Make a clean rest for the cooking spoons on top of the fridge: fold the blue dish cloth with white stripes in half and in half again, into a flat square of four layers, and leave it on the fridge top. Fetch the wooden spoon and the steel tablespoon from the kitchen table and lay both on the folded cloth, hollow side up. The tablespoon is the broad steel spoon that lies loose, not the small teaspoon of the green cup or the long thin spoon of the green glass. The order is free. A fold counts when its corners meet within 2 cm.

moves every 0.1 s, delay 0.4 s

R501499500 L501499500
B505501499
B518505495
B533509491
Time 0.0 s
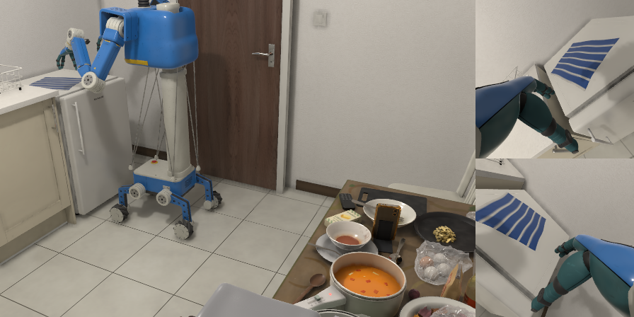C525 R281649999500600500409500541096t515488623i521606624m504606625e361629999 L250655915500600500591500459096t515512623i521394624m504394625e305661851

B542511488
B542511488
B535510490
B520506494
hold
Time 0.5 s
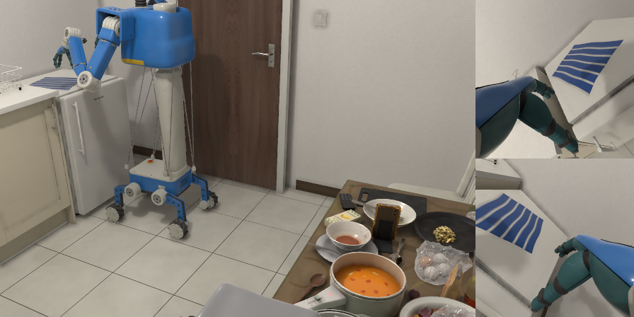C525 R274648999499600500410500543096t515488623i521606624m504606625e355629999 L242655919499600500591500458096t515512623i521394624m504394625e296661853

hold
L507495500
hold
hold
hold
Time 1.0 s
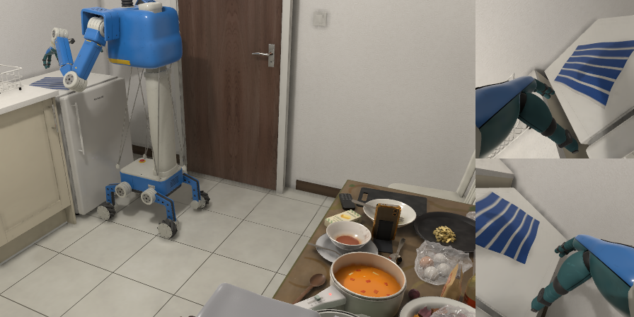C525 R262649999501600500411501545096t515488623i521606624m504606625e344629999 L227656924501600500589499455096t515512623i521394624m504394625e279661858

R501498498
hold
hold
hold
R489505501500498500500t500506501i500494501m500493500 L494503505500498500500t500494501i500506501m500507500
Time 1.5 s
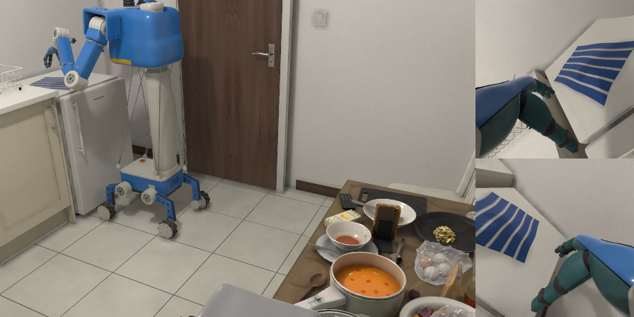C525 R262649999500600500411500545096t515488623i521606624m504606625e345629999 L228656925500600500589500455096t515512623i521394624m504394625e280661858

R476510502500496500500t500512501i500488501m500488500 L487508510500496500500t500489501i500512501m500512500
R464516503500494500500t500512501i500486501m500488500 L481512516500494500500t500487501i500514501m500512500
R456519504500492501500t500512500i500489500m500488500 L476514520500492500500t500488500i500511500m500512500
R452522504500491501500t500512500i500489500m500488500 L475516522500492500500t500488500i500511500m500512500
R452522503500491501500t500501500i500501500m500499500 L475517523500492501500t500496500i500501500m500501500
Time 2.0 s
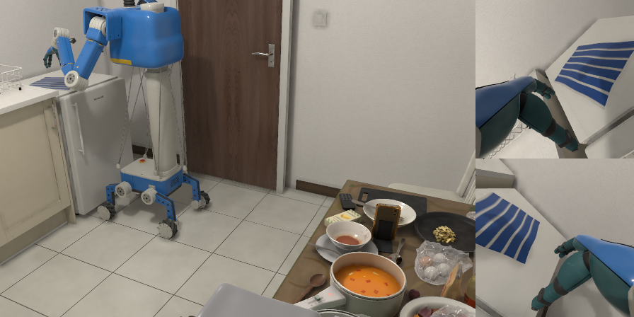C525 R260650999500600500410500543095t515492624i521601625m504602625e344629999 L227656925500600500590500457095t515508624i521399625m504398625e279661858

R453523500500492501500t500511500i500493500m500496500 L476518524500492501500t501483499i500510499m500505499
R454523497500492501500t500504500i500496500m500495500 L477518525501492501500t500496500i500502500m500502500
R455525495500492501500i500497500m500495500 L478519527501492501500t501482498i500512499m500509499
R455525495500492501500t500506500i500496500m500497500 L478520528500492501500t499504500i500499500m500503500
R455526494500492502500t501519498i500488499m500494499 L478521530500492501500
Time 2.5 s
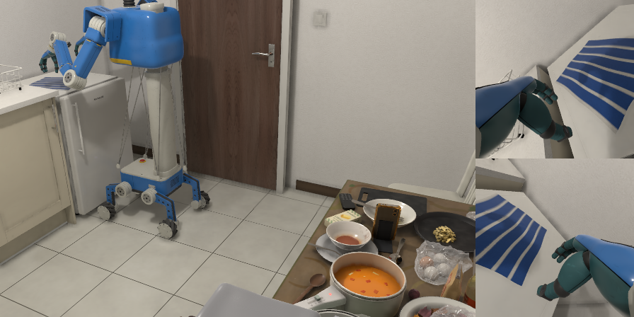C525 R237661999501600500405501530067t515506625i521588626m504588625e333631999 L214665936501600499595499469064t515492624i521414626m504412625e274661868

R457525493500492502500t500504500i500497500m500497500 L480520529501493501500
R465522493501494501500t500494500i500504500m500501500 L484517524501494501500i500499500
R474514495501496501500 L488512517500495501500
R486507497t500493500m500502500 L494505509
R496501498500499501500
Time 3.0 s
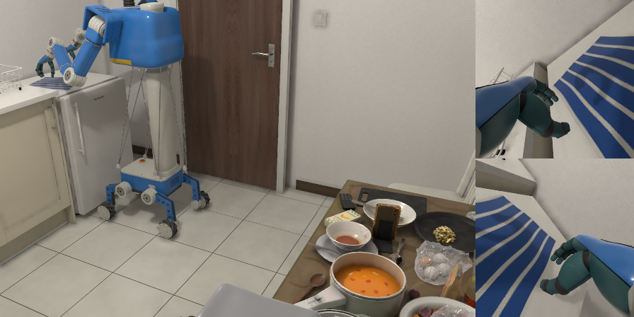C525 R214675999500600500401501517040t516522624i521575625m504580625e318633999 L202676950500600500599500483053t515486624i521419625m504418625e270661881

hold
hold
hold
hold
hold
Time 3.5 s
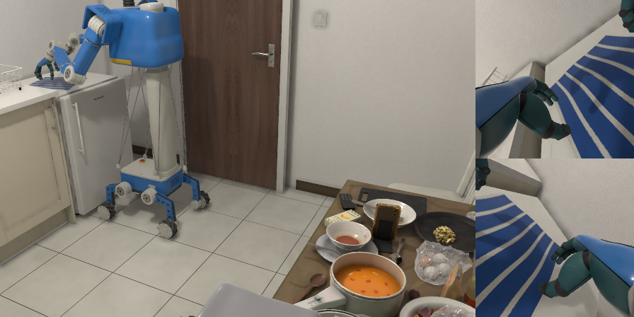C525 R204681999500600500401500511055t515512624i521582626m504582625e309632999 L197680957500600500599500489055t515488624i521418625m504418625e268660889

R501497500 L501498499
hold
hold
hold
R501508500 L500508500
R501518500 L500517500
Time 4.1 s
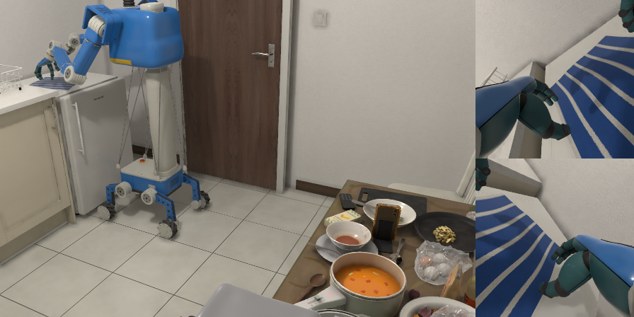C525 R204680999500600500401500511055t515512624i521582626m504582625e309632999 L198680956499600500599501489055t515488624i521418625m504418625e268660889

R500524500499500501500 L500522500501500500500
R500521500e499505495 L500520501
R501518501 L500517500
R501512500 L501513500
R501506500 L501506500
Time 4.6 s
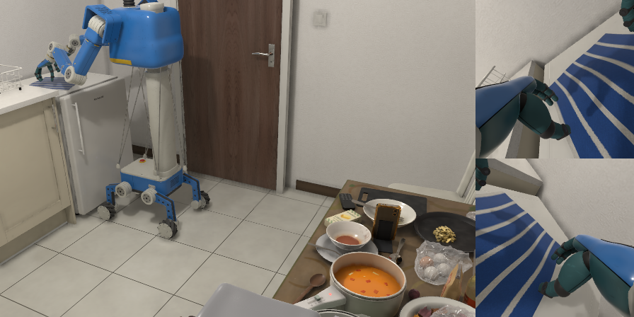C525 R204684999500600500401500511055t515512624i521582626m504582625e309633999 L197684956500600500599500489055t515488624i521418625m504418625e269661889

R501501499 L501502500
hold
hold
hold
R501499500
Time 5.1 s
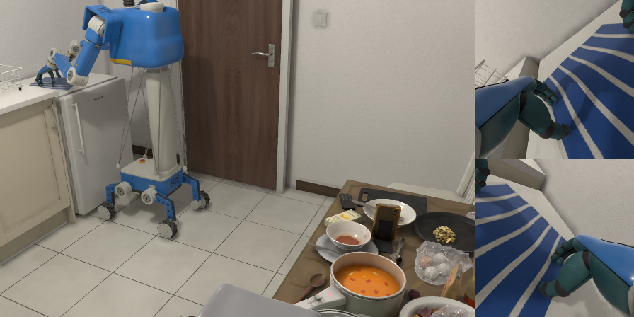C525 R204692999499600499401499511055t515512624i521582626m504582625e310636999 L197692957500600501599501489055t515488624i521418625m504418625e272663888

R501500500 L501500500
R501501500 L501501500
R501502500 L501502499
R501502500 L501502499
R501502499 L501502500
R501502499 L501501500
hold
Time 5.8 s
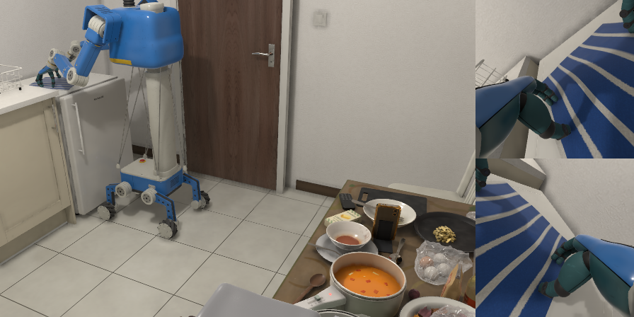C525 R204693999499600499401499511055t515512624i521582626m504582625e310636999 L197693957499600501599501489055t515488624i521418625m504418625e272663888

hold
Lt501500500
hold
hold
L500501500
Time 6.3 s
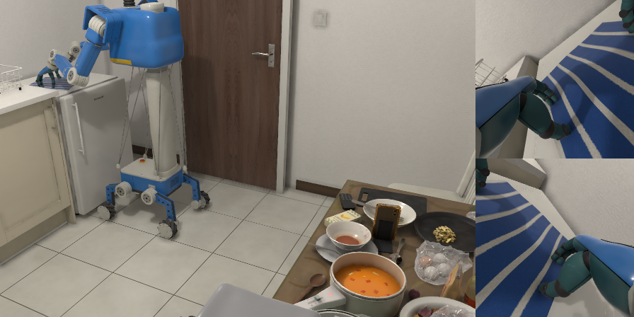C525 R204694999499600499401499511055t515512624i521582626m504582625e309636999 L197694957499600501599501489055t515488624i521418625m504418625e272663888

L500502500m500500501
hold
R501503500 Lt501500501
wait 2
Rt501506500i500495500m500495500 Lt501496500i500505500m500505500
hold
Ri500495500m500495500 Li500505500m500505500
Rt500505500i500494500m500495500 Lt500496500i500505500m500505500
Ri500494500m500495500 Lt500496500i500505500m500505500
Rt500499500i500494500m500495500 Lt500495500i500505500m500505500
Ri500494500m500495500 Lt500495500i500505500m500505500
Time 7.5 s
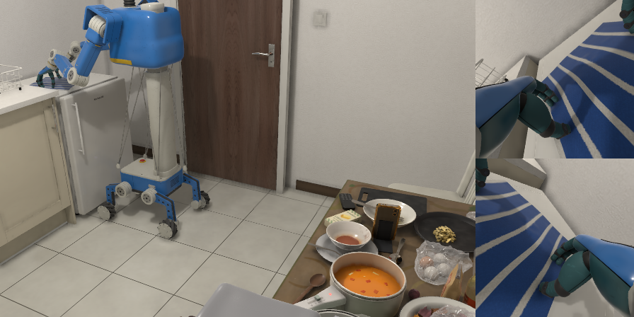C525 R204694999499600499401499511049t515514624i521578626m504579625e309636999 L197694957499600501599501489050t515487625i521422625m504422625e272663888

Ri500494500m500495500 Lt500494500i500505500m500505500
Ri500494500m500495500 Li500505500m500505500
Ri500494499m500495500 Lt501494500i500505500m500505500
Ri500494499m500495500 Lt501493500i500505500m500505500
Ri500494500m500495500 Lt501493500i500505500m500505500
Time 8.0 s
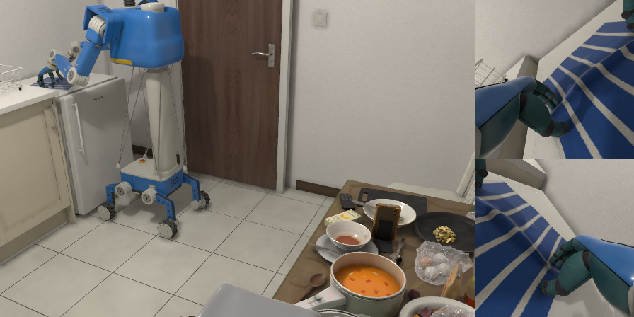C525 R204694999499600499401499511040t515516624i521570626m504571625e309636999 L197694957500600501599501489040t515484625i521429625m504429625e272663888

Rm500495500 Lt501493499i500505500m500505500
R501504501i500496500m500495500 Lt500492499i500505500m500505500
Ri500495500m500495500 Li500505500m500505500
Ri500495500m500495500 Lt500495500i500505500m500505500
R502503501i500495500m500495500 Lt500496500i500505500m500505500
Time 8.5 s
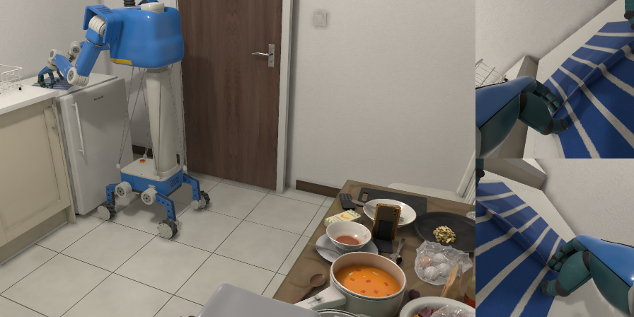C525 R204694999499600499401499511032t515516624i521561625m504563625e309636999 L197694957500600501599500489026t515478625i521437625m504437625e272663888

Ri500495500m500495500 Lt500496500i500505500m500505500
Ri500495500m500495500 L501503499t500495500i500505500m500505500
Ri500495499m500495500 Lt500495500i500505499m500505500
R502504501i500495499m500495500 Lt500495500i500505499m500505500
Rt500505500i500499500m500499500 Lt500494500i500504499m500504500
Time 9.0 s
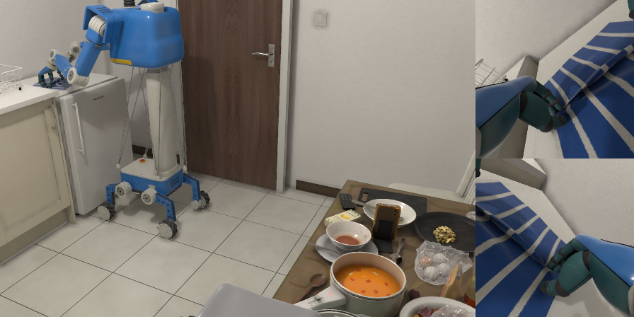C525 R204694999499600499401499511025t515515624i521554626m504556625e309636999 L197694957499600501599501489010t515470624i521445625m504445625e272663888

Rt501510500i500497499m500500499 Lt500494500
Rt501516498i499493497m500498498 Lt500496499i500502499m500501499
Rt501518497i499491496m500496498 Lt501491498i499506498m500503499
Rt501514497m500495499 Lt501486496i499509497m500505498
Lt501483495i499510496m500506498
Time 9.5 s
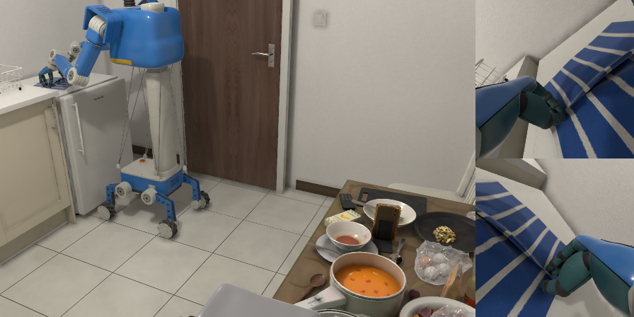C525 R204694999499600499401499511016t515516624i521548625m504548625e309636999 L197694957499600501599501489000t515466625i521450625m504452626e272663888

Rt501509498m500497500 L500503499t501483494
Rt501510498 Lt501483494i498511495
hold
hold
hold
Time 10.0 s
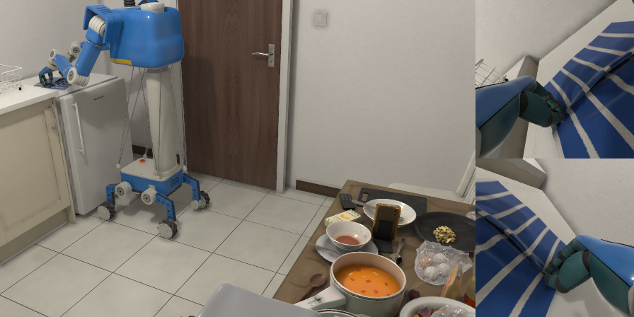C525 R204694999499600499401499511000t515529623i521543623m504544623e309636999 L197694957499600501599501489000t515464625i522451625m504453625e272663888

Rt501510498
R500498500 L500497500
R501489500 L500488500
R500479500 L499479500
R501473499 L500474500
R501478498 L502478500
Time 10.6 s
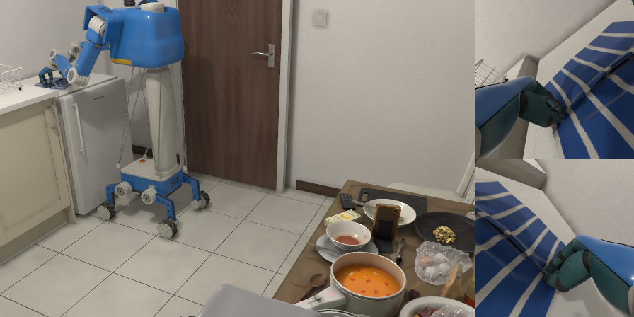C525 R204694999499600499401499511000t516530623i521544623m504544624e309636999 L197694957499600501599501489000t515464625i522451625m504454625e272663888

R502488499 L502488500
hold
hold
hold
hold
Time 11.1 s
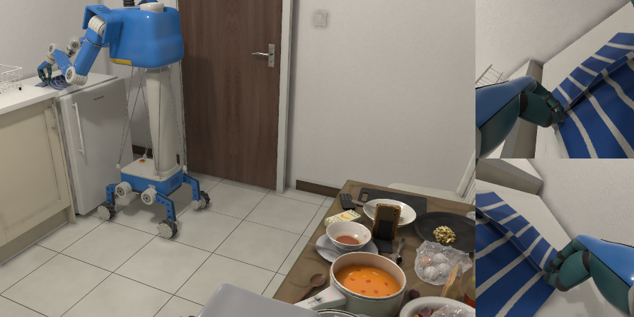C525 R204685999499600499401499511000t516531623i521544623m504543623e310634999 L197685957499600501599501489000t515464625i522451625m504454625e270662889

hold
L502498500
R502499500 L502498500
hold
hold
hold
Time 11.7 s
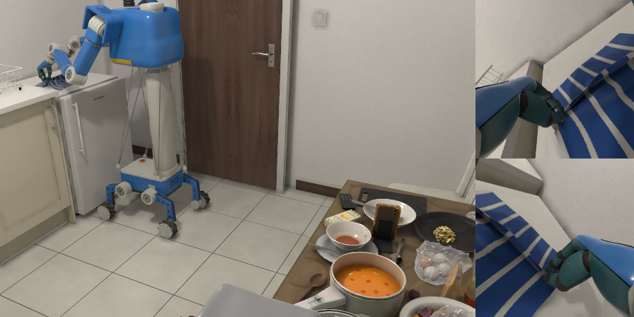C525 R204685999499600499401499511000t516531623i521544623m504543623e310634999 L197685957499600501599501489000t515464625i522451625m504454625e270661889

R501486500502503503500 L499487501501503504500
R501473501503506507500 L496475503502506507500
R501464502503508510500 L492465505503508510500
R501462503503510512500 L490462507503510512500
R499463504504510512500 L485464510504510512500
R498467505504510512500 L480468512504510512500
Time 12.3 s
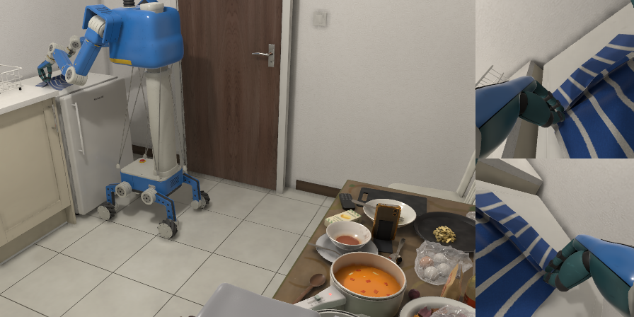C525 R204684999498600500401498513000t516531623i521544623m504543623e310634999 L197683957498600501599502487000t515464625i522451625m504454625e270661889

R498472507504510512500 L476473514504510512500
R497476508504510511500e501500501 L474476515503510512500
R497478508504509511500 L473479516503509511500
R497480508504508510500 L475480516504508510500
R498486505502506507500 L481485512503506508500
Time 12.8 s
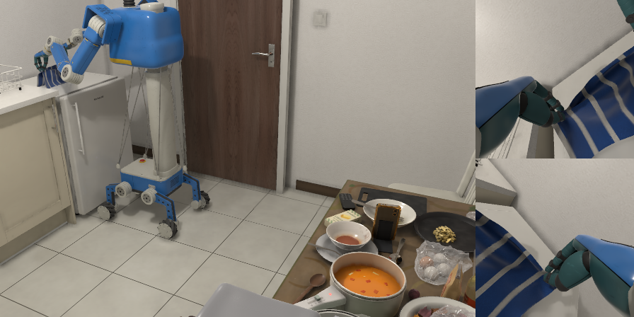C525 R203666999479597508407477528000t516531623i521544623m504543623e314634999 L189666962479597508593522472000t515464625i522451625m504454625e265658886

R499490503502505505500 L488490507502504506500
R500494501 L495494503
hold
hold
hold
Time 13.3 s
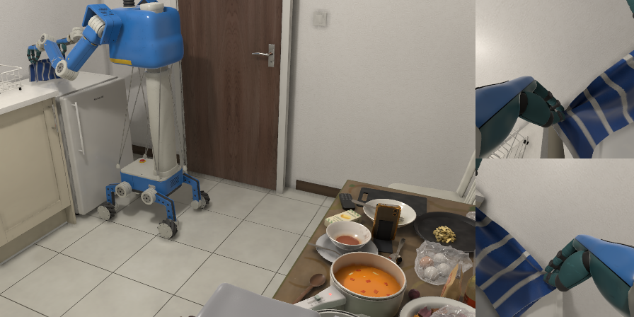C525 R200656999464592518417460539000t516531623i521544623m504543623e314635999 L176656970464592517583540461000t515464625i522451625m504454625e258653888

L501499500500501500500
hold
hold
hold
hold
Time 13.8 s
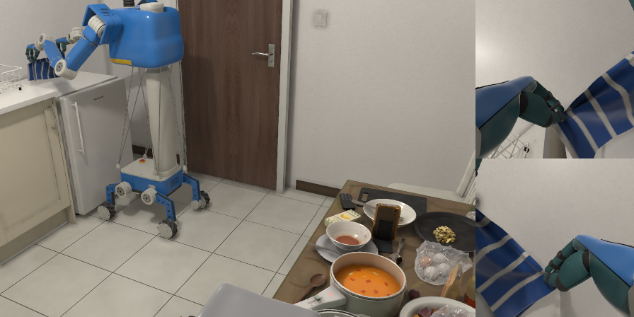C525 R200655999463591520419458541000t516531623i521544623m504543623e314635999 L174655971462591519581542460000t515464625i522451625m504454625e257652888

hold
hold
hold
hold
hold
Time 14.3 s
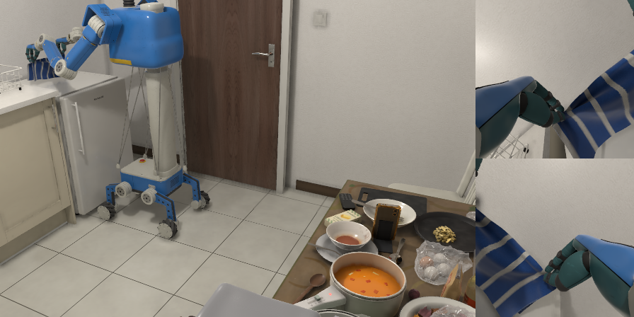C525 R200655999463591520419458541000t516531623i521544623m504543623e314635999 L174655971462591519581542459000t515464625i522451625m504454625e257652888

hold
hold
hold
hold
hold
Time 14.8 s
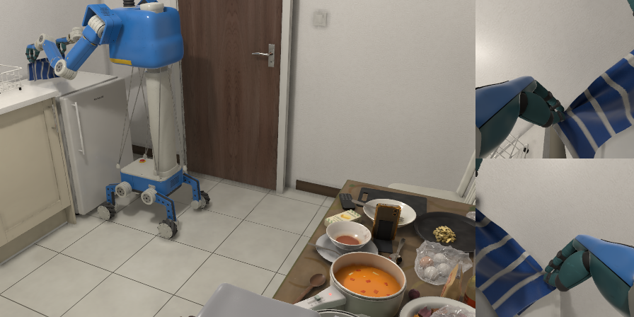C525 R200655999463591520419458541000t516531623i521544623m504543623e314635999 L174655971462591519581542459000t515464625i522451625m504454625e257652888

hold
hold
hold
hold
hold
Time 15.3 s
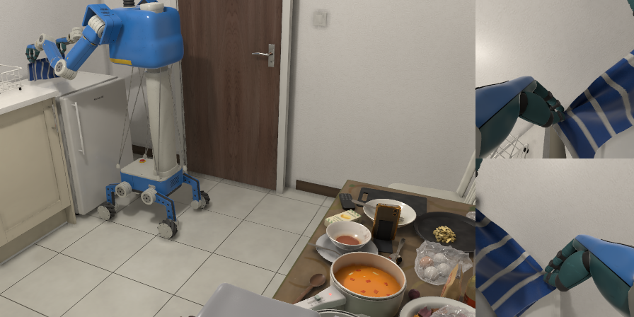C525 R200655999463591520419458541000t516531623i521544623m504543623e314635999 L174655971462591519581542459000t515464625i522451625m504454625e257652888

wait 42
R511506495501500503500 L511506495501500503500e508507490
R521514490502500506500 L521513489503500506500
R530519486503500507500 L529518485504500507500
R532518485503500508500 L532517484504500507500
R533518485503500507500 L533517484503500506500
R533517484502500505500e526518499 L532516484503500505500
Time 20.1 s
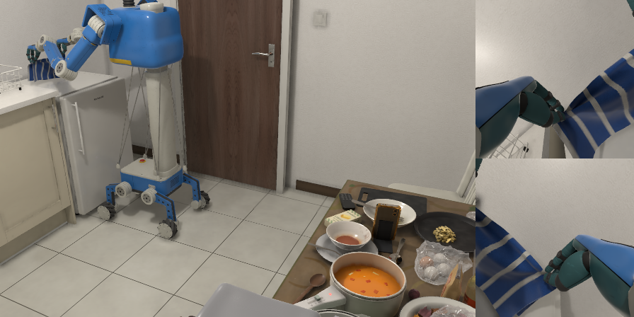C525 R202657999461590520420456540000t516531623i521544623m504543623e315636999 L176657970460590520580544459000t515464625i522451625m504454625e258653886

R532516484502500504500e524515499 L531516484502500504500
R531517484502500503500e524514497 L531517484502500503500
R530519484e524514495 L530518484501500502500
R529520485501500501500e522513494 L529520485
R528523486e522513494 L528523486
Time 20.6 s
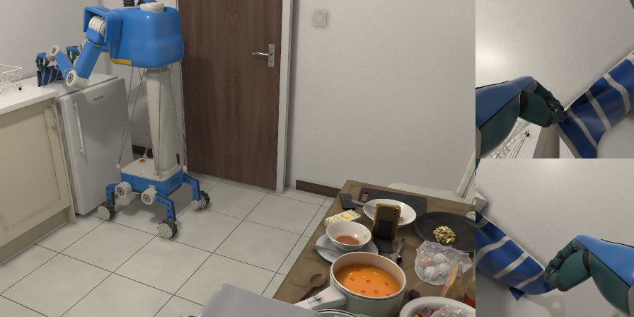C525 R217666999451584524426445538000t516531623i521544623m504543623e330648999 L191666962451584525575555462000t515464625i522451625m504454625e275664875

R526524487e521512493 L526525487
R526525487e520511493 L526525487
R526525487 L526525486
R526524487 L526523486
R524522487 L524521488
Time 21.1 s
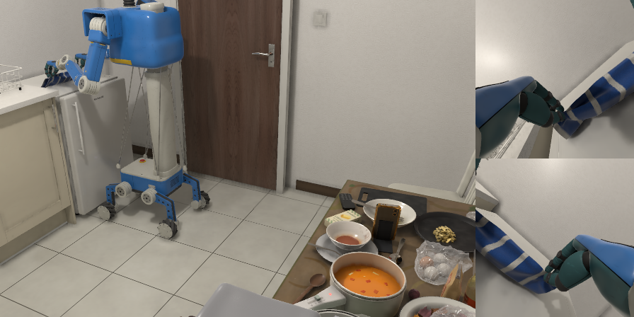C525 R232677999448582526427442537000t516531623i521544623m504543623e342655999 L206677954449582526573557463000t515464625i522451625m504454625e293669866

R519516490 L519517491
R512510494 L512511494
R506505497 L506505497
hold
hold
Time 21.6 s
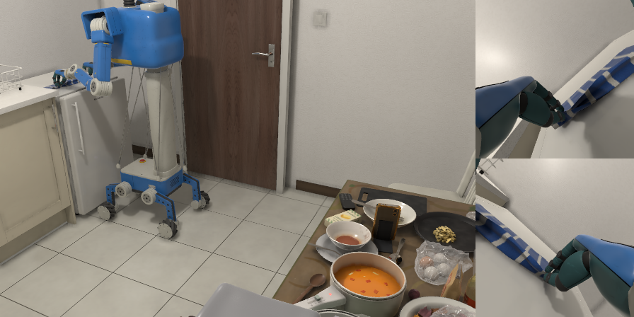C525 R244689999448582526427442537000t516531623i521544623m504543623e353661999 L218689948449582526573557463000t515464625i522451625m504454625e311670861

hold
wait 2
R500498500
L500499500
hold
R500499500 L500499499
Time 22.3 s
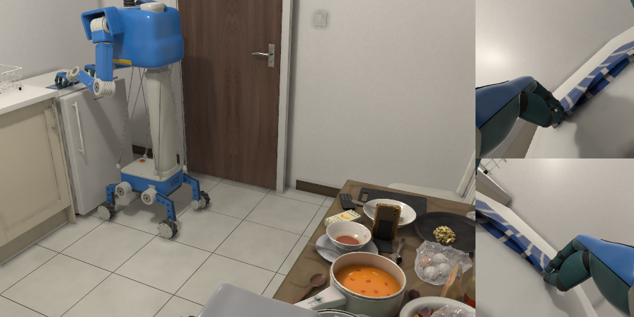C525 R246692999449582526427443537000t516531623i521544623m504543623e355662999 L220691947449582526573557463000t515464625i522451625m504454626e315670861

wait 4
Li498511496m501504498
Rt500504499i500502501m500507502 Lt501492497i499503499m501496499
Rt500496500i501516502m500517502 Lt500505499i500488501m500486501
Rt500490501i500526502m500529503 Lt500515500i500479501m500477501
Rt500488501m500520500 Lt500518500i499477499m500477500
Ri499516500m500514500 Lt500512500i499485499m500486499
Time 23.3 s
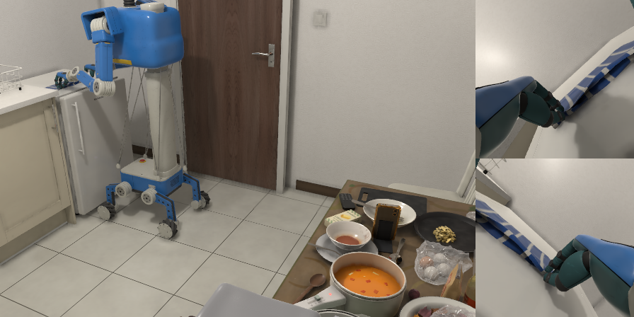C525 R246692999449582526427443537000t516531623i521544624m504543624e355662999 L220691947449582526573557463000t515464625i522451625m504454626e315670861

Rt499492501 Lt499509500
Rt499492501m500503500 Lt499508501i500499500
Rt499491502 Lt499509501
Lt499509501
Rt499490501 Lt499510501
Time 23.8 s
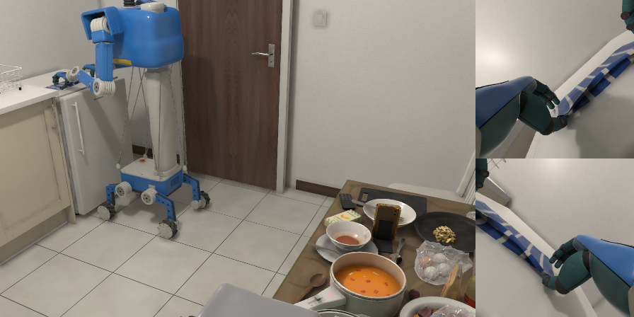C525 R246691999448582526427442537031t516525623i521572626m504571626e355662999 L220691947449582526573557463032t516474623i521427625m504428625e315670861

R501501500
R502500499t499489501 L502500499t500510501
R507494496499500497500t499489501 L507494497499500498500t500511501
R512487494497500494500e500497505 L511487494497500495500
R510475496494501489500t500492500e491494508 L509475495494500490500
R503466498492500484500t501503500e479490509 L505466499492501485500t500497500
R491467500493494482500t501506500 L501467504490506483500t500494500
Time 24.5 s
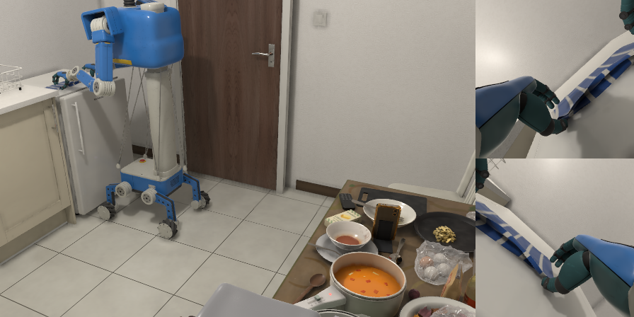C525 R246690998449582525427443537037t515522624i521573626m504573625e355662999 L220691947449582526573557463036t515478624i521427625m504427625e315670861

R482474502495488483500t501507500 L499474508489512485500t500493500
R479482503498481487500 L499482509490519490500
R480488502500476490500 L500488509492524495500
R480492503501473492500 L500492508493527497500
R479493503500472493500 L500493509493528497500
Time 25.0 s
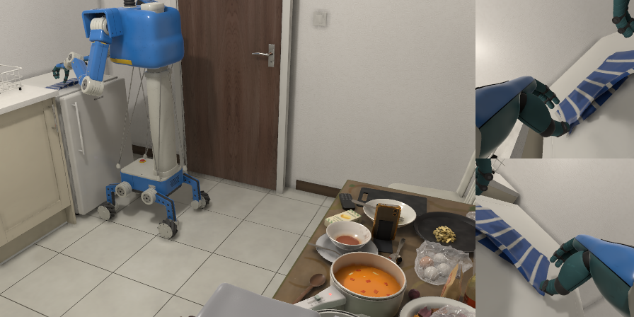C525 R248678997468594515414465538041t515517625i521573626m504573625e349658999 L224679946469594517581535453041t515483625i521427625m504427625e301667857

R476494503500472493500 L499494510494528496500
R474495503500472493500 L499495511494528496500
R474495504500473493500 L499495512494527496500
R474495504500473493500 L500494512494527496500
R474495504501473493500 L500494511494527496500
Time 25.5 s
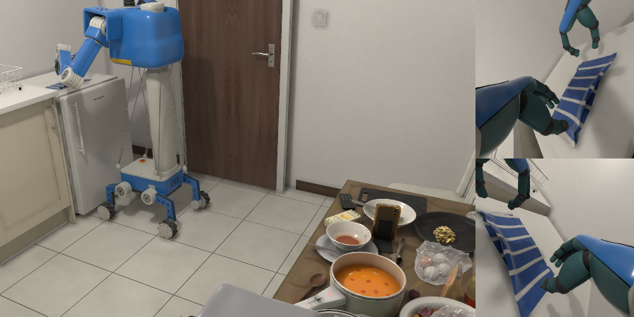C525 R237674998481598505402481496039t516520625i521573626m504573625e338644999 L224674951484598512555519419038t515480625i521427625m504427625e277656852

R475495502501473493500 L500495511494527496500
R476494502501474493500 L500495511494526497500
R479494501500476494500 L501494510495524497500
R488496500500485497500 L501496506497515498500
hold
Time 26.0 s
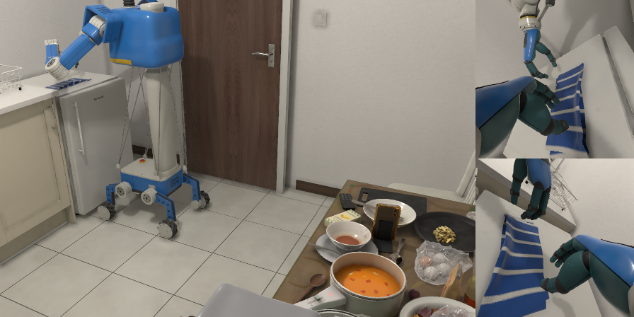C525 R223672999493600500413494451039t516520625i521573626m504573625e323627999 L224672956495600506511506401038t515480625i521427625m504427625e258643854

R502498500
hold
L502498500
hold
hold
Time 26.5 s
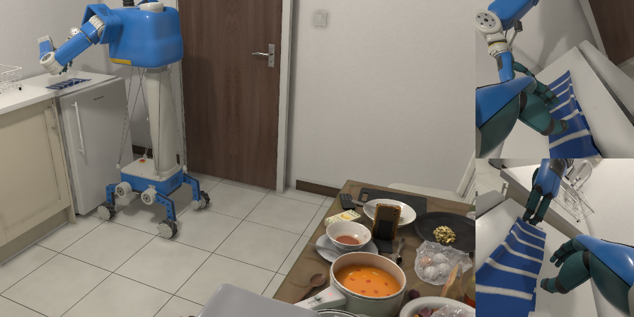C525 R216671999500600500429500429038t516520625i521573626m504573625e310621999 L223671960500600500484500401038t515480625i521427625m504427625e250637863

R501500500
R502499500
hold
hold
hold
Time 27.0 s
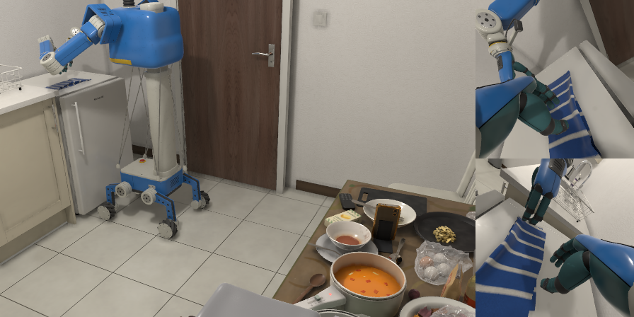C525 R216671999500600500429500429038t516520625i521573626m504573625e310621999 L223671960500600501484500401038t515480625i521427625m504427625e250637862

R500505505497500502500 L490505506503500500500
R498511510495500505500 L478512513506500499500
R497518514494500506500 L470517518508500498500
R496519515493499507500 L466520521510499498500
R496520516492499508500 L464521522511499499500
R497520516492500508500 L465520521510500499500
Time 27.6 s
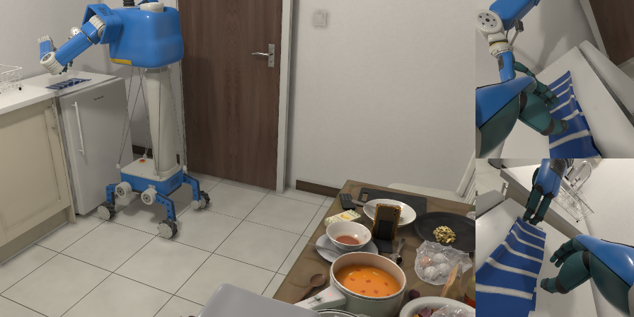C525 R216671999499600499429498429038t516520625i521574626m504573625e310622999 L222672960500600502484502401038t515480625i521427625m504427625e250638863

R498518513493501507500 L469516518509500499500
R499513510495500506500 L476513514507499500500
R499506505 L487507507504499500500
R500501502 L496501502
L501498499501500501500
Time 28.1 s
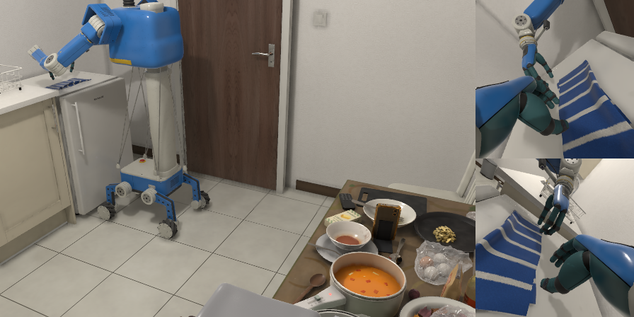C525 R213682999487598486431481430038t516520625i521573626m504573625e315631999 L205682971504598518485519403038t515480625i521427625m504427625e249642877

L502498499
hold
hold
hold
R501497499
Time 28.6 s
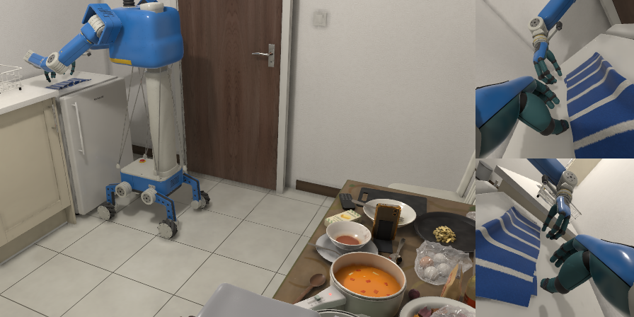C525 R212686999482597481432474431038t516520625i521573626m504573625e316635999 L198686975504597525485525404038t515480625i521427625m504427625e249642884

hold
hold
hold
R501507501 L502506500
R501516502 L502514500
R502518501 L502516500
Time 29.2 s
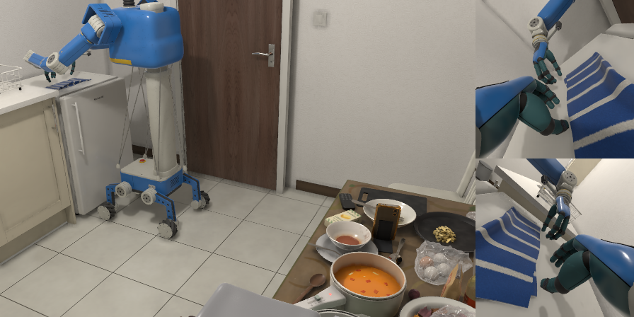C525 R212685999482597482432474431038t516520625i521573626m504573625e316634999 L198686975504597525485526404038t515480625i521427625m504427625e249642884

R501512500 L501512500
R501505500500501500500 L501506499
hold
hold
hold
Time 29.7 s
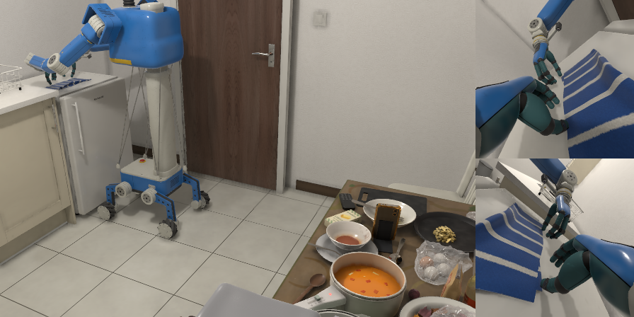C525 R212691999482597481432474431038t516520625i521573626m504573625e316636999 L198691975504597525485526404038t515480625i521427625m504427625e250644885

Rt500499500 Lt501502500
R501500499
hold
L501500500
hold
Rt500499500 Lt501502500
hold
Lt501503500
L501500500
Rt500498500 Lt501503501
L501500499
L501500497t501502501
L502501495
L502501493
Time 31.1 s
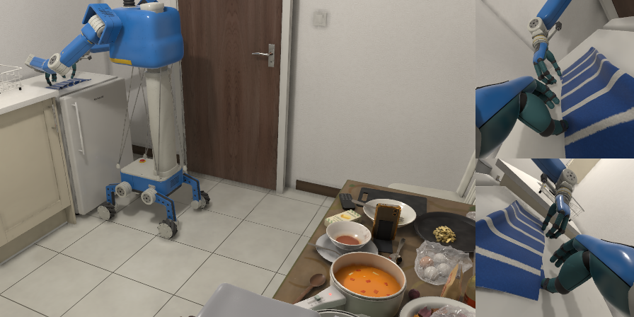C525 R212692999482597482432474432038t515521624i521573626m504573625e316637999 L198692975504597525485526404038t515480624i521427625m504427625e250644886

R501501499 L502501492
L501501492
R501500500t501498500 L501502493t501504500
L501502493
L502502493t500505501
R500500499 L502501494
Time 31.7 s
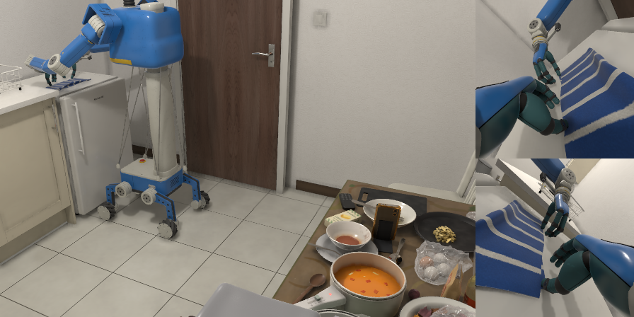C525 R212692999482597482432474432038t515521624i521573626m504573625e316637999 L199692973504597525485526404036t515478624i521427625m504427625e250644883

Lt500506501
L500502497t500506501
hold
L500502498t500507500
Rt501498501
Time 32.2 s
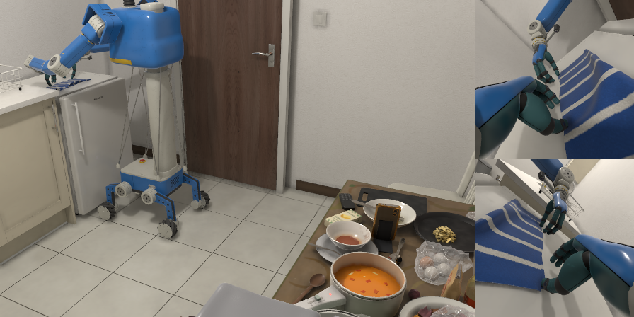C525 R212692999482597482432474432038t515521624i521573626m504573625e316637999 L199692970504597525485526404036t515478624i521427625m504427625e251645881

hold
R500495500 L500502497
R500490500 L500500496t500506501
R500483499t500499500 L500493496
R501479498t499501500 L502483496
R503473496 L505469496t500502500
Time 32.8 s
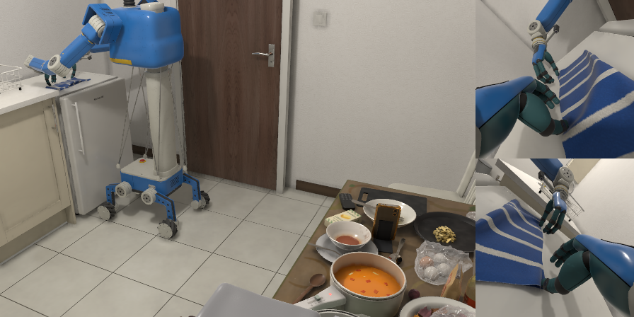C525 R212692999482597482432474432038t515520624i521573626m504573625e315637999 L199692970504597525485526404038t515480624i521427625m504427625e251645881

R504470493 L511462495500500500500t500496500
R505470488503500497500 L522464492495500501500
R506475484507499493500 L533472489490500501500t500496499
R506480482510499490500 L540479487487500502500
R506485481510500490500 L542485485486500502500t500499500
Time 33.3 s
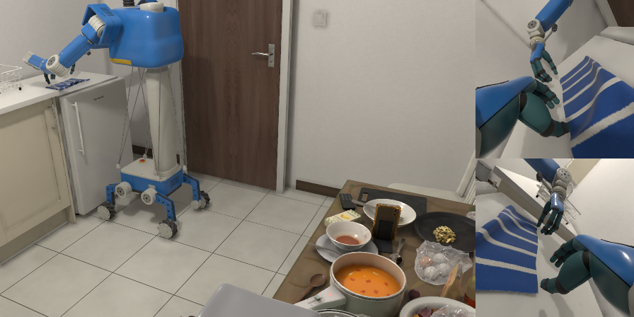C525 R212683999482597482432474432039t515520625i521573626m504573625e317635999 L200684968504597525485525404043t515485625i521427625m504427625e251644877

R506489483508500491500 L538489487488500501500
R505491487507500493500 L531492489491500500500
R503494493504500496500 L518495494495501500500
hold
L501498501499500500500
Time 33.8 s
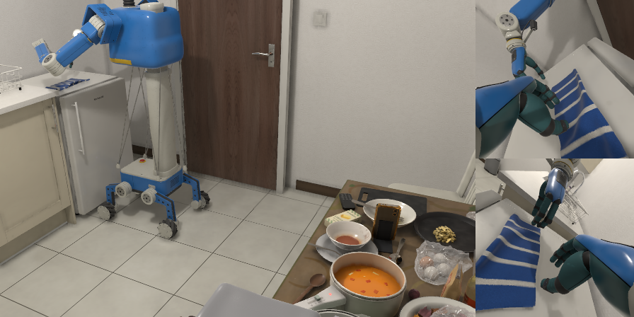C525 R215673999495600495430493429038t515520625i521573626m504573625e313626999 L217673961500600507485507401038t515480624i521427625m504427625e250640866

hold
hold
hold
hold
hold
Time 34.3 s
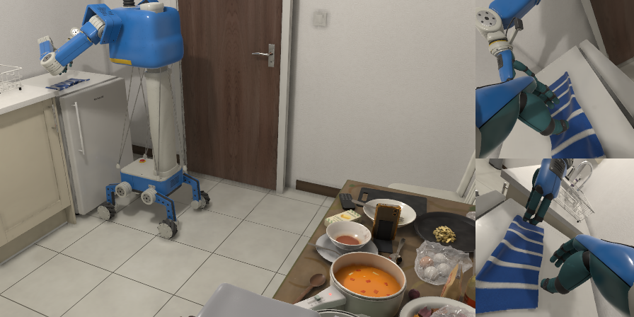C525 R216671999500600500430500429038t515520625i521573626m504573625e310622999 L223672959500600500485500401038t515480625i521427625m504427625e250638863

L502499500
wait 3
R494506491500493500500 L500506507500502500500
R486515483500486500500 L499514514500504500500
R478522475500481500500 L497521519500505500500
R475524473500479500500 L496524520500505500500
R479520475500480501500 L498520517501505500500
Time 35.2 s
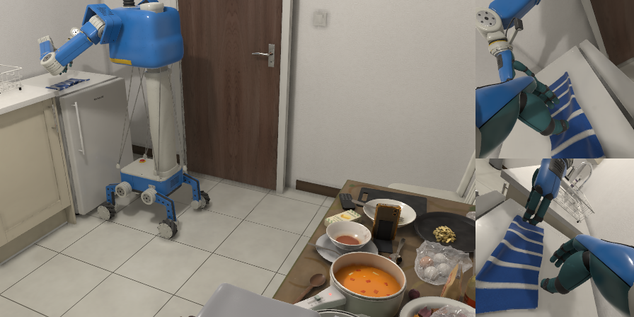C525 R216671999500600500430500428038t515520625i521573626m504573625e310622999 L223672959500600500485500401038t515480625i521427625m504427625e250638863

R487514481501484501500 L501514512501504500500
R492510487501488501500 L502509510501503501500
R494507489501490501500 L503509510500503501500
R498505492500493501500 L502507508
L501503504
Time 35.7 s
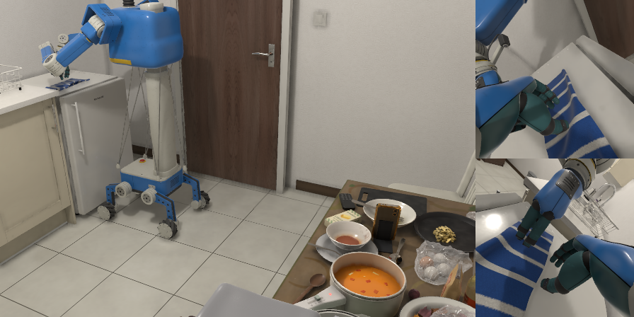C525 R205682988500600499457499410038t515520625i521573626m504573625e295622999 L222683968501600500476501403038t515480625i521427625m504427625e250641872

L501500501
hold
hold
hold
R507503493 L508502501
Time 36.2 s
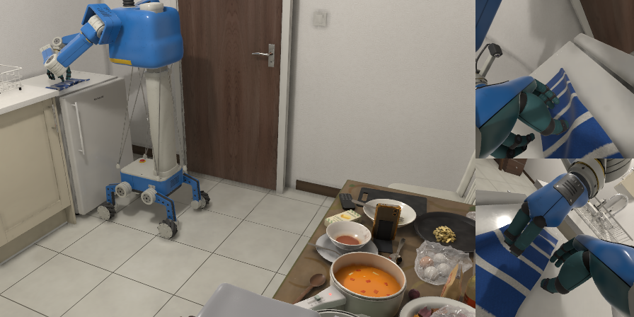C525 R202686983500600499469499405038t515520625i521573626m504573625e285616999 L222686971500600500473501404038t515480625i521427625m504427625e250642877

R512508485501501499500 L516506502500501500500
R517510485 L521508502
R519507490 L521507499
R516505495 L516506497
R510501497499500500500
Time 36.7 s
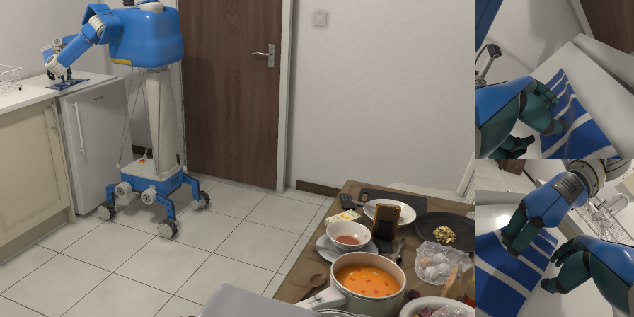C525 R203687981500600500469500405038t515520625i521573626m504573625e286617999 L223687972500600500473501404038t515480625i521427625m504427625e250643876

hold
hold
hold
L502498500
R502499500 L502499500
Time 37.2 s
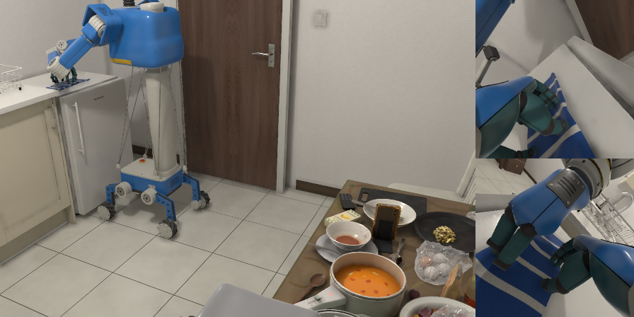C525 R210690978500600500468500405038t515520625i521573626m504573625e293626999 L230690971500600500472500404038t515480625i521427625m504427625e253646874

R501503500500500501500 L502502500
R500506500 L501505500
R500504500 L501504500
hold
L501499501500500501500
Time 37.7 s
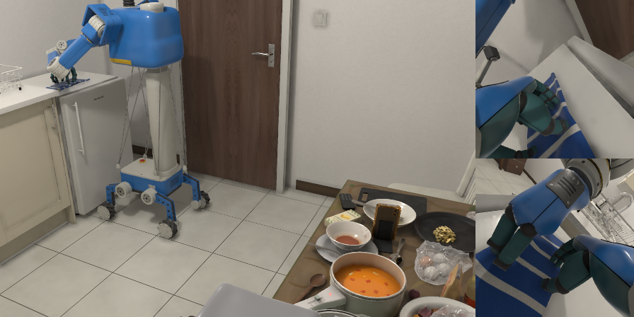C525 R209691978500600500468500405038t515520625i521573626m504573625e293626999 L230691971500600500472501404038t515480625i521427625m504427625e253646874

hold
hold
hold
hold
hold
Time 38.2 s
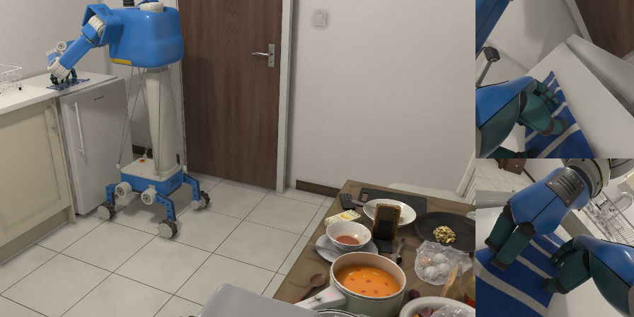C525 R209693977500600500468500405038t515520625i521573626m504573625e293627999 L230693971500600501472500404038t515480625i521427625m504427625e254646874

R502499501 L502499500
R502500501 L502500500
R502501500 L501501500
R502502500 L501502500
R502502500 L501502500
R502502500 L501502500
L501503500
R501503500
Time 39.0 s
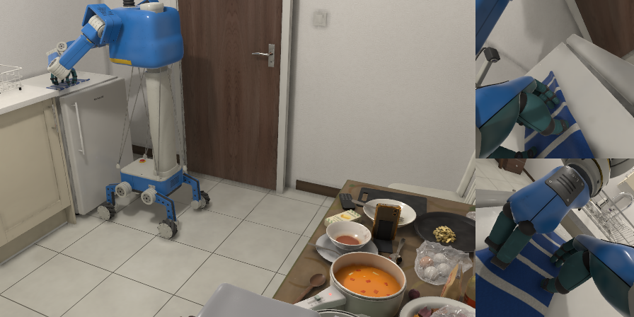C525 R209693978500600500468500405038t515520625i521573626m504573625e293627999 L230693971500600501472500404038t515480625i521427625m504427625e254647874

Rt500501499
Rm500501500
hold
Rt500501500 Lt500499499
R502502501i500499500m500500501 Lt500498499m500501500
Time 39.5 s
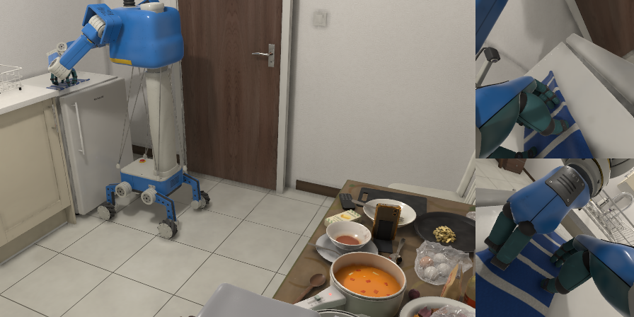C525 R209694977499600500468500405038t515520625i521573625m504573625e292627999 L230693971499600501473500404038t515480625i521427625m504427625e254647874

Rt500504501i500495500m500496501 Lt500495500i500504500m500505500
L501502500
Rt500505500i500495500m500495500 Li500504500m500505500
Rt500506500i500495500m500495500 Lt500496500i500505500m500505500
Rt500506500i500495500m500495500 Lt500495500m500505500
Rt500505500i500495500m500495500 Li500505500m500505500
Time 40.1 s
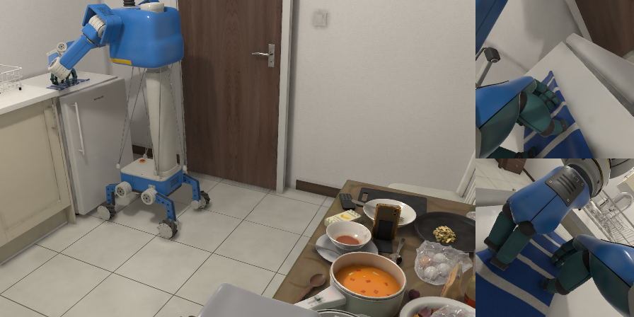C525 R209694977499600500468499405036t515521624i521572625m504572625e292627999 L230693972500600501473501404036t515479624i521428625m504428625e254647874

Rt500506500i500495500m500495500 Lt500495500i500505500m500505500
Rt500506500i500495500m500495500 Lt500495500i500505500m500505500
Rt500506500i500494500m500495500 Lt500495500i500505500m500505500
Rt500506500i500494500m500495500 Lt501495500i500505500m500505500
R501502500t500506500i500494500m500495500 Lt501495500i500505500m500505500
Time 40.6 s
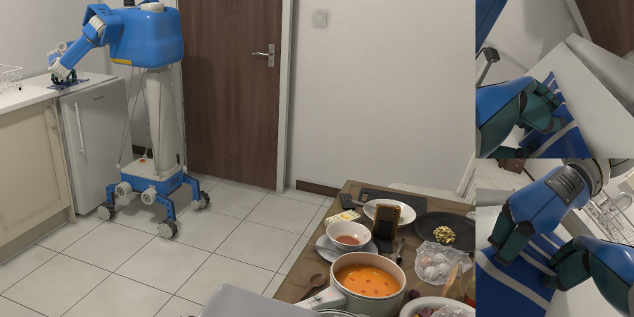C525 R209694978500600500468500405022t515527625i521564625m504564625e292627999 L231693972499600501473500404023t515474624i521434625m504436625e254647874

Rt500507499i500494499m500495500 Lt500495500i500505500m500505500
Rt499507499i500494499m500495500 Lt500495500i500505500m500505500
Rt499507499i500494499m500495500 Lt500494500i500505500m500506500
Rt499501499m500495500 Lt500494500i501506500m500506500
Ri500494499m500495500 Lt500498499i500507499m500506499
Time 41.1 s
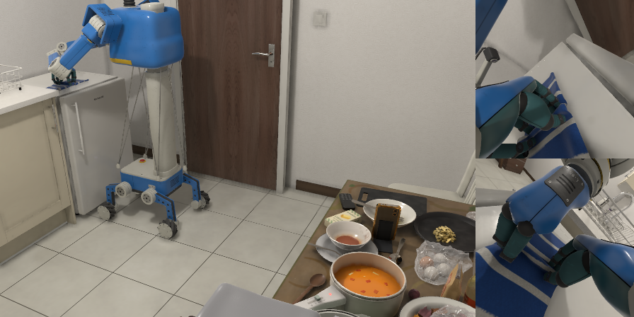C525 R209693978500600500468500405007t516534625i521556626m504556625e292627999 L231693972499600501473501404009t515467625i521442625m504444625e254647874

R501503501t500509498m500498499 Lt500495499m500503499
Rt501515496i499493497m500498498 Lt501488497i499506498m501505498
Rt501519494i499492496m500498497 Lt502482495i499508497m501506497
Rt501519494i499491496m501496498 Lt502479493i499510495m501507496
hold
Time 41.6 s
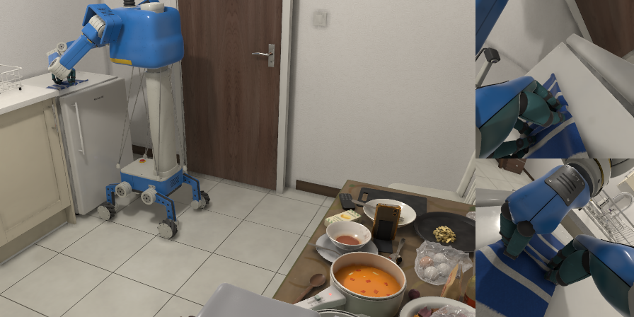C525 R209693977500600500468500405000t515535625i521551626m504549626e292627999 L231693972499600501472501404002t515466626i521447626m504449627e254647874

Li499511496
Ri498491496 Lt502481494
Rt501519494m500496498
hold
hold
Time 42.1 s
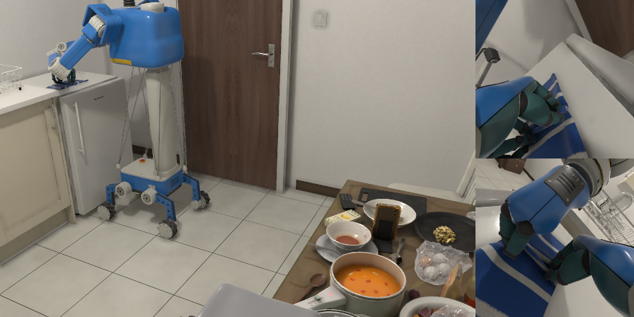C525 R209693977500600500468500405000t516536625i522550625m504549625e292626999 L231693972499600501472501404000t514464625i521447626m504450626e254647874

Ri499490496
hold
R502501501 L500501499
R502492501 L500492499
R502483501 L500483500
R502475500 L500476501
R503475500 L502475501
R503483500 L502483500
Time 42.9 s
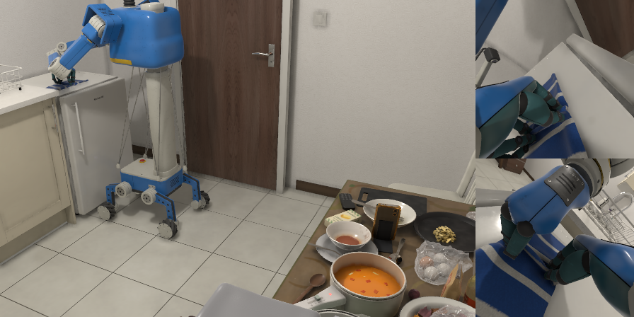C525 R209693977500600500468500405000t516536626i521550625m504549625e292627999 L231693972500600501472501404000t514464625i521448626m504450626e254647874

hold
hold
hold
hold
hold
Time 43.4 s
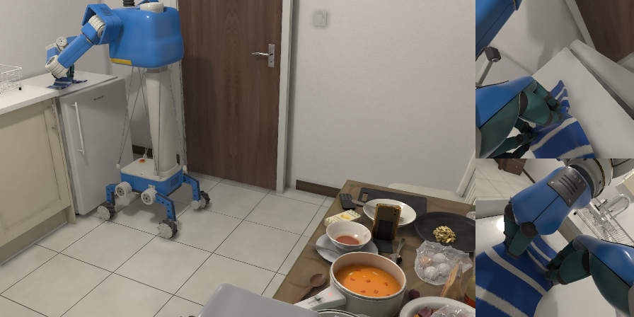C525 R209685977500600500468500405000t516536626i521550625m504549625e293625999 L230684972500600501472500404000t513463625i521448626m504450626e251644874

R503486502494502503500 L502486499494502502500
R504473503488504505500 L503474499488505504500
R505464503484505506500 L502465498484507505500
R504463500484505506500 L501464495484507506500
R502464497483505507500 L499464491484506506500
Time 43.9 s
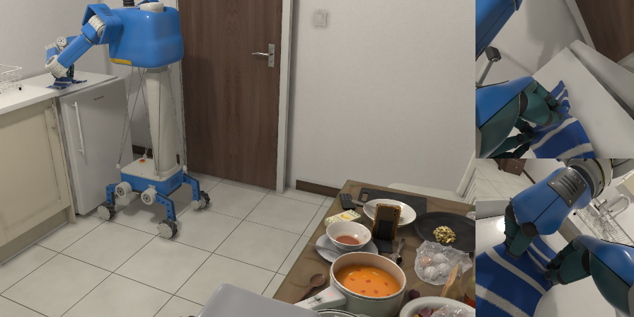C525 R209685977500600500468500405000t516536626i521550625m504549625e293625999 L230684972500600501472500404000t513463625i521448626m504450626e251644874

R500467493483504508500 L498467488485505506500
R498469490482503508500e510511503 L497468486485505506500
R497470489483503508500 L496469486485505507500
R498474491486503507500 L496474488487504506500
R499480493489502505500 L498480491491503504500
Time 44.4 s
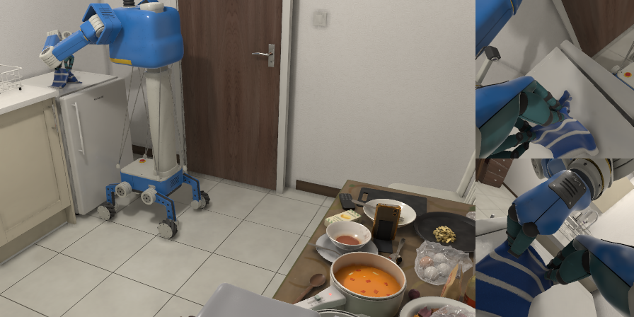C525 R210669977489596476462473411000t516536626i521550625m504549625e301630999 L230669968490597477464475410000t513463625i521448626m504450626e242632881

R500489496 L500488495495502502500
R501495498498501501500 L501495498
hold
R501499500
hold
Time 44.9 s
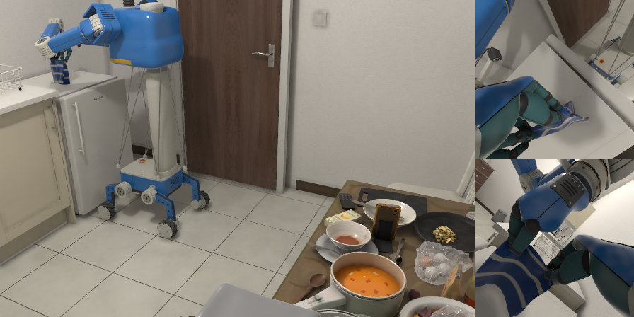C525 R208655971476585453462447424000t516536626i521550625m504549625e306635999 L227655961478588457461452421000t513463625i521448626m504450626e236620886

hold
hold
hold
hold
hold
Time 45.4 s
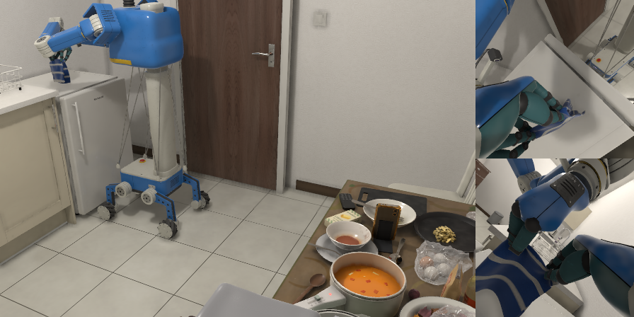C525 R207654971475584451462445425000t516536626i521550625m504549625e306636999 L227654961478587456461450422000t513463625i521448626m504450626e236619887

hold
hold
hold
hold
hold
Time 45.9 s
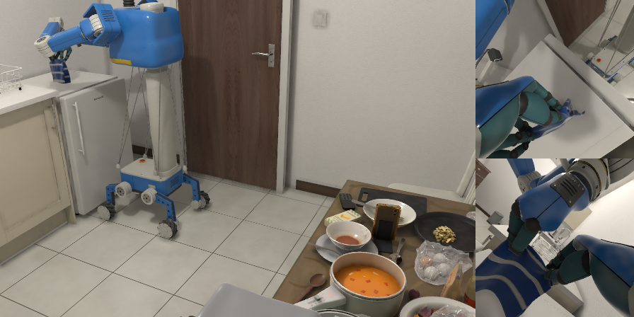C525 R207654971475584451462445425000t516536626i521550625m504549625e306636999 L227654961478587456461450422000t513463625i521448626m504450626e236619887

hold
hold
hold
hold
hold
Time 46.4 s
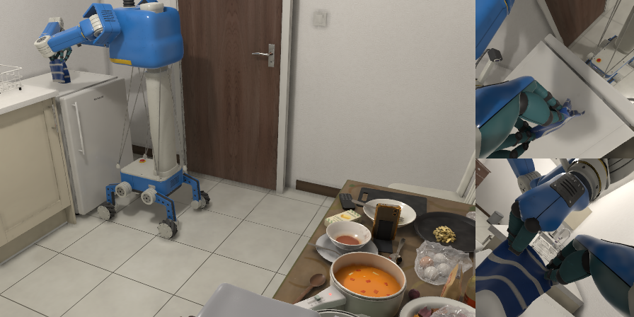C525 R207654971475584451462445425000t516536626i521550625m504549625e306636999 L227654961478587456461450422000t513463625i521448626m504450626e236619887

hold
hold
hold
hold
hold
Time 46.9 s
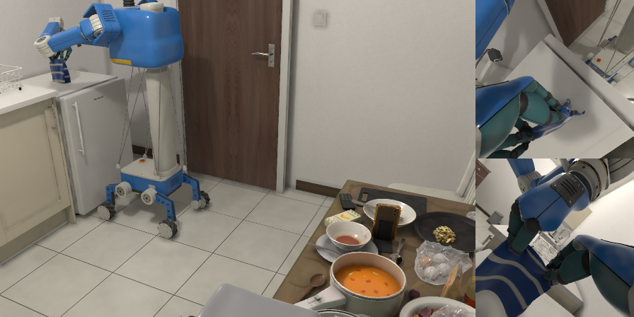C525 R207654971475584451462445425000t516536626i521550625m504549625e306636999 L227654961478587456461450422000t513463625i521448626m504450626e236619887

hold
hold
hold
hold
hold
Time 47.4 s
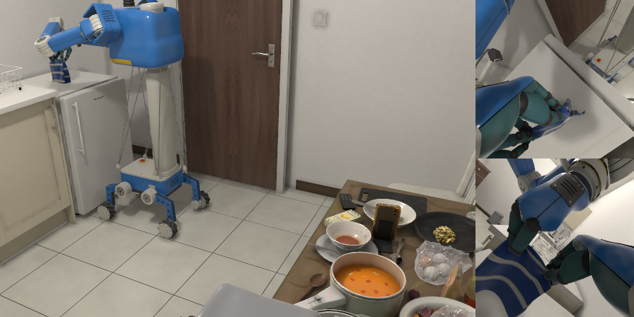C525 R207654971475584451462445425000t516536626i521550625m504549625e306636999 L227654961478587456461450422000t513463625i521448626m504450626e236619887

R502500501 L502500501
R506508509497499501500 L506508509498500501500
R511517519495499502500 L511516519496500502500
R515521527494500503500 L515520528495500503500
R517520531495500503500 L517519532496500503500
R518517534 L519516534497500502500
R519513534 L519512534
R519511533 L519511533
R518512533e513500513 L518512533501500500500
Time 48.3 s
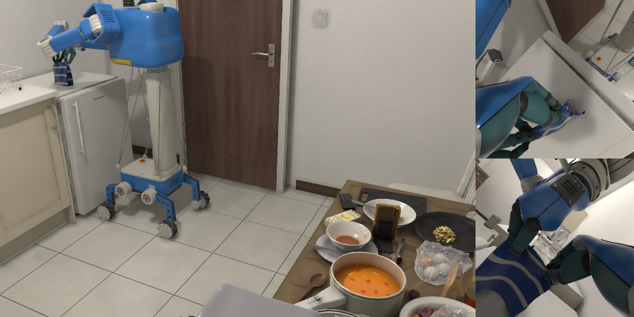C525 R211661978473580446464440429000t515536626i521550625m504549625e310640999 L231661969476584451462445425000t513463625i521448626m504450626e236621894

R517516532e510499511 L518516532
R516520530501500499500 L517520530502500500500
R515523528502500499500 L516523528
R515524527502500499500 L515524526502500499500
R515524526502500499500 L515524526502500499500
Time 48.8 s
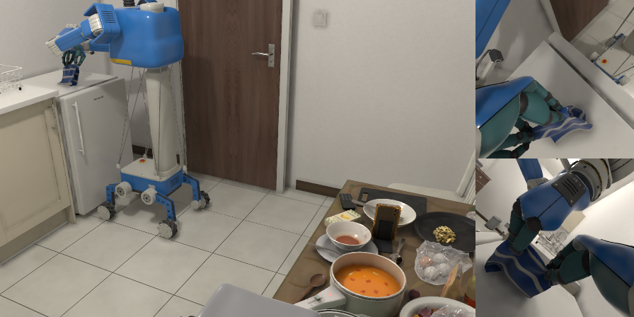C525 R220669996472579445465438430000t515536626i521550625m504549625e319644999 L239669986475583449463444426000t513463625i521448626m504450626e241623912

R515524526502500499500 L515524526503500499500
R514524526502500499500 L515524526
R513522524 L513522524502501500500
R510517518 L510516518
R507510511501500499500 L507510511502500500500
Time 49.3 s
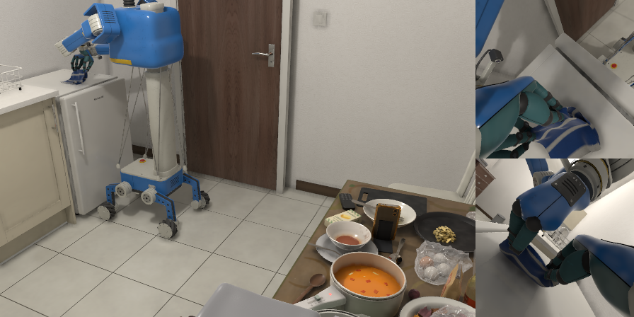C525 R227681999473580447464440428000t515536626i521550625m504549625e323645999 L247681999476584451462446425000t513463625i521448626m504450626e248627925

R504504504 L504504504
hold
R500498498501500500500
L500499498
hold
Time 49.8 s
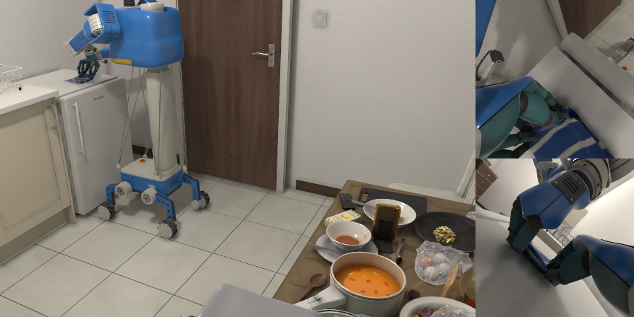C525 R232691999474581448463442428000t515536626i521550625m504549625e323644999 L252690999477585453462447424000t513463625i521448626m504450626e257628935

hold
hold
R500498497 L500498497
hold
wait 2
R501498499
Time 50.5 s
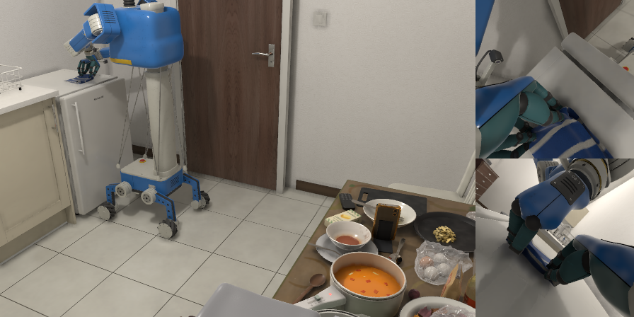C525 R232691999474582448463442427000t515536626i521550625m504549625e323644999 L252691999477585453462448424000t513463625i521448626m504450626e257629935

Rt500510496i499499499m500503500 Lt503491497i500503498m500499499
Rt500495498i500513501m500514500 Lt502506499i501489500m500486500
Rt500484499i500518500m500519500 Lt502517499i500480500m500481500
Rt500481500i500522500m500521501 Lt501519500i500481499m500479500
Rt500486500i500516499m500514500 Li500487499m500487499
Ri500508499 Lt500505500
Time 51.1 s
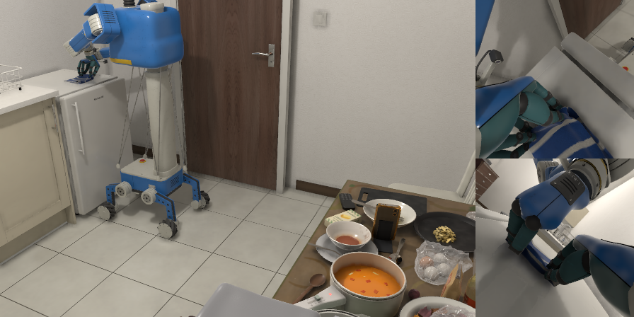C525 R232691999474582448463442427000t515536625i521551626m504551625e323644999 L252691999477585453462448424000t514463625i521446626m504448626e257629935

Rt500494500 Li500498500
hold
Rt500494501
hold
R501499499t499493501 L501498499
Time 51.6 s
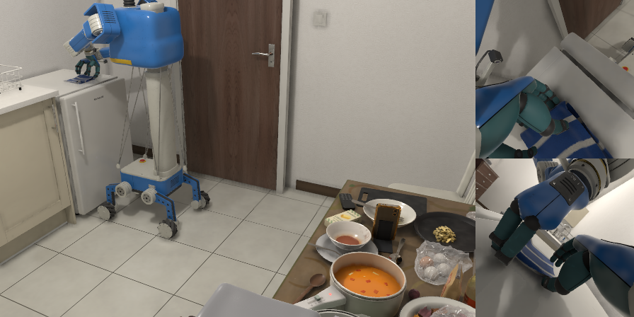C525 R232691999474582448463442427037t515522624i521575625m504574625e323644999 L252691999477585453462448424040t515481625i521425625m504426625e257629935

R501497499501500499500 L501496499501500499500
R502489500507500497500t499493501 L501488500505500497500
R502477499513500494500 L500478498511500494500
R501463494519500491500t500499500e512481525 L498465494517500491500
R499455490523501488500t501503500 L496457488521500489500
R502457489522505488500t501504499 L491458478521495490500
R507465492518511489500 L488466469518489492500
R515478497511520491500t500502500 L485478462512480496500
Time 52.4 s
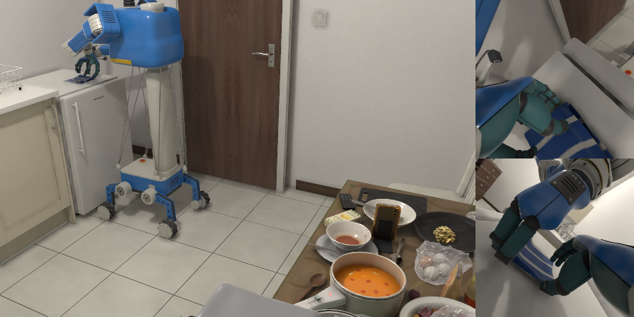C525 R233687999478587456461451422044t514515625i521575625m504575625e326643999 L252687999480589460460455420040t515481625i521425625m504426625e254630931

R521486501504528494500 L484488459506472499500
R526494504501532497500 L483495456503468501500
R527496505500532498500 L483497454502467501500
R527497504500532497500 L482498451502468501500
R526498504500533497500 L481498450502468501500
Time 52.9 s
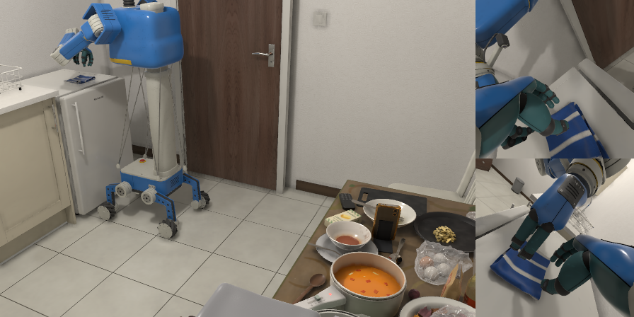C525 R235670999493599489443487419041t515519624i521575625m504575625e332630999 L248670999495599489469488406040t515481625i521425625m504426625e247637905

R526498503500533497500 L480498450503467501500
R526498504500533497500 L480498451503467501500
R526498504501533497500 L481498451502467500500
R526497505501533497500 L481498451502468500500
R526498505501532497500 L481499452502468501500
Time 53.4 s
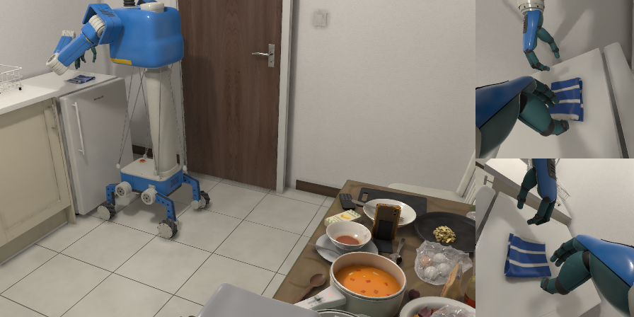C525 R249668999494600495408492463040t515519624i521575625m504575625e352629999 L239668978499600493525493403040t515481625i521425625m504426625e250643879

R524498505501531497500 L483499454502470501500
R520498503501525497500 L487498463501476501500
R514498502501518498500 L490499474501483501500
R507499501500510498500 L495499487500490501500
R503500501 L498499495
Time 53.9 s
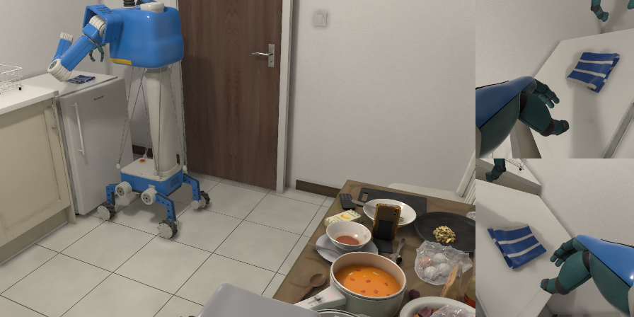C525 R262668999497600499402497519040t515519624i521575625m504575625e362633999 L229668953501600498574498433040t515481625i521425625m504426625e259647860

hold
R501499500
hold
hold
hold
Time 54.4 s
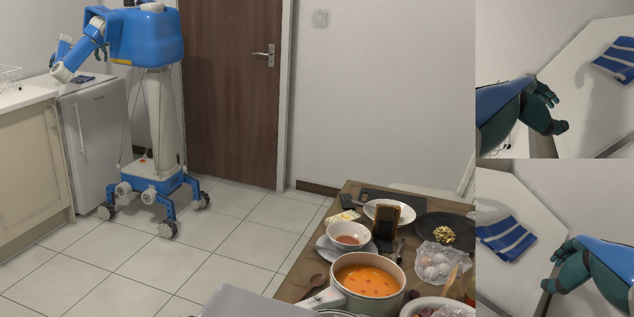C525 R268667999500600500411500545040t515519624i521575625m504575625e362636999 L225667942500600500589500455040t515481625i521425625m504426625e264648854

B498505505
B494513514
B489523524
B484532533
B480540542
B476547550
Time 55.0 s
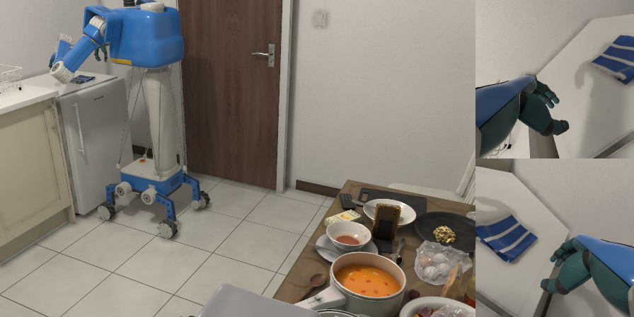C525 R268668999500600500411500545040t515519624i521575625m504575625e362636999 L225668941500600500590500455040t515481625i521425625m504426625e264648853

B473552556
B470556561
B468559565
B467561566
B468560565
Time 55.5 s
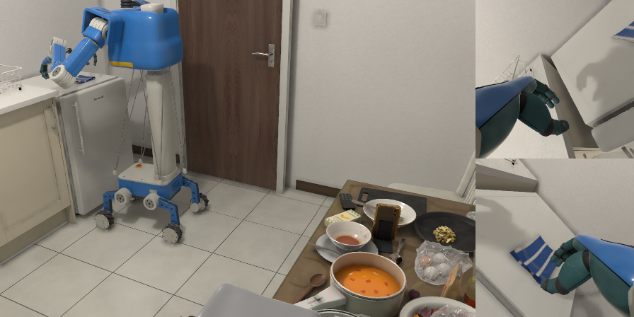C525 R256668993500600500405500532040t515519624i521575625m504575625e344637999 L225668903500600500595500468040t515481625i521425625m504426625e276648820

B469558564
B470556561
L501498501500500500500 B473550555
B477545549
B481538541
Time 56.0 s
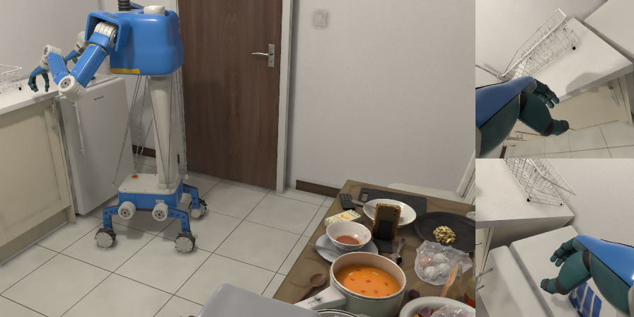C525 R247667932500600500400500509040t515519624i521575625m504575625e324636994 L238668837500600500600500491040t515481625i521425625m504426625e307648770

L500498506 B485531533
B489521523
B494512513
B499505506
B503504507
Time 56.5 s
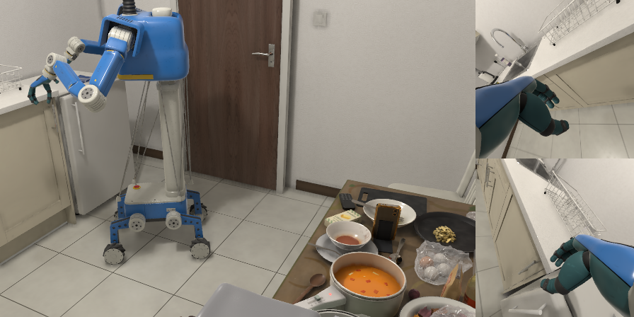C525 R250667880500600500401500490040t515519624i521575625m504575625e314636957 L260668786500600501599500510040t515481625i521425625m504426625e340648734

B506509514
B508515523
B511520531
B514526539
B516531546
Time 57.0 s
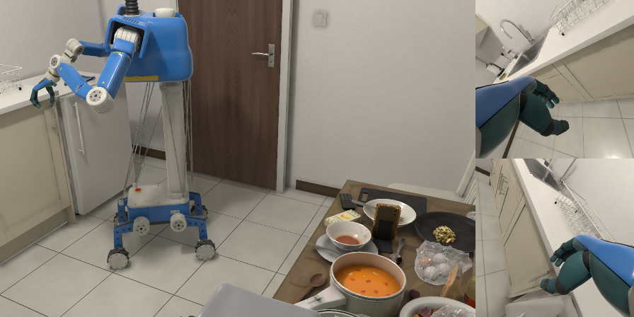C525 R252667869500600500401500484040t515519624i521575625m504575625e311636947 L267667775500600500599500516040t515481625i521425625m504426625e349648726

B518535553
B520538560
B521542565
B523546571
B524549575
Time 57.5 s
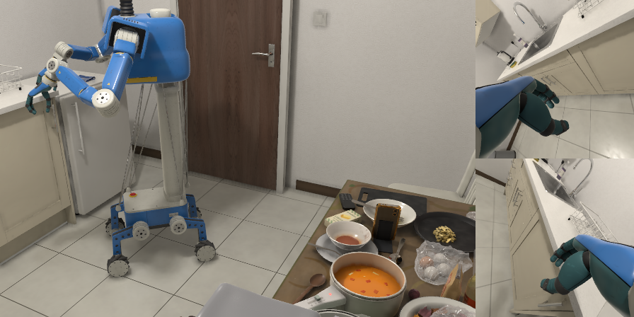C525 R245668840500600500404500472040t515519624i521575625m504575625e294636924 L272667748500600500596500528040t515481625i521425625m504426625e361648710

B525552579
B526554581
R503497499500500501500 B526554583
B526555584
B526555584
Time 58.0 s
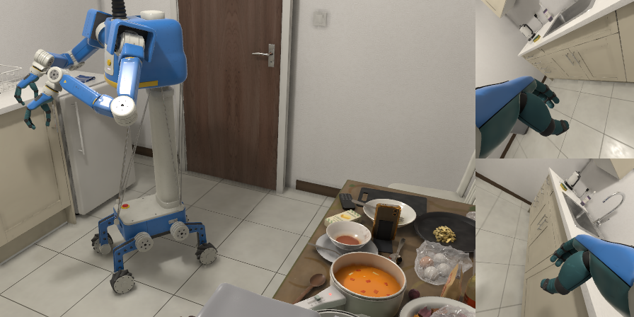C525 R243668781500600500414500449040t515519624i521575625m504575625e270636875 L291667699500600500586500551040t515481625i521425625m504426625e388648684

B526554582
B526553582
B525551578
B524549574
B523546570
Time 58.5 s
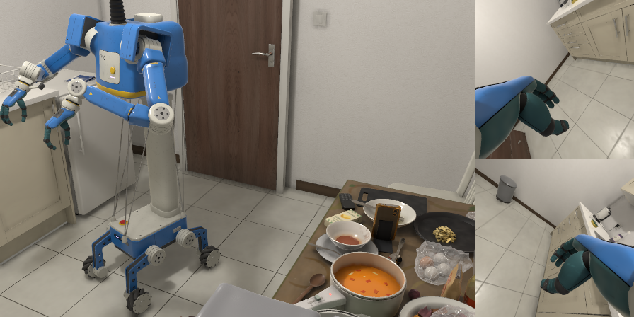C525 R261668710500600500434500425040t515519624i521575625m504575625e258636809 L332668647500600500566500575040t515481625i521425625m504426625e428648662

B521543566
B519539561
B518536555
B516530547
B514526540
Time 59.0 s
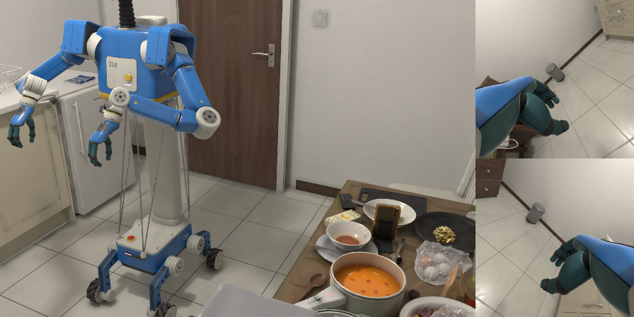C525 R297668652500600500458500409040t515519624i521575625m504575625e265636746 L383668612500600500542500591040t515481625i521425625m504426625e470648654

B511520532
R497499503 B508516524
B506510516
B503504507
B503500505
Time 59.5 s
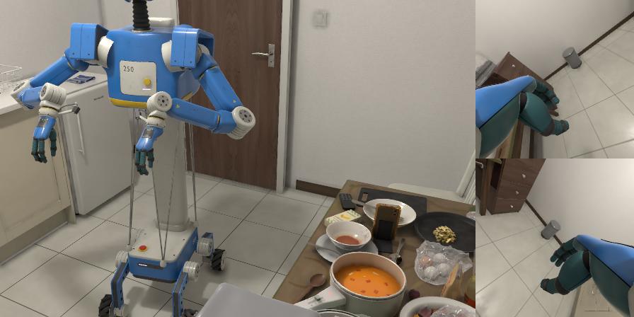C525 R330667620499600500476500403040t515519624i521575625m504575625e280636706 L423668597499600500524500597040t515481625i521425625m504426625e499648655

B507499509
B514497517
B521496526
B527496534
B533495542
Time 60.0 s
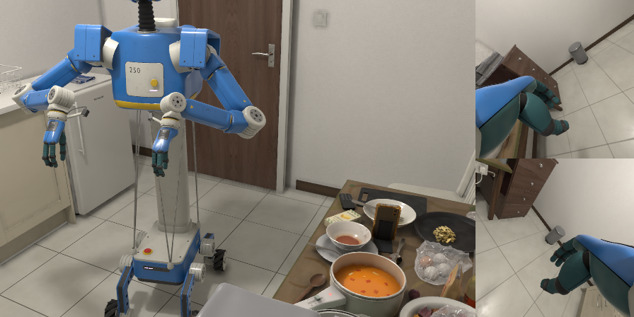C525 R340667612500600500481500402040t515519624i521575625m504575625e286636695 L434668594500600500519500598040t515481625i521425625m504426625e507648656

B539494549
B545493556
B549493562
B554493568
B558493573
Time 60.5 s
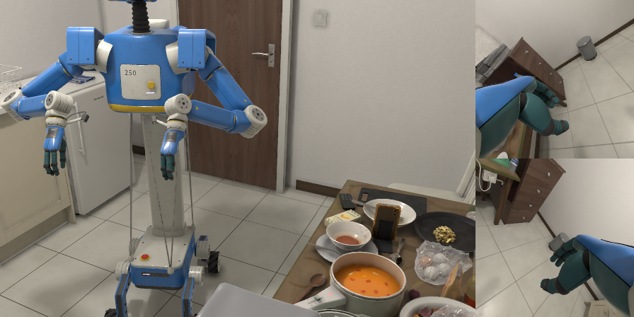C525 R348667594500600500492500400040t515519624i521575625m504575625e286636670 L443668586500600500508500600040t515481625i521425625m504426625e510648656

B561493577
B562493578
B564492581
B566492584
B567492584
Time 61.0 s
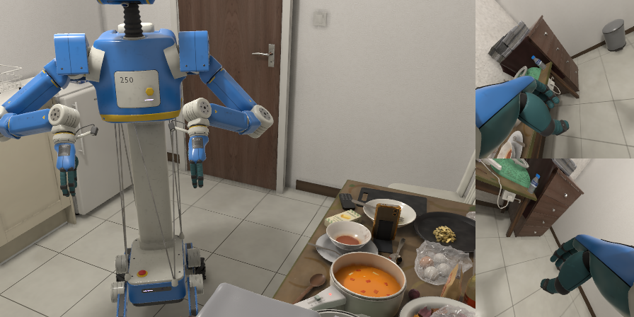C525 R373667557500600500516499401040t515519624i521575625m504575625e295636616 L467667572500600500484500599040t515481625i521425625m504426625e516648655

B567493583
B567492584
B564493581
B562493579
B559493575
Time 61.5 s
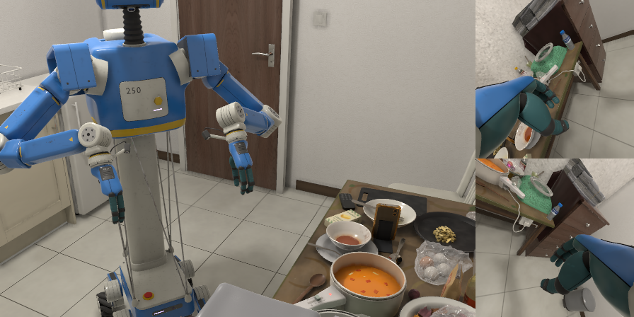C525 R417668519500600500545500411040t515519624i521575625m504575625e325636553 L502667562500600500455500589040t515481625i521425625m504426625e524648656

B556493571
B552493565
B547493560
B541494553
B537495547
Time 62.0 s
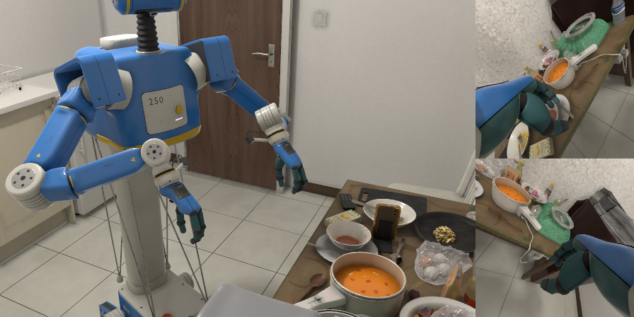C525 R470668497500600500569500428040t515519624i521575625m504575625e372636502 L539668563500600500431500572040t515481625i521425625m504426625e531648660

B531495539
B525496531
B518497523
B511498515
hold
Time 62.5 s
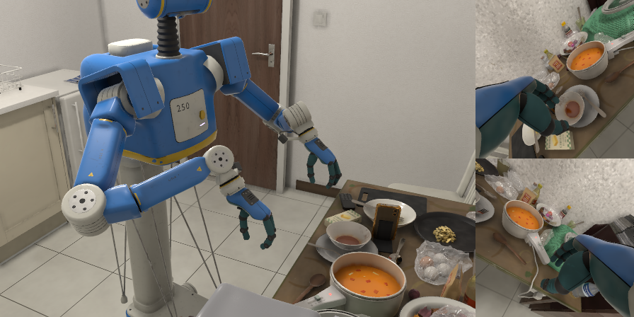C525 R510668492500600500583500444040t515519624i521575625m504575625e413636475 L564668571500600500417500556040t515481625i521425625m504426625e536648664

hold
hold
hold
hold
hold
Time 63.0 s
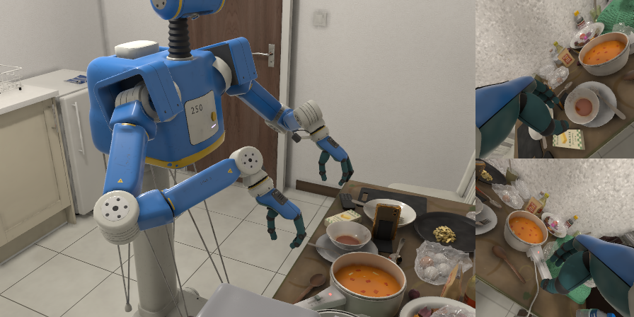C525 R525668492500600500587500451040t515519624i521575625m504575625e429636468 L572668575500600500413500549040t515481625i521425625m504426625e537648665

Lt500503500i500496501m500503499
Lt500512502i498487502m500516489
Lt500522501i496479501m501527472
Lt500526498i495477498m502524461
Lt500519497i496483496m502514467
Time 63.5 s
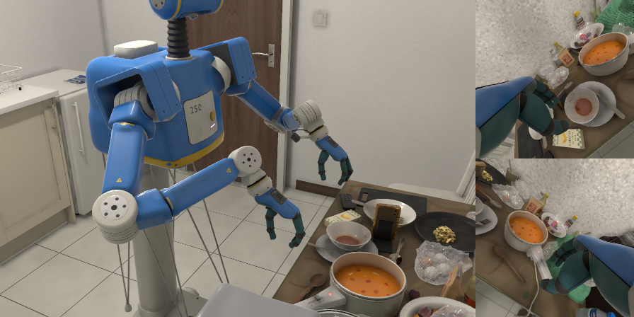C525 R525667492500600500587500451040t515519624i521575625m504575625e429636468 L572668575500600500413500549040t515481625i521425625m504426625e537648665

Lt500511497m501504478
Lm500501490
Lm500500495
hold
hold
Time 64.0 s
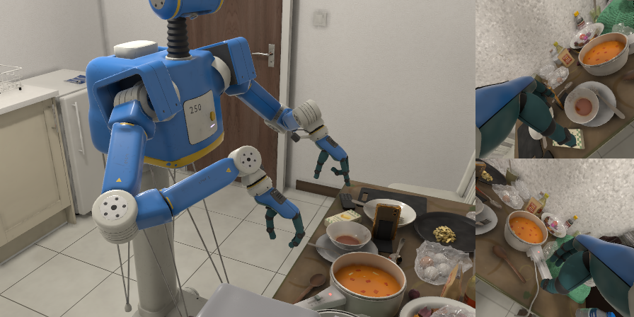C525 R525667492500600500587500451040t515519624i521575625m504575625e429636468 L572668575500600500413500549066t515508624i516398625m506455585e537648665

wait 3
Rt500498500i500503501m500497499
Rt500489501i498512502m500485491
Rt500478501i496523501m501473474
Rt500474499i495524498m501476462
Rt500479497i496517496m502486466
Rm501495477
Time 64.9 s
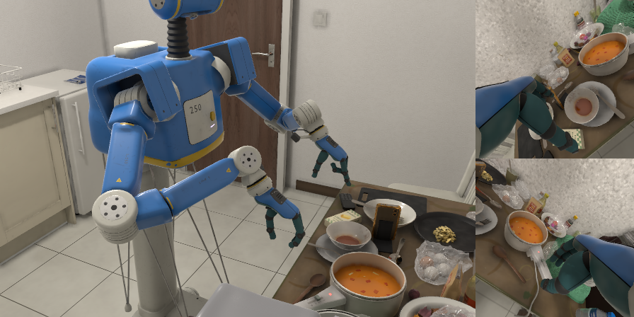C525 R525667492500600500587500451041t515519624i521575625m504574625e429636468 L572668575500600500413500549070t515512623i515399625m506456575e537648665

Rm500499490
Rm500499494
Rm500500497
hold
hold
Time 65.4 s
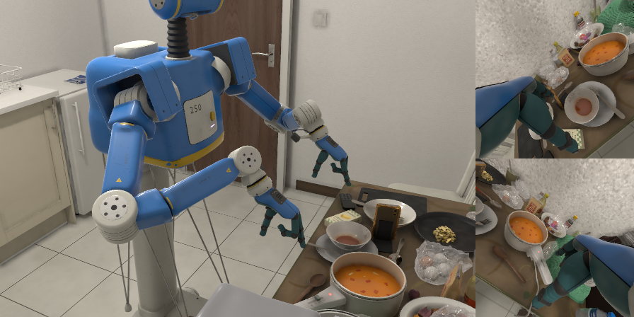C525 R525667492500600500587500451068t515490623i516601625m506544580e429636468 L572668575500600500413500549070t515512623i515399625m506456575e537648665

hold
R503499504499501499500t500506501i499498500 L508499493502500498500t500494501i499502500
R507499507499502499500t501516501i500489500 L517499485504500495500t500484501i499511500
R513500511499504498500t500516498 L529500475506500493500t500483498
R516500512498505497500t500514493i500494498 L536501469507501491500t500486492i500506498
R518500515498505497500t500513485i500492487 L540500466508501490500t501486484i501508488
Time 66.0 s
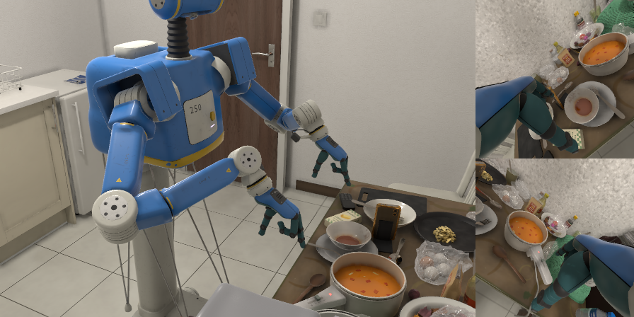C525 R525667492500600500587500451070t515488623i515601625m506544574e429636468 L572668575500600500413500549070t515512623i515399625m506456575e537648665

R517500515498505497500t501510485i501489482 L540499466508501490500i501511482
R517500515498506497500t501511490i501490485 L539499465508500490500t501489491i501510485
R517501515498506497500t501511495i501491493 L539501465508500489500t501489496i501509493
R517507515498506497500t500507499i501490499 L539508467508501488500t500493498i501510498
R516516513497506497500i500495500 L539516470508501488500t500497499i501506499
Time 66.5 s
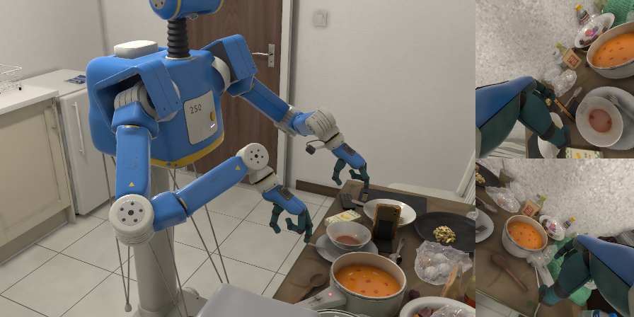C525 R531668497504600497583495445040t516510617i515586623m506544574e438641472 L587668563512599511414505550040t516490616i515413623m506456575e546645650

R513528510498504498500i501495500 L532528478506501492500i501505500e502494469
R510539507499502498500e501511511 L525539486503501495500e497500477
R505548504t500501500 L516548496t500499500i500502500e492508487
R502551501t500499499 L509551502t500501500e489512492
R500552500t500502499i500497499m500500499 L506552506t500498499i500504498m500500498e489513493
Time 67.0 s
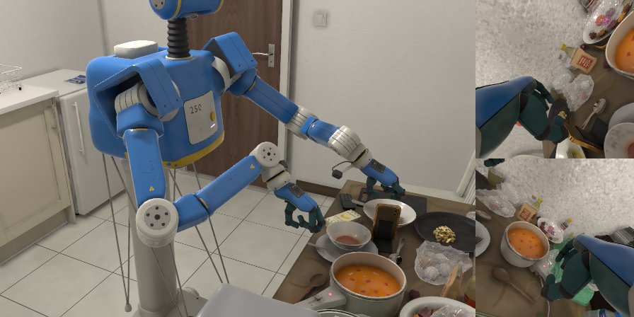C525 R540672504508599493577489437019t516523607i517570608m506544574e449647479 L609672547529592526415512552018t517477606i517430608m506456575e553639628

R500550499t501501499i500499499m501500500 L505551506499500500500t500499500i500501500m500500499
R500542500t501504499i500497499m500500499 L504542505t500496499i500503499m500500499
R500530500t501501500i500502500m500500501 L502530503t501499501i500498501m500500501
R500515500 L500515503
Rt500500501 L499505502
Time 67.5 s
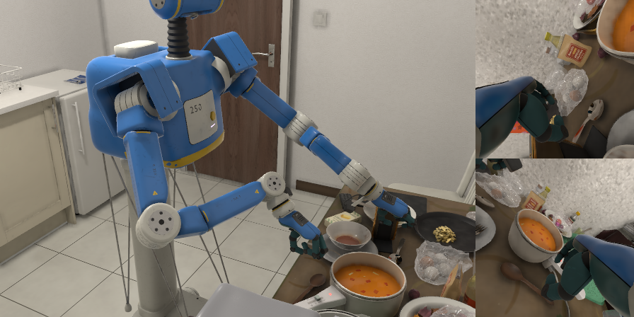C525 R544696506509599492575488435016t516524606i518567608m506544574e447653484 L617695544533590528416514553016t517476606i517433607m506456574e549642620

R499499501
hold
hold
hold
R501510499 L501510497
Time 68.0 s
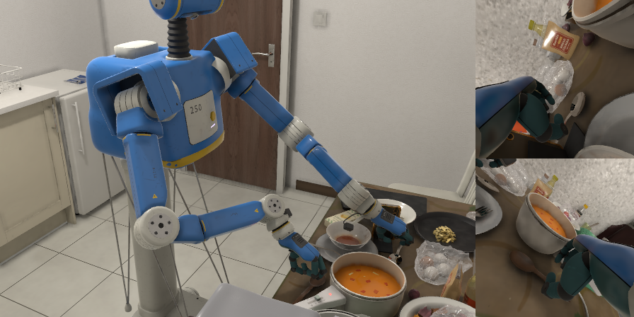C525 R544710505510599492575487435014t517526606i518568607m506544574e445657488 L619709545533590528416514553014t518474607i518433608m506456574e546646617

R503520498 L502520493
R503524498500500501500 L502522493
R502520497e505502504 L501517495
R501516499e504501503 L500513498
R500513501e502502503 L499509500
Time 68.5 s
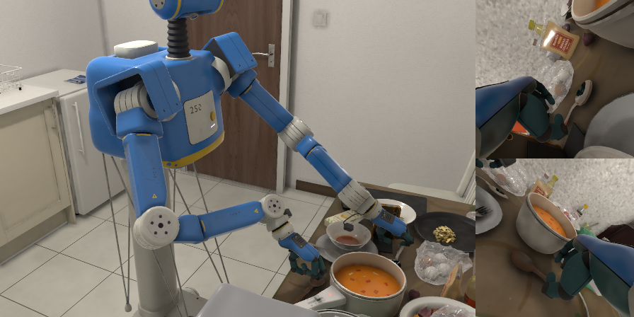C525 R544711505510599492575487435014t517527607i518568607m506544574e445657489 L619711545533590528416514553014t518474607i518433608m506456574e546646616

R499508502 L499504501
R499502501
hold
hold
hold
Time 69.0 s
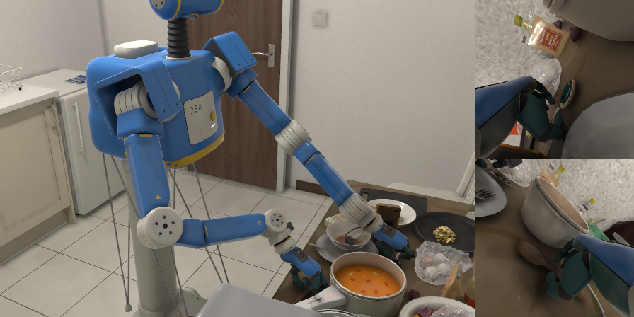C525 R546722504509599492575488436014t517527607i518568607m506544574e447658491 L620720542533590528416514553014t518474607i518432608m506456574e543645607

hold
R499499500
hold
hold
R500498500
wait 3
R499499500
R499500500
R499501500
hold
R500500501
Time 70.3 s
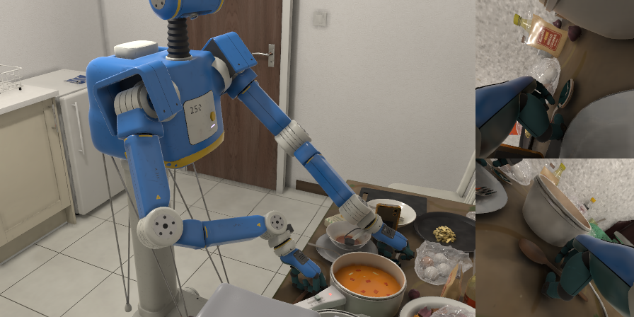C525 R546723504509599492575488435014t517527607i518568607m506544574e447659491 L620721542533590528416514553014t518474607i518432608m506456574e542645607

hold
R500500501
Rt500499500
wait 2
R499497501t501504501i500496501 L499499501t500495500i500505500
R499495501
Ri500495500 Li500505500
Rt500502500i500495500 Lt500498500i501505500
Rt500502500i501495500 Li501505500
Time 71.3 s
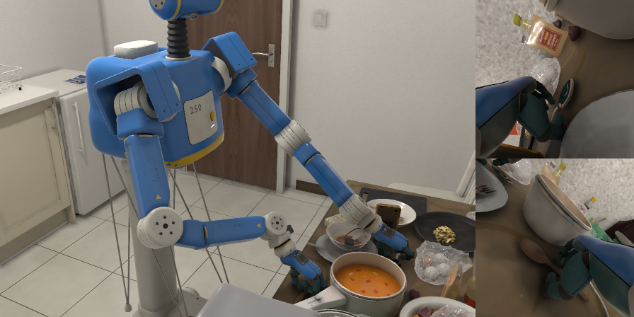C525 R546723504509599492575488435014t517526606i518568607m506544574e447659492 L620721543533590528416514553014t518474607i518432608m506456574e542645607

Rt500502500i501495500 Lt500498500i501505500
Rt500503500i501494500 Lt500497500i500505500
Rt500503500i500495500 Lt500496500i500505500
Rt500500499i500499499 Li500499500
Rt501502498i501497497m500500498 Lt500497499
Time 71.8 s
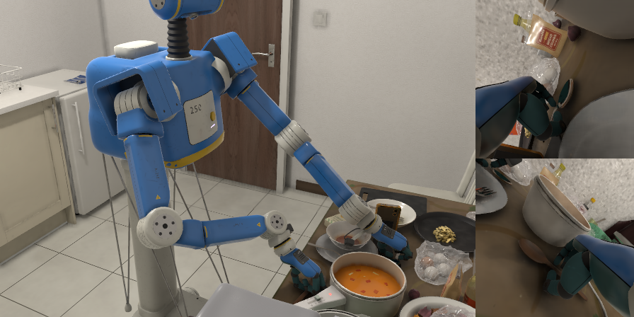C525 R546722504509599492575488435006t518531607i518561608m506544574e447659491 L620721543533590528416514553005t518468607i518440608m506456574e542646607

Rt501504497i501495496m500500497 Lt500497499
Rm500500497 Lt500497500
Rt500505498i501494497m500500497 Lt500497500
Rm500500497 Lt500496500
Rm500500497 Lt500500499i500502499
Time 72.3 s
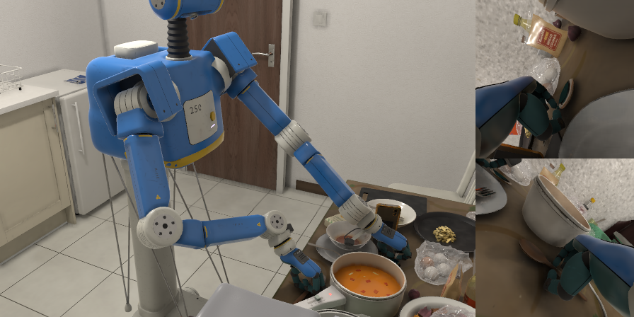C525 R546722504509599492575488435003t518532606i519558608m506544574e447659491 L620721543533590528416514553000t518464607i519443608m506456574e542646607

Rm500500497 Lt500499498i500504498m500500497
Lt500500498
Rt500503500m500500497 Lm500500497
Lm500500497
Ri501493497m500500497 Lm500500497
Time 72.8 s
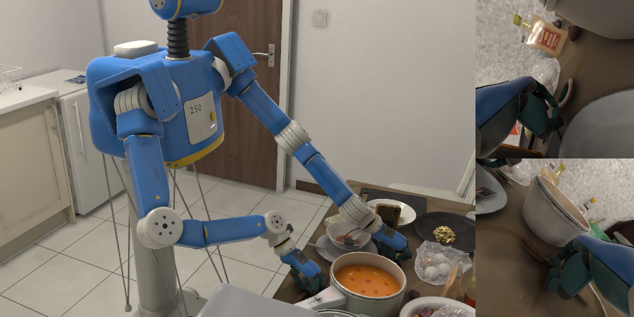C525 R546722504509599492575488435001t518535605i519557608m506544569e447659491 L620721543533590528416514553000t518460607i519442608m506456574e542646607

Lm500500497
hold
R499497500m500501499 L499496500
R499492500 L499491500
R500487500 L499487501
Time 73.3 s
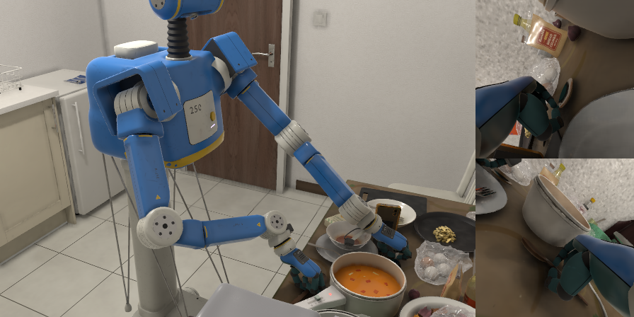C525 R546722504509599492575488435001t518535605i519557608m506544565e447659491 L620721543533590528416514553000t517462605i519443608m506456569e542646607

R500485501 L499486502
R499489501 L499489502
R499494501
Rt500505499i502493496
hold
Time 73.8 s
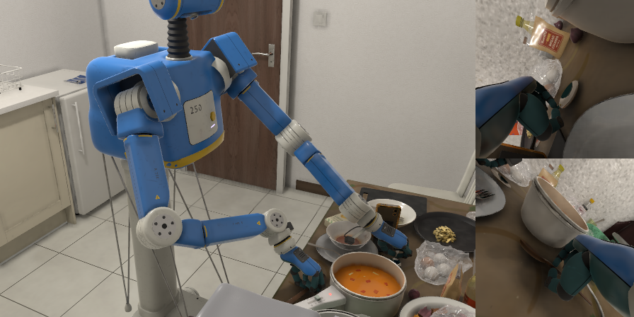C525 R546720504509599492575488435001t518535606i518556608m506545563e447658491 L620718542533590528416514553000t517462605i519444607m506456567e543646609

hold
hold
hold
hold
hold
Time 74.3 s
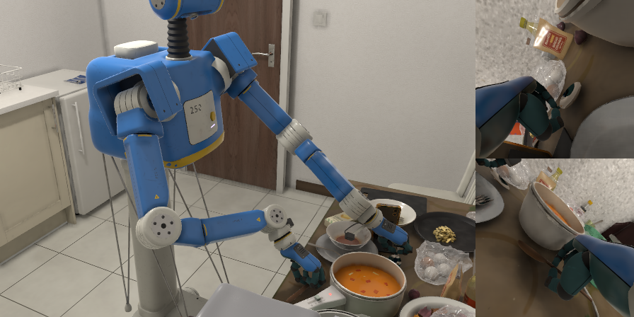C525 R546717504509599492575488435000t518536606i520555608m506545563e446658490 L620716543533590528416514553000t517462605i519444607m506456567e544646610

hold
L500503501
L500508501
L499510500
L499509500
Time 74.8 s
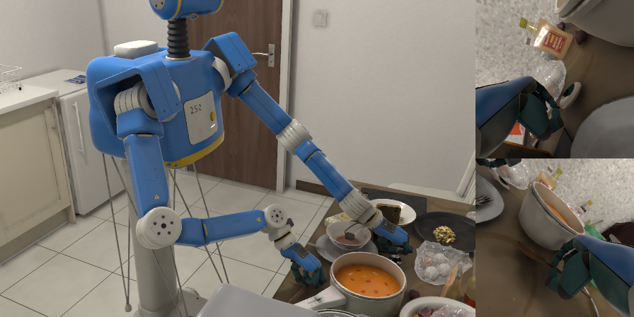C525 R546717504509599492575488435000t518536606i520555608m506545563e446658490 L620716543533590528416514553000t517462605i519444607m506456567e544646610

hold
hold
hold
L499499501
hold
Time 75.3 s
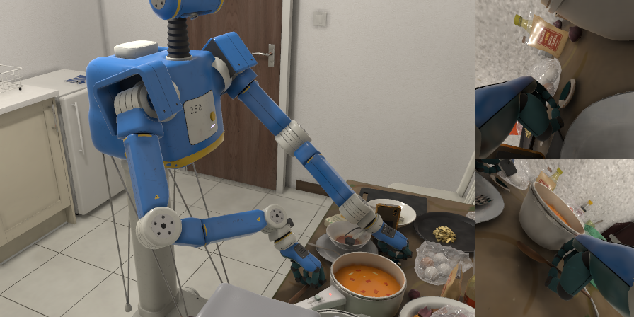C525 R546717504509599492575488435000t518536606i520555608m506545563e446658490 L620721543533590528416514553000t518462605i519444607m506456567e543646607

hold
hold
Rt501503500i500493495 Lt500499500i500501499
L498499501t501500500i500501500
Lt500502500i500498500
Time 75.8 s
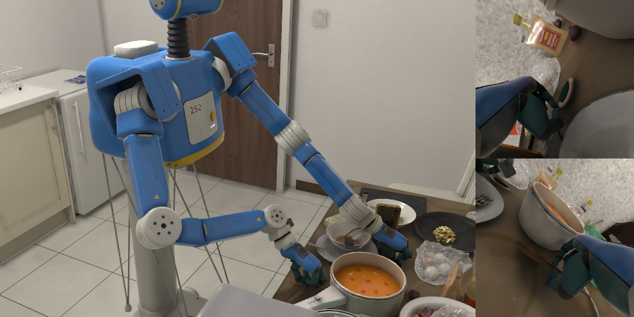C525 R546717504509599492575488435000t518536606i520555608m506545563e446658490 L620721543533590528416514553000t518462605i519444607m506456567e542646607

Rt501505499 Lt500505501i500495500
L499499500t500507501i499492500m500500502
L499500499i499494500m500500504
L498500499m500500505
L498500499m500500504
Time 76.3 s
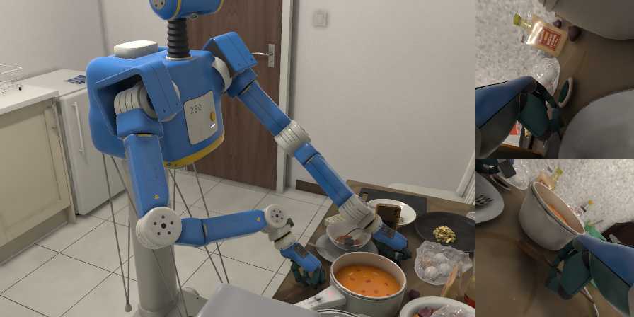C525 R546717504509599492575488435000t518535607i519554608m506545563e446658490 L620721543533590528416514553000t518463605i519443607m506456567e542646607

Lt500501500
Lm500500502
hold
hold
hold
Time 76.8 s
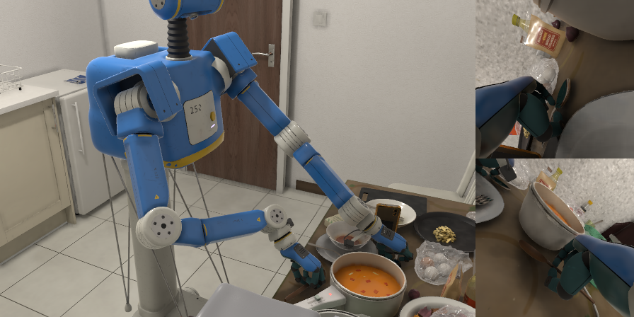C525 R546717504509599492575488435000t518535607i519554608m506545563e446658490 L619722542533590528416514553008t518469606i518436607m506457573e542646606

hold
hold
L500498502t500495500i501505500
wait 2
Li500505500
hold
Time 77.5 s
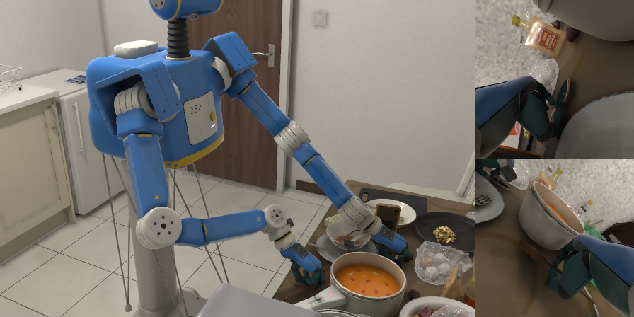C525 R546717504509599492575488435000t518535607i519554608m506545563e446658490 L619722542533590528416514553009t518470606i518435607m506457574e542645605

Lt500503500i500505500
Lt500502500i500501500
Lt500499498i500501498m500500498
Lt500498499i500501499m500500497
Lt500497499i500502499m500500497
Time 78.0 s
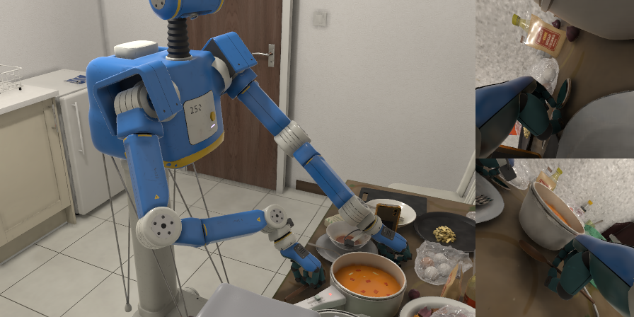C525 R546717504509599492575488435000t518535607i519554608m506545563e446658490 L620722542533590528416514553000t518465606i518442608m506457574e542645606

Lm500500497
Lm500500497
Li500502500m500500497
Lm500500497
Lt500498499i500503499
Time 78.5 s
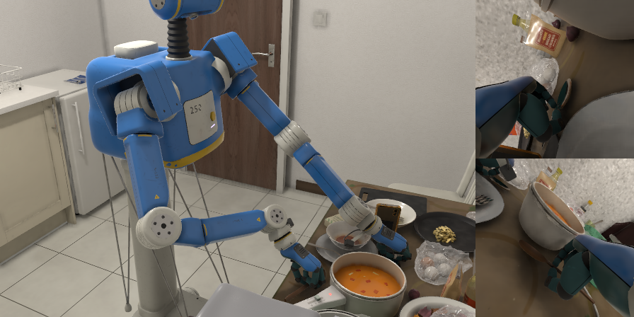C525 R546717504509599492575488435000t518535607i519554608m506545563e446658490 L620722542533590528416514553000t518465606i519444607m507456572e542645606

R500495501 L499495501t500497499
R500488501 L499489501m500499499
R499481501 L498481500m500499499
R498475501 L496474499t500497500i500503499e509496513
R497468502e502491490 L492466497t500499500i500501500
R497460503e503490488 L489456493t500498501i500502501m500501508
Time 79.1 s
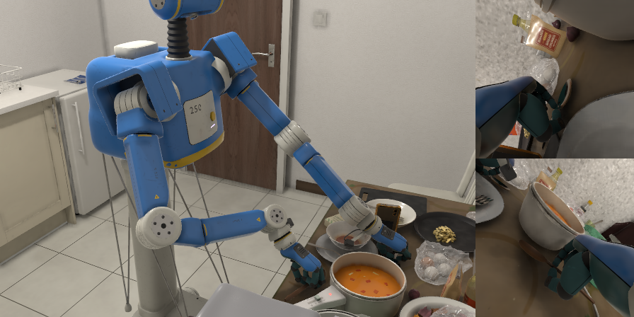C525 R546717504509599492576488436000t518535607i519554608m506545563e446658490 L620721542533590528416514553000t518465606i519445607m507456567e542646606

R497463503e503492491 L489460492t500497501
R498479502e502496496 L493477496
Lt500496500
R500499501 L500499501500500500500t500499499i500503499
L500499500t500499499m500500498
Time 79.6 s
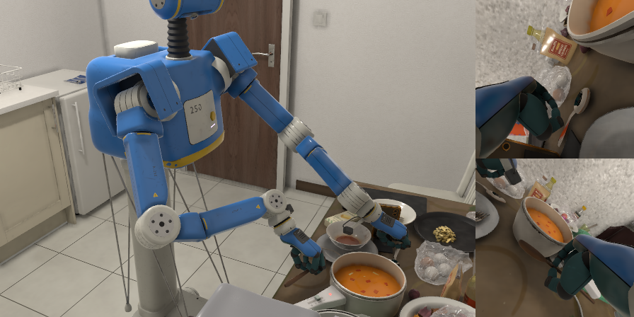C525 R545704505509599492576488436000t518535607i519554608m506545563e447655486 L617707540533590528416514553000t518461605i519448607m507456568e546644614

Li501503498m500500497
L499498501m500500497
Lm500500498
L501505504497499503500t501500499i500500499
L504514507492499508500t500505501i499493500m499500502
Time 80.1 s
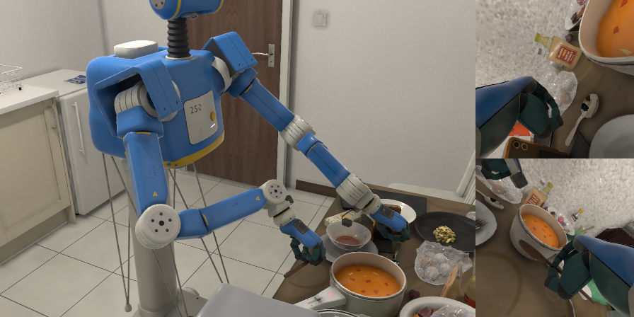C525 R545699505509599492575488435000t518535607i519554608m506545563e447654485 L616702539533590528416514553000t517460606i519449608m507457573e547643615

L506520509489498511500t500510500i498487500m499500504
L506521509488498511500t500511501i498487500m500500502
L504522507490498509500t500508501m500500502
L502524505494499505500t500503500
L500522502
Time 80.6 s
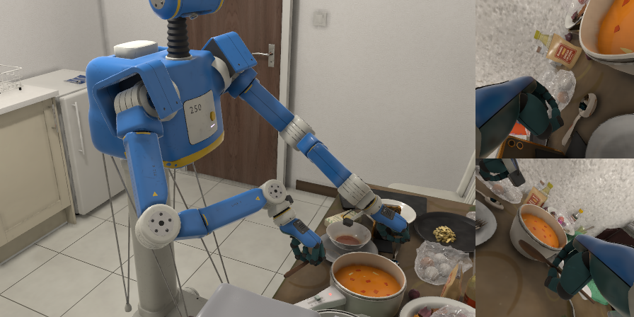C525 R545699505509599492575488435000t518535607i519554608m506545563e447654485 L616705540528593524415513551000t518462606i519447607m507457571e547644616

L499518501
L500514500
L499512500
L499507501
hold
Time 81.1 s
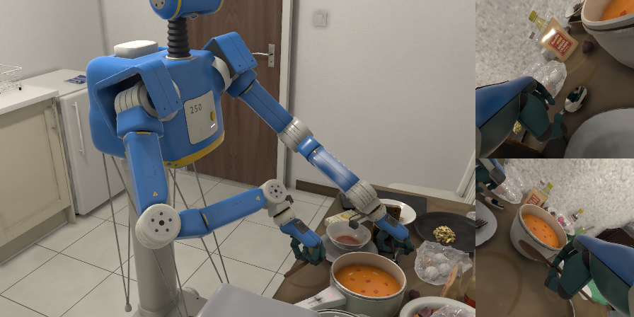C525 R545699505509599492575488435000t518535607i519554608m506545563e447654485 L618717542516598511413508548011t518472607i517434607m506457574e545646616

Lt500501500
hold
hold
L499499501t500496500i500505500
L499500501
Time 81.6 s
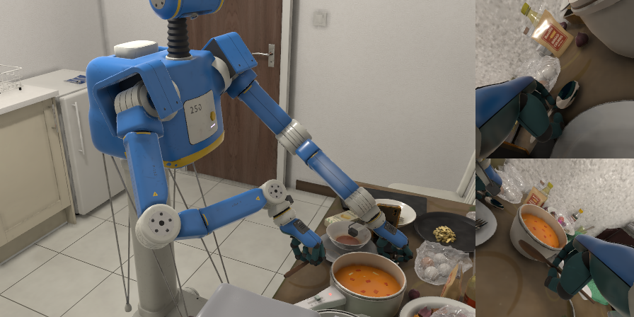C525 R545699505509599492575488435000t518535607i519554608m506545563e447654485 L618723542516598511413509548011t517471606i517434607m506457574e544646612

Lt500496500
Li501505500
Lt500498500
Lt500498500i500505500
Lt500497500i500505500
Lt500497500i500505500
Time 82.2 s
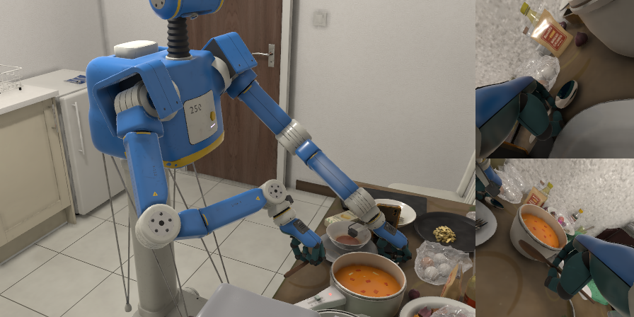C525 R545699505509599492575488435000t518535607i519554608m506545563e447654485 L618723542516598511413509548005t518468606i518439608m506457574e543646612

Lt500501500i500501500
Lt500500498i500501498
Lt501496498i501504498m500500497
Lt501494497i501506497
Lm500500497
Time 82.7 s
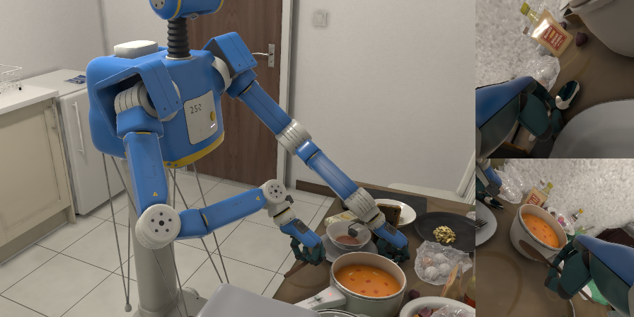C525 R545699505509599492575488435000t518535607i519554608m506545563e447654485 L618723542516598511413509548000t517464607i519445608m506457574e543646612

Rt500505498i501494497 Lt500497499m500500497
Li500503499m500500497
Lt500498502i500500502m500500504
hold
Lt500497501
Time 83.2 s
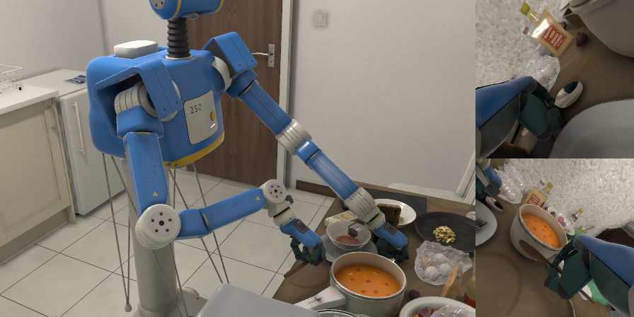C525 R545699505509599492575488435000t518535607i519554608m506545563e447654485 L618723542516598511413509548000t518461604i519449606m506457571e543646612

Lt500500499i500501499
Lt500497498i500504498m500499499
Lt500495497i501506496m500500497
Lm500500497
Li501506497m500500497
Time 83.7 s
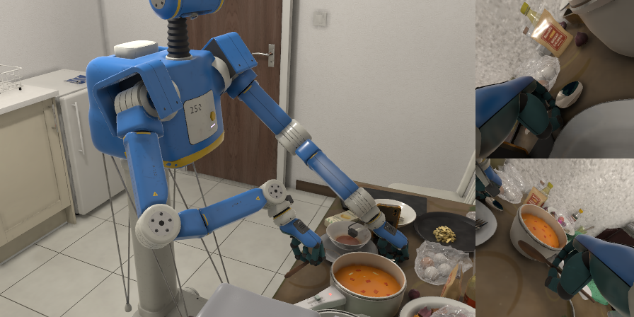C525 R545699505509599492575488435000t518536607i519554608m506545563e447654485 L618723542516598511413509548000t518460607i519448608m506457574e543646612

Lt501495497m500500497
Lm500500497
Lm500500497
Lt501494497m500500497
Lm500500497
L499497501m500500497
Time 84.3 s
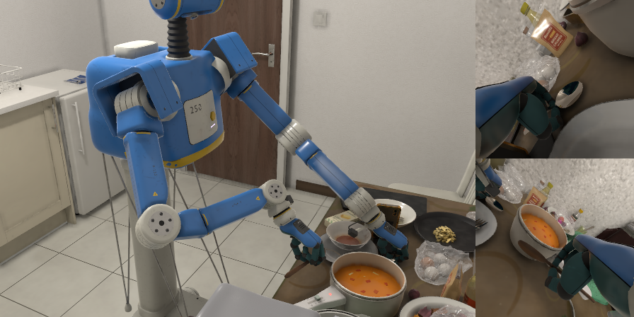C525 R545699505509599492575488435000t518536607i519554608m506545563e447654485 L618723542516598511413509548000t517460606i519450607m506456569e543646612

L499491501
L499486501m500499498
L499483500
L499485501m500499499
L499489501
hold
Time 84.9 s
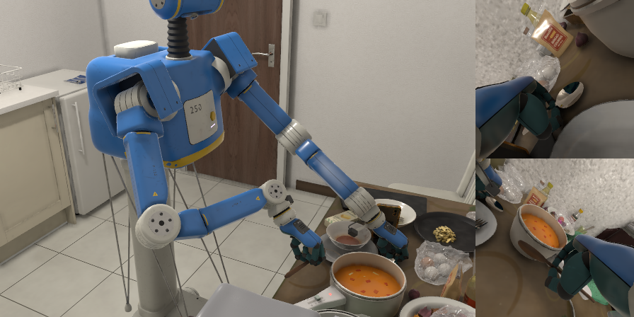C525 R545699505509599492575488435000t518536607i519554608m506545563e447654485 L618722542516598511413509548000t517460606i519450607m507456564e544647613

hold
hold
hold
hold
L500498499
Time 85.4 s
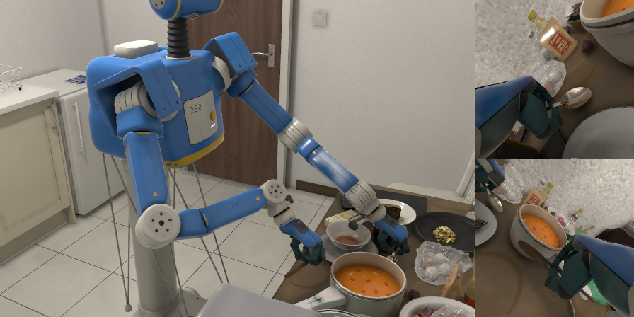C525 R545699505509599492575488435000t518536607i519554608m506545563e447654485 L618717542516598511413509548000t517460606i519450607m507455563e545646616

hold
hold
hold
hold
hold
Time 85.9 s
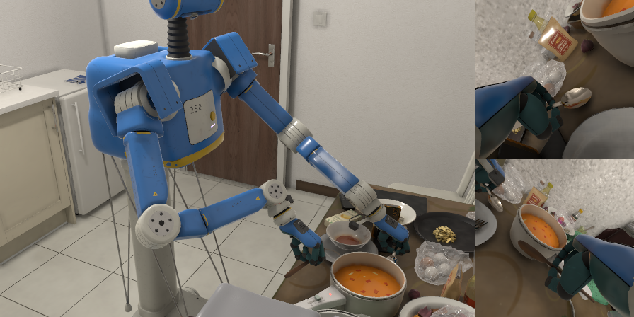C525 R545699505509599492575488435000t518536607i519554608m506545563e447654485 L618717542516598511413509548000t517460606i519450607m507455563e545646616

L499505501
L499511501
L499513501
L500511501
L500507502
L499502501
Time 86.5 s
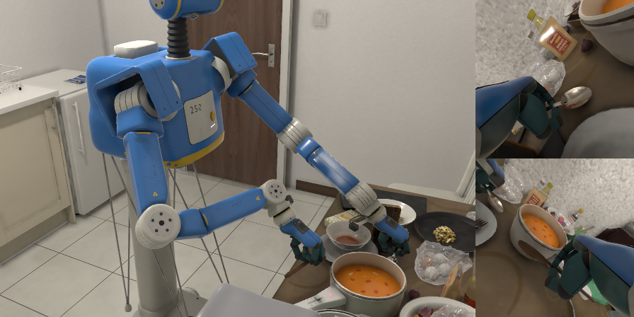C525 R545699505509599492575488435000t518536607i519554608m506545563e447654485 L618718542516598511413509548000t517460606i519450607m507455563e545646615

hold
hold
hold
L499498501
hold
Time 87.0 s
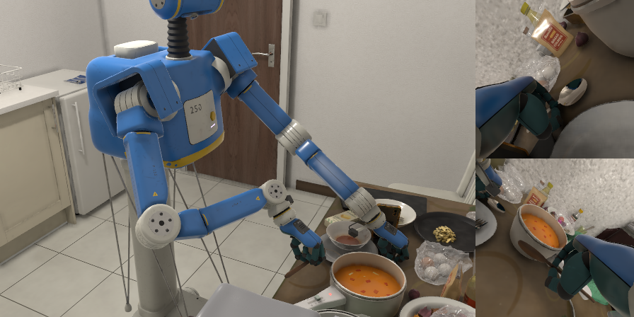C525 R545699505509599492575488435000t518536607i519554608m506545563e447654485 L618723542516598511413509548000t517460606i519450607m507455563e543646612

hold
hold
Lt501496498i501503498m500500501
Lt501502500i500496499m500502503
Lt500508500i498488500m500501507
Lt500511502i498486501
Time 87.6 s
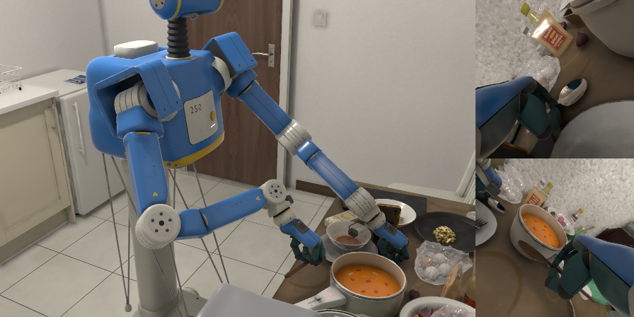C525 R545699505509599492575488435000t518536607i519554608m506545563e447654485 L618723542516598511413509548000t517460606i519450607m507455563e543646612

Li498490501m500500506
Lt500505500m500500506
hold
hold
hold
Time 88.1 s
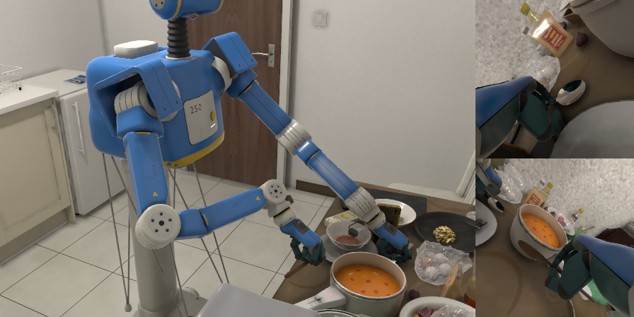C525 R545699505509599492575488435000t518536607i519554608m506545563e447654485 L618723542516598511413509548006t518468607i518437608m507456569e543646612

hold
L499497501498500501500
L500496501496500502500
L500495502494500503500
L500495501493501503500
L500495502494501502500
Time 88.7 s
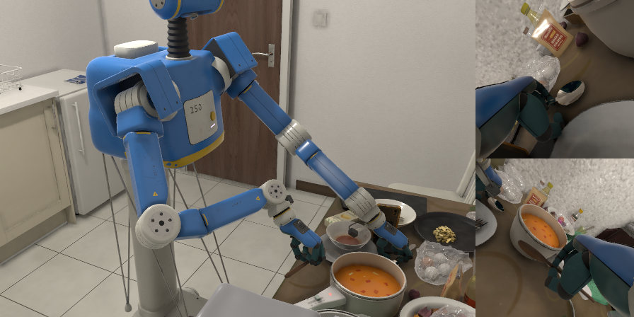C525 R545699505509599492575488435000t518536607i519554608m506545563e447654485 L618723542516598511413509548010t518471606i517435608m507457574e543646612

L500496502497500501500
hold
hold
hold
hold
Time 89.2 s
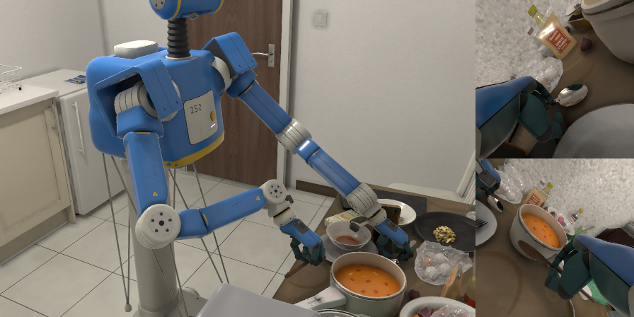C525 R545699505509599492575488435000t518536607i519554608m506545563e447654485 L618721542512599502413510548010t518471606i517435608m507457574e544647616

hold
hold
Li501501500
Li501502501
hold
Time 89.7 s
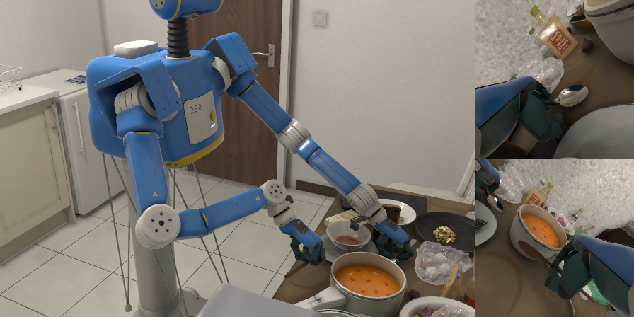C525 R545699505509599492575488435000t518536607i519554608m506545563e447654485 L618721542511599502412509547010t518471606i517435608m507457574e544647617

Li501502501
Li501502501
Li501502501
Li501503501
hold
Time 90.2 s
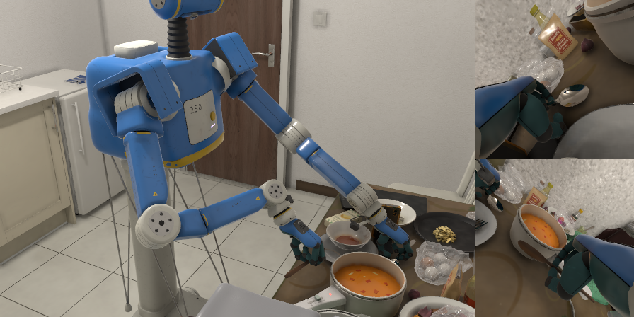C525 R545699505509599492575488435000t518536607i519554608m506545563e447654485 L618721542512599502412509547010t518471606i518436609m507457575e544647617

Li501503501
Li501503501
hold
Li501503500
Li500503500
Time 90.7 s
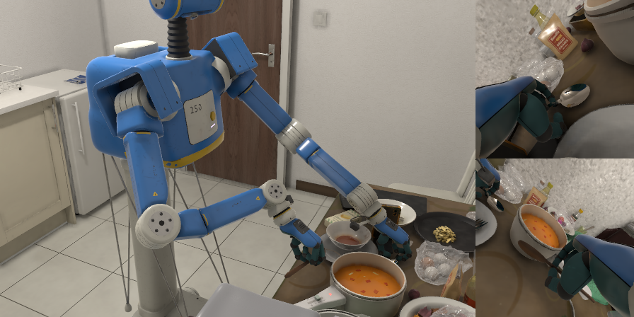C525 R545699505509599492575488435000t518536607i519554608m506545563e447654485 L618721542512599502412509547008t518471606i520440610m507457575e544647617

hold
Li500502500
Li500501501
Li500501501
Li500500501
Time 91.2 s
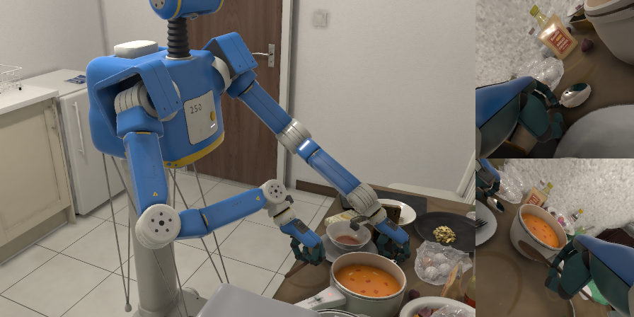C525 R545699505509599492575488435000t518536607i519554608m506545563e447654485 L618721542512599502412509547006t518471606i521444611m507457575e544647617

Li500500501
Li500499501
Li500499501
Li500499501
Li500499501
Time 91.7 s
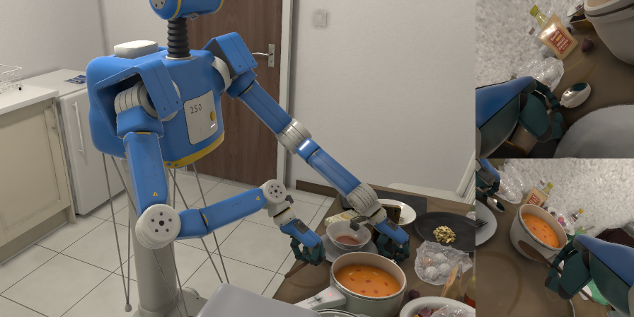C525 R545699505509599492575488435000t518536607i519554608m506545563e447654485 L618721542512599502412509547005t518471606i521446613m507457575e544647617

Li500499501
Li500499501
Li500499501
Li500499501
Li500499501
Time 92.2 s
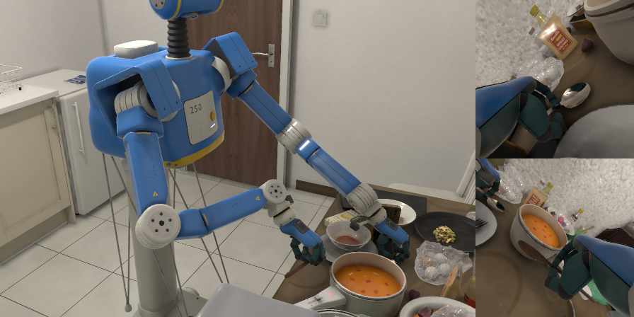C525 R545699505509599492575488435000t518536607i519554608m506545563e447654485 L618721542512599502412509547006t518471606i521444614m507457575e544647617

hold
Li500500501
hold
L499500500499502499500
L499501500498504497500i499500501
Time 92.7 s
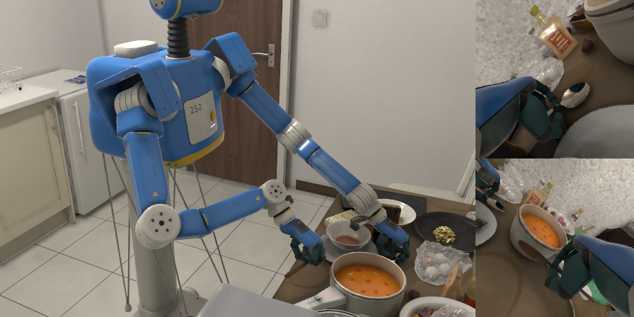C525 R545699505509599492575488435000t518536607i519554608m506545563e447654485 L618721542512599502412509547006t518471606i521443616m507457575e544647617

L500502501498505496500i499499501
L500503501498505496500i499497502
L501503501i500496502
L502502500i501495502
L504502499500501500500
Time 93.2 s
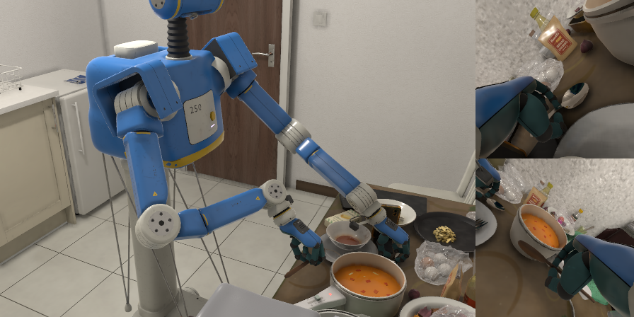C525 R545698505509599492575488436000t518536607i519554608m506545563e447654485 L618721542513599500414512550006t518471606i521444616m507457575e544648617

L504502498
L503502499i501495502
hold
hold
hold
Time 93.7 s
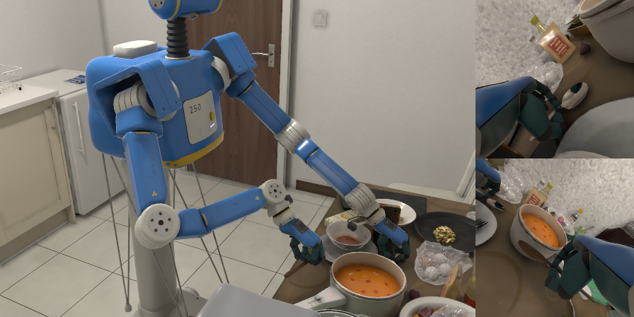C525 R544698505509599492575488435000t518536607i519554608m506545563e447654485 L619721541517598497417516553006t518471606i521444616m507457575e544648618

Li500496502
L499501501i499497502
L498500502
L498497503
L498492503e505498506
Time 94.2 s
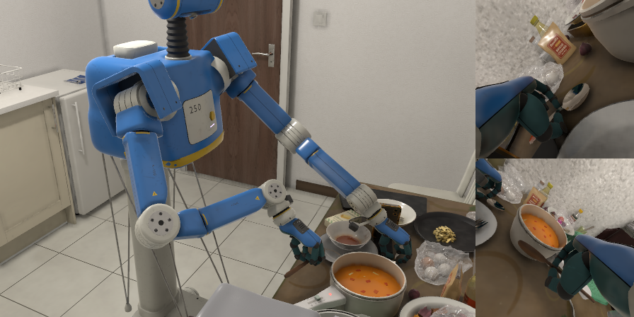C525 R544698505509599492575488436000t518536607i519554608m506545563e447654485 L620722541517598497417516554006t518471606i521443616m507457575e544647617

L499487502i500499501
L499482500i500500501
L499484501
L499490501
Li501499501
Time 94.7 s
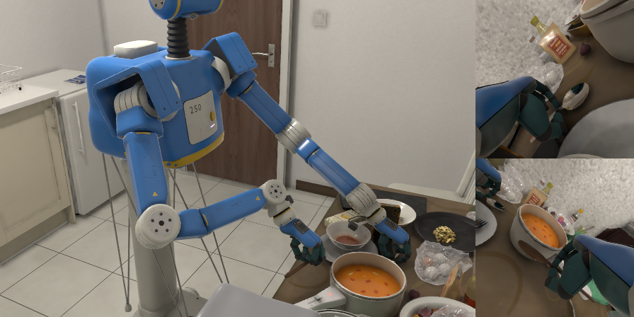C525 R545699505509599492575488435000t518536607i519554608m506545563e447654485 L620721541517599497417516554008t518471606i520441617m507457575e544648619

hold
Li500499501
Li500499501
hold
Li500499501
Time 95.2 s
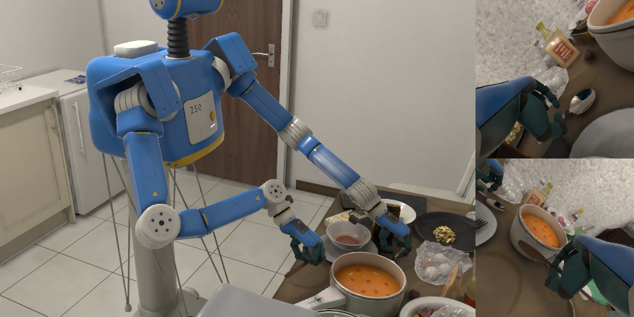C525 R545698505509599492575488436000t518536607i519554608m506545563e447654485 L620716541517599497417516554008t518471606i521440619m507457575e546647622

Li500499501
Lt500501500i498489500
L499497500i495486487
L499496500
Li498496490
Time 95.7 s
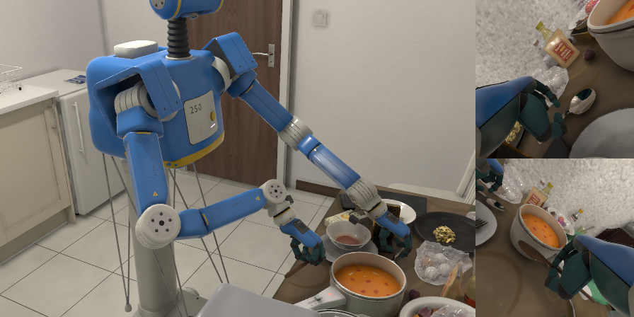C525 R545699505509599492575488435000t518536607i519554608m506545563e447654485 L620716541517599497417516554009t518471606i521438620m507457575e546647622

Li500507498
Lt500498499i501505499m500500499
Lt499500500i500503500m499500500
Li500501500
Lt500499499i500503499m500500498
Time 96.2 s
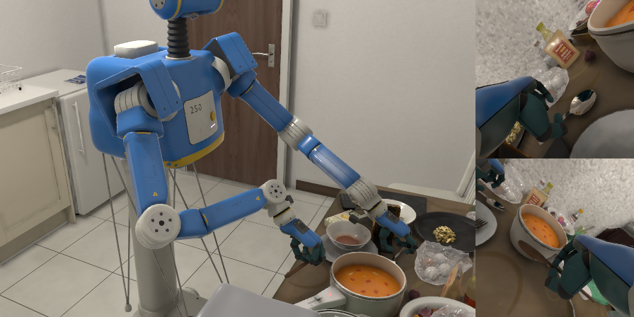C525 R545699505509599492575488435000t518536607i519554608m506545563e447654485 L620715541517599497417516554016t518472606i517426608m507457575e546647622

Lt500502500i500501500m501500500
Lt500499499i500503499m500500499
Lt500501500i500501500m500500501
Lt500498500i500502500m500500499
Lt500501501i500500501m500500501
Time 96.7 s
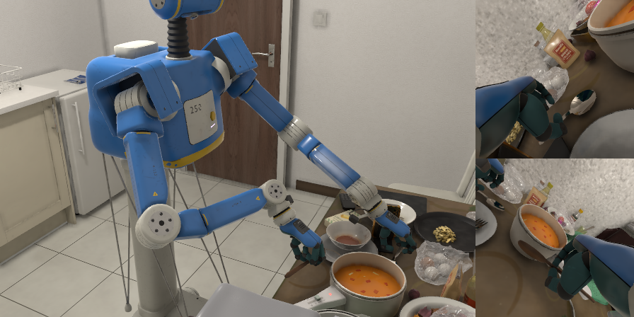C525 R545699505509599492575488435000t518536607i519554608m506545563e447654485 L620715541517599497417516554012t517471606i517433607m506457573e546647622

hold
hold
hold
hold
hold
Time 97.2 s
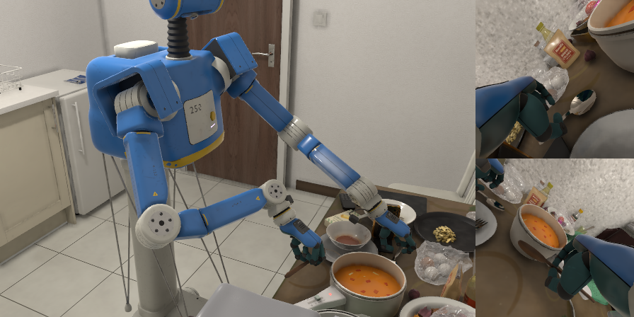C525 R545699505509599492575488435000t518536607i519554608m506545563e447654485 L620715541517599497417516554011t517472606i517434608m506457574e546647622

hold
hold
hold
hold
L495505498501502501500i500501500
L492512495502504502500t500497499i500503499m500500499
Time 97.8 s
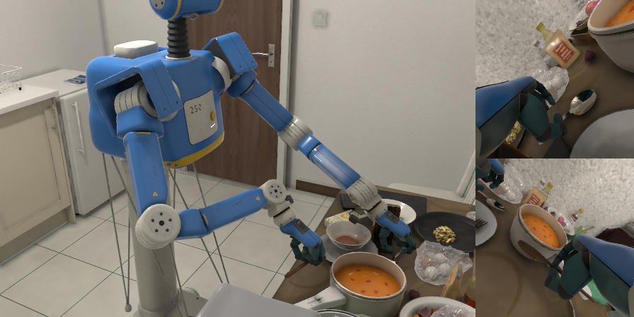C525 R545699505509599492575488435000t518536607i519554608m506545563e447654485 L620715541517599497417516554012t517472606i517434608m506457574e546647622

L493515495501503502500t500499500i500501500m500499500
L496513498t500498499i500502499m500500499
L498508501t500500501i500500501m500500501
L498502501i500500501
Li500499500
Li500500499
hold
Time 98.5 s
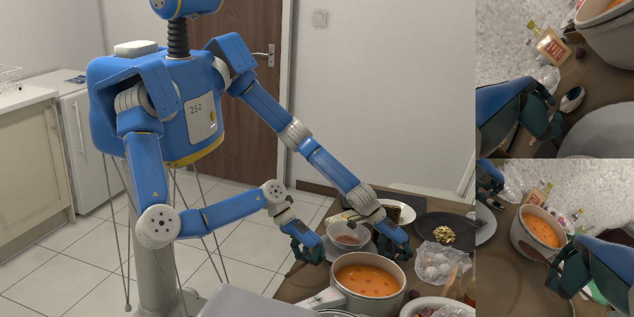C525 R545699505509599492575488435000t518536607i519554608m506545563e447654485 L618721539515599498419513557010t517471606i518435608m506456574e545647618

hold
hold
hold
Rt502505498i501494496 Lt500495499i500505500
L499498500
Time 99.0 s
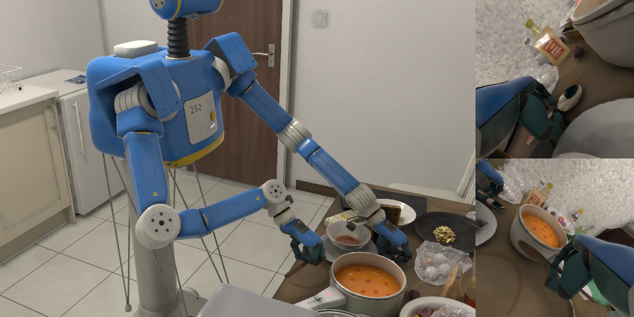C525 R545699505509599492575488435000t518536607i519554608m506545563e447654485 L617722539515599498419513557010t517471607i518435608m506457574e545647618

hold
Li501505500
Lt500499500
Lt500503500i500505500
Li500505500
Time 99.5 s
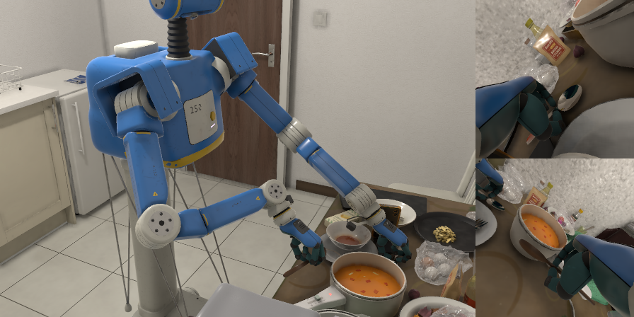C525 R545699505509599492575488435000t519536606i519554608m506545563e447654485 L617722539515599498419513557004t517467606i518439608m506457574e545647618

Li500505500
Lt501500500i500500499
Lt501497499i501501498m500500499
Lt501496499i501502498m500500497
Lt500496499
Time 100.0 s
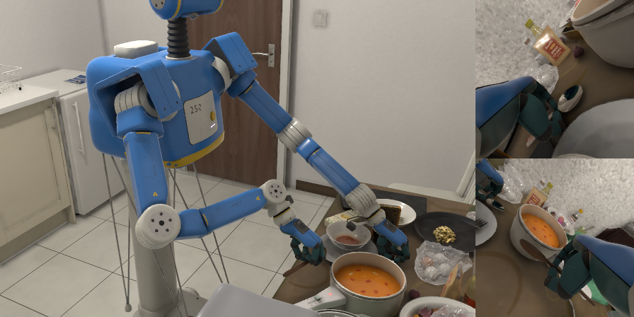C525 R545699505509599492575488435000t519536606i519554608m506545563e447654485 L617722539515599498419513557002t517468606i519446608m506457574e545647618

Li500503499m500500497
Lm500500497
Li500504498m500500497
Lm500500497
hold
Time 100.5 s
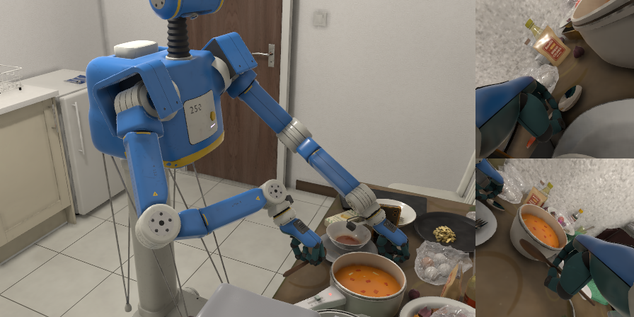C525 R545699505509599492575488435000t519536606i519554608m506545563e447654485 L617721539515599498419513557000t518465605i519446607m506457572e545647618

hold
hold
hold
L500494501
L499488501
L499483500500501500500
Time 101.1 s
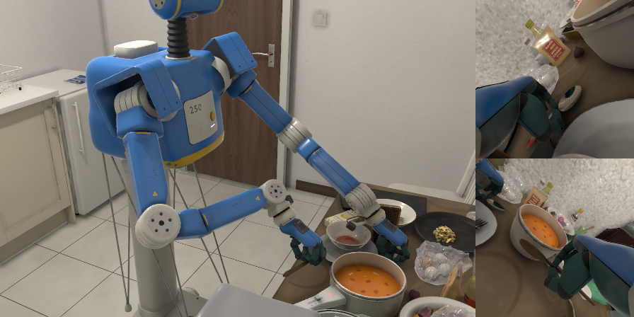C525 R545699505509599492575488435000t519536606i519554608m506545563e447654485 L617721539515599498419513557000t518465605i519446608m507456568e545647618

Rt500504498 L499483500
L500483501
L499485501
L499490501
hold
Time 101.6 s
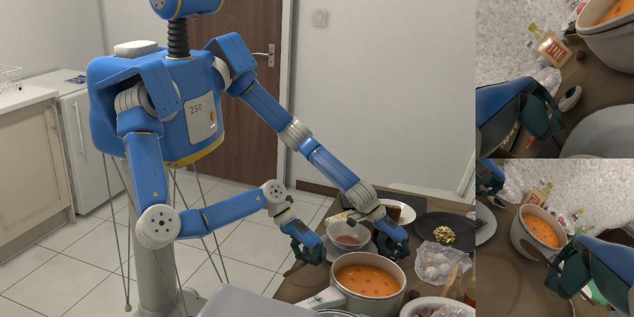C525 R545699505509599492575488435000t519536606i519554608m506545563e447654485 L617717539515599498419513557000t518465605i519446608m507456567e546647620

hold
R498492501 L498486495
R498486501 L495474491
R498481501 L493464487
R497479501 L492462488e508490499
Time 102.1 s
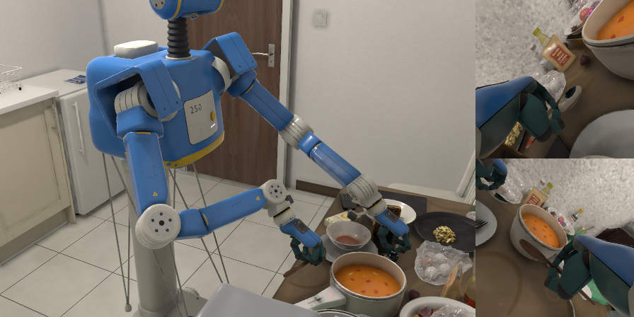C525 R545699505509599492575488435000t518535606i519554608m506545563e447654485 L617713540514599498419513557000t518465606i519446608m507456567e547646623

R497477502 L493459488e510488498
R496475502 L494459490e510488498
R496471502 L494456492t500499500i501505497e510488499
R495467502 L495452496
R493465502 L492452503
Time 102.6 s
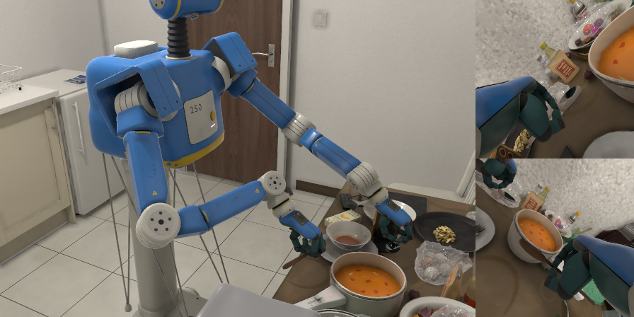C525 R544691505509599492575488435000t518535606i519554608m506545563e447652484 L615699534515599498419513557000t518465606i519446608m507456567e549644623

R491467501500499501500 L487455510500499501500
R488475497501498502500e497489489 L479467522500498502500
R487484492501496502500 L472480530501498503500
R486491490502495502500 L468491536501498504500
R486494490502495502500 L466495537501498504500
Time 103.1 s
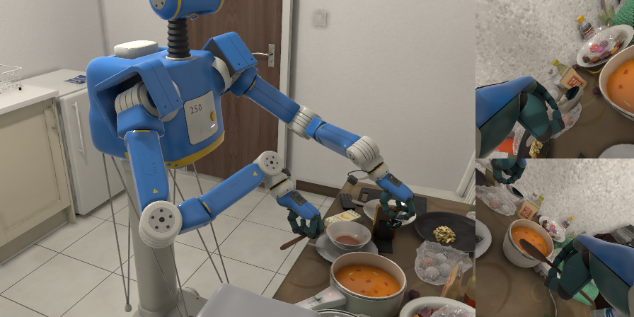C525 R542676506509599492576488436000t518535606i519554608m506545563e449649481 L612677532515599498419513557000t518466606i519446608m507456567e554638625

R486495489502496503500 L466497538500497504500e492506537
R486495489502496503500 L466498538500497504500
R486495489502496502500 L467498538501497504500
R486496490501495502500 L466498538501498504500
R486495490501495502500 L466497537501498504500
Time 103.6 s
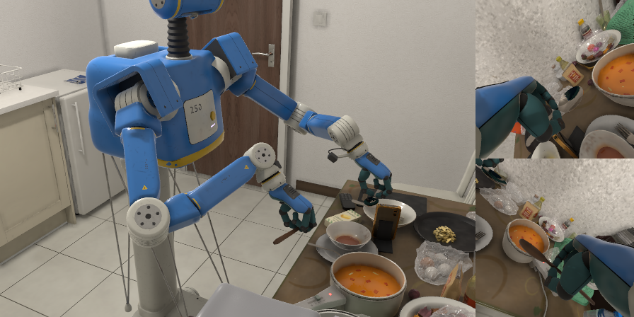C525 R535670502506600495580492441000t518535606i519554608m506545563e444645476 L597669548510600499417509555000t518466606i519447608m507456567e553639640

R487495490502496502500 L468497536500498504500
R489496491502497502500 L473498531500498504500
R492497493501497501500 L479499524501498503500
R494498496500498501500 L486499515
R496498497 L491499509
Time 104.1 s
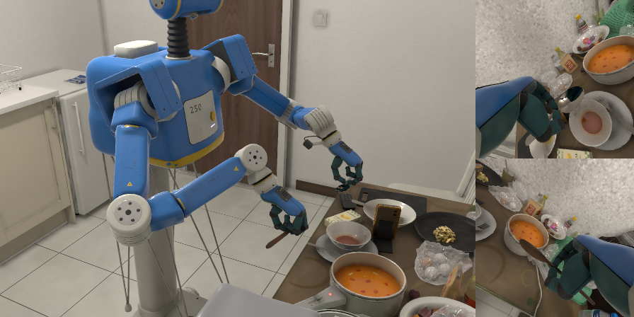C525 R528668496502600498585497448000t518535606i519554608m506545563e435640471 L580668567504600500414504551000t518466607i519447607m507457567e546641658

L496499505500499501500t500495497i501505497m500499498
L498499502
R499499501t500504499i502493496
Lt500494497i501506497m500499497
hold
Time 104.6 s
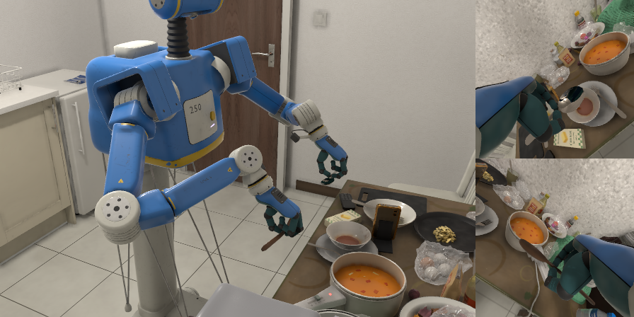C525 R525667493500600500587500451000t518535606i519554608m506545563e430637469 L572667576501600500413501549000t518466607i519447607m507456567e541641668

hold
hold
R499499501
hold
hold
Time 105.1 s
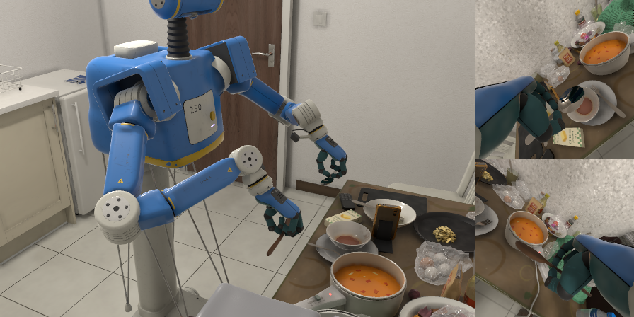C525 R525668493500600500587500451000t518535606i521554608m506545563e430637469 L571668576500600500413500548000t518466607i519448607m507455563e541641669

B498500498
B494502492
R498498501 B487504484
B479506476
B472507468
Lt501493496i501505498 B466510460
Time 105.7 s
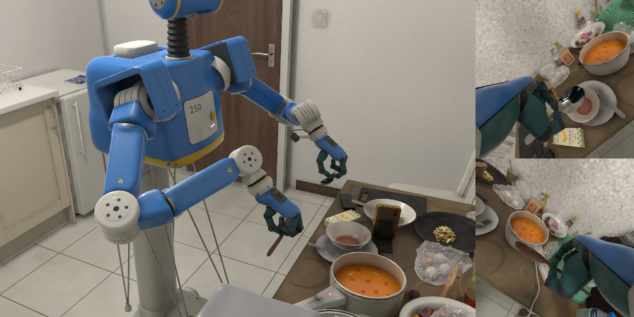C525 R525668493500600500587500450000t518535606i521554608m506545563e429637469 L571668576500600500413500549000t518466607i519448607m507455563e541641668

B460512452
R499498502500499500500 B455514445
B449515439
R499498502500500500500 B444517433
R499497503 B441519428
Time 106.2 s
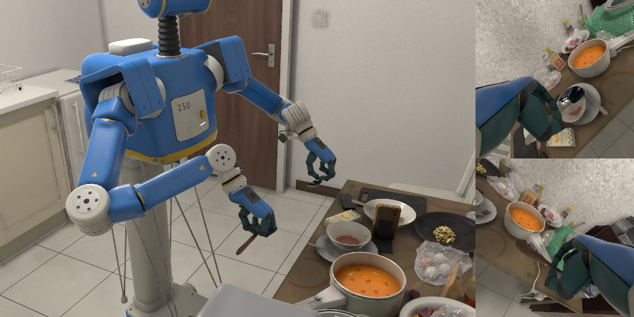C525 R505668494500600500581500442000t518535606i521554608m506545563e408637480 L560668572500600500418500557000t518466607i519448607m507455563e539641667

B437520424
B435521422
B433522419
B432523417
B430523415
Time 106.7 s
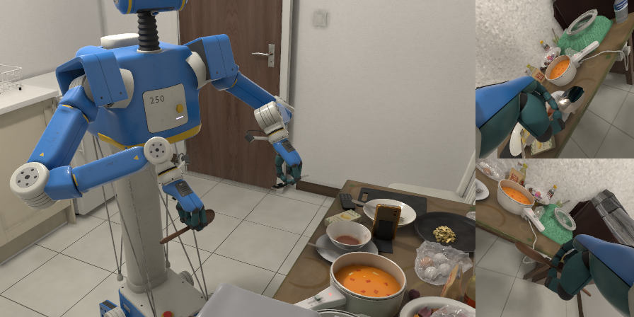C525 R461668504500600500566500425000t518535606i521554608m506545563e363637513 L532668567500600500434500575000t518466607i519448607m507455563e535641665

B432523417
B432522418
Rt502505498 B434522420
B437521423
B440520427
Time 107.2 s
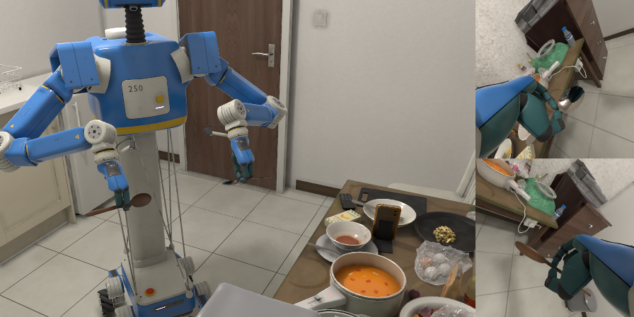C525 R410668533500600500540500409000t518535606i521554608m506545563e320637570 L497667571500600500459500591000t518466607i519448607m507455563e528641664

B443518431
B448516437
B453514443
B458512450
B464510457
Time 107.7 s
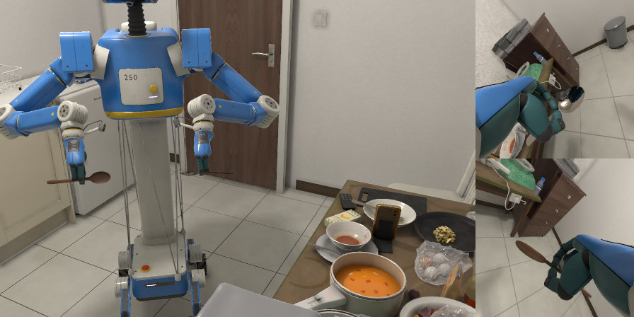C525 R371668574500600500512500401000t519535606i521554608m506545563e295637636 L465667585500600500487500599000t518466607i519448607m507455563e522641664

Lt501492495i501504498 B470508464
B477507472
B484505481
B491502489
B496499495
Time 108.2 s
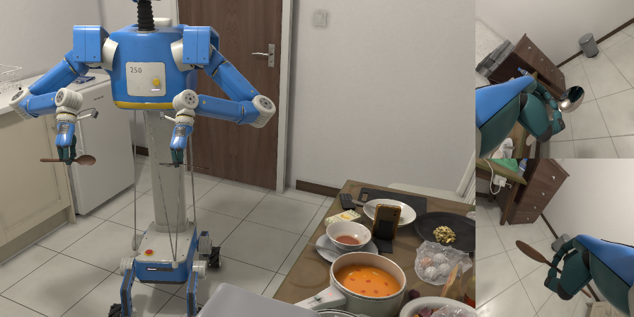C525 R351667608500600500491500400000t519535606i521554608m506545563e290637684 L446667600500600500508500600000t518466607i519448607m507455563e518641666

B497496493
B494491486
B490484477
B486479468
B482474460
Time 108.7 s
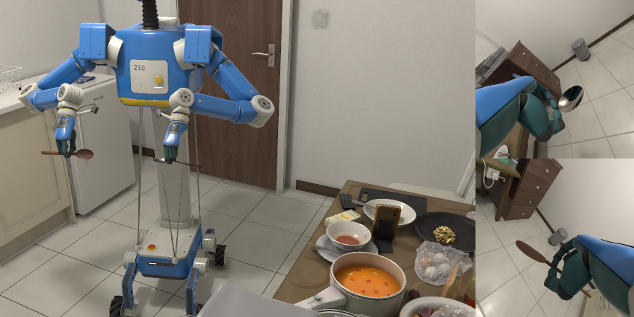C525 R347667620500600500485500401000t519535606i521554608m506545563e290637700 L441668605500600500514500599000t518465607i520447608m507455563e516641666

B478470453
B474465446
B471462439
B469458434
B466456429
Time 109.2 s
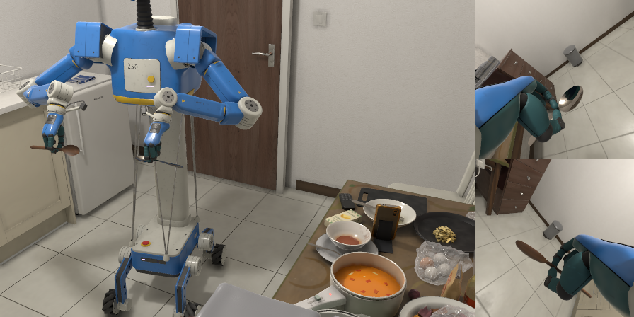C525 R329667634500600500475500403000t519535606i521554608m506545563e279637720 L420668610500600500524500597000t518465606i520447608m507455563e501641664

B463453423
Lt500494497i500506497 B462451421
B461449419
B460448417
Lt501497498i501504497m500501501 B459448416
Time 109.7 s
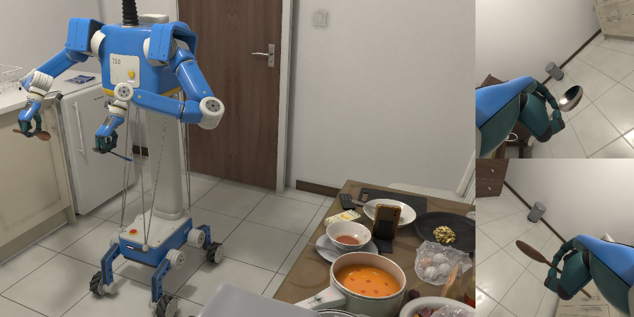C525 R290668676500600500454500411000t519535606i521554608m506545563e263637771 L374668631500600500546500589000t518465606i520447609m507455563e466641665

Lm500501502 B460449417
B460450418
Lm500500503 B461451420
B463452423
B465454426
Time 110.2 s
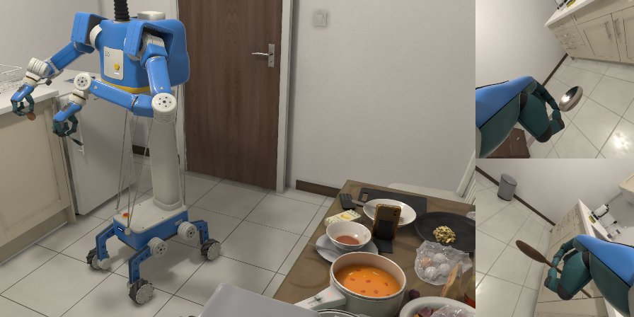C525 R257668742500600500429500429000t519535606i521554608m506545563e259637840 L324668674500600500570500571000t517465606i519447609m507455563e421641679

B468457432
B470461437
B474465443
B477469450
B480473458
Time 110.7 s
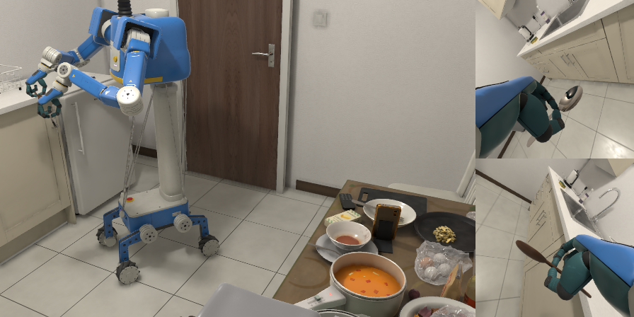C525 R245668812500600500412500453000t519535606i521554608m506545563e276637905 L290667728500600499588500548000t518465606i519447609m507456566e385641704

B484478466
B489483474
B493489482
B496494491
B500495494
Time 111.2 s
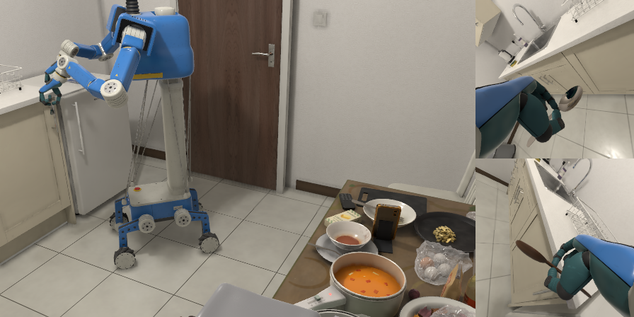C525 R250668861500600500404500472000t519535606i521554608m506545563e298637946 L276667770500600499596500529000t518465606i519447609m507456567e365641727

B505487488
Lt501498500i501505497 B509475477
B513462466
B516453457
B519445451
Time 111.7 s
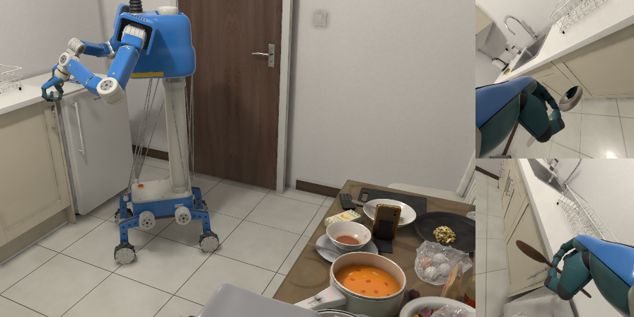C525 R253667875500600500403500478000t519535606i521554608m506545563e306637957 L274667783500600500597500523000t518465606i519447609m507456567e359641735

B520441446
Lt500496498 B520440444
B519443447
B517449452
B515456458
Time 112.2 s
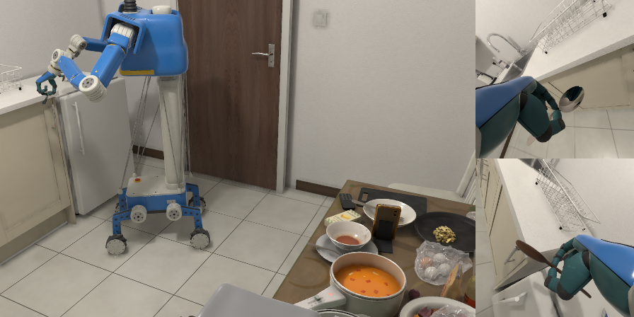C525 R245668911500600500400500491000t519535606i521554608m506545563e310637986 L253668816500600500600500510000t518466607i519448608m507456567e331642758

Lt501495497i501504497 B512466467
Lt501493497i501506497m500500499 B508478479
B504490491
Lm500500497
B500499499
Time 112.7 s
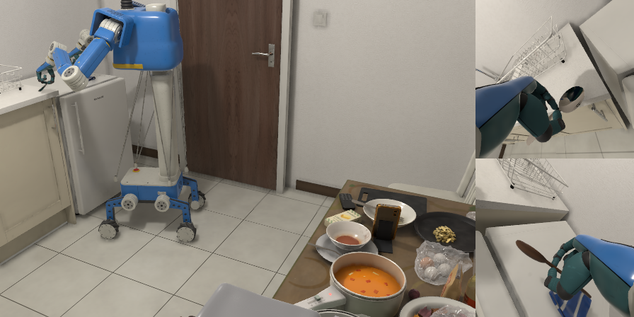C525 R243668964500600499400500509000t519535606i521554608m506545563e320637999 L234668869500600499600500491000t518466607i519448608m507456567e300641796

B500498498
B501496497
B502495497
B502494496
B502494494
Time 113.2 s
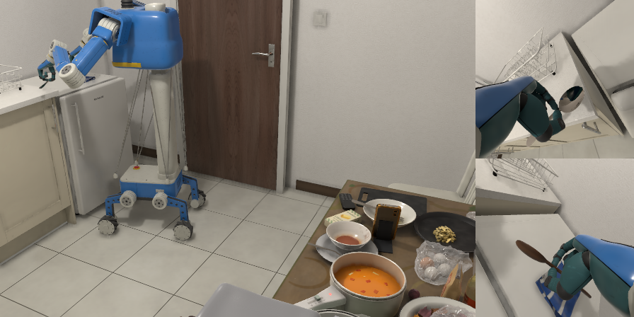C525 R244667973500600500401500513000t519535606i521554608m506545563e322637999 L231668879500600500599500487000t518466607i519448608m507456564e294641804

B503494494
B503493493
B503492492
B503492492
B504491492
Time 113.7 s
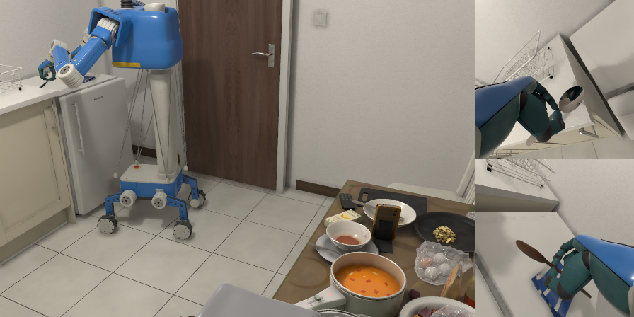C525 R244668978500600500401500515000t519535606i521554608m506545563e325637999 L230668884500600500599500486000t518466607i519448608m507456564e291641808

B504490491
B504490491
B503490491
B503490490
B504490490
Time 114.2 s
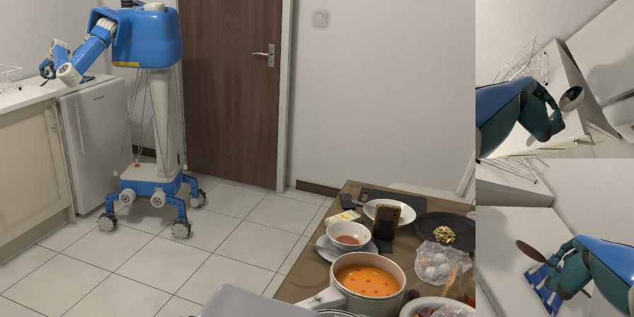C525 R245668985500600500402500518000t519535606i521554608m506545563e327637999 L228668892500600500599500483000t518466607i519448608m507456564e287641815

B504490491
B504490491
B504490491
B503491491
B503491492
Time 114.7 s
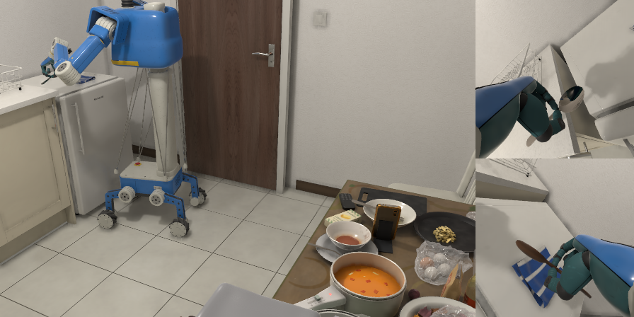C525 R247667995500600500402500521000t519535606i521554608m506545563e331637999 L227667902500600500598500479000t518466607i519448608m507456564e283641823

Ri499494496 B503492493
B503492493
B503493493
Rt501506498i501495497 B502494494
B502495495
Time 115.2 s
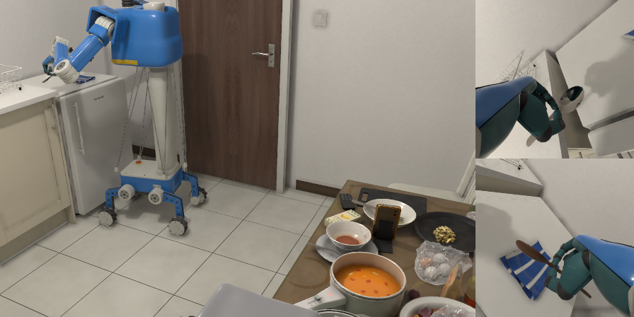C525 R249668999500600500403500524000t519535606i521554608m506545563e334637999 L225668912500600500597500476000t518466607i519448608m507456564e279641831

B502496496
B501497497
B501498498
hold
hold
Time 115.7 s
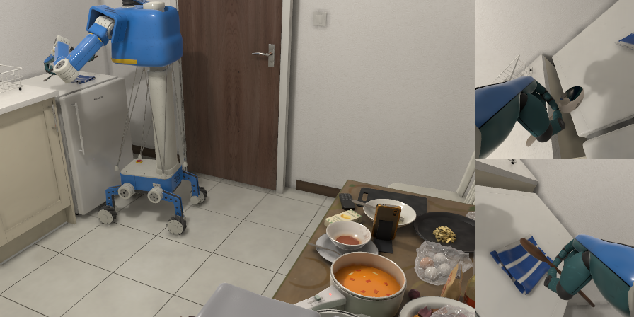C525 R250668999500600500404500527000t519536606i519554608m506545563e336637999 L224668919500600500597500474000t518466607i519448608m507456564e276641836

B500499499
hold
hold
B500499499
B501498498
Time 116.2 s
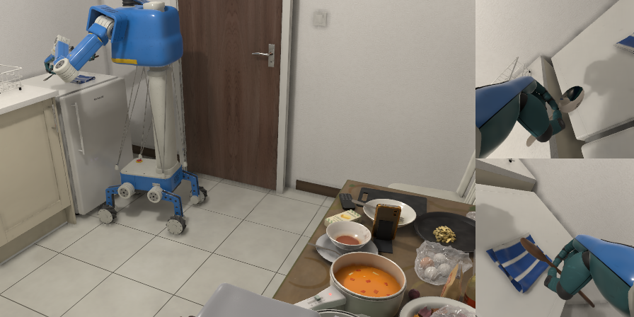C525 R250668999500600500404500527000t519536606i519554608m506545563e337637999 L224668921500600500596500473000t518466607i519448608m507456564e275641838

Lt500492496m500499499 B501497498
B501497498
B501497497
B501497497
B501497497
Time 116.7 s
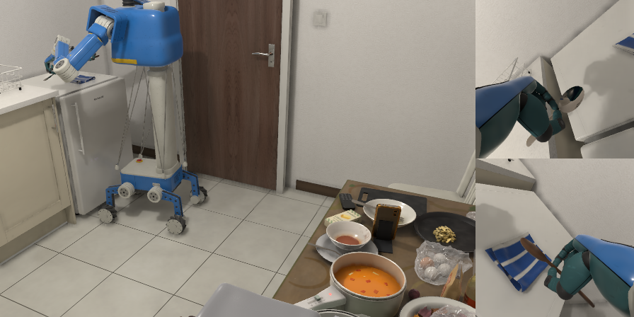C525 R251667999500600500404500528000t519536606i519554608m506545563e338637999 L224668922500600500596500473000t518466607i519448608m507456564e275641839

B502496496
B502496496
B502496496
B501495496
B502495495
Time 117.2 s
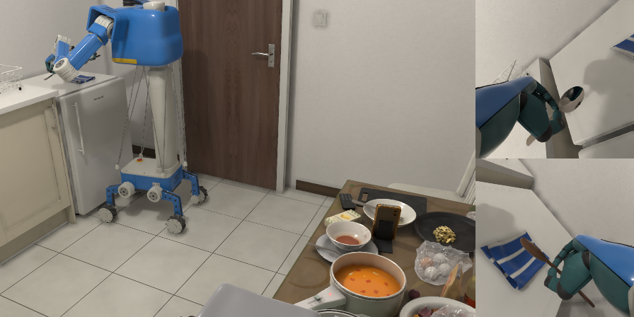C525 R251668999500600500404500529000t519536606i519554608m506545563e339637999 L224668925500600500596500472000t518466607i519448608m507455563e274641841

B502495495
B502495495
B502494495
Rt500505498i501494496 B502495495
B503494496
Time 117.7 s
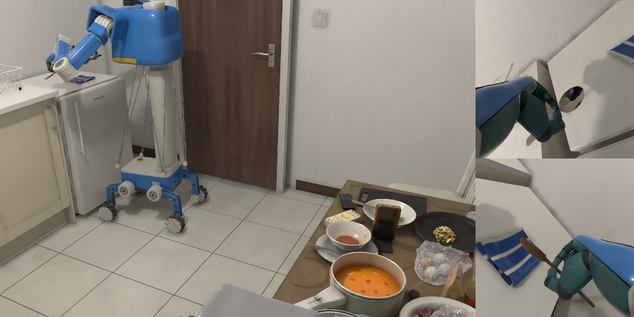C525 R252668999500600500405500530000t519536606i519554608m506545563e341637999 L224668930500600500596500470000t518466607i519448608m507455563e272641845

B503494496
B503494495
B503495495
B503495496
B503495496
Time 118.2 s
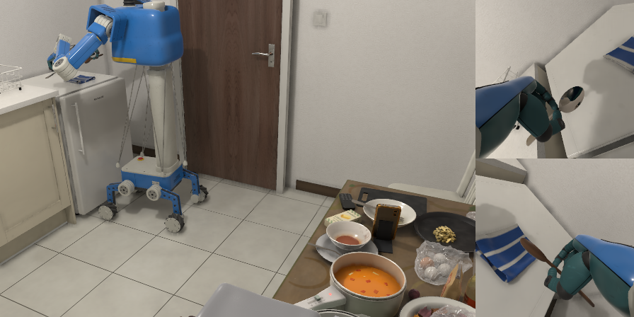C525 R254667999500600500405500532000t519536606i519554608m506545563e343637999 L223668934500600500595500469000t518466607i519448608m507455563e271641849

B504495496
B504495496
B503495497
B503495497
B503496497
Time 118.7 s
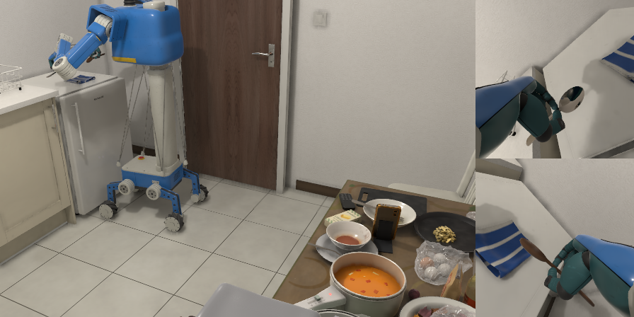C525 R255667999500600500406500534000t519536606i519554608m506545563e346637999 L223667940500600500594500467000t518466607i519448608m507455563e269641855

B503497498
B503497498
B503497498
B503497498
hold
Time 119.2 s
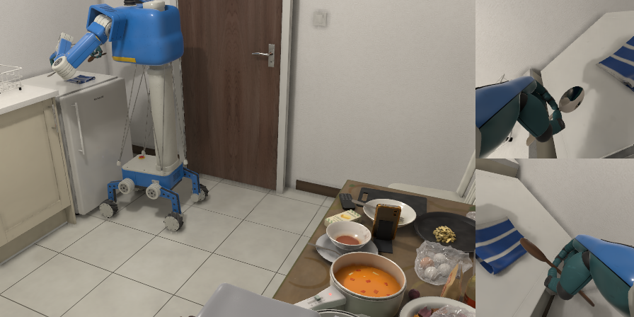C525 R257667999500600500406500535000t519536606i519554608m506545563e349637999 L223667944500600500594500466000t518466607i519448608m507455563e267642859

B503498499
hold
hold
hold
hold
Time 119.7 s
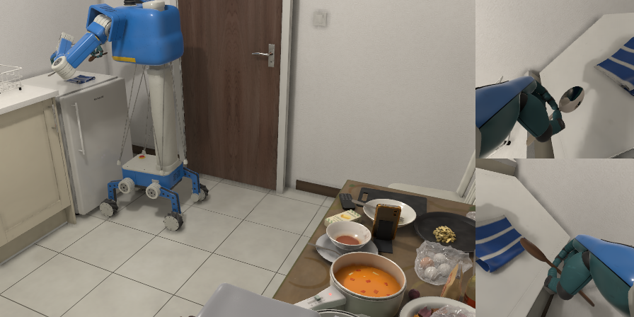C525 R257667999500600500407500536000t519536606i519554608m506545563e350636999 L223667946500600500594500465000t518466607i519448608m507455563e266642862

R505500512501500504500 L501501512499501499500 B500500500
R510499524502499508500 L502502524
R514499532503498511500 L502503537498502498500
R514498532503498512500 L503505545498503497500
R511499526503499510500 L502506548498504497500
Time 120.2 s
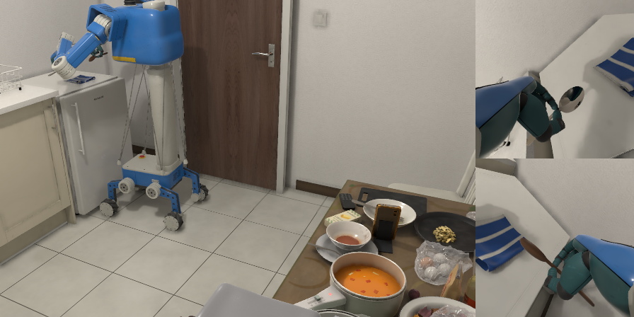C525 R258667999500600500407500536000t519536606i519554608m506545563e351636999 L224667947500600500594500465000t518466607i519448608m507455563e266642862

R509499520502500508500 L501506549498504497500
R505500511 L501506549498504497500
L502505549498503497500
L502505550498503497500
Rt499504498 L501505550498504497500
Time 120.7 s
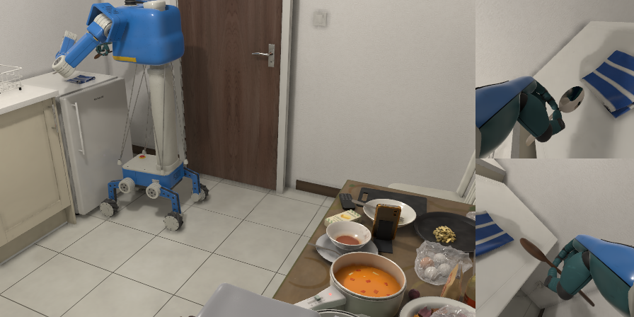C525 R263666999482598505408482533000t519536606i519554608m506545563e369630999 L224669967504600496591495460000t518466607i519448608m507455563e259645880

L502507549498504497500e495492539
L502509548498504497500e497491538
L502517543499503497500e501495533
L502525535500502498500
L502533521
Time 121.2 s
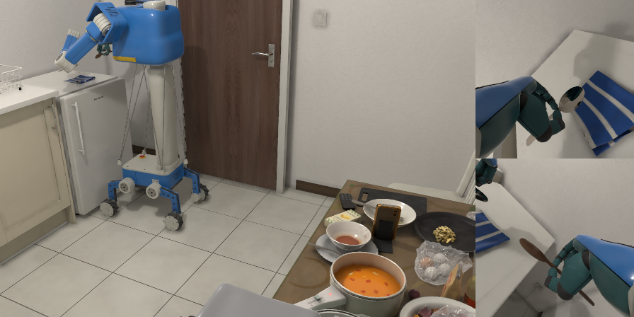C525 R263666999480598505408479534000t518536606i519554608m506545563e373629999 L225672992510599491588487455000t518466607i519448608m507455563e253644904

L501536508
L501531500
L501522500
L501516501
L501513501
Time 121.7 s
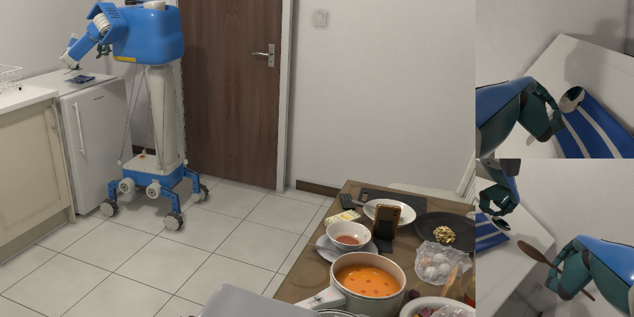C525 R263666999480598505408479534000t517535606i519554608m506545563e373629999 L225684999514598489586482452000t518466607i519448608m507455563e255642922

hold
hold
L501500500
hold
hold
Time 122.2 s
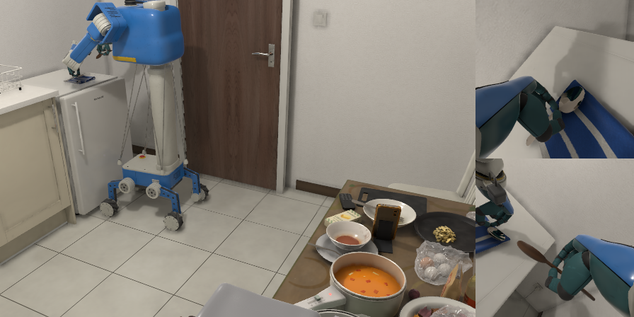C525 R263666999480598505408479534000t517535606i519554608m506545563e373629999 L225694999514598489586483452000t518466607i519448608m507455563e258646922

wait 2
R501502503 L500501502
R501502504 L500502502
R501502503
hold
L501500501
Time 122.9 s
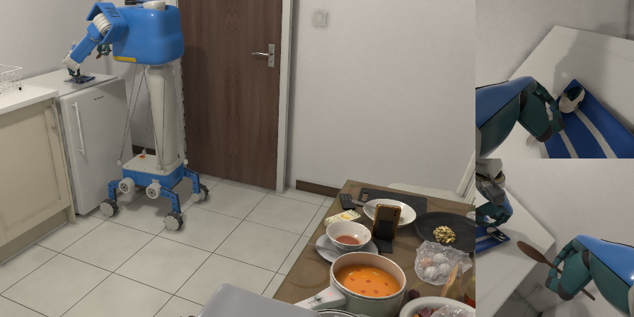C525 R263666999480598505408479534000t517535606i519554608m506545563e373629999 L225694999514599490586483452000t518466607i519448608m507455563e258646921

hold
Lt500494497i501505497
Lt500497499i500502499
L501501501t500501500i500499500
Lt500503500i500497500
Lt500506501i499495500
Lt499510500i498485500m500501504
Lt499506499i498487499m500502507
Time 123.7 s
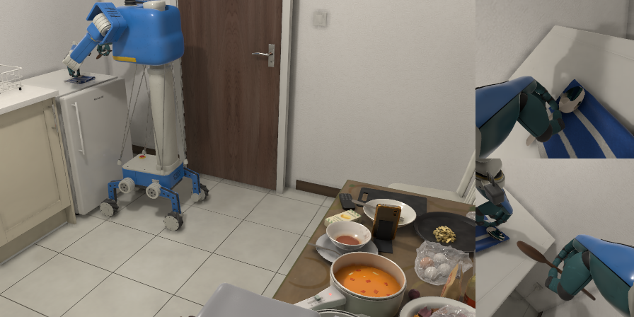C525 R263666999480598505408479534000t517536606i519554608m506545563e373629999 L225695999514599490586483452000t518466607i519448608m507455563e258646922

Lt500502499m500502507
Lm500500506
Lm500500505
hold
hold
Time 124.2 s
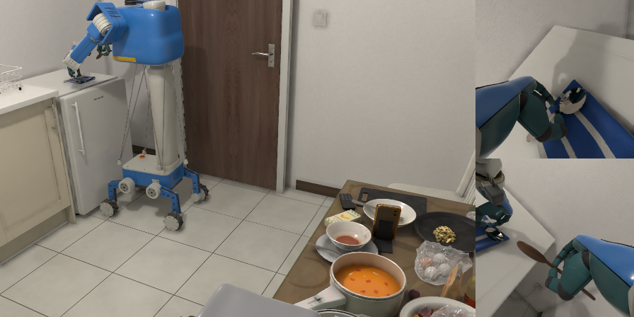C525 R263666999480598505408479534000t517536606i519554608m506545563e373629999 L225695999514599490586483452014t517474607i517435608m507456566e258646922

hold
hold
Rt501504499i501494495 L501499501
hold
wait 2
L501491500
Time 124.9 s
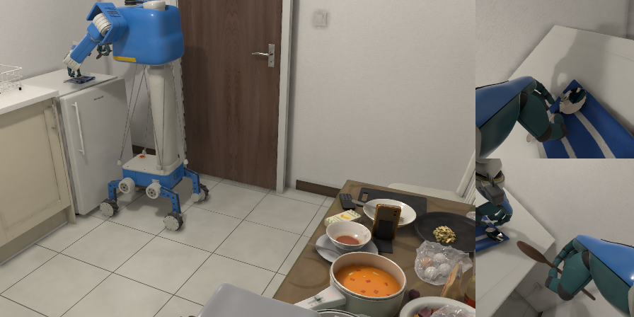C525 R263666999480598505408479534000t517536606i519554608m506545563e373629999 L225695999514599490586483452014t518474607i517432608m507457574e258646922

L501480500
L501470499
L501467496
L501463487e488490484
L500463477
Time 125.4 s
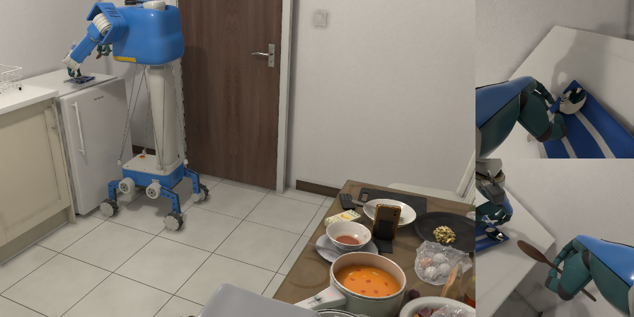C525 R263666999480598505408479534000t518535606i519554607m506545563e373629999 L225694999514599490586483452014t518474607i517432608m507457574e258646922

L499471464501500502500
L498482454502499503500
L497490448502499503500
R500500499 L497492446502499503500
R496502492500500502500 L497494446502499503500
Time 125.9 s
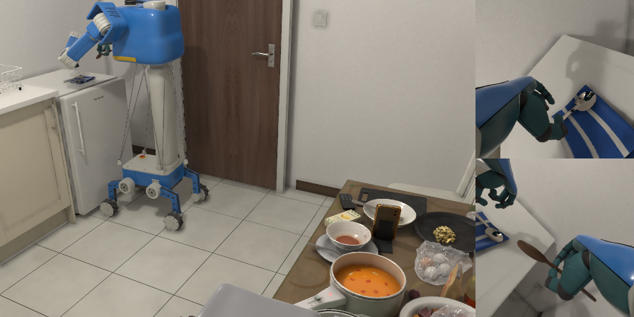C525 R263666999480598505408479534000t518535606i519554607m506545563e373629999 L225676999513599490586484452014t518474607i517432608m507457574e253641917

R490504481500500504500 L497494447502499503500
R483506469500501506500 L497494447502499503500
R478506462500502507500e467539480 L497494448502499503500e516491440
R476506459500502508500 L497494449502499503500
R476507458500501508500 L497494452502499503500
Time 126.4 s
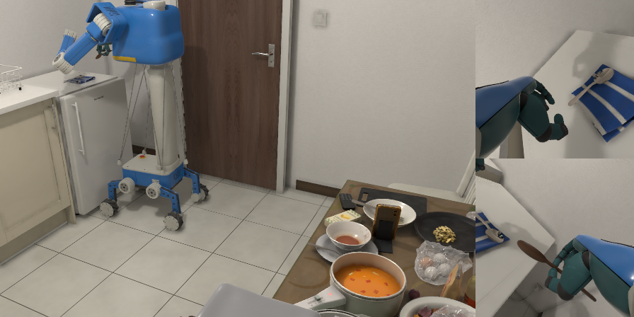C525 R262667999479598505408479534000t518535606i519554607m506545563e372630999 L223670978507600495587491452014t518474607i517432608m507457574e254644892

R476507458500501508500t501505498i501495497 L499495461
R477507459500501508500 L500497474500500502500
R476508459500501508500e467528465 L500498487
R476511460500502508500e469524464
R477516461500502508500e473521463
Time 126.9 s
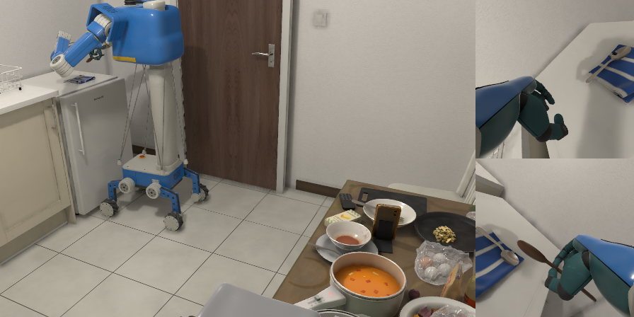C525 R251670999468595506412468536000t518535606i519554607m506545563e359648999 L221666952502600499589498454014t518474607i517432608m507457574e263640865

R481522466500501507500
R488531478
R495536490500500502500
R500532499
R502524501
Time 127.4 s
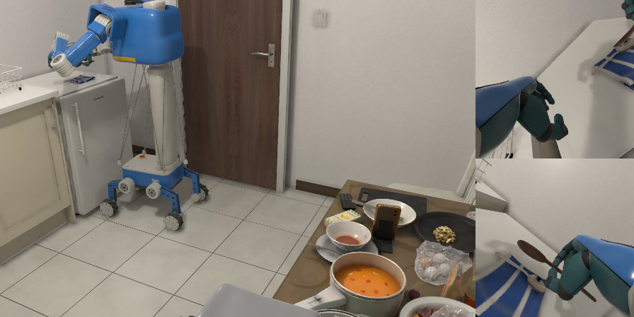C525 R238675999456589507419456538000t518535606i519554607m506545563e346661999 L220665944500600499589500454014t518474607i517432608m507457574e266638858

R501516501e498502496
R501512501
R501508501
hold
hold
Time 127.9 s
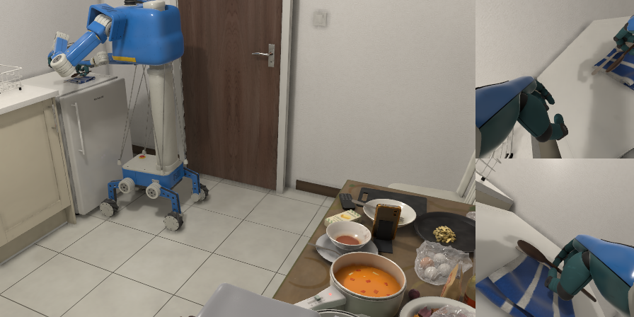C525 R234689999452588508420453538000t518535606i519554607m506545563e346665999 L220665944500600499589500454014t518474607i517432608m507457574e266638858

hold
hold
hold
R501499500
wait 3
R500502501
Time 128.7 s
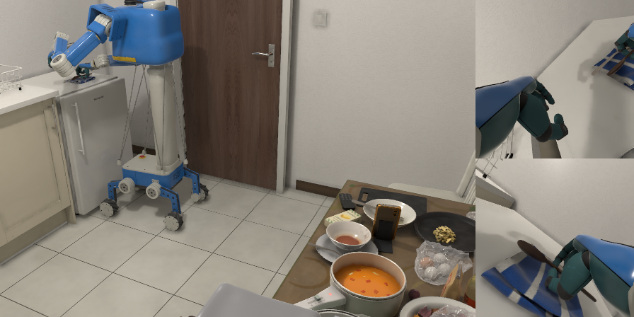C525 R234693999452588508420453538000t518535606i519554607m506545563e347665999 L220665944500600499589500454014t518474607i517432608m507457574e266638858

R500503501
hold
hold
R502501501
hold
hold
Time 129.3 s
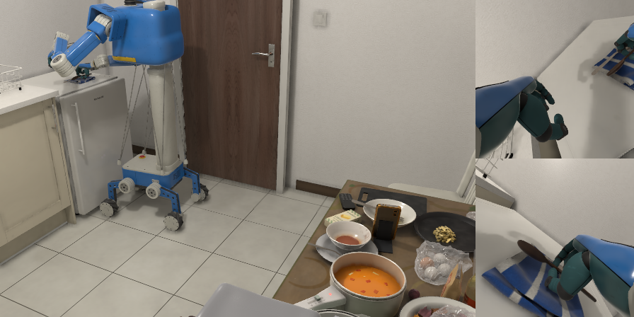C525 R234693999452588508420453538000t518535606i519554607m506545563e346665999 L220665944500600499589500454014t518474607i517432608m507457574e266638858

Rt500503499i500498499
Rt501500500i500499500
Rt500498500i500502500
Rt500495501i500504499
Rt499490499i499513499m500500502
Rt499490500i498514500m500500506
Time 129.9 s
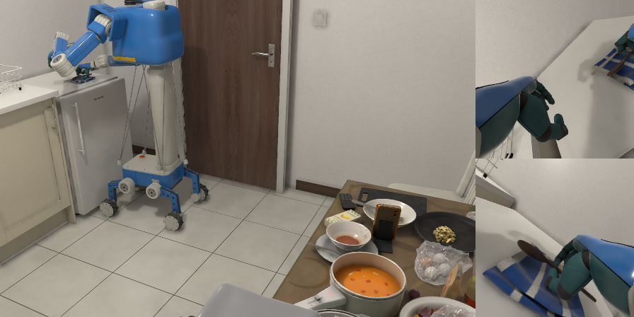C525 R234693999452588508420453538000t518535606i519554607m506545563e347665999 L220665944500600499589500454014t518474607i517432608m507457574e266638858

Rt499494501
Rt499498500i499504501m500500506
Rt500499500m500499505
R501500501m500499505
Rt500499500
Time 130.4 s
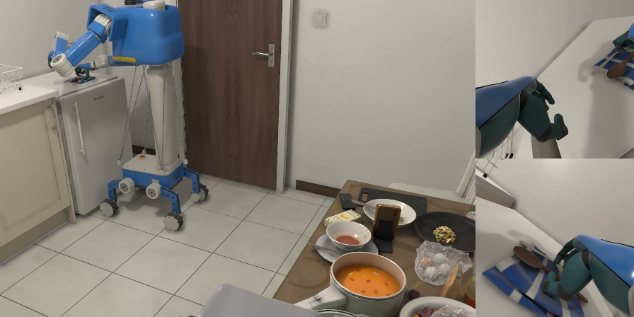C525 R234693999452587508420453538014t517526606i518565607m506545565e347665999 L220665944500600499589500454014t518474607i517432608m507457574e266638858

R501499501
hold
hold
hold
R503490500
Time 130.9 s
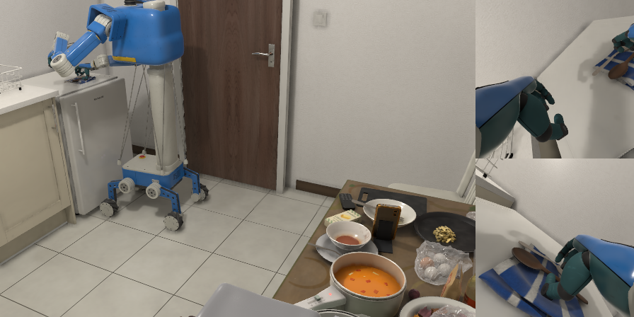C525 R234693999452588507420453538017t517524606i517570608m506544574e347665999 L220665944500600499589500454014t518474607i517432608m507457574e266638858

R505480499
R507470500499500495500
R508466502499501490500e479495504
R512462507499502485500t500501500e474492506
R518464513498502483500e475491506
R526469523497502484500
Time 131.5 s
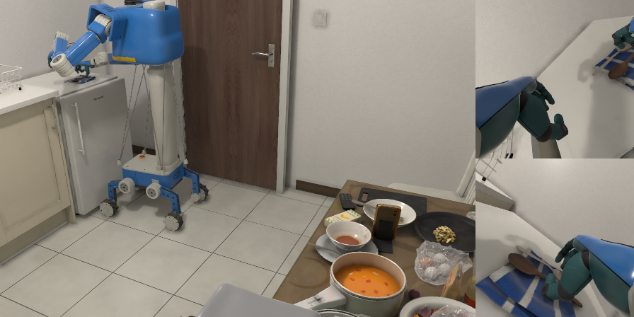C525 R235688999453588507420454538018t517524606i517570608m506544574e347665999 L220665944500600499589500454014t518474607i517432608m507457574e266638858

R532476532497502486500
R536484538497502487500
R537488541497502488500
R537490541497502489500
R535491539497502490500e518487519
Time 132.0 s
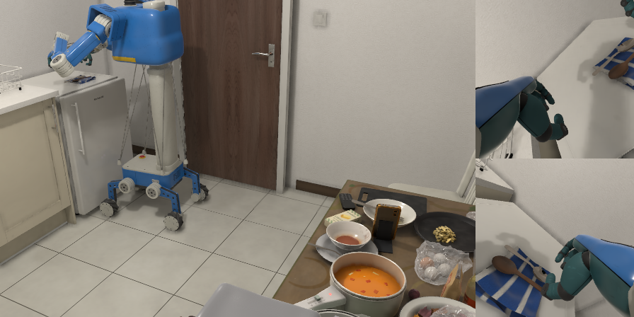C525 R245671999476597505412476542017t517525606i517570608m506544574e340661999 L220666944500600499589500454014t518474607i517432608m507457574e266638858

R529492532498502492500
R522494525499501493500
R512497514499501496500
hold
hold
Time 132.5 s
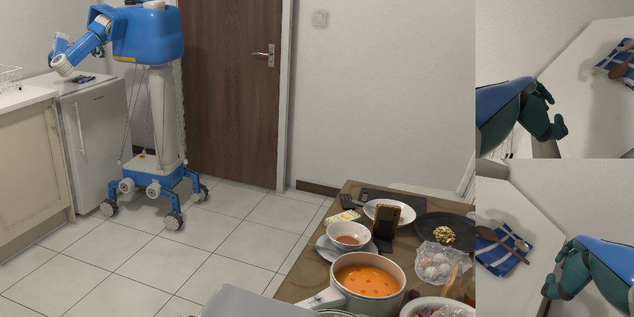C525 R263665999495600501411495545017t517525606i517570608m506544574e352656999 L220665944500600499589500454014t518474607i517432608m507457574e266638858

hold
hold
hold
R501501502
hold
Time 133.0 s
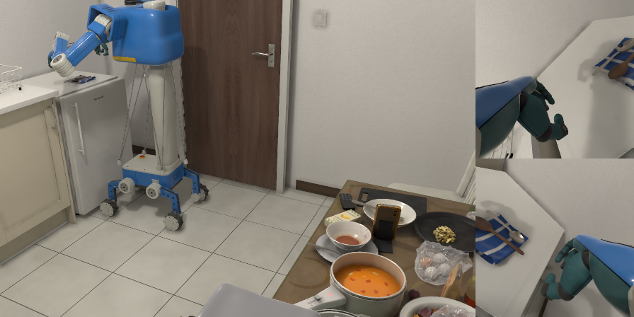C525 R267663999500600500411500546017t517525606i517570608m506544574e356653999 L220665944500600499589500454014t518474607i517432608m507457574e266638858

hold
hold
hold
hold
hold
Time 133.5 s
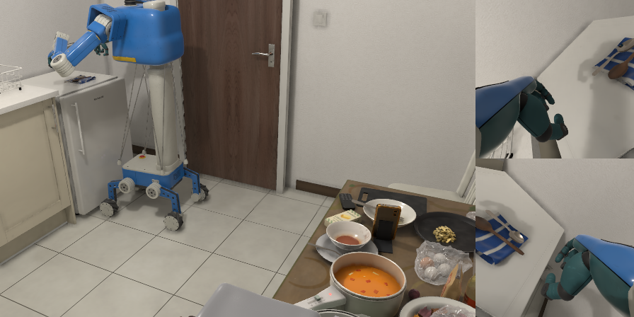C525 R267663999500600500411500546017t517525606i517570608m506544574e356653999 L220665944500600499589500454014t518474607i517432608m507457574e266638858

hold
hold
hold
hold
hold
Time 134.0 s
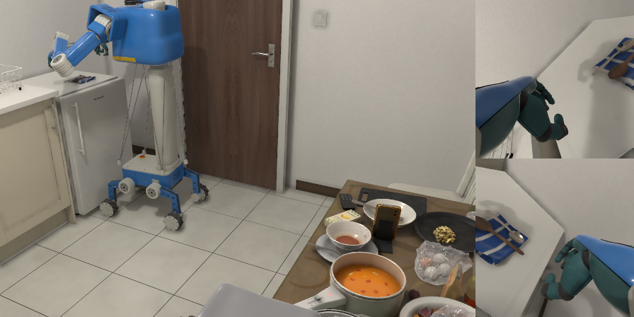C525 R267663999500600500411500546017t517525606i517570608m506544574e356653999 L220665944500600499589500454014t518474607i517432608m507457574e266638858

done
